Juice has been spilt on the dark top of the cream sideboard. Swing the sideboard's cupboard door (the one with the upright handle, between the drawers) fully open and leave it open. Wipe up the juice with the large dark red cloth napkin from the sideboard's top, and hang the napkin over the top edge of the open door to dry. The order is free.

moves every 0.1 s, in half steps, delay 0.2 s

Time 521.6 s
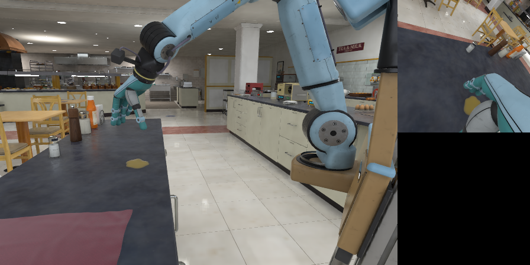C512 R451526416500600500418500557096t515488623i521606624m504606625r487607622l472604602e557429425

R502498500
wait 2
Re496494500
Re492488499
R502500498e490484499
Re488484499
Re486480499
Re486478499
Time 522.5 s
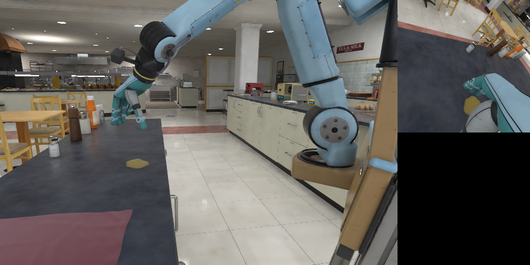C512 R451526416500600500418500557096t515488623i521606624m504606625r487607622l472604602e556427425

Re484474497
Re482472497
Re478470498
Re478468498
R502500500e476468496
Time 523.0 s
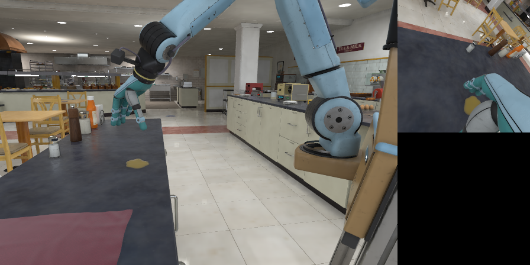C512 R451526416500600500418500557096t515488623i521606624m504606625r487607622l472604602e553422425

Re475468494
Re475468494
Re473468494
Re473468494
Re473468494
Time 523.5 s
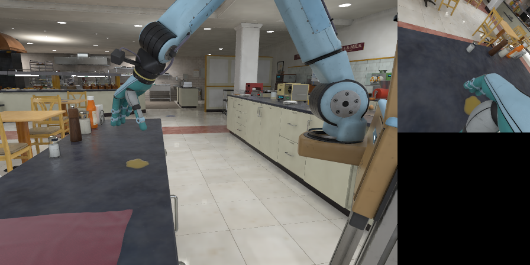C512 R451526416500600500418500557096t515488623i521606624m504606625r487607622l472604602e546413424

Re473470494
Re473472494
Re473472492
Re473472492
Re473472492
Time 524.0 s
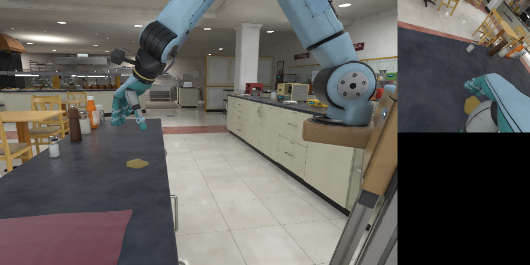C512 R451526416500600500418500557096t515488623i521606624m504606625r487607622l472604602e540407423

Re473474492
Re473476494
Re473476494
Re473476494
R502496500e473478494
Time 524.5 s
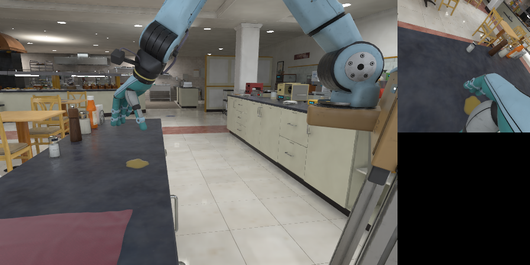C512 R451526416500600500418500557096t515488623i521606624m504606625r487607622l472604602e535402422

Re474480496
Re478482496
Re482486497
Re488490497
Re490492499
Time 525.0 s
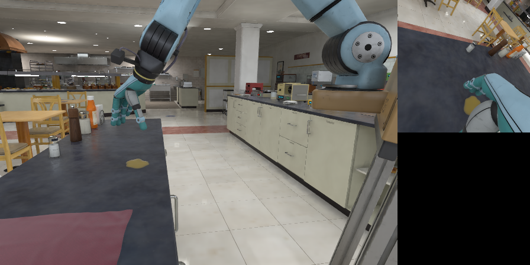C512 R451526416500600500418500557096t515488623i521606624m504606625r487607622l472604602e529397421

hold
R502496500e494494498
hold
hold
hold
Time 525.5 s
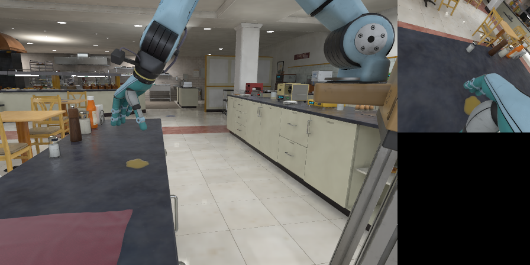C512 R451526416500600500418500557096t515488623i521606624m504606625r487607622l472604602e527396420

hold
R515500507496504502500t500501500i500499500m500499500r500499500l500499501
R529506518494508506500t500504501i500496501m500495500r500495500l500497502
R553518534489514511500t500508501i500493501m500492500r500492500l500494503
R570530547485518513500t500510501i500490501m500490500r500490500l500493504
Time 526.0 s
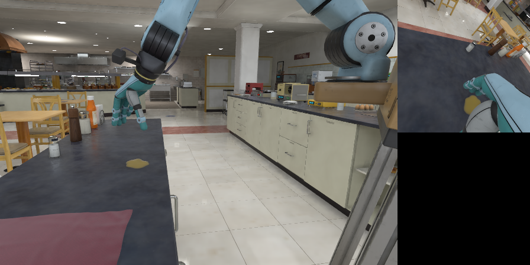C512 R452526417499600499419500558096t515489623i521605625m504606625r487606622l472604603e527395420

R582540550481522515500t500511500i500489500m500489500r500490500l501492504
R586544548481522517500t500511500i500490500m500489500r500489500l501494503
R585546544481522517500t500511500i500490500m500489500r500489500l501493503
R583548544481522519500t500506500i500495500m500495500r500495500
R579552542479524520500t500505500i500496500m500495500r500495500l500496501e483556603
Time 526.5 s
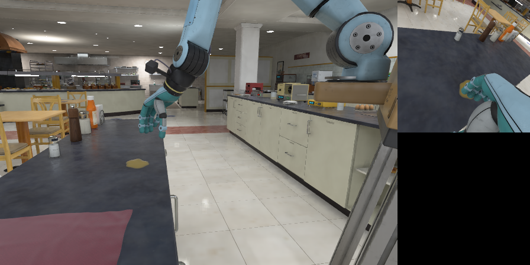C512 R468534426487599489428499569070t515504624i521589625m504590625r488590622l473593608e528396431

R573556543479524520500t500504500i500499500m500499500l500496500
R569562543481522521500t500513500i500494500m500497500r500498500l499497500
R565568543481522521500t500501500i500499500m500499500l499502499
R559574544481522521500t500497500l499502499
R553580542484522523500l499503499
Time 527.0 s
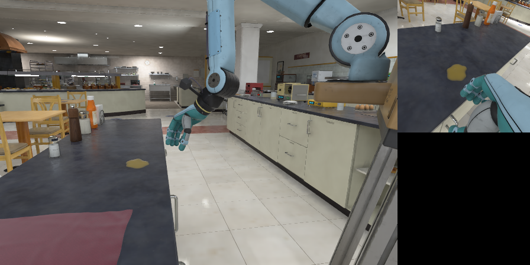C512 R484546435469593479441499581051t515516624i521582626m504584625r488583622l473582611e525408453

R547586537486520523500l499503499
R544592531486520523500
R538594529488518523500
R534596530490518523500
R530596528492518523500
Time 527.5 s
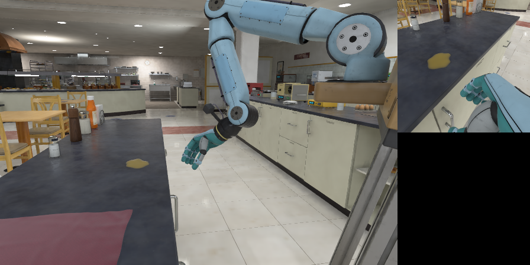C512 R494565444450583475455500589057t515511624i521583626m504583625r488583622l473582611e520438474

R526592524491516521500
R519576517493512517500
R515556509495510512500
R508532505499506508500
R504514502
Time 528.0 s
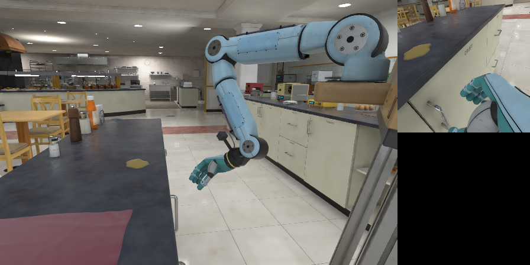C512 R499585449435572476466500594057t515511624i521583626m504583625r488583622l473582611e521471485

hold
hold
hold
hold
hold
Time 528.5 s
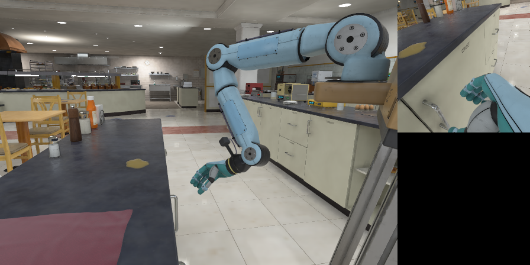C512 R499588450433571477468500595057t515511624i521583626m504583625r488583622l473582611e522477486

R502496498
hold
hold
hold
R496504496t500502500i500498500m500498500r500498500l499507498
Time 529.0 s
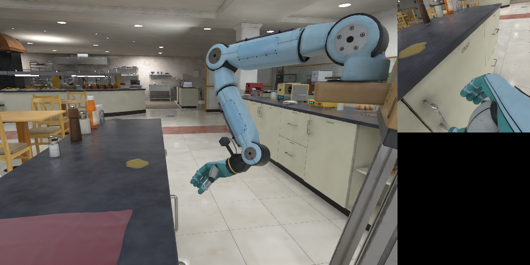C512 R499587449433571477468500595057t515511624i521583626m504583625r488583622l473582611e522477486

R488512495t500505500i500495500m500495500r500495500l499504498
R477524492m500495500l499500498
R469534490t500505500i500498500m500499500l499496499
R463542489t501514498i500494499m500497499
R461546489t500501500i500499500m500499500l500505499
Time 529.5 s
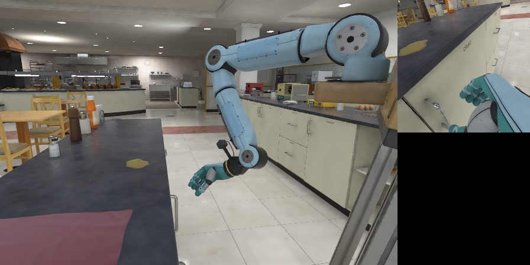C512 R497590449433571477468500595049t515515624i521579626m504579625r488579622l473582611e522479485

R463546489t500497500l500500499
R465546488t499493501
R465546488l500497500
R465546488
R463544489
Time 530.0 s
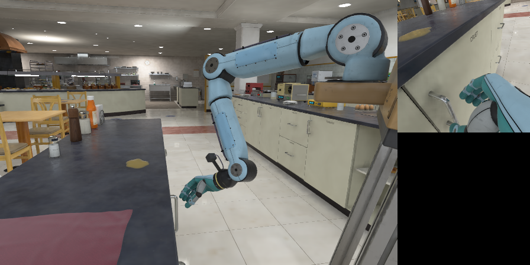C512 R487602446433571477468500595047t515516625i521577626m504578625r488579622l472580609e519488480

R463540489
R467532490
R477524494
R488514497
hold
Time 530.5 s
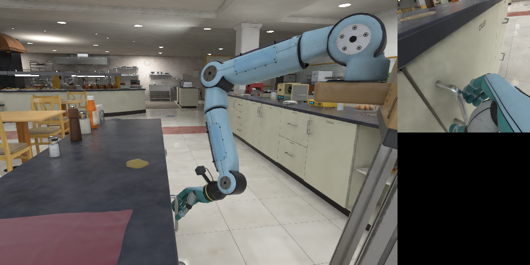C512 R480610444433571477468500595047t515516625i521577626m504578625r488579622l472580609e517494476

R500500498498500500500
hold
hold
R500498502t500502500i500498500m500498500r500498500l500499500
R498496502t500505500i500495500m500495500r500495500l500495500
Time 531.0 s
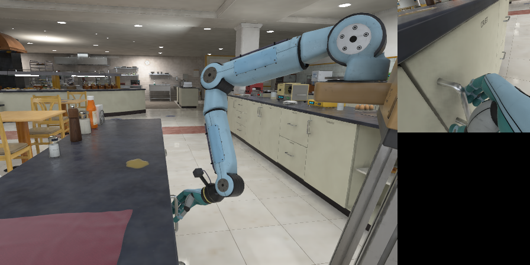C512 R479612444433571477468500595047t515516625i521577626m504578625r488579622l472580609e517495476

Rt500505500i500495500m500495500r500495500
Rt500505500i500495500m500495500r500495500l500495500
Rt500505500i500495500m500495500r500495500l500495500
Rt500505500i500494500m500495500r500495500l500495500
Rt500505500i500494500m500495500r500495500l500495500
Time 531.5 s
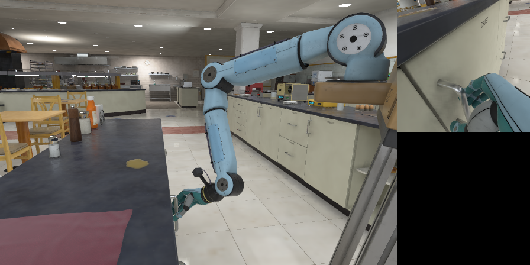C512 R479611444433571477468500595035t515521625i521571626m504572625r488573622l472574609e517495476

Rt500505500i500494500m500495500r500495500l500495500
Rt500505500i500494500m500495500r500495500l500495500
Rt500505500i500494500m500495500r500495500l500495500
Rt500505500i500494500m500495500r500495500l500494500
Rt500505500i500494500m500495500r500495500l500494500
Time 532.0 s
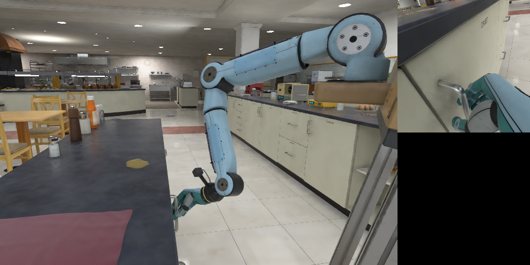C512 R479611444433571477468500595019t515529625i521562626m504564625r488565622l472566609e517495476

Rt500506500i500494500m500495500r500495500l500494500
Rt500506500i500494500m500494500r500495500l501494500
Rt500506499i500494499m500500499r500495500l501494500
Rt500506500r500494500l500495500
Rt500505500m500501499r500497500
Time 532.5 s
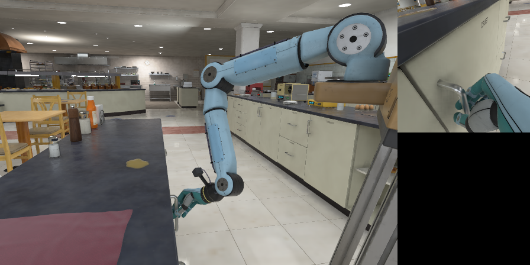C512 R478611445433571477468500595004t515537625i521553626m504558627r488557622l472557609e517495476

Rt500502500i500499500m500499500l500498500
Rt501512495i499493498m500495499r500496498l500498500
Rt502523489i498486494m500492497r501495498
Rt504531483i498480490m500490495r501494497
Ri499482491
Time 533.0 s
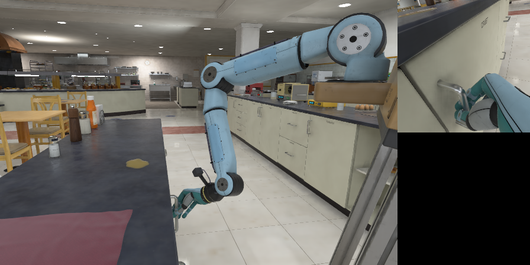C512 R478611445433571477468500595000t515541624i521552626m504558625r487554622l472552609e517495476

R504498500500500500500t504530484i500481491m501491496l500498500
R508498501r501495498
R512498503
R514498503498498500500
R516498505498496500500
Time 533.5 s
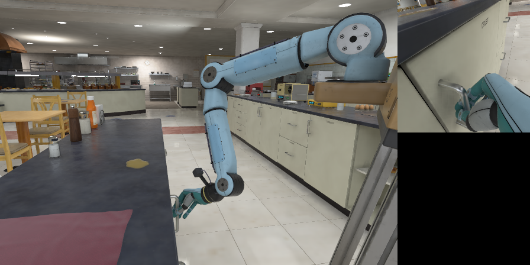C512 R479612445433571477467500595000t515543623i521550625m504557625r487555622l472550609e517495476

R520498505
R523498506500496500500
R527498508500494500500
R531498508498494500500
R535498510498494500500
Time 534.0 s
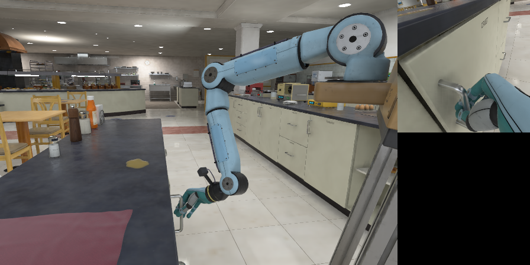C512 R483612446434571476465500594000t515543623i521550625m505557625r487555622l472550609e518495477

R537498511498492500500
R541498515498490500500
R545498517498490502500
R549498519498490502500
R554498520500490500500
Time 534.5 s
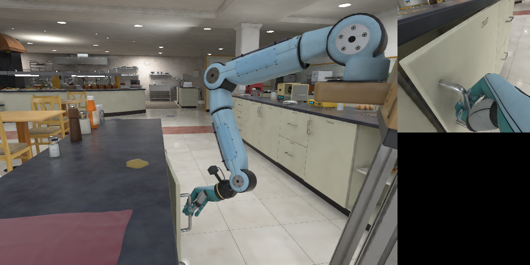C512 R492612449436571471459500591000t515543623i521550625m505557625r487555622l472550609e521494481

R556498524500488500500
R556498526498486500500
R556498526498486500500
R558498528498488500500
R556496528498488500500
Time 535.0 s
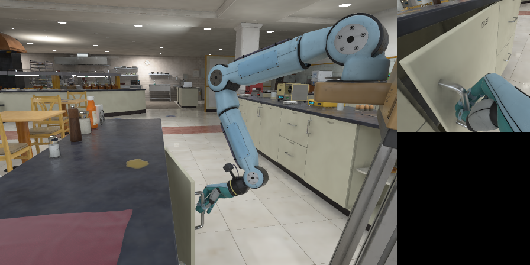C512 R503612453439571466451500587000t515543623i521550625m505557625r487555622l472550609e524495484

R556496530498488500500
R556498530498486500500
R556498532500488500500
R555498534500488500500
R553496534498488500500
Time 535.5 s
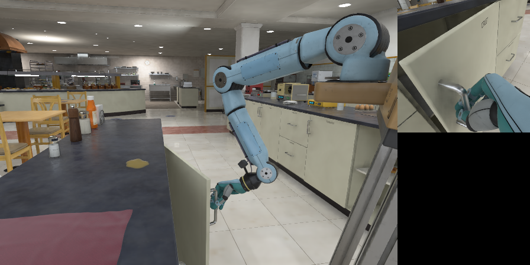C512 R516611459442571460443500582000t514543623i521550625m505557625r487555622l472550609e529495489

R553496534498486500500
R553496536498486500500
R553496536500488500500
R549496537500488500500
R545496535498488500500
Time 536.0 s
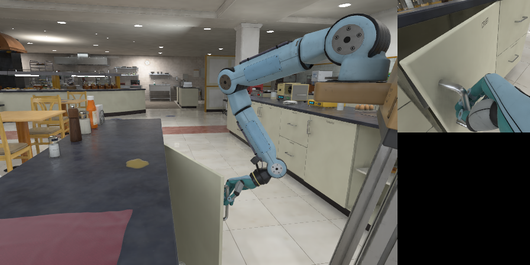C512 R528611467447571454435500576000t514543623i521550625m505557625r487555622l472550609e534495494

R540496531498490500500
R536496529498492500500
R530496524500492500500
R525496518500494500500
R517496511
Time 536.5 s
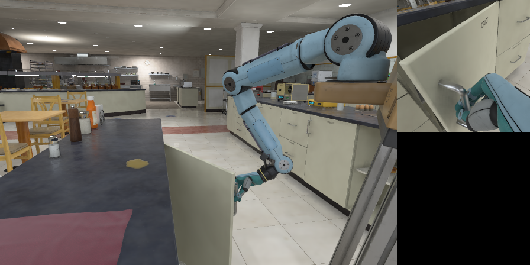C512 R537611474450571450429500570000t514543623i521550625m505557625r487555622l472550609e539496498

R508496503498498500500
hold
hold
hold
R504496502
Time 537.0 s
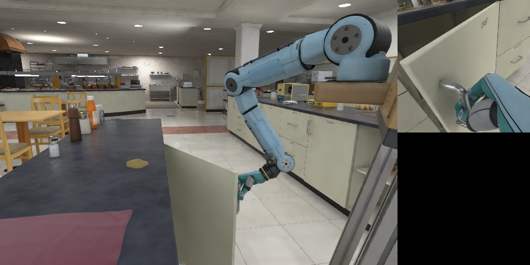C512 R540611476452571449427500569000t514544623i521550625m505557625r487556622l472550609e541496499

R511496507
R521496517500498500500
R528496524
R534496532498496500500
R539496537
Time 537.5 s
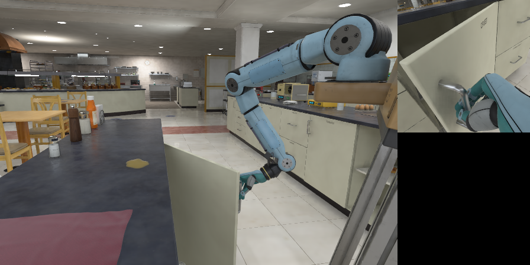C512 R542611478452571448427500568000t514544623i521550625m505557625r487556622l472550609e542496500

R543496543500496498500
R545496545500496498500
R546496549500496500500
R546496549498496500500
R544496551498494500500
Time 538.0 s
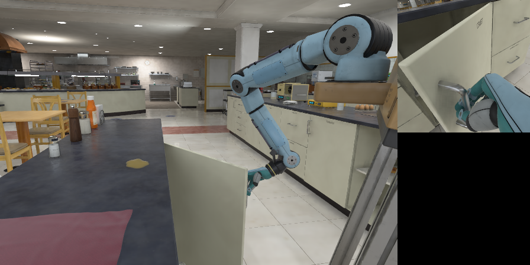C512 R550611487454571447425500566000t514544623i521550625m505557625r487556622l472550609e547496503

R542496551
R540496553500494500500
R540496553500494500500
R538496555498494500500
R536496556498494500500
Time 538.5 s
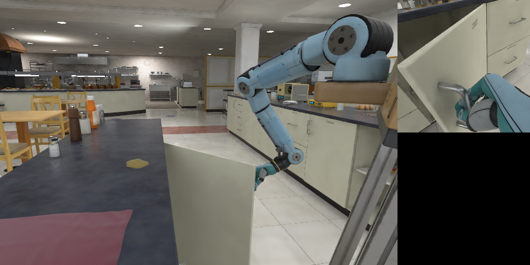C512 R560611499456571445422500562000t514544623i521551625m505557625r487556622l472550609e555497507

R536496556
R534496558500494500500
R532496558r501494498
R532496558500496498500
R530496558500496498500
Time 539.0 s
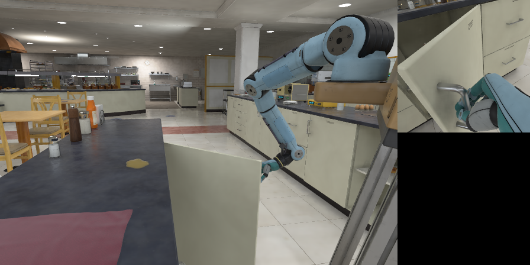C512 R568611511459571442419500558000t514544623i521551625m505557625r487556622l472550609e563499510

R528498560500496500500
R526498560500496500500
R526498560498496500500
R524498556498496500500
R520498551
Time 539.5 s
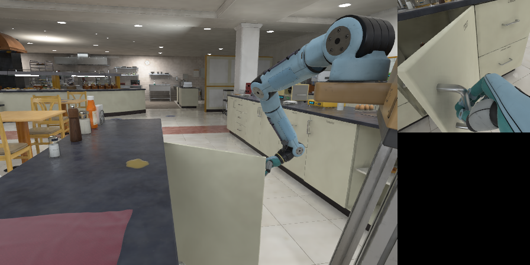C512 R574611525461571441417500555000t514544623i521550625m505556625r487557622l472550609e571501513

R515498541500498498500
R512498531500498498500
R507498518
R505498508
hold
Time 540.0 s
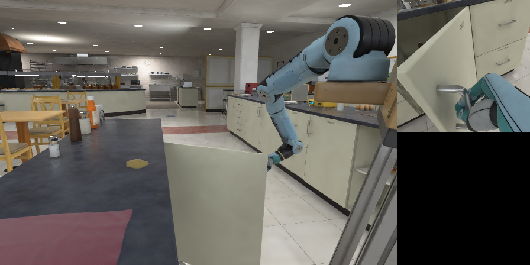C512 R578611535463571440415500553000t514544623i521550625m505556625r487557622l472550609e579504514

hold
hold
Rt503515494i499490496m500496498r501497499
Rt500499500i500499500m500499500r500499500
Ri500501500m500501500r500501500l500501500
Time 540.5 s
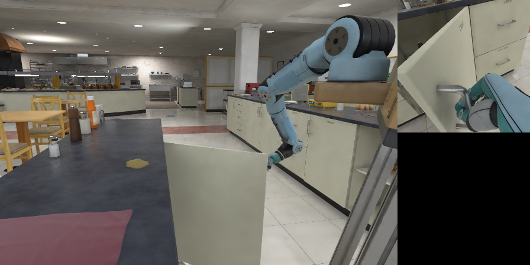C512 R578611535463571440415500553000t514544623i521551625m505556625r487557622l472550609e579504514

hold
Rt500500499i500500499m500501499r500501500l500502500
Rm500501499r500501500l500502500
Rt500496500i500505500m500504499r500504499l500505500
Rt501490501i500514501m500509499r501506499l500511500
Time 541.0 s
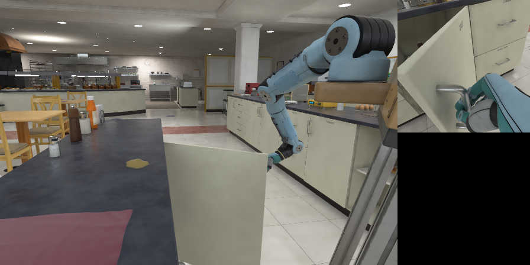C512 R579611535463570440415501553000t514542623i521553626m505559625r486559623l472551609e579504514

Rt501486502i500514500m500512500r501510499l500516500
Rt501485502i500513500m500511501r501510500l500517500
Rt501486501i500510500m500510501r500510500
Rt500490500i500508500l501510500
Rm499503500
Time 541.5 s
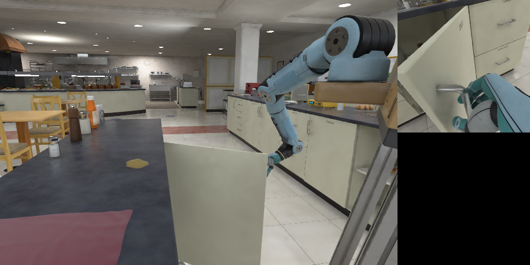C512 R579611535463570440415501553029t515526625i521569626m505572625r487571622l472570610e579504514

Rm499499500
Rt500499500
Rm500499500
hold
hold
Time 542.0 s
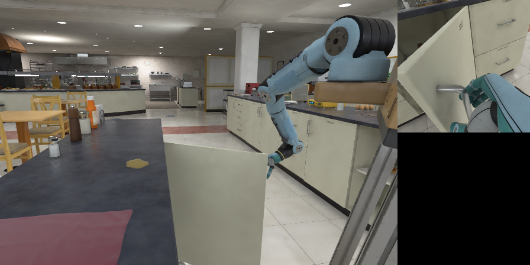C512 R579611535463570440415501553041t515519624i521575626m504575625r487576622l473577610e579504514

R503488510
R508480522502500500500
R515464539502502500500
R523454546504506500500
R541450541504512498500
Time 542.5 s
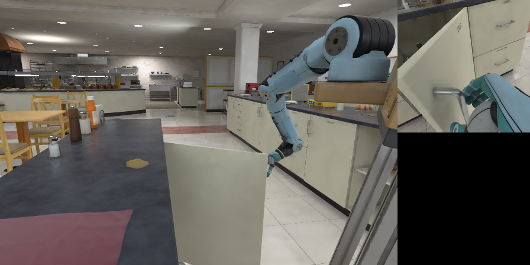C512 R579610538463571440415500553042t515519624i521575626m504575625r487576622l473577610e580503514

R560454522506518498500
R572468493506522498500
R574478471506524498500
R571486451504528496500
R562488439504530496500
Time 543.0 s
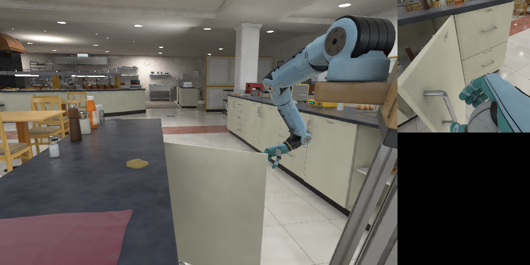C512 R591601543457573447422500563042t515519624i521575626m504575625r487576622l473577610e585495517

R545490427504532496500
R526490418504534496500e492478503
R510490411504534496500
R498490410504532496500
R488492413502532496500
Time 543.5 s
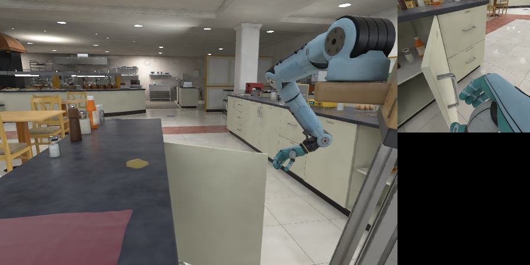C512 R601599529448576461440500580042t515519624i521575626m504575625r487576622l473577610e588489519

R480496415502534496500
R470496424502534494500
R463496432502534494500
R450498439502534494500e470490496
R440502444502536494500e465498492
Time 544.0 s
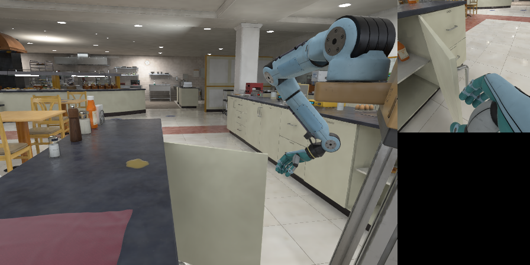C512 R596598512443579478463500593042t515519624i521575626m504575625r487576622l473577610e585485519

R430502451502536494500
R425500459502536496500
R426498471500536498500
R429498483500536498500
R430498499500534498500
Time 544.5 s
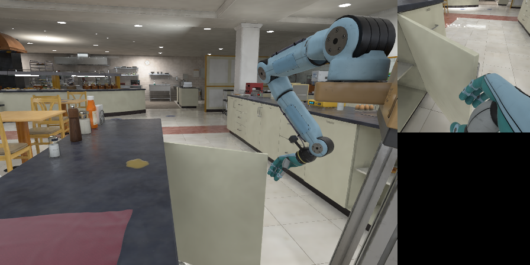C512 R582599502443582495490499600042t515519624i521575626m504575625r487576622l473577610e578483518

R429500513500534500500
R428498525500536500500
R430498531500534500500
R442496528500528500500
R458496523500520500500
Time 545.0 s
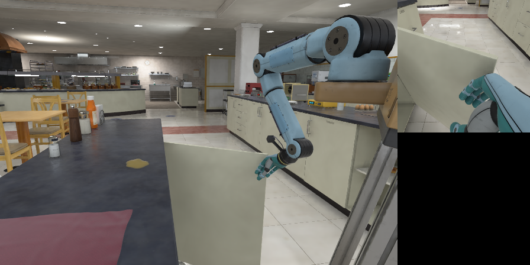C512 R566599505444582510518500598042t515519624i521575626m504575625r487576622l473577610e572479517

R477496514500512500500
hold
hold
hold
R501498508502500502500
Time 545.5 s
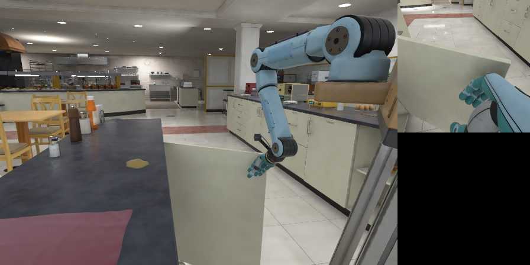C512 R559598509446582517530500596042t515519624i521575626m504575625r487576622l473577610e569475516

R501498518
R506498522
R507498520
R509500517
R509500515
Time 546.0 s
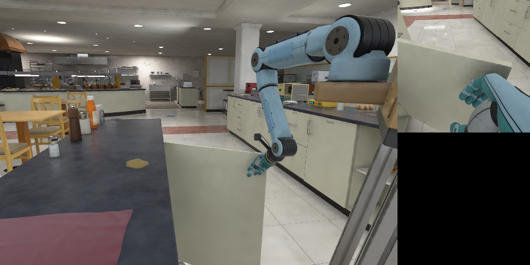C512 R559598512445582517530500596042t515519624i521575626m504575625r487576622l473577610e570474516

R509498515
R509498515
R511498517
R511498519
R514498525
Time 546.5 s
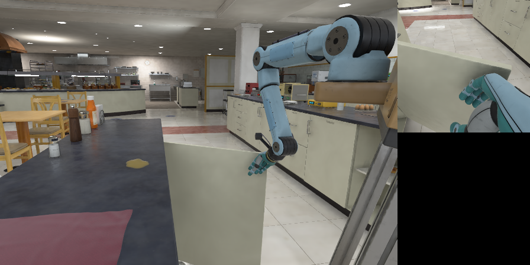C512 R561599516445582517530500596042t515519624i521575626m504575625r487576622l473577610e572473517

R514496529
R518496533e510486503
R521494537e510484503
R521496541
R521496545
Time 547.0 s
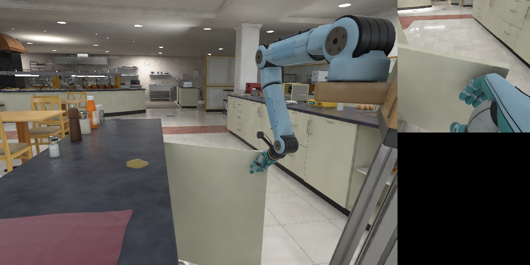C512 R565598523445582517530500596042t515519624i521575626m504575625r487576622l473577610e575471518

R521498547
R520498549
R520498549
R520496549
R520496549
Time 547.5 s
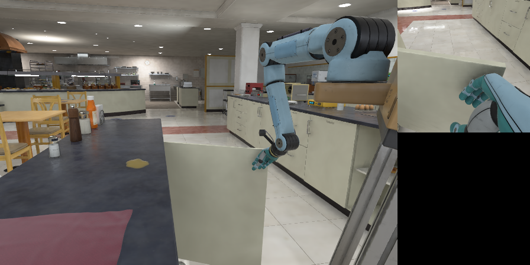C512 R569598533445582517529500596042t515519624i521575626m504575625r487576622l473577610e579468519

R520498549
R518498551
R516498553
R514496553
R514496553
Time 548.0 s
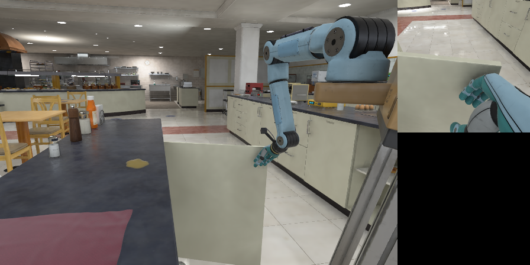C512 R574598544445582517529500596042t515519624i521575626m504575625r487576622l473577610e583466519

R512498551
R512498551
R508498550
R506496550
R506496550
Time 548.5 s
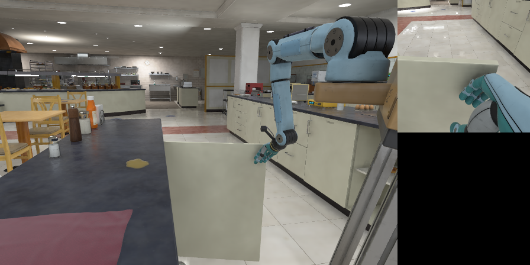C512 R577599557445582517530500596042t515519624i521575626m504575625r487576622l473577610e587465520

R508496552
R508498550
R505496546e500504500
R505496540e500504500
R502498532
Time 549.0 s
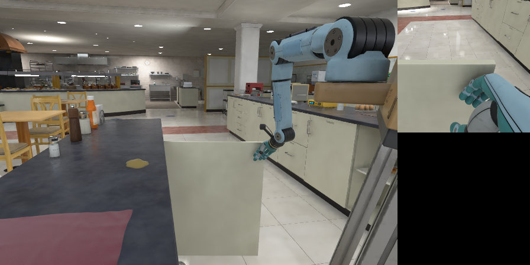C512 R578598568445582517530500596042t515519624i521575626m504575625r487576622l473577610e590465520

R504498526
R501496518
R499496510
hold
hold
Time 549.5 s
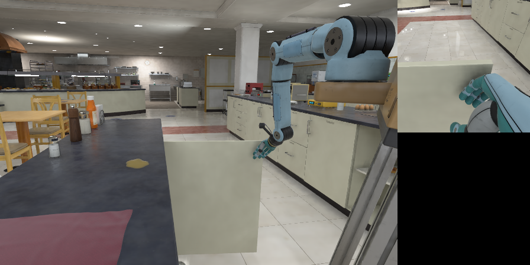C512 R579598575445582517530500596042t515519624i521575626m504575625r487576622l473577610e590466520

hold
hold
R500498502
R501498508
R501496512
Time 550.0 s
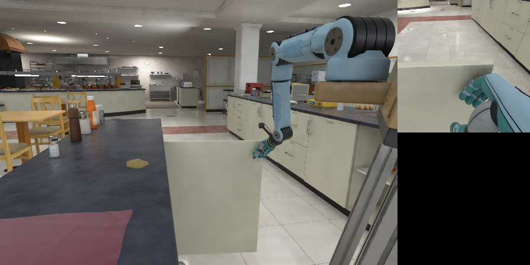C512 R579598575445582517530500596042t515519624i521575626m504575625r487576622l473577610e590466520

R501496512
R499496512
R499498514
R501498514
R501498512
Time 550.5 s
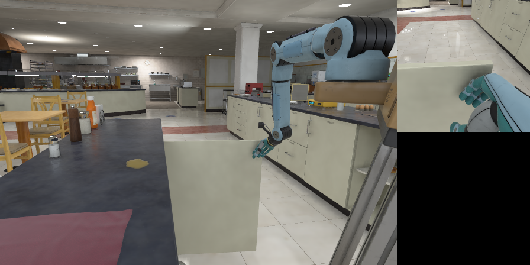C512 R579598578445582517529500596042t515519624i521575626m504575625r487576622l473577610e591466521

R501496512
R501496512
R501496512
R499498512
R499496512
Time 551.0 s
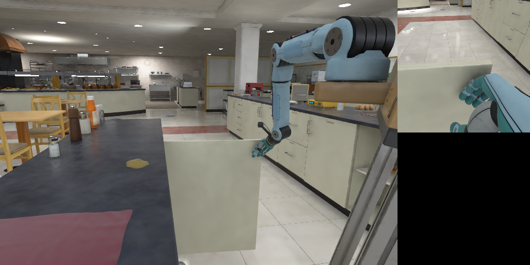C512 R579598582445582517530500596042t515519624i521575626m504575625r487576622l473577610e592467521

R499496512
R501496512
R501496512
R501496514
R501496514
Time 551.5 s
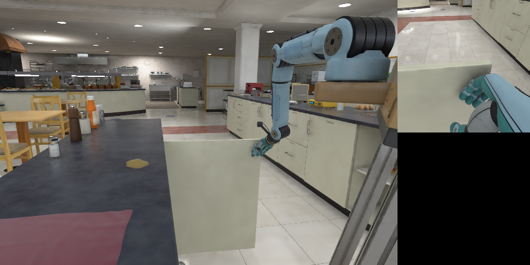C512 R579598585445582517529500596042t515519624i521575626m504575625r487576622l473577610e592468521

R499496512
R499496510
R497496510
R497498510
R499498510
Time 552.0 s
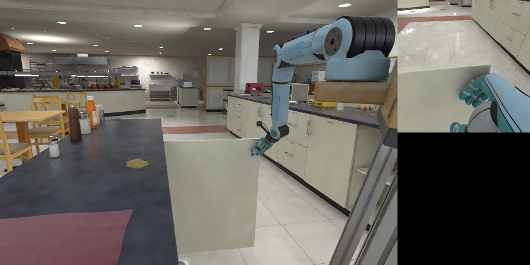C512 R579598588445582517530500596042t515519624i521575626m504575625r487576622l473577610e593469521

R499498512
R499496512
R499496510
R499496510
R499496510
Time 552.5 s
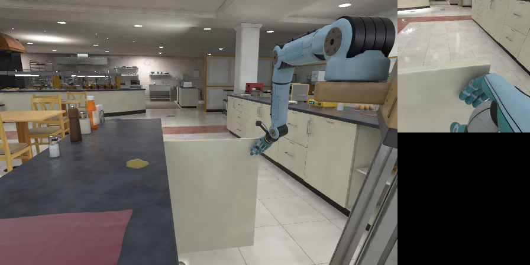C512 R579598591445582517530500596042t515519624i521575626m504575625r487576622l473577610e593470521

R499496512
R499496510
R497496512
R497496514
R499496514
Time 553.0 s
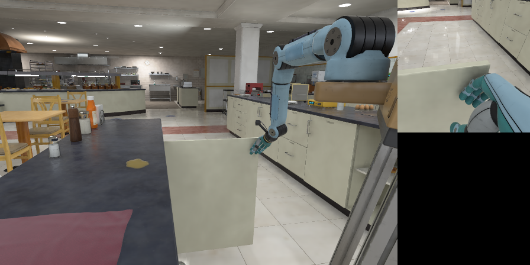C512 R578598594445582517530500596042t515519624i521575626m504575625r487576622l473577610e594470521

R501496512
R501498512
R501498514
R499498512
R499498512
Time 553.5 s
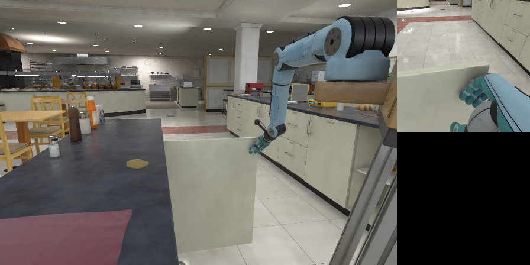C512 R578598598445582517530500596042t515519624i521575626m504575625r487576622l473577610e595472521

R497498512
R497498512
R497498512
R499498512
R499498512
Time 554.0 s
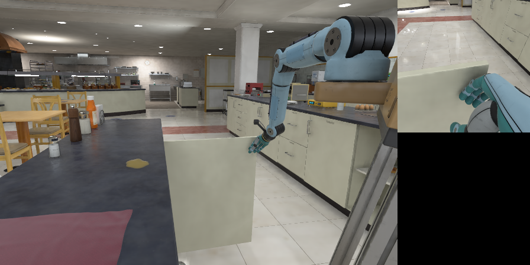C512 R578598601445582517530500596042t515519624i521575626m504575625r487576622l473577610e595473521

R499496512
R497496512
R497496512
R497496512
R499498512
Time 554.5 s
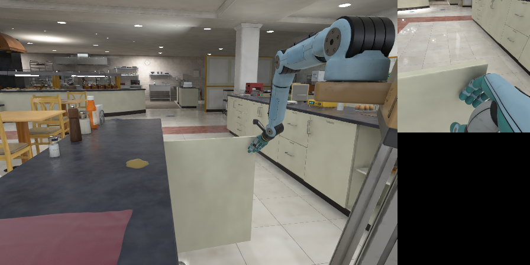C512 R577598604445582517530500596042t515519624i521575626m504575625r487576622l473577610e596475521

R499498512
R497496512
R497496512
R497496512
R497498512
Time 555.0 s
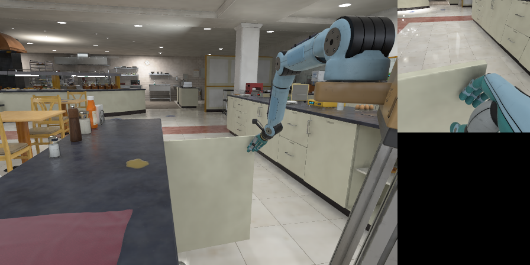C512 R577598607445582517530500596042t515519624i521575626m504575625r487576622l473577610e597477521

R497498512
R497498512
R497498512
R497498512
R499496512
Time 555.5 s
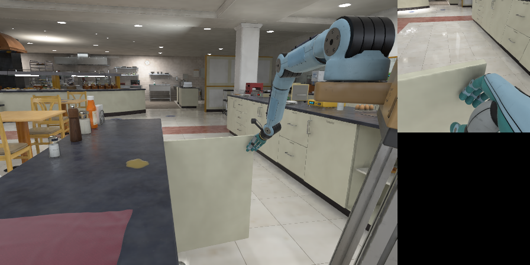C512 R576598610445582517530500596042t515519624i521575626m504575625r487576622l473577610e598479521

R499496510
R497496510
R495496510
R495496510
R495496510
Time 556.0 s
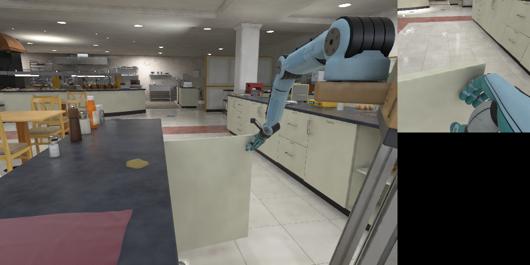C512 R576598613445582517530500596042t515519624i521575626m504575625r487576622l473577610e599481521

R495498510
R497498512
R497498510
R497498510
R495496512
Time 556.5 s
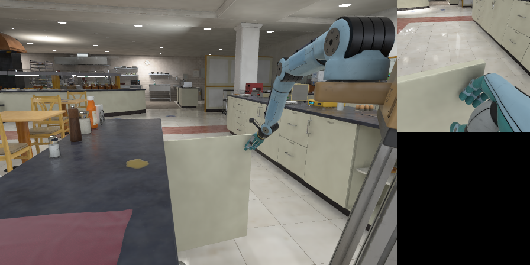C512 R575598616445582517530500596042t515519624i521575626m504575625r487576622l473577610e599483520

R493496515
R500496496i501505500
Ri501508500
Ri501510501
Ri501508501
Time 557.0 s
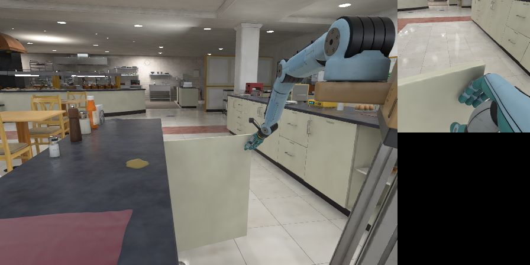C512 R575599617445582518530499595040t515519624i521571625m504575625r487576622l473577610e599485520

Ri501508501
hold
R498490496t500498500i501509500m500502500r500502500l500502500
R495478482500498498500t500495500i501514500m500505500r500505500l500506500
R493460464500496496500t500491500i501518499m500508500r501509500l500508500
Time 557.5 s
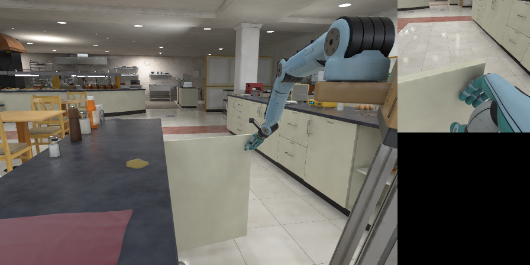C512 R575599617445582518530500595041t515519624i521574625m504575625r487576622l473577610e600485520

R486438441497492492500t500489500i501519498m500510500r501510500l500509500
R482426421497492490500t500489500i500516498m500511500r500511500l500509498
R475422408495492490500t500490500i499505500m500510500r500510500l500508498
R471424400495490488500i499497501l500506498
R465430398497490488500l500503499
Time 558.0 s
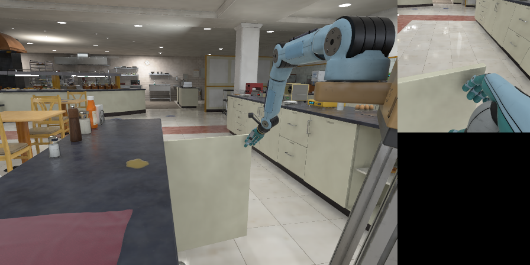C512 R571587604449585514526499597076t514504625i522599624m504590626r488591622l473592608e591463520

R456434397497490488500i500496501e421400466
R448440395497490486500
R444440396497488486500
R440440396497488486500
R437440398497490486500
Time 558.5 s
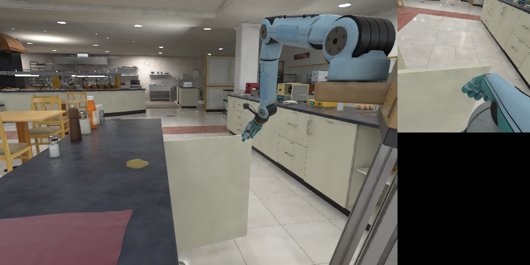C512 R561573582456589509518499598078t514500624i521593625m504593625r488594622l473594607e574441513

R431442401497490486500
R429446403497490486500
R429452403497490486500e412442422
R427456403499490486500
R425458401499490488500
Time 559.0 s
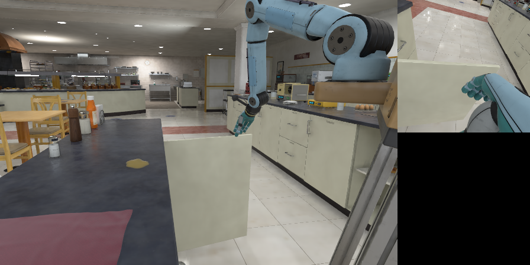C512 R548562562464593504511500599078t514500624i521593625m504593625r488594622l473594607e559427502

R423458401499490488500
R419464402499490488500
R419468400499490488500
R422476397499490488500
R426482393499490490500
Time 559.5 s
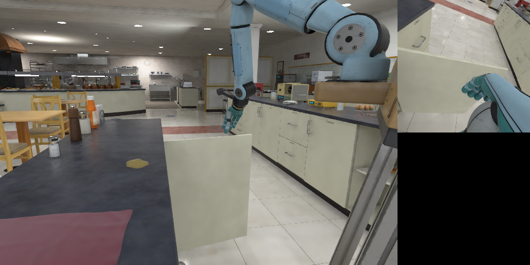C512 R531554541473596501504500600078t514500624i521593625m504593625r488594622l473594607e540417483

R430488393501490490500e432490389
R432492393501492492500e436494384
R430494395501492492500e442498384
R428494395499492492500e447500379
R424496395499492492500
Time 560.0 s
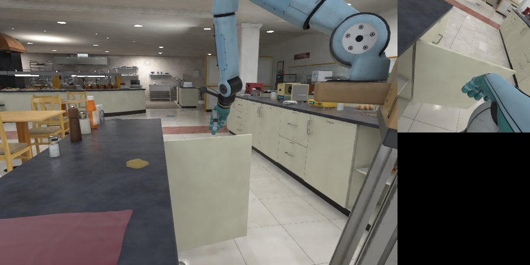C512 R512551516481598500496500600078t514500624i521593625m504593625r488594622l473594607e522412454

R424496393501490492500
R428496393502490494500
R432494393502492494500
R432496395502492494500
R428498395501492492500
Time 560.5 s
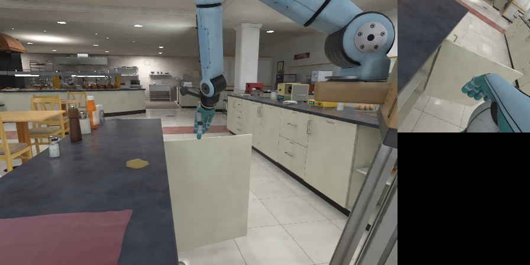C512 R497550495486599499490500599078t514500624i521593625m504593625r488594622l473594607e513413431

R428500393501492492500
R426500393502492494500
R430498393502492494500
R430496395502492494500
R430496395502492494500
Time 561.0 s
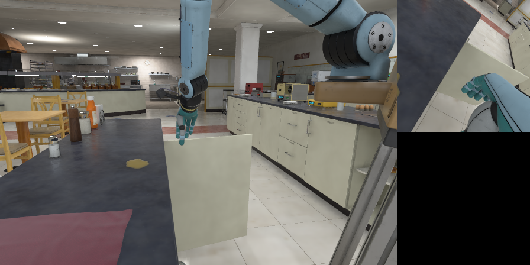C512 R479550469492600499483500599078t514500624i521593625m504593625r488594622l473594607e510421392

R430498393502492496500
R432502389502492496500
R432502387502492496500
R432498389500492496500
R434494390500494496500
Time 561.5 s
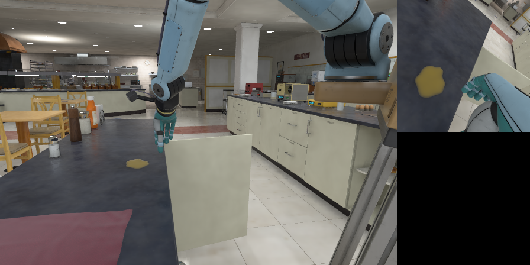C512 R463550445496600500478499597078t514500624i521593625m504593625r488594622l473594607e516435361

R438492390500494496500
R442494390502494496500
R442494390502494498500
R442496390500494498500
R444498388
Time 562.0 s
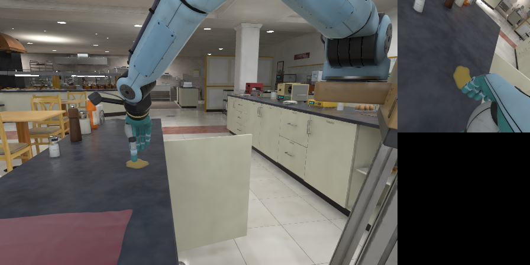C512 R448549421500600500473499596078t514500624i521593625m504593625r488594622l473594607e524448345

R450500387500496500500
R453504383500496500500
R455512381500496500500
R457524381
R460530385498496500500
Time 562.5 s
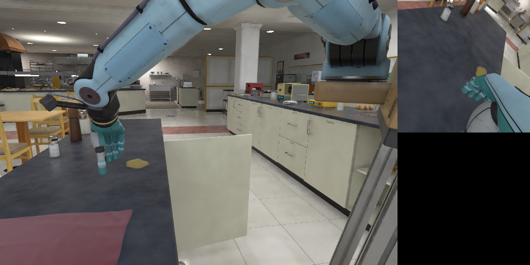C512 R437550398500600500470500595078t514500624i521593625m504593625r488594622l473594607e527455339

R464536388
R468538390
R470544388500498500500
R472542394
R482536413
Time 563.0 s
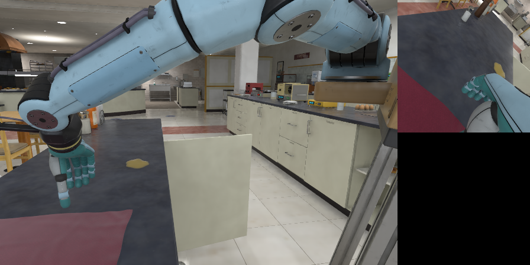C512 R428558372501600500468500595078t514500624i521593625m504593625r488594622l473594607e528468338

R490524439498498502500
R496512466
hold
hold
hold
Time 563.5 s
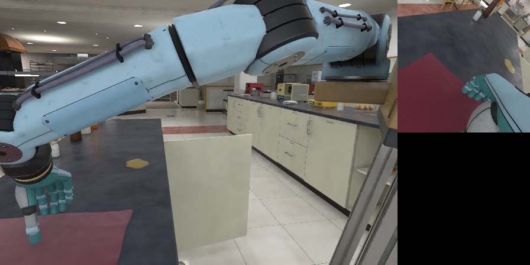C512 R424564357500600501467499594078t514500624i521593625m504593625r488594622l473594607e525479341

hold
hold
hold
R504496504
hold
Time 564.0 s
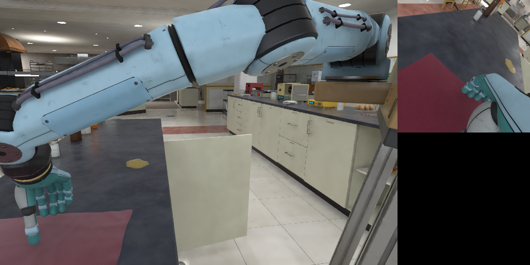C512 R424564357500600500467500594078t514500624i521593625m504593625r488594622l473594607e525479341

hold
hold
hold
R502504500
R500512500
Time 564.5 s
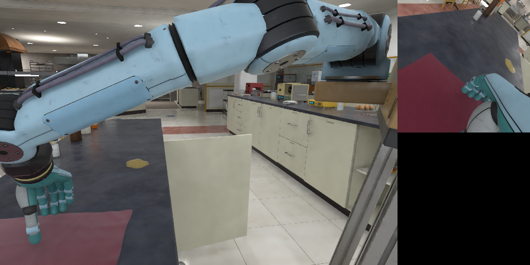C512 R424564357500600500467500594078t514500624i521593625m504593625r488594622l473594607e525478340

R502518502
R502518502
R502516500500500500500
R502512500
R502508502
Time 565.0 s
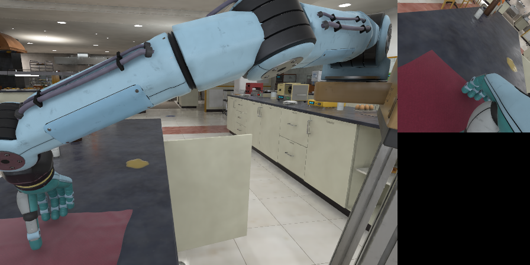C512 R424567357500600500467500594078t514500624i521593625m504593625r488594622l473594607e525480341

R502506502
hold
hold
Rt501500500
Rm501501501
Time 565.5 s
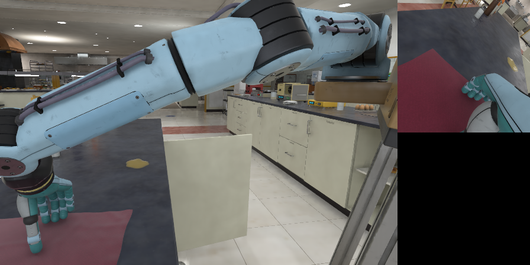C512 R424569357500600501467499594078t514500624i521593625m504593625r488594622l473594607e524482342

Rm501502501
hold
R502502500t501501500
hold
R502504500
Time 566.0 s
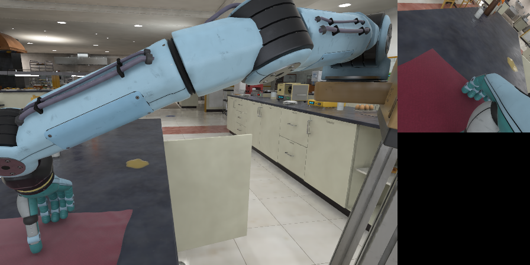C512 R424569357500600501467499594078t515500624i521593625m504593625r488594622l473594607e524482342

Rm500502501
hold
hold
Rt500503500i500498500m500498500r500498500
Rt500505500i500495500m500495500r500496500l500497501
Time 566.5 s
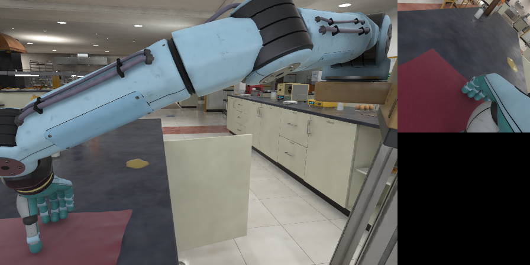C512 R424569357500600501467499594077t515501624i521593625m504593625r488594622l473594607e524482342

Rt500505500r500496500
Rt500506500i500495500m500495500r500496500
Rt500506500i500495500m500495500r500496500l500496501
R504502500t500506500i500495500m500495500r500495500l500493501
Rt500506500i500495500m500495501r500495500l500493501
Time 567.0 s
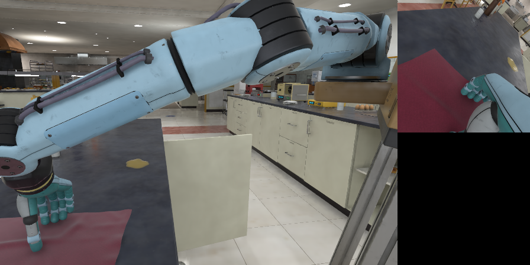C512 R424569357500600501467499594067t515505624i521587625m504588625r488588622l473591608e524482342

R504504500t500506500i500495500m500495501r500495500l500495500
Rt500505500i500495500m500495500r500495500l500496500
Rt500505500i500495500m500495500r500495500l500496500
Rt500505500i500495500m500495500r500495500l500495500
Rt500505500i500495500m500496500r500495500l500496500
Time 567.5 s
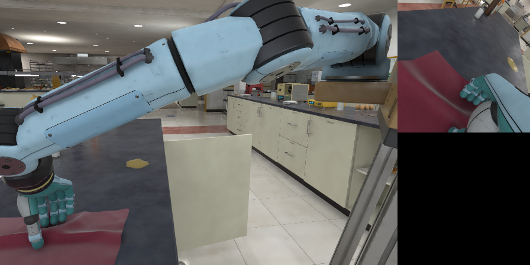C512 R424569357500600501467499594056t515511624i521581625m504582625r488581622l473582609e524482342

Rt500505500i500495500m500496500r500495500l500496500
Ri500495500m500496500r500495500l500495500
Rt500504500i500495500m500496500r500495500
Rt500504500i500495500m500496500r500495500l500495500
Rt500504500i500495500m500496500r500495500l500495500
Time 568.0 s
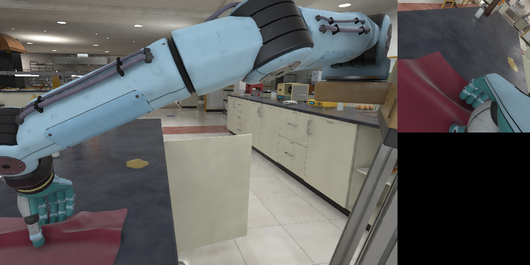C512 R424569357500600500467500594045t515516624i521577625m504576625r488574622l473574609e524482342

R504504500t500504500i500495500m500496500r500494500l500495500
Rt500504500i500495500m500496500r500494500l500495500
Rt500504500i500494500m500496500r500494500l500495500
Rt500504500i500494500m500496500r500494500l500495500
R502504500t500505500i500494499m500496500r500494500l500495500
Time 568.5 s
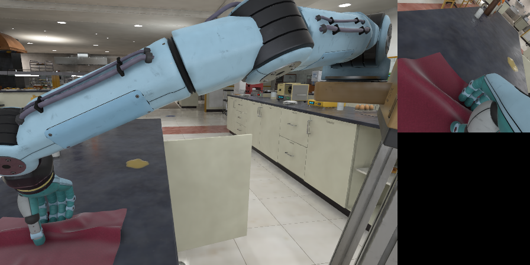C512 R424569357500600500467499594035t515521624i521572626m504569625r488565622l472567609e524482342

Ri500494499m500496500r500494500l500495500
Rt500505500i500495500m500496500r500494500l500495500
Rt501505500m500496500r500494500l500494500
Rt501506500i500496500m500496500r500494500l500494500
Rt501506500i500495500m500496500r500494499l500494500
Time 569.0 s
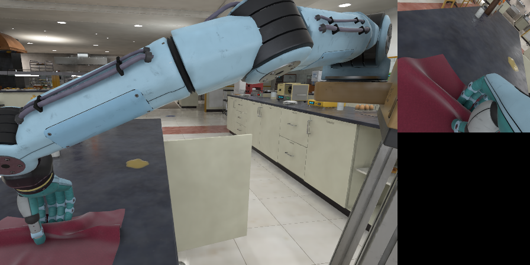C512 R424569357500600500467500594024t514525624i521564625m504563625r488556622l472559609e524482342

Rt500506500i500495500m500496500r500494499l500494500
Rt500506500i500496500m500496500l501495500
Rt500507500i500495500m500496500
Rt500507499i500495500m500496500
Rt501508499i500495500m500496500
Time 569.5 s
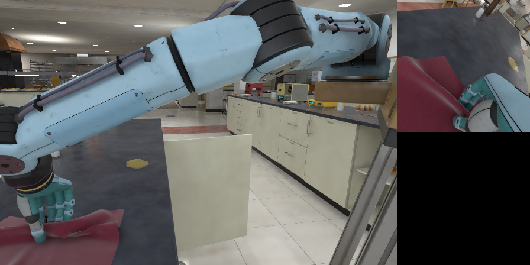C512 R424568357500600500467500594012t514531625i521558625m504557625r488547621l472550610e524482342

Rt501508499i500495499m500496500
R504502502i500495499m500495500
Rt500505500i500495499m500495500
R504504502t500506500m500495500
Rt500503499i500497499m500499499
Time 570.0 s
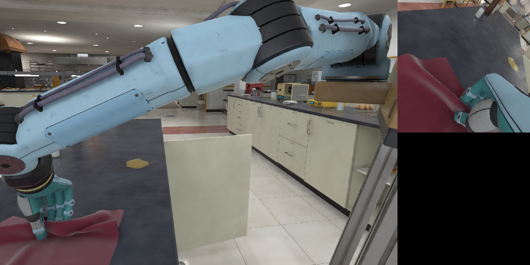C512 R424568357500600500467500594000t515538625i521552625m504551625r488547621l473549609e524482342

Rt501518494i499491497m501495498
Rt503530486i498484493m501491495
R502504502t504536482i497480491m501489495
hold
hold
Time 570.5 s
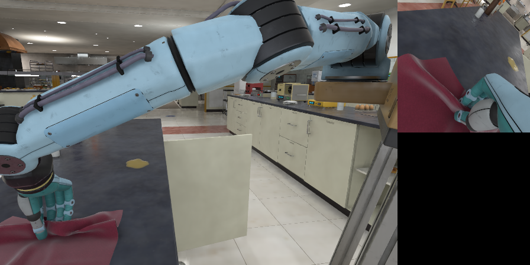C512 R424568357500600500467500594000t515539625i520551626m504549626r488547621l473549609e524481342

hold
Rt504536482
hold
Ri497480491
hold
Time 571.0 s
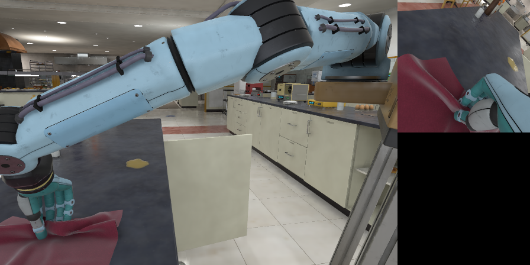C512 R424568357500600500467500594000t515540625i522550626m506549626r488547621l473549609e524482342

hold
hold
hold
hold
hold
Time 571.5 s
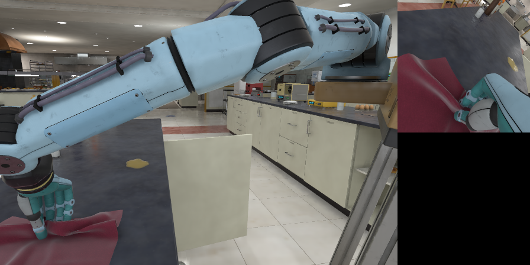C512 R424568357500600500467500594000t515539625i521550626m505549626r488547621l473549609e524482342

hold
hold
hold
hold
hold
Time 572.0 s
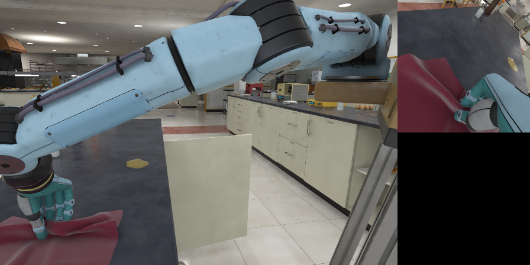C512 R424568357500600500467500594000t515540625i521550626m505549626r488547621l473549609e524482342

hold
hold
hold
hold
hold
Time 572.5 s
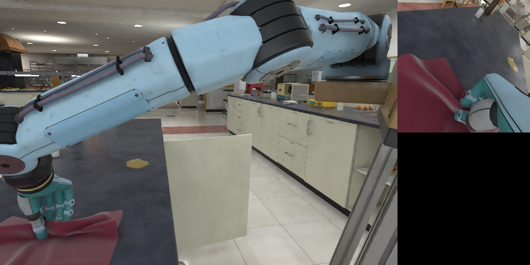C512 R424568357500600500467500594000t515540625i521550626m505549626r488547621l473549609e524482342

hold
hold
hold
hold
hold
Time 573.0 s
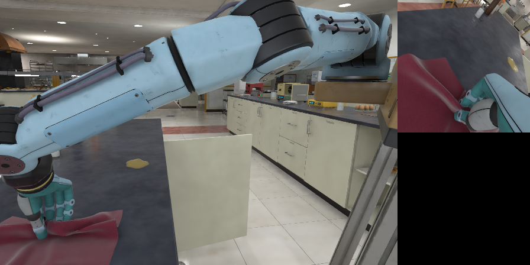C512 R424568357500600500467500594000t515540625i521550626m505549626r488547621l473549609e524482342

hold
hold
hold
hold
hold
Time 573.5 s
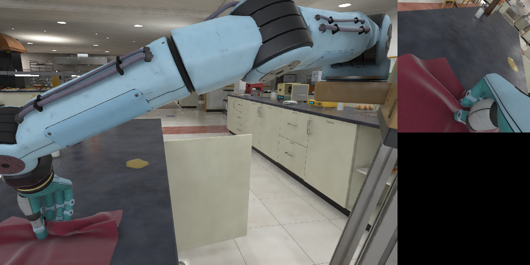C512 R424568357500600500467500594000t515540625i521550626m505549626r488547621l473549609e524482342

hold
hold
hold
hold
hold
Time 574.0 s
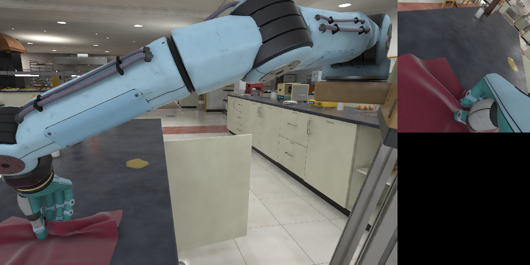C512 R424568357500600500467500594000t515540625i521550626m505549626r488547621l473549609e524482342

hold
hold
hold
hold
R502496502
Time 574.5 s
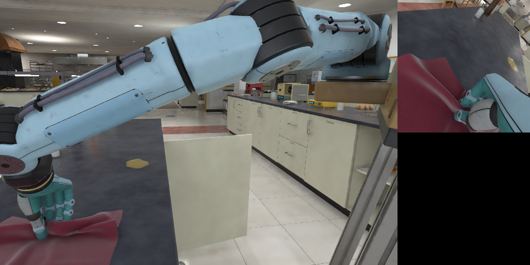C512 R424568357500600500467500594000t515540625i521550626m505549626r488547621l473549609e524482342

R502492502
R502486504
R503478508
R503474516
R506474524500502500500
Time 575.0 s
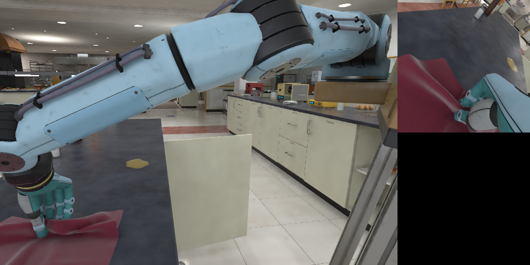C512 R424567358500600500467500594000t515540625i521550626m505549626r488547621l473549609e524480341

R511470539
R514466553500502500500
R515472565500504500500
R517482571
R521492575500504500500
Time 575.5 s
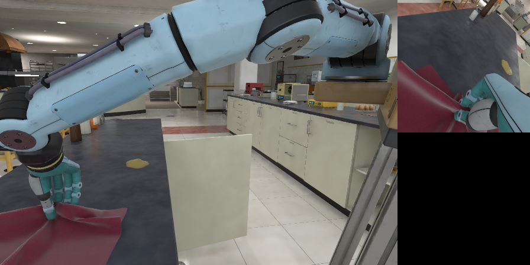C512 R425561365500600500468500595000t515540625i521550626m505549626r488547621l473549609e526474340

R528494578500504500500
R528498580
R526498578502504500500e502486500
R525500574
R525498570502504500500
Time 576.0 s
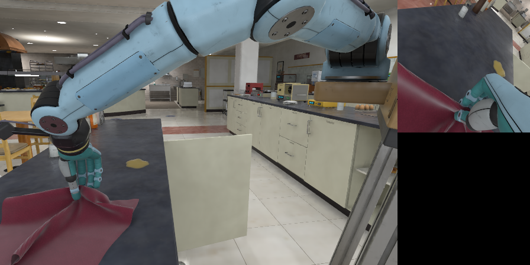C512 R430560382500600500471500596000t515540625i521550626m505549626r488547621l473549609e526467339

R523496573
R521496573500504500500
R523496575500504500500
R526498576
R526498576500504502500
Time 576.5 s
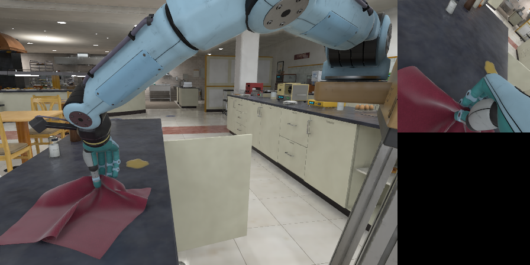C512 R435560398501600500474500596000t515540625i521550626m505549626r488547621l473549609e525464341

R524500579
R524502577500504500500
R521502575500504500500
R517502575500504500500
R513504573500504500500
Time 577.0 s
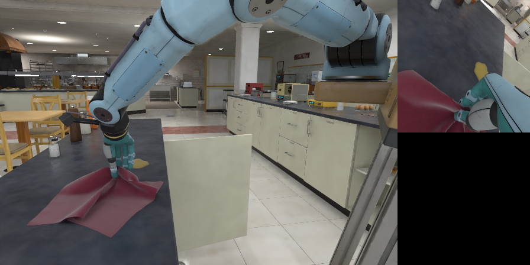C512 R441560415500600500476500597000t515540625i521550626m505549626r488547621l473549609e521459346

R513510573500504500500
R511516569500504500500
R507524572500504500500e471516538
R503528570500504500500
R500526558
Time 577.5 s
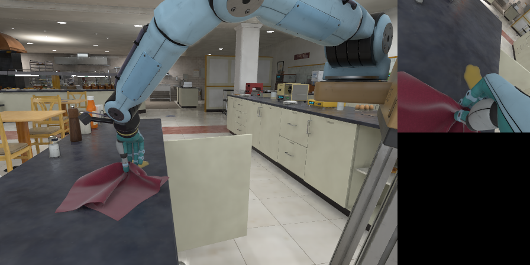C512 R444564432500600500479500598000t515540625i521550626m505549626r488547621l473549609e513458356

R501518540500502500500
R502510522
hold
hold
hold
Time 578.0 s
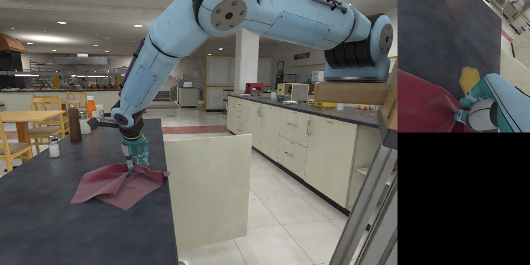C512 R444568441501600500481500598000t515540625i521550626m505549626r488547621l473549609e510461361

hold
hold
hold
hold
hold
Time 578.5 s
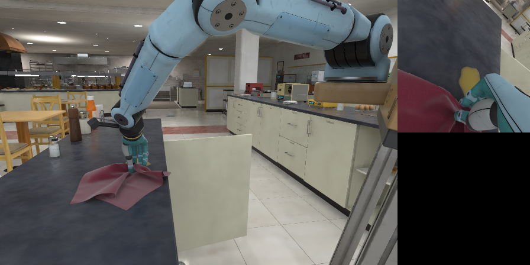C512 R444568441501600500481500598000t515540625i521550626m505549626r488547621l473549609e509461362

hold
R502500500500502502500
R502502502502502502500
hold
R502502504
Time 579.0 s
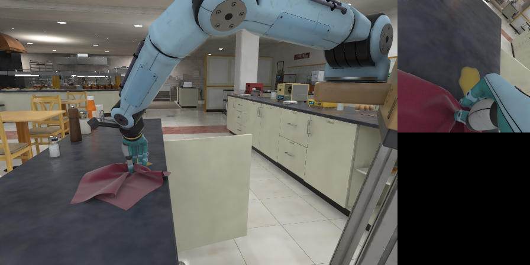C512 R444568441500600500481500598000t515540625i521550626m505549626r488547621l473549609e509461362

R500504506
R501502510
R501502514
R499502516
R499502520
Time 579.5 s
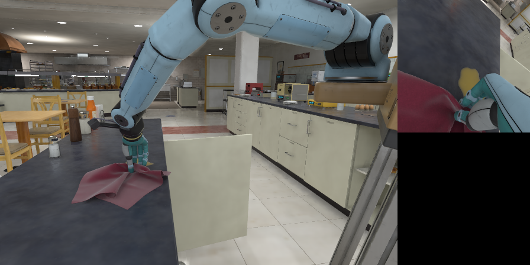C512 R444568442500600501482499598000t515540625i521550626m505549626r488547621l473549609e509462362

R498502524
R498502528
R498502530
R498502530
R498502528
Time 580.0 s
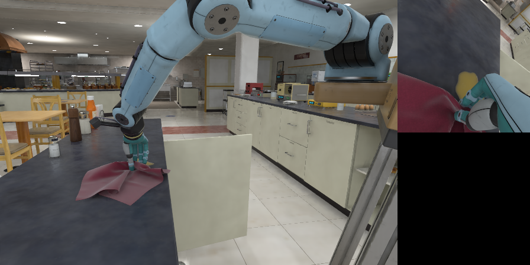C512 R443568447500600501482499598000t515540625i521550626m505549626r488547621l473549609e507462365

R498502528
R498502528
R498502528
R498502528
R498502530
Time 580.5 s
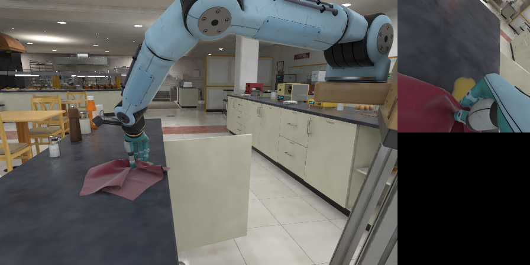C512 R442568453500600501482499598000t515540625i521550626m505549626r488547621l473549609e505461370

R498502528
R498502530
R498502530
R498502528
R498502528
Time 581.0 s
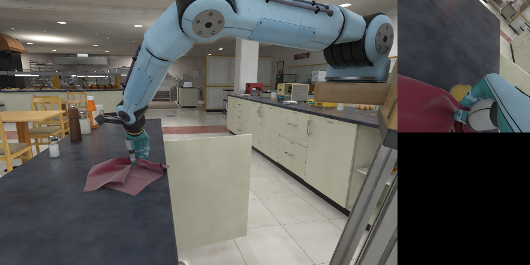C512 R441568459500600501482499598000t515540625i521550626m505549626r488547621l473549609e503461375

R498502528
R498502528
R500502522
R501502514
hold
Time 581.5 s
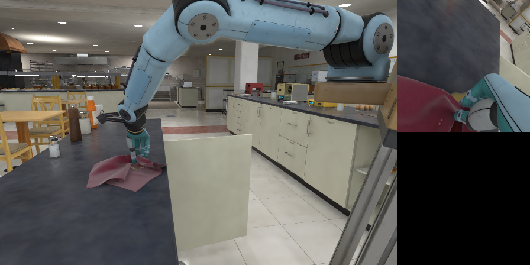C512 R440568465500600501482499598000t515540625i521550626m505549626r488547621l473549609e501461380

hold
hold
hold
hold
R506502504
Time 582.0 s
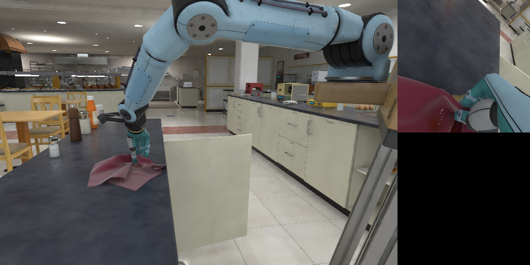C512 R440568467500600501482499598000t515540625i521550626m505549626r488547621l473549609e500462382

R515502509
R521502515498498500500
R523502516
R521502519
R515502515
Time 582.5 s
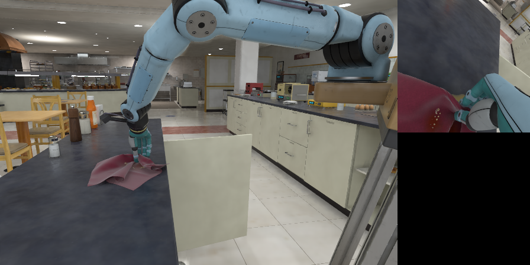C512 R442568468499600500481500598000t515540625i521550626m505549626r488547621l473549609e500459384

R511502515
R507502514
R503502514
R497502514
R491502513
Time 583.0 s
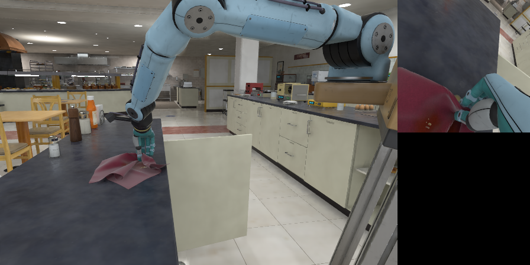C512 R444568471499600500481500598000t515540625i521550626m505549626r488547621l473549609e500458386

R485502511
R481502509
R479502510
R477502510
R476502508
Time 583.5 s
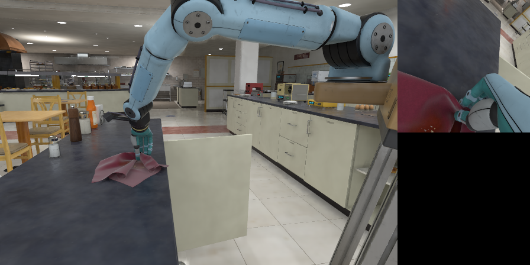C512 R441568474500600500481500598000t515540625i521550626m505549626r488547621l473549609e499459388

R476502508
R476502508
R479502510
R485502509
R489502511
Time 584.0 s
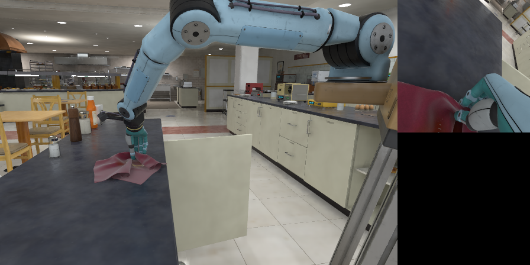C512 R435568476500600500481500598000t515540625i521550626m505549626r488547621l473549609e498463391

R495502512
R499502514
R505502514
R511502515
R517502517
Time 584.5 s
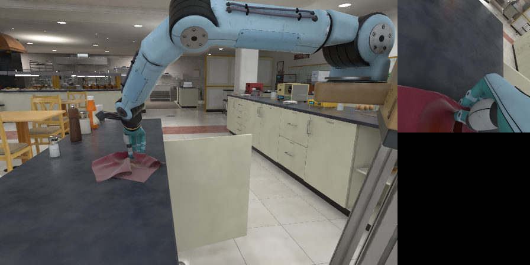C512 R433568478500600500481500598000t515540625i521550626m505549626r488547621l473549609e497464393

R521502517
R523502516
R525502518
R525502518
R525502518
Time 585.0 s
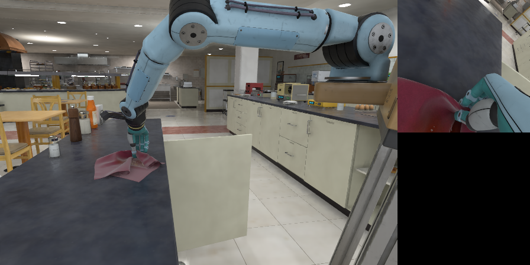C512 R436568481499600500481500598000t515540625i521550626m505549626r488547621l473549609e497463395

R523502516
R521502517
R517502517
R513504515
R509502515
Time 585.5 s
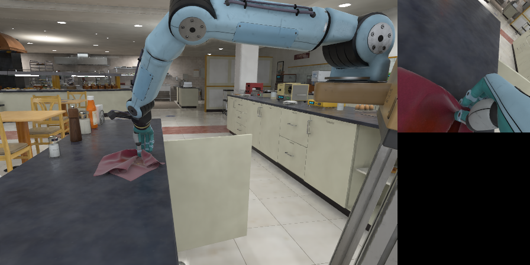C512 R440568485499600500481500598000t515540625i521550626m505549626r488547621l473549609e497460398

R503502514
R497504512
R491502511
R485502511
R481502509
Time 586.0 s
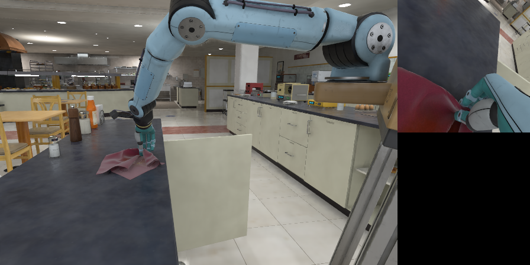C512 R441568488500600500481500598000t515540625i521550626m505549626r488547621l473549609e496459401

R479502510
R476502508
R476502508
R476502508
R476502508
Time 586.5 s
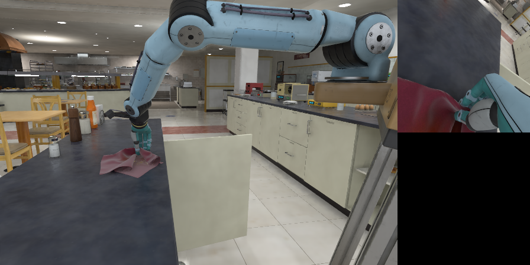C512 R436568490500600500481500598000t515540625i521550626m505549626r488547621l473549609e496463403

R481502509
R483502509
R489502511
R495502512
R501502512
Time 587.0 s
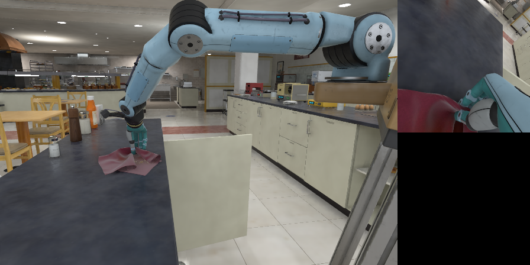C512 R431568492500600500481500598000t515540625i521550626m505549626r488547621l473549609e495466406

R505502514
R511502515
R515502517
R519502519
R523502518
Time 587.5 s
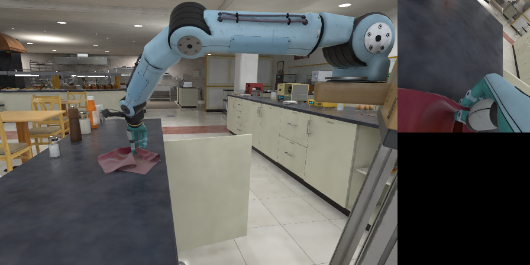C512 R432568495499600500481500598000t515540625i521550626m505549626r488547621l473549609e495466409

R521502515
hold
R508502503
hold
hold
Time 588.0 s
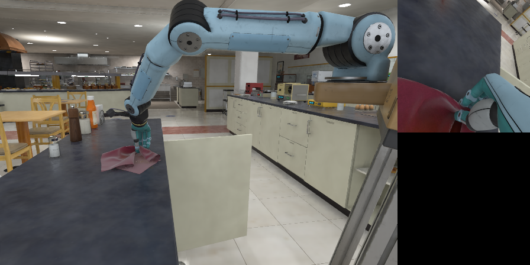C512 R434568498499600500481500598000t515540625i521550626m505549626r488547621l473549609e495464410

hold
hold
hold
hold
hold
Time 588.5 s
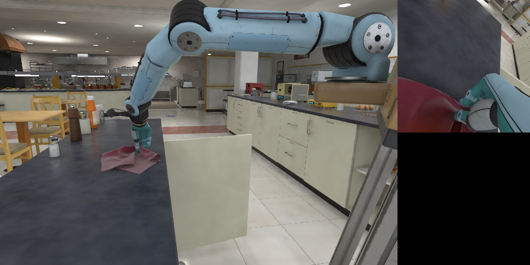C512 R435568498499600500481500598000t515540625i521550626m505549626r488547621l473549609e495464410

hold
hold
hold
hold
hold
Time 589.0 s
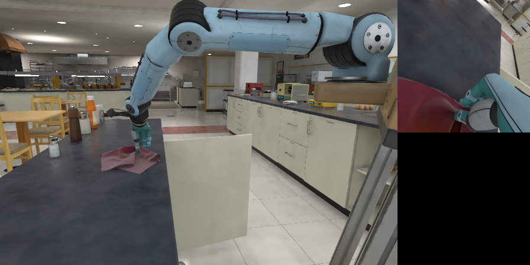C512 R435568498499600500481500598000t515540625i521550626m505549626r488547621l473549609e495464410

hold
hold
hold
hold
hold
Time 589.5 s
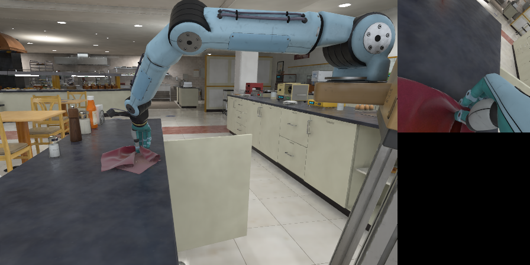C512 R435568498499600500481500598000t515540625i521550626m505549626r488547621l473549609e495464410

hold
hold
hold
hold
R504502504502502498500
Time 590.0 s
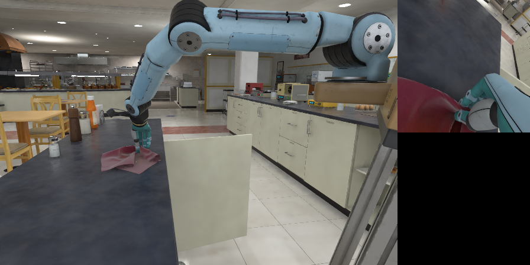C512 R435568498499600500481500598000t515540625i521550626m505549626r488547621l473549609e495464410

R505502510
R503502514
R501502516
R499502516
R499502516
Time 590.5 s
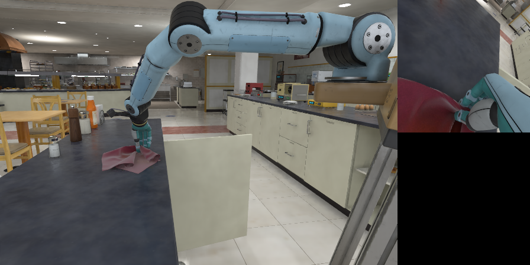C512 R435568499500600500482500598000t515540625i521550626m505549626r488547621l473549609e495465411

R501502516
R501502516
R501502516
R499504516
R499504516
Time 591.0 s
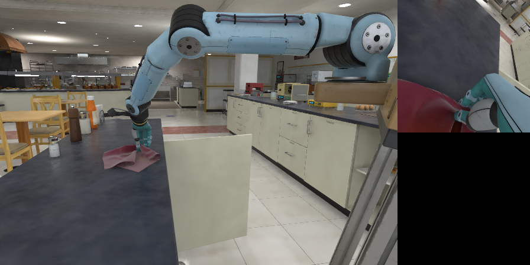C512 R434568503500600500482500598000t515540625i521550626m505549626r488547621l473549609e495466414

R499502516
R499502516
R501502516
R501504514
R499502514
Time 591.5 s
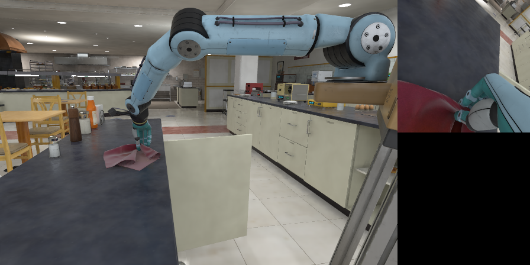C512 R433568506500600500482500598000t515540625i521550626m505549626r488547621l473549609e495467417

R499502516
R499502516
R499502516
R499502516
R497502516
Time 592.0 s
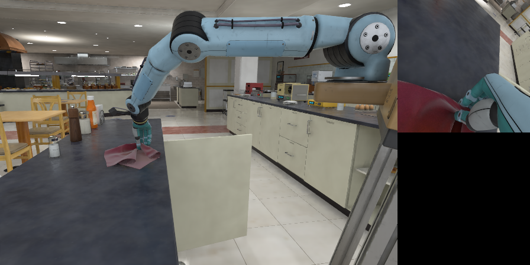C512 R433568509500600500482500598000t515540625i521550626m505549626r488547621l473549609e495468420

R499502516
R499502516
R499502516
R499502514
R499502514
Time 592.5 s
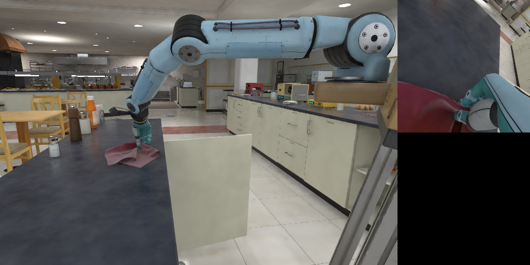C512 R432568513500600500482500598000t515540625i521550626m505549626r488547621l473549609e495469423

R497502514
R497502516
R497502516
R499502516
R499502516
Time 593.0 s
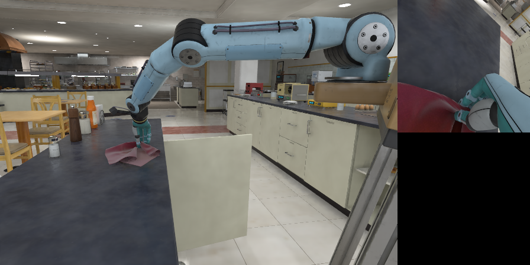C512 R431568516500600500482500598000t515540625i521550626m505549626r488547621l473549609e495471427

R499502516
R497502516
R497502516
R497502516
R497502514
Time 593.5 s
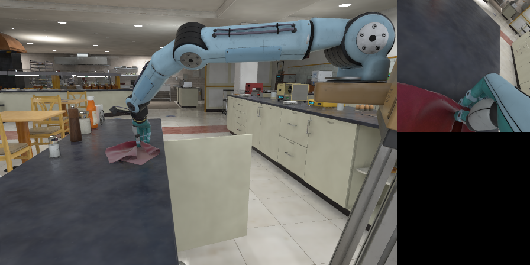C512 R430568519500600500482500598000t515540625i521550626m505549626r488547621l473549609e496472430

R499502516
R499502516
R497502516
R497502514
R497502514
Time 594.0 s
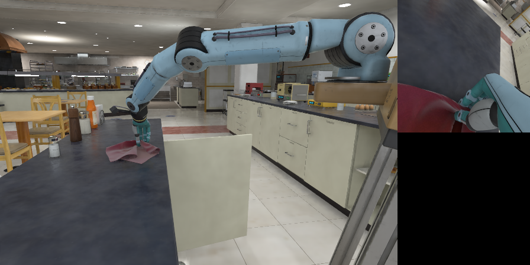C512 R429568523500600500482500598000t515540625i521550626m505549626r488547621l473549609e496474434

R497502514
R497502516
R497502514
R497502514
R497504514
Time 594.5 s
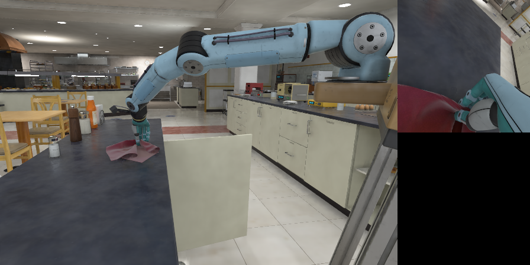C512 R428568526500600500482500598000t515540625i521550626m505549626r488547621l473549609e497477438

R497502516
R497502516
R497502516
R497502514
R497502514
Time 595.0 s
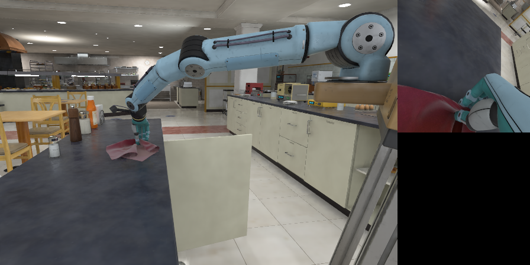C512 R426568530500600500482500598000t515540625i521550626m505549626r488547621l473549609e499479443

R495502514
R495502514
R495502516
R497502514
R497502514
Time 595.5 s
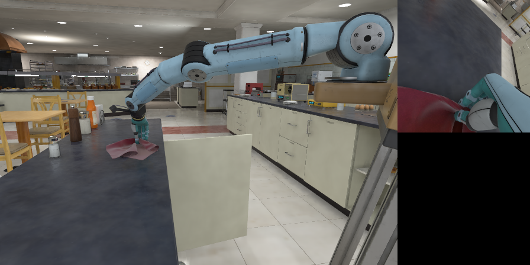C512 R425568533500600500482500598000t515540625i521550626m505549626r488547621l473549609e500482446

R497502514
R495502516
R495502516
R497504514
R499502510
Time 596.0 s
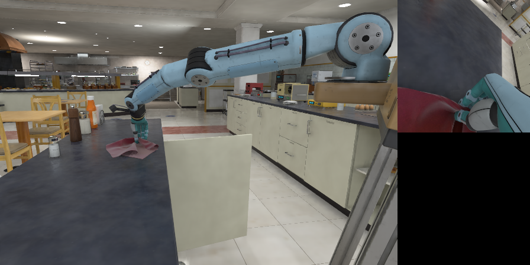C512 R423568536500600500482500598000t515540625i521550626m505549626r488547621l473549609e502486452

hold
hold
hold
hold
hold
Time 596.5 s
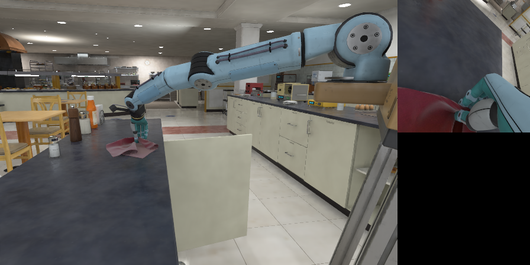C512 R423568537500600500482500598000t515540625i521550626m505549626r488547621l473549609e505489457

hold
hold
hold
hold
hold
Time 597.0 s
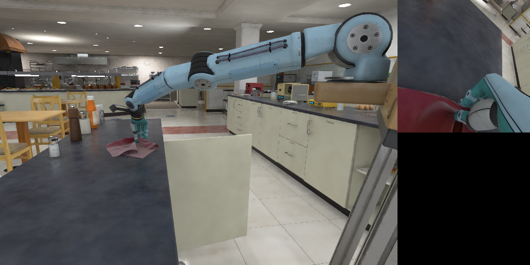C512 R423568538500600500482500598000t515540625i521550626m505549626r488547621l473549609e505489457

hold
hold
hold
hold
hold
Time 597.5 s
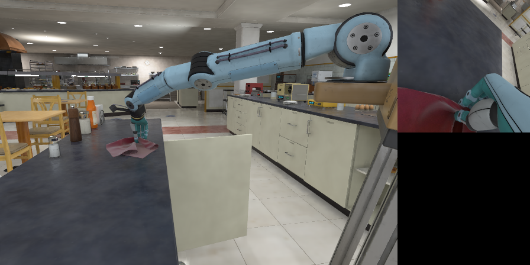C512 R423568538500600500482500598000t515540625i521550626m505549626r488547621l473549609e505489457

hold
hold
hold
hold
hold
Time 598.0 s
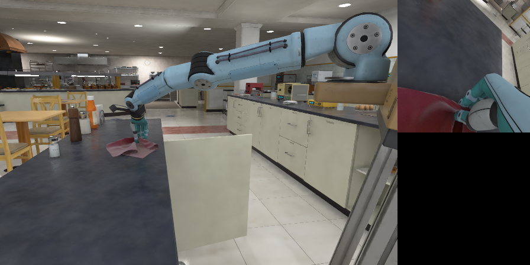C512 R423568538500600500482500598000t515540625i521550626m505549626r488547621l473549609e505489457

hold
hold
hold
hold
hold
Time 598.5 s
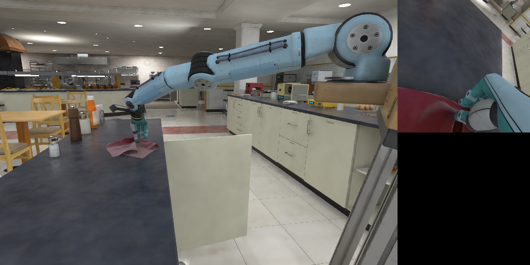C512 R423568538500600500482500598000t515540625i521550626m505549626r488547621l473549609e505489457

hold
hold
hold
hold
hold
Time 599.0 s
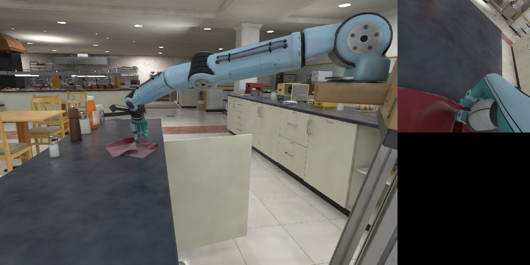C512 R423568538500600500482500598000t515540625i521550626m505549626r488547621l473549609e505489457

hold
hold
hold
hold
hold
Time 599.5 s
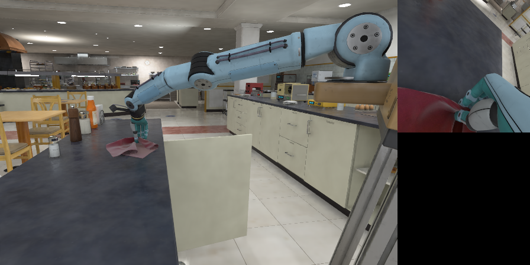C512 R423568538500600500482500598000t515540625i521550626m505549626r488547621l473549609e505489457

hold
hold
hold
hold
hold
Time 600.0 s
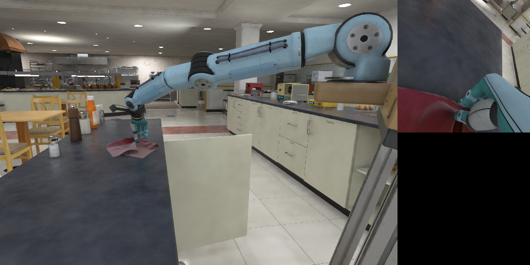C512 R423568538500600500482500598000t515540625i521550626m505549626r488547621l473549609e505489457

hold
hold
hold
hold
hold
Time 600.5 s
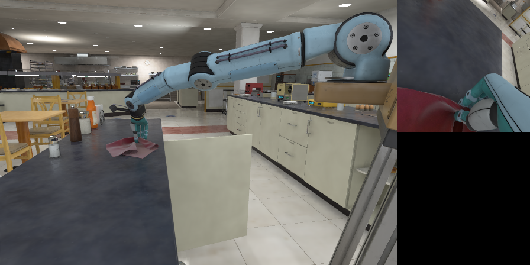C512 R423568538500600500482500598000t515540625i521550626m505549626r488547621l473549609e505489457

hold
hold
hold
hold
R502498500
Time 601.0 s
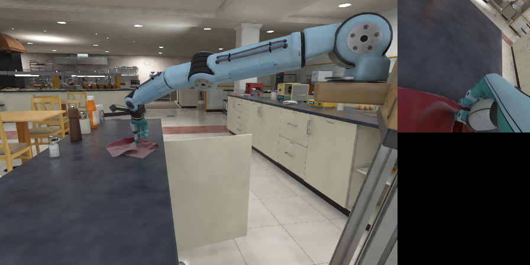C512 R423568538500600500482500598000t515540625i521550626m505549626r488547621l473549609e505489457

R502494498
R502492498
R502482498502500500500
R504472498
R506456498502498500500
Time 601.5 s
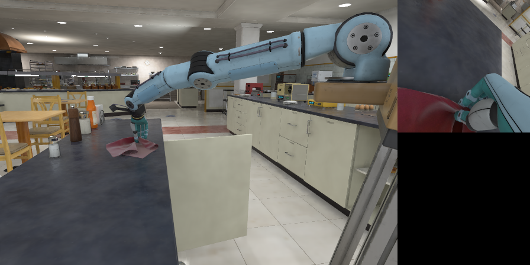C512 R423568537500600500482500598000t515540625i521550626m505549626r488547621l473549609e505488456

R510442497504498500500
R514434497504496502500
R516434495504496502500
R518436497504498500500
R516436499504498500500
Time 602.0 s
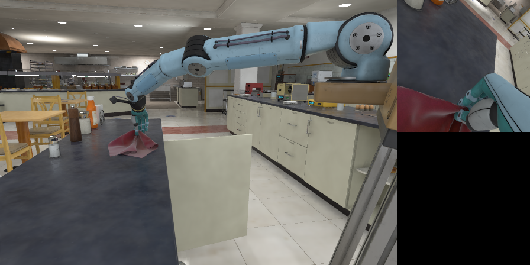C512 R424557537500600503480497598000t515540625i521550626m505549626r488547621l473549609e501477449

R516436501504498500500
R518436503506496502500
R520436505506496502500
R522436504506496502500
R527438506
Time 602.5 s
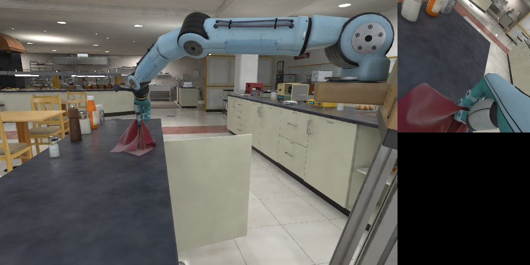C512 R428542538499600507477493597000t515540625i521550626m505549626r488547621l473549609e499460441

R527440506504498502500
R529440508506496500500
R529440510506496502500
R533442510506496502500
R537444511506498502500
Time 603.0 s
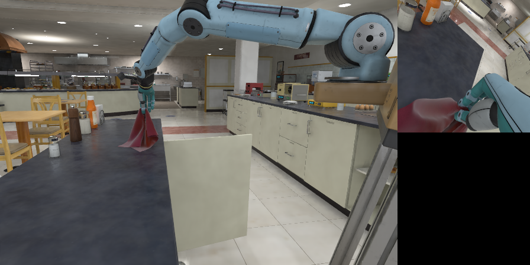C512 R434529540498599510475489596000t515540625i521550626m505549626r488547621l473549609e500447438

R537446513506498502500
R537446515506498502500
R537450519506496502500
R540454521506496502500
R546462523506496502500
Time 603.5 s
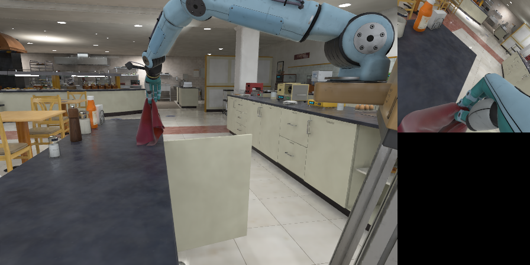C512 R441519543497599515473485595000t515540625i521550626m505549626r488547621l473549609e503438436

R550466524
R554468528506496502500
R554470532
R554472532504498502500
R553474534504498502500
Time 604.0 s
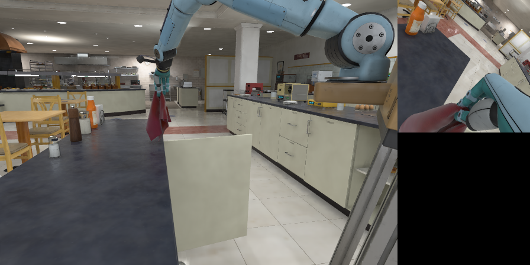C512 R451511549495598519471481594000t515540625i521550626m505549626r488547621l473549609e507427438

R549476535504498502500
R549480537504496502500
R549482537504496502500
R555484538504498502500
R553486536504498502500
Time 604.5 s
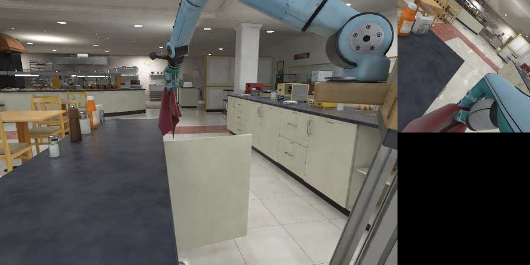C512 R463506557494597522469477592000t515540625i521550626m505549626r488547621l473549609e516417446

R551488538
R553490540502498502500
R553494540502498502500
R546494533
R534494522
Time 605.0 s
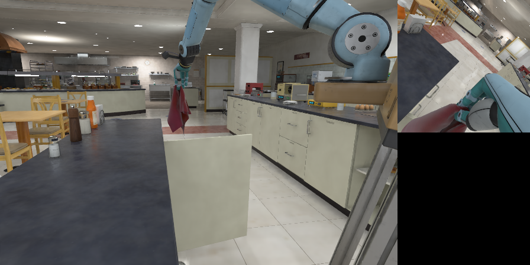C512 R475504566492597524467475591000t515540625i521550626m505549626r488547621l473549609e524411456

R519494511
R510496503502500500500
R504498500
hold
hold
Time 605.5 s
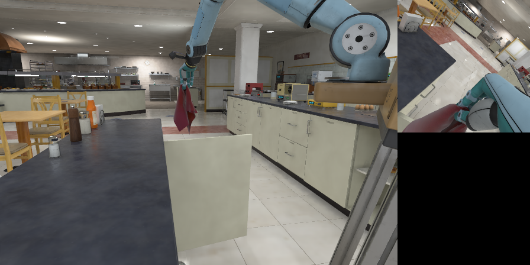C512 R479504569492596525467474591000t515540625i521550626m505549626r488547621l473549609e527409459

hold
hold
R500498496
hold
R502498496
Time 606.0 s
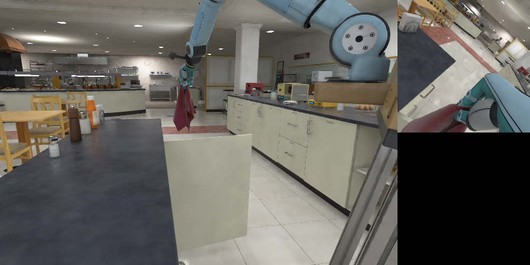C512 R479504569492596525467474591000t515540625i521550626m505549626r488547621l473549609e527409459

hold
hold
hold
hold
hold
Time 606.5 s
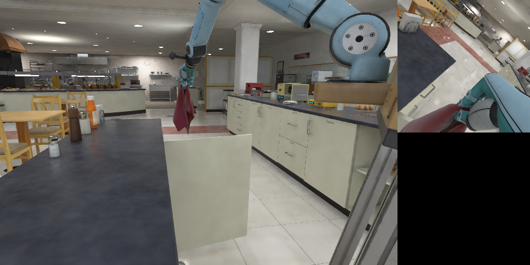C512 R479504569492596525467474591000t515540625i521550626m505549626r488547621l473549609e527409459

hold
hold
hold
hold
hold
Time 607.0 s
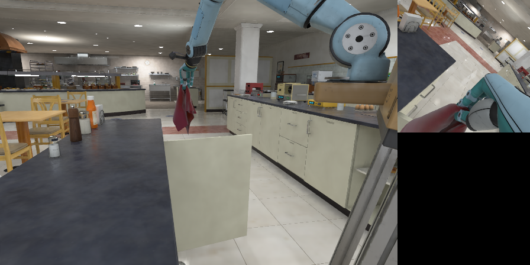C512 R479504569492596525467474591000t515540625i521550626m505549626r488547621l473549609e527409459

hold
hold
hold
hold
hold
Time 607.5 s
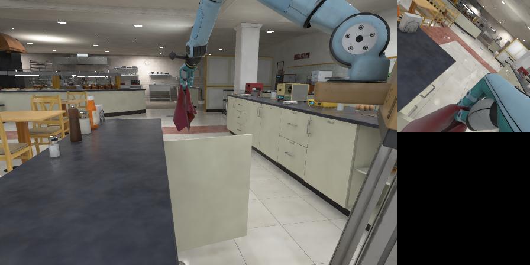C512 R479504569492596525467474591000t515540625i521550626m505549626r488547621l473549609e527409459

hold
hold
hold
hold
hold
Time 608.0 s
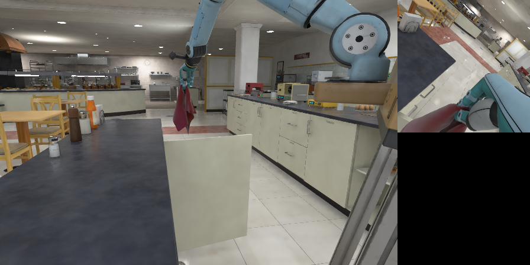C512 R479504569492596525467474591000t515540625i521550626m505549626r488547621l473549609e527409459

hold
hold
R505498508
R511498519
R521498535502500502500
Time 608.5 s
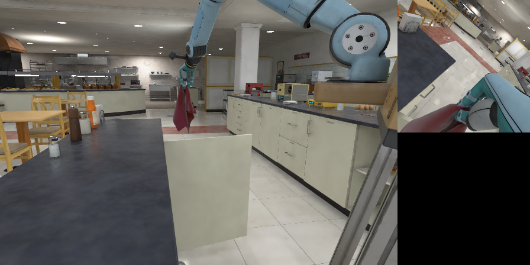C512 R479504569492596525467474591000t515540625i521550626m505549626r488547621l473549609e527409459

R525498544
R528498552504500504500
R530498554
R530496556506498504500
R532496556
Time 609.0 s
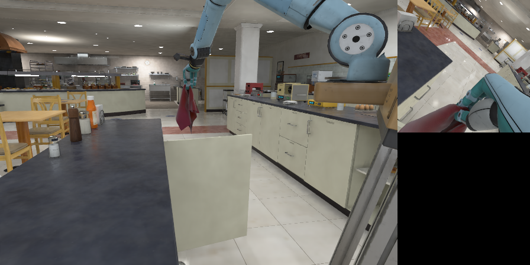C512 R484504578491596527468472590000t515540625i521550626m505549626r488547621l473549609e531410466

R534498556506500504500
R534498554
R534500554506500502500
R534498556506500502500
R534498554506500504500
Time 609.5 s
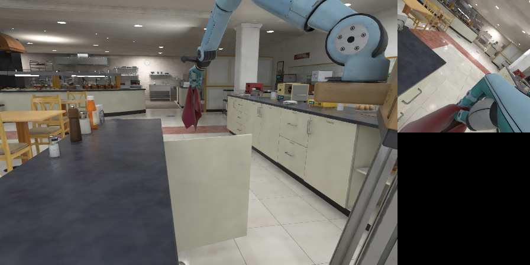C512 R491504591489595530468468589000t515540625i521550626m505549626r488547621l473549609e538412476

R532498554506500504500
R532500554506500504500
R532502554506500504500
R532500554506500504500
R534498554506500504500
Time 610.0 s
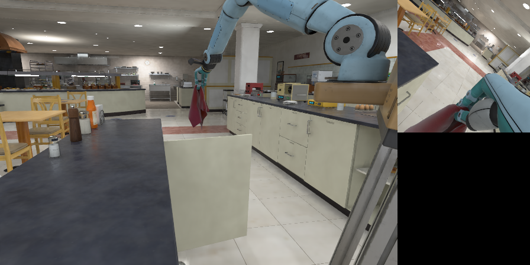C512 R499505605488593535468463587000t515540625i521550626m505549626r488547621l473549609e546417488

R534500554508498503500
R536502554508500503500
R534506552508500503500
R532514550508500503500
R529522546508500503500
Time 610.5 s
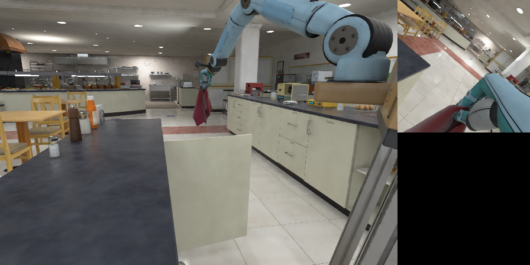C512 R505506617486591539469458585000t515540625i521550626m505549626r488547621l473549609e553422496

R527532542508500503500
R525540536508500503500
R524548532508500503500
R522552528506500504500
R520556523506500504500
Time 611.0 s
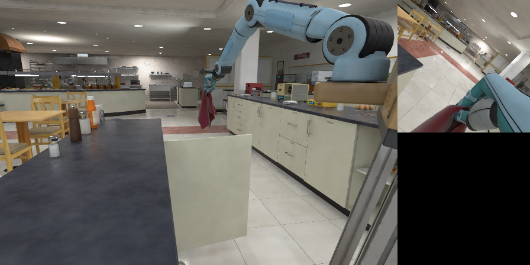C512 R512513627484588544470453583000t515539625i521550626m505549626r488547621l473549609e559431504

R513560515
R506564506
R502564502e499552514
R500564498e503550514
R500562496e499548510
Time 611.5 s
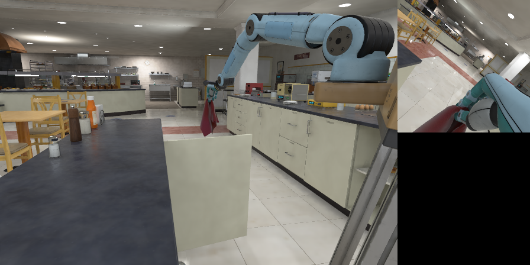C512 R515528632483587547471450581000t515539625i521550626m505549626r488547621l473549609e561446510

R502562494e499546508
R503560490
R505560488
R505562482
R506558475
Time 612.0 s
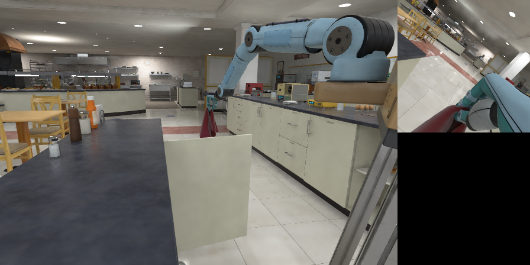C512 R515541631482587547471450581000t515539625i521550626m505549626r488547621l473549609e561454512

R511550463
R517538457
R517524459
R514512465
R508502477
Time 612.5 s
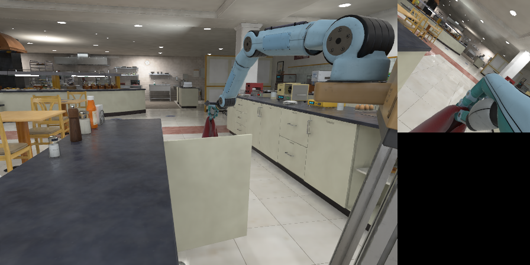C512 R517553624482586547471450581000t515539625i521550625m505549626r488547621l473549609e560459512

R505500488
hold
R502498498
hold
hold
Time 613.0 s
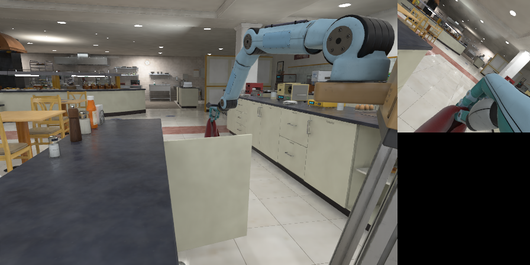C512 R518555621482586547471450581000t515539625i521550626m505549626r488547621l473549609e560456512

hold
hold
hold
hold
hold
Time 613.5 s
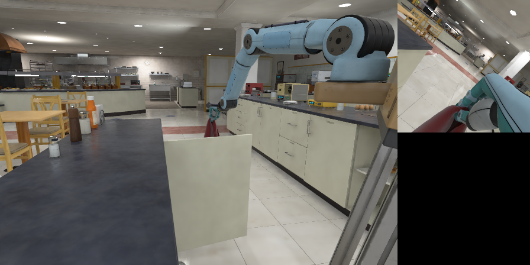C512 R518555621482587547471450581000t515539625i521550626m505549626r488547621l473549609e560456512

hold
hold
hold
hold
hold
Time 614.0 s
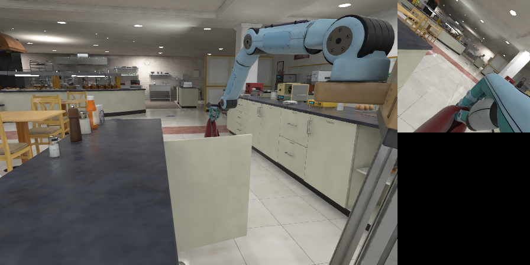C512 R518555621482587547471450581000t515539625i521550626m505549626r488547621l473549609e560456512

hold
hold
hold
hold
hold
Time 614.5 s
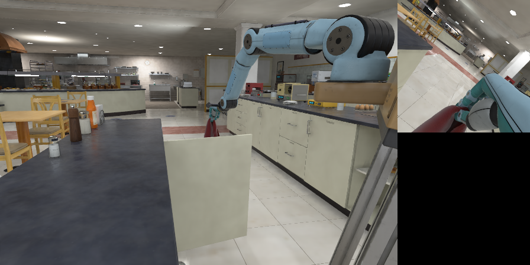C512 R518555621482587547471450581000t515539625i521550626m505549626r488547621l473549609e560456512

hold
hold
hold
hold
hold
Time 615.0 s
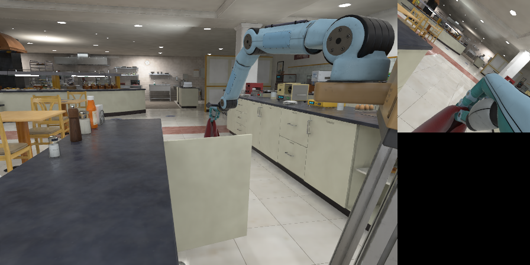C512 R518555621482587547471450581000t515539625i521550626m505549626r488547621l473549609e560456512

hold
hold
hold
hold
hold
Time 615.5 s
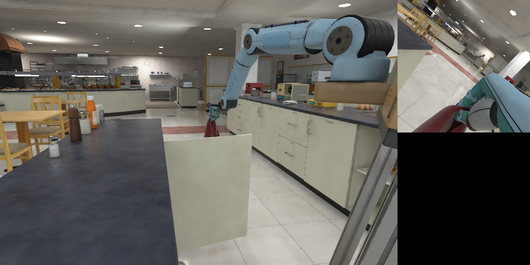C512 R518555621482587547471450581000t515539625i521550625m505549626r488547621l473549609e560456512

hold
R503496492
R507496485
R510496475
R514494469500500498500
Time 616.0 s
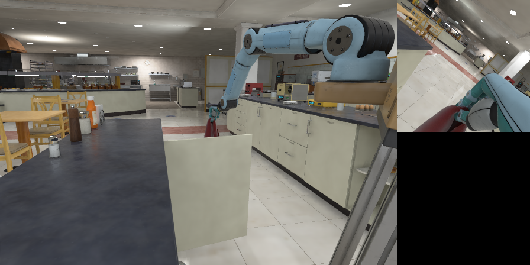C512 R519555621482587547471450581000t515539625i521550626m505549626r488547621l473549609e560456512

R513494463
R515498461
R517502461
R517502461
R517504461
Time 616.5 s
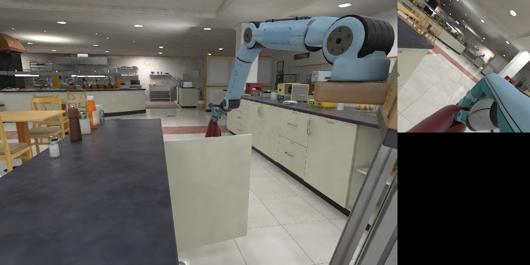C512 R521555614483587547470450581000t515539625i521550626m505549626r488547621l473549609e560451511

R515504461
R515506463
R515510461
R513514463
R512514465
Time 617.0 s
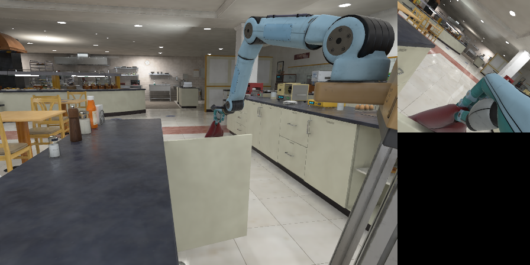C512 R525556605483587547470450581000t515539625i521550626m505549626r488547621l473549609e560446510

R512516467
R514518467
R514520467
R512522469
R510524471
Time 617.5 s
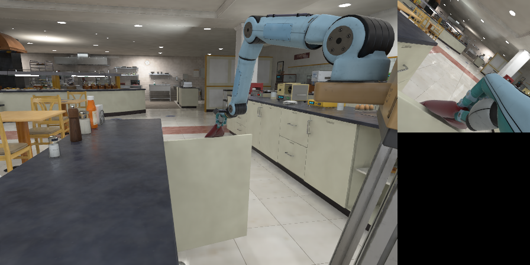C512 R528561598483587547470450581000t515539625i521550626m505549626r488547621l473549609e559446509

R510526473
R510528473
R510530475
R510532477
R511532479
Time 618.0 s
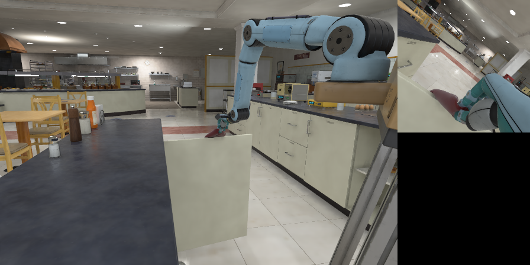C512 R530567592483587547470450582000t515540625i521550626m505549626r488547621l473549609e559448510

R507534481
R505532488
R501534492
R502534496
R500534498
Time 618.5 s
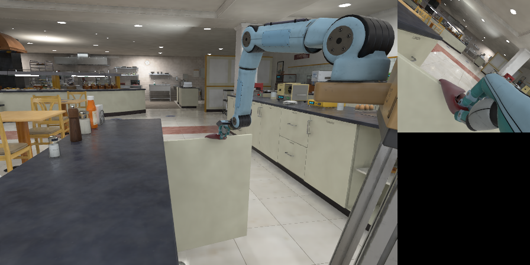C512 R531575589483587547470450582000t515540625i521550626m505549626r488547621l473549609e558454511

R500534498
R498534502
R498536504
R496528506
R498520502
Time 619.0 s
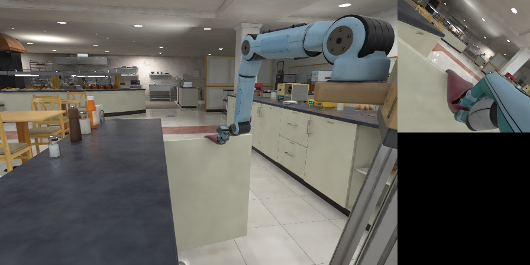C512 R531583589483587547470450582000t515540625i521550626m505549626r488547621l473549609e558462512

hold
R500504498
hold
hold
hold
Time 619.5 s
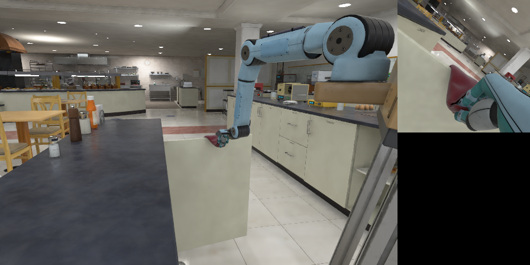C512 R531587590483587547470450582000t515540625i521550626m505549626r488547621l473549609e558467512

R502496498
hold
hold
R502494498
hold
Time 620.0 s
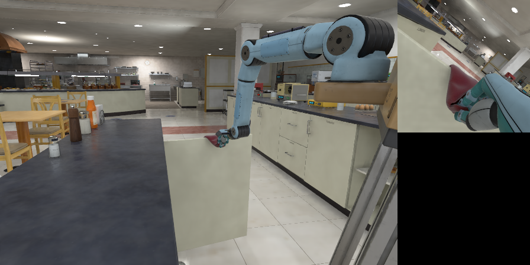C512 R531587590483587547470450582000t515540625i521550626m505549626r488547621l473549609e558467512

hold
hold
R500498498
hold
R498502500
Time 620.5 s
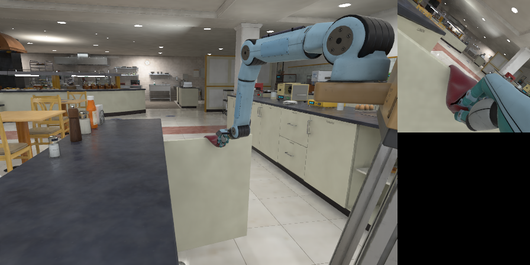C512 R531587590483587547470450582000t515540625i521550626m505549626r488547621l473549609e558467512

R498506500502500500500
R496512504
R497516508
R495520512
R493520513
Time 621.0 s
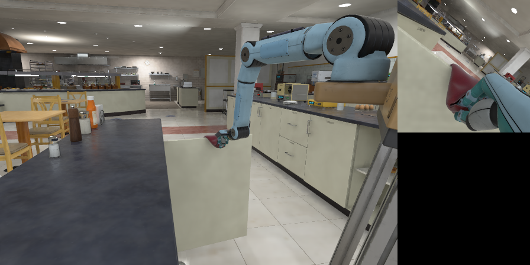C512 R530589591483586547470450581000t515540625i521550626m505549626r488547621l473549609e558469512

R493518515
R491516517
R493516519
R493514521
R495510518
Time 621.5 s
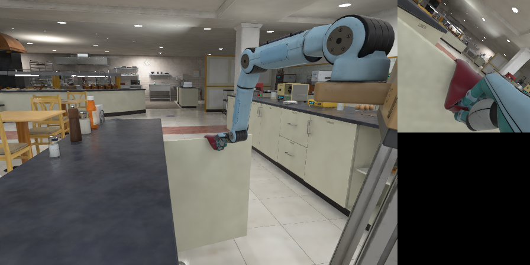C512 R529594595483587547470450581000t515540625i521550626m505549626r488547621l473549609e558475512

R497506514
R501500508
hold
hold
hold
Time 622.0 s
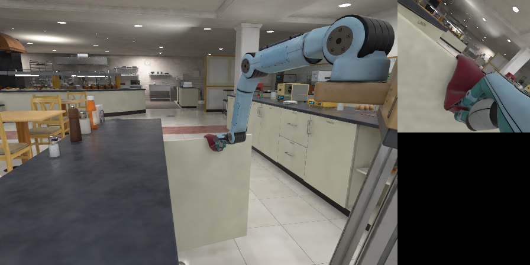C512 R528596598483587547470450581000t515540625i521550626m505549626r488547621l473549609e559480512

hold
hold
hold
R501492492
R503484486
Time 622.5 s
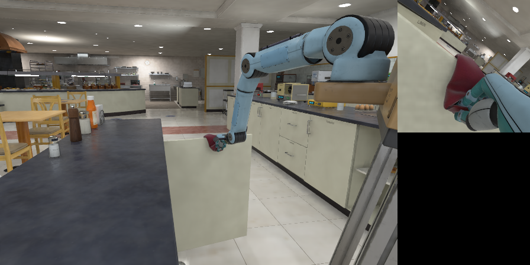C512 R528596598483586547470450581000t515540625i521550626m505549626r488547621l473549609e559480512

R506472477
R510464473500500502500
R510460471
R508460471
R506456475
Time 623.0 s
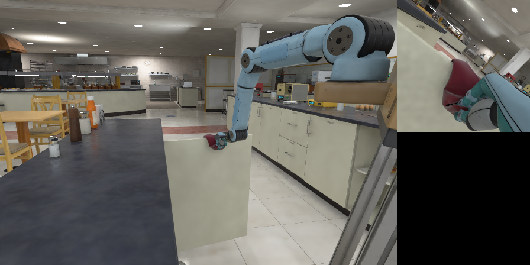C512 R529592595483586547471450581000t515540625i521550626m505549626r488547621l473549609e558475512

R505450482
R505448490
R502446498
R500446502
R496448506
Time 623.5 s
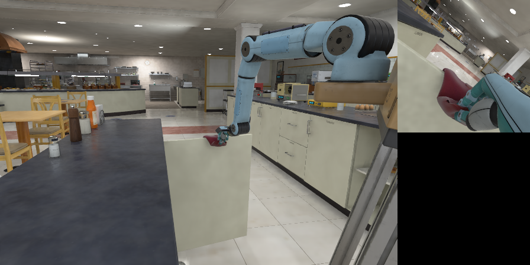C512 R530582591483586547471449581000t515540625i521550626m505549626r488547621l473549609e558464512

R495448508
R493446511
R493448513
R493446517
R493450519
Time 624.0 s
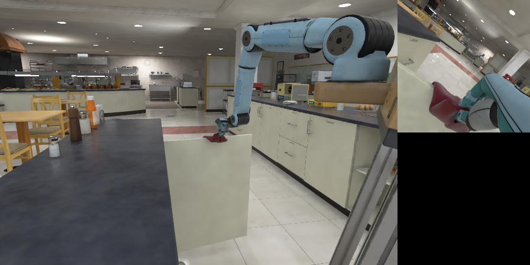C512 R529570593483586547471449581000t515540625i521550626m505549626r488547621l473549609e558454511

R493450521
R492454525
R490454529
R486460531
R484462533
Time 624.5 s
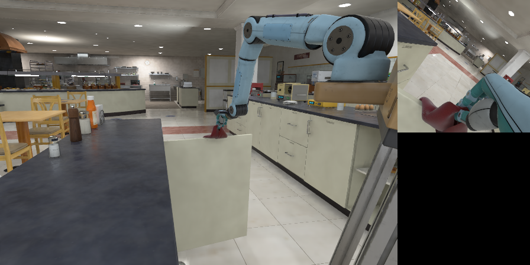C512 R528560598483586547471450581000t515540625i521550626m505549626r488547621l473549609e559446509

R482468535
R485474537
R485484541
R485490543
R483496543
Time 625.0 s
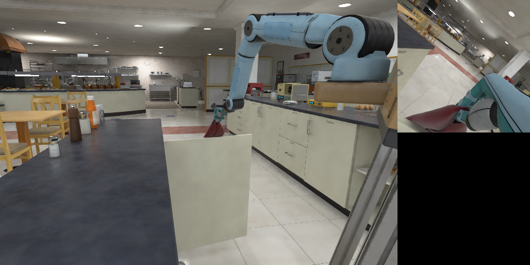C512 R524554606483586547471450581000t515540625i521550626m505549626r488547621l473549609e560444509

R483500543
R481504543
R481508541
R486520531
R493532517
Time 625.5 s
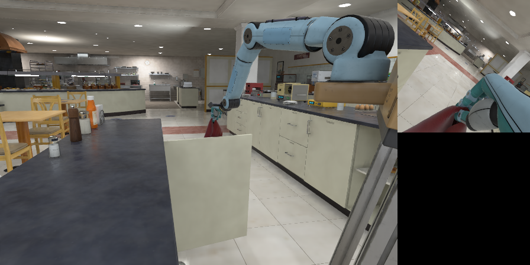C512 R521554617483587547471450581000t515540625i521550626m505549626r488547621l473549609e560451511

R498540506
R500544500
R502536498
R502526496
R502514496
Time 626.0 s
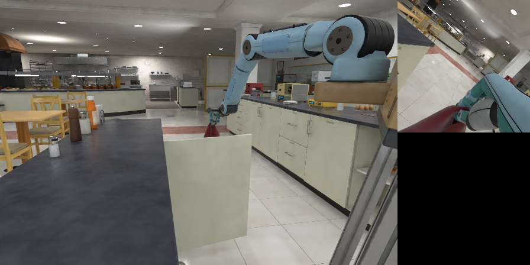C512 R519563621483586547471450581000t515540625i521550626m505549626r488547621l473549609e560463512

R500504496
hold
hold
hold
hold
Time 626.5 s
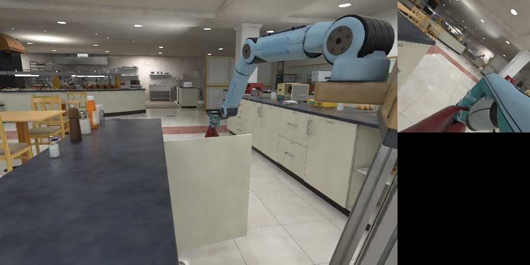C512 R519566620483586547471450581000t515540625i521550626m505549626r488547621l473549609e559465512

hold
hold
hold
hold
hold
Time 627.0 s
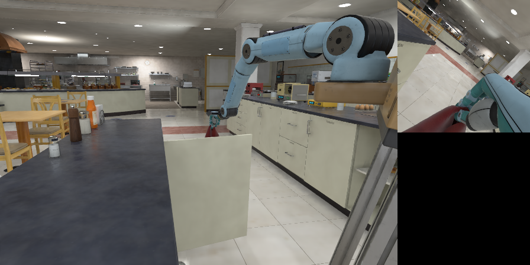C512 R519566620483586547471450581000t515540625i521550626m505549626r488547621l473549609e559465512

R503496492
R507498485
R510498477
R514500469
R516500465
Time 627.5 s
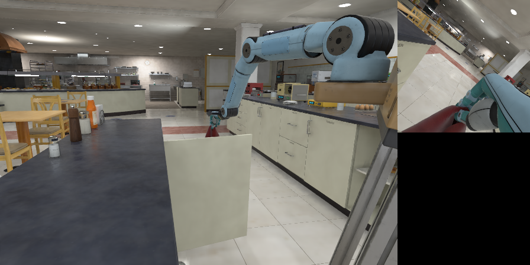C512 R520566619483586547471450581000t515540625i521550626m505549626r488547621l473549609e559464512

R515500461
R515500461
R513500463
R516504465
R514506465
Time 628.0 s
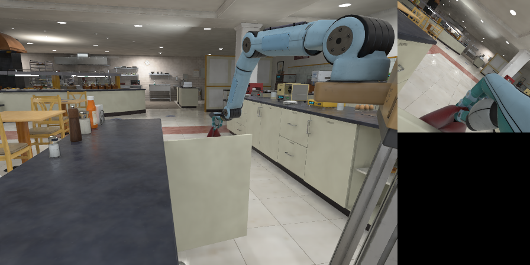C512 R523566611483586548471449581000t515540625i521550626m505549626r488547621l473549609e559459512

R514508465
R512512465
R512514467
R512516469
R514520467
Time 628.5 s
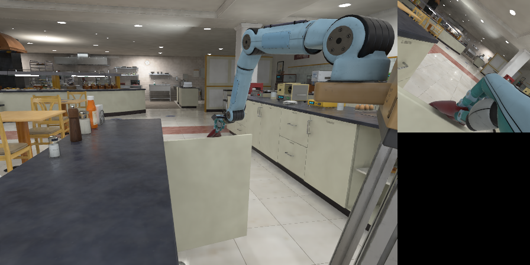C512 R526569604483586548471449581000t515540625i521550626m505549626r488547621l473549609e559456511

R512524469
R510528471
R506528475500502500500
R505528482
R503530490
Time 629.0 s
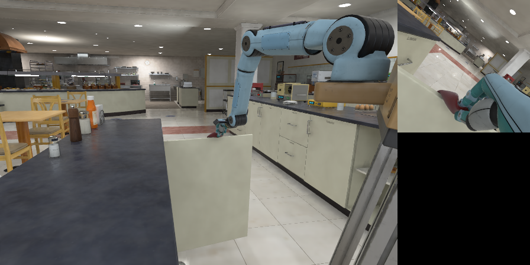C512 R528574598483586547471450581000t515540625i521550626m506549626r488547621l473549609e558458511

R502534496
R502534500
R500528502
R498520502
R498510502
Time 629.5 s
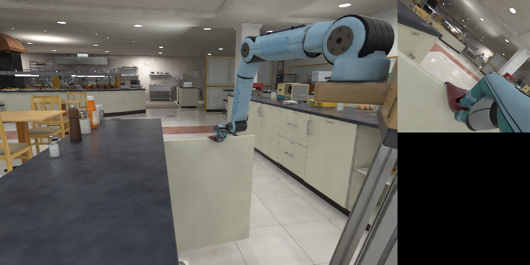C512 R528582597483586547471450582000t515540625i521550626m506549626r488547621l473549609e558464512

hold
hold
hold
hold
hold
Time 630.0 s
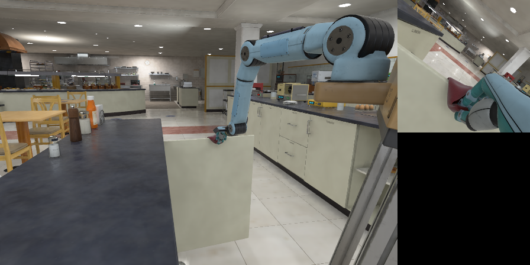C512 R528584597483586547471450581000t515540625i521550626m506549626r488547621l473549609e558468512

R500498498
hold
R498498498
hold
hold
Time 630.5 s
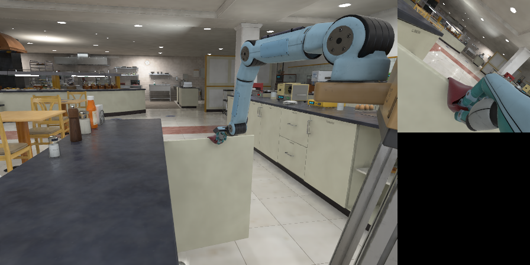C512 R528585597483586547471450581000t515540625i521550626m506549626r488547621l473549609e558468512

hold
hold
hold
hold
hold
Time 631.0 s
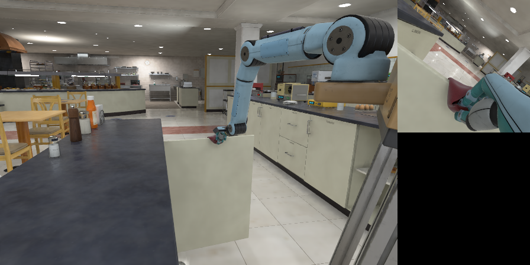C512 R528585597483586547471450581000t515540625i521550626m506549626r488547621l473549609e558468512

hold
R502500498500498500500
R500504500
R500508500
R500510500
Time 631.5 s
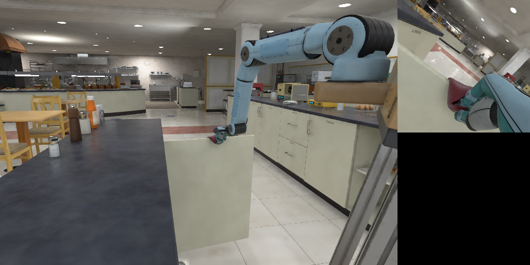C512 R528585597483586547471450581000t515540625i521550626m506549626r488547621l473549609e558468512

R500512502
R498512502
R496510504
R496508506
R496508506
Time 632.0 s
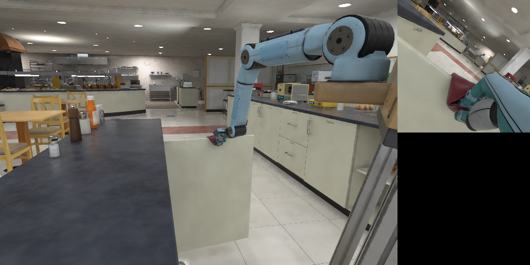C512 R528588598483587547471450581000t515540625i521550626m506549626r488547621l473549609e558471512

R496506506
R495502508
R495500508
R497498508
R499498508
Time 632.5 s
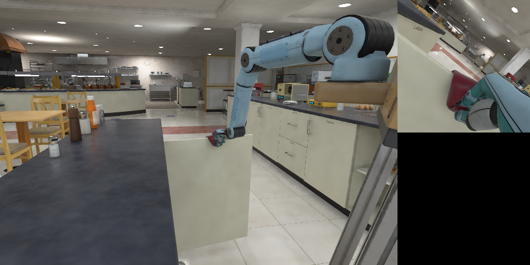C512 R527589600483586547471450581000t515540625i521550626m506549626r488547621l473549609e558474512

R499498508
R498498506
R498496506
R502496498
hold
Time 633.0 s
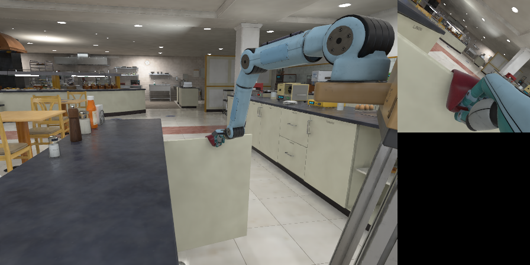C512 R526590602483586547471450581000t515539625i521550625m506549626r488547621l473549609e558476512

hold
hold
hold
hold
hold
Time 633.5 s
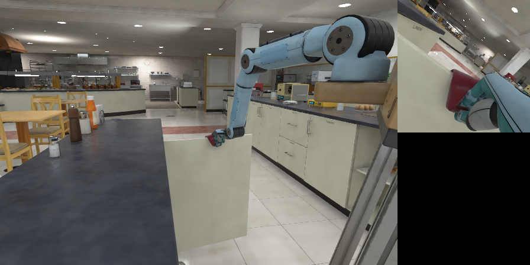C512 R526590602483586547471450581000t515539625i521550625m506549626r488547621l473549609e558475512

hold
hold
hold
Rt503526488
Rt497489500
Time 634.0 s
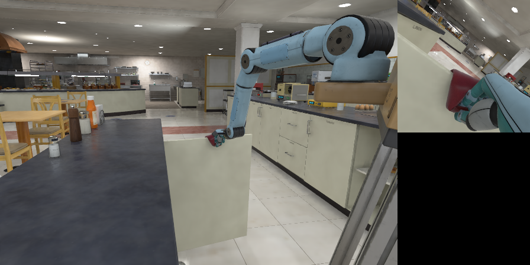C512 R526590602483586547471450581000t515539625i521550625m506549626r488547621l473549609e558475512

Rt495481501
Rt495479501
Rt496479499
Rt497481498
Rt498487498m500499499
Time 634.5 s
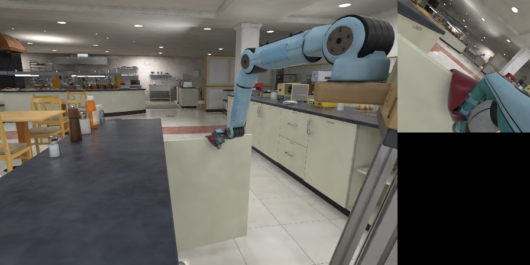C512 R526590602483586547471450581001t510519626i519532617m505539621r488547621l473549609e558475512

hold
hold
hold
hold
hold
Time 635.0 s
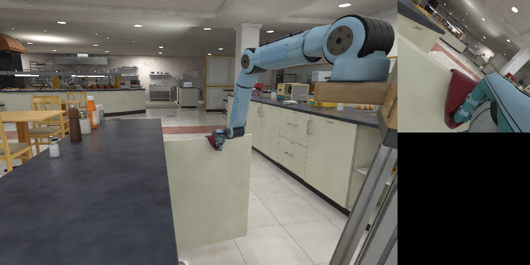C512 R526590602483586547471450581016t507503624i519530616m505538620r488547621l473549609e558475512

hold
hold
hold
hold
hold
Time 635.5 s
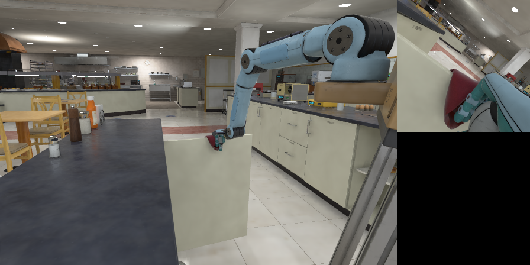C512 R526590602483586547471450581016t507503624i519530616m505538620r488547621l473549609e558475512

R500496496500500498500
R500494494
R500492494
R501492492
R503490492
R505490490
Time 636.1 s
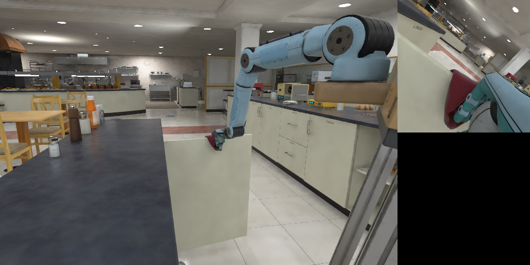C512 R526589601483587547470450581016t507503624i519530616m505538620r488547621l473549609e558475512

R505488490
R505490488
R505488486
R505488486
R505486484
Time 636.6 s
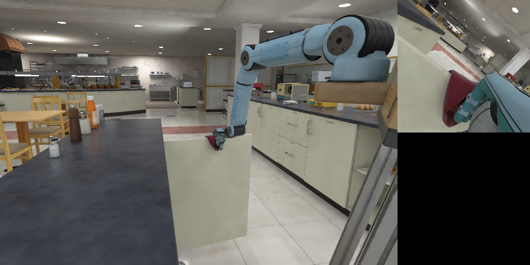C512 R527587599484587547470450581016t507503624i519530616m505538620r488547621l473549609e558471512

R505486484
R505484484
R507484483
R507482483
R507482481
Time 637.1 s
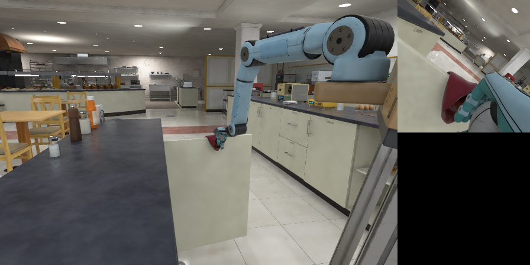C512 R528585596483587547470450581016t507503624i519530616m505538620r488547621l473549609e557468512

R505484482
R505486484
R503488490
hold
hold
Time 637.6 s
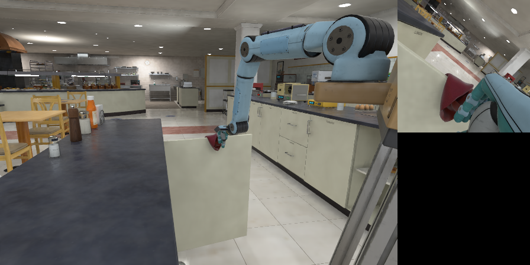C512 R529582593484587547470450581016t507503624i519530616m505538620r488547621l473549609e557463511

hold
R505494488498500500500t505521501i501511505m499514504r500511501l499506500
R508486477496500500500t508527500i502534509m499526506r500516500l498519501
R515474463494500498500t507519500i502534508m499522504r500522502l500519500
R520464450494500498500t504504499i501527504m500517501r500511500l501517499
R524460440492500497500t501493500i500517501m500513501r500512500l501510499
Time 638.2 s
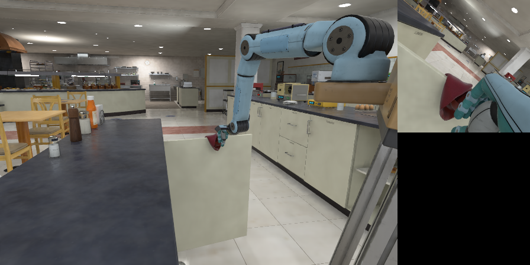C512 R530581591483587546470451582012t511519625i520542622m504550623r488556622l472556610e557461511

R524456438490500497500t500490500i500513500m500515501r500509499l500512500
R522454440490500497500t500489500i500512500m500515501r500511500l501509500
R520452444490500497500t500489500i500512500m500513500r500512500l500511500
R518450445488500495500t500488500i500511500m500512500r500513500l501509500
R516450447488500495500t500488500i500511500m500511500r500513500l500509499
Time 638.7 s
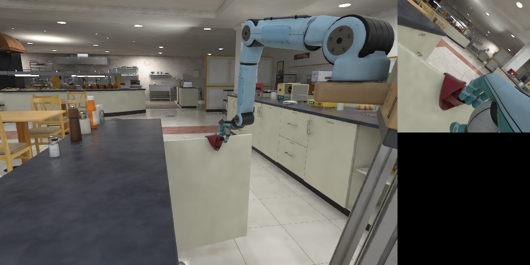C512 R535573579485590541469457585045t515517625i521577626m504577626r488576622l472579610e558447509

R516448445488500495500t500488500i500511500m500511500r500512500l500508498
R516450447488500495500t500489500i500511500m500511500r500511500l500509496
R516448447488500495500t500489500i500509500m500511500r500510499l500510496
R516446449488500495500t500490498i500510498m500511499r500511499
R516444449486500495500r500507500l499507497
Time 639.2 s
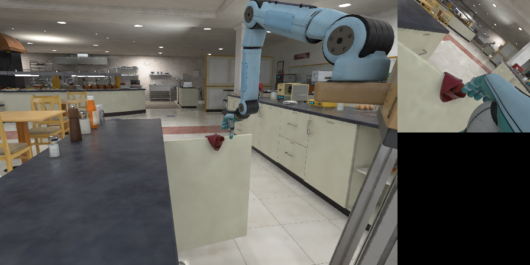C512 R538562566488594532468466588082t515498625i521596626m504595626r488596622l473593608e559431504

R514444449486500495500t500496499r500504500l499507497
R512444449486500495500r500501500
R511444451486500495500
R509452459488500495500
R508464469492498497500
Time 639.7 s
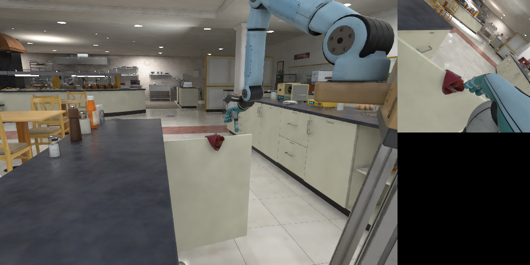C512 R542550554492597521467477592096t515487623i521606624m504606625r487606622l472604602e562412494

R505478482
R503488492498500500500
hold
hold
R500498498
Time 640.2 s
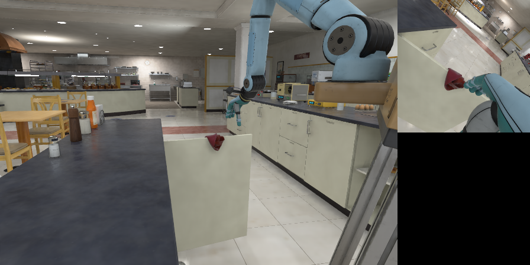C512 R543544549494598517466482592096t515488623i521606624m504606625r487607621l472604602e564407490

hold
hold
hold
hold
hold
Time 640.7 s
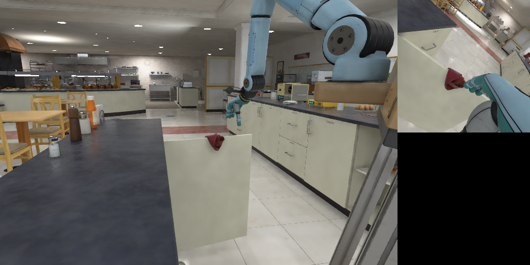C512 R543544549494598516467482593096t515488623i521606624m504606625r487607621l472604602e564406490

hold
hold
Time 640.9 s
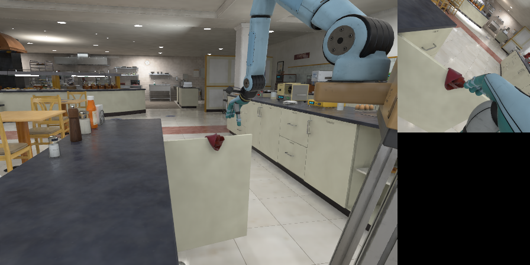C512 R543544549494598516467482593096t515488623i521606624m504606625r487607621l472604602e564406490

hold
hold
hold
hold
hold
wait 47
done
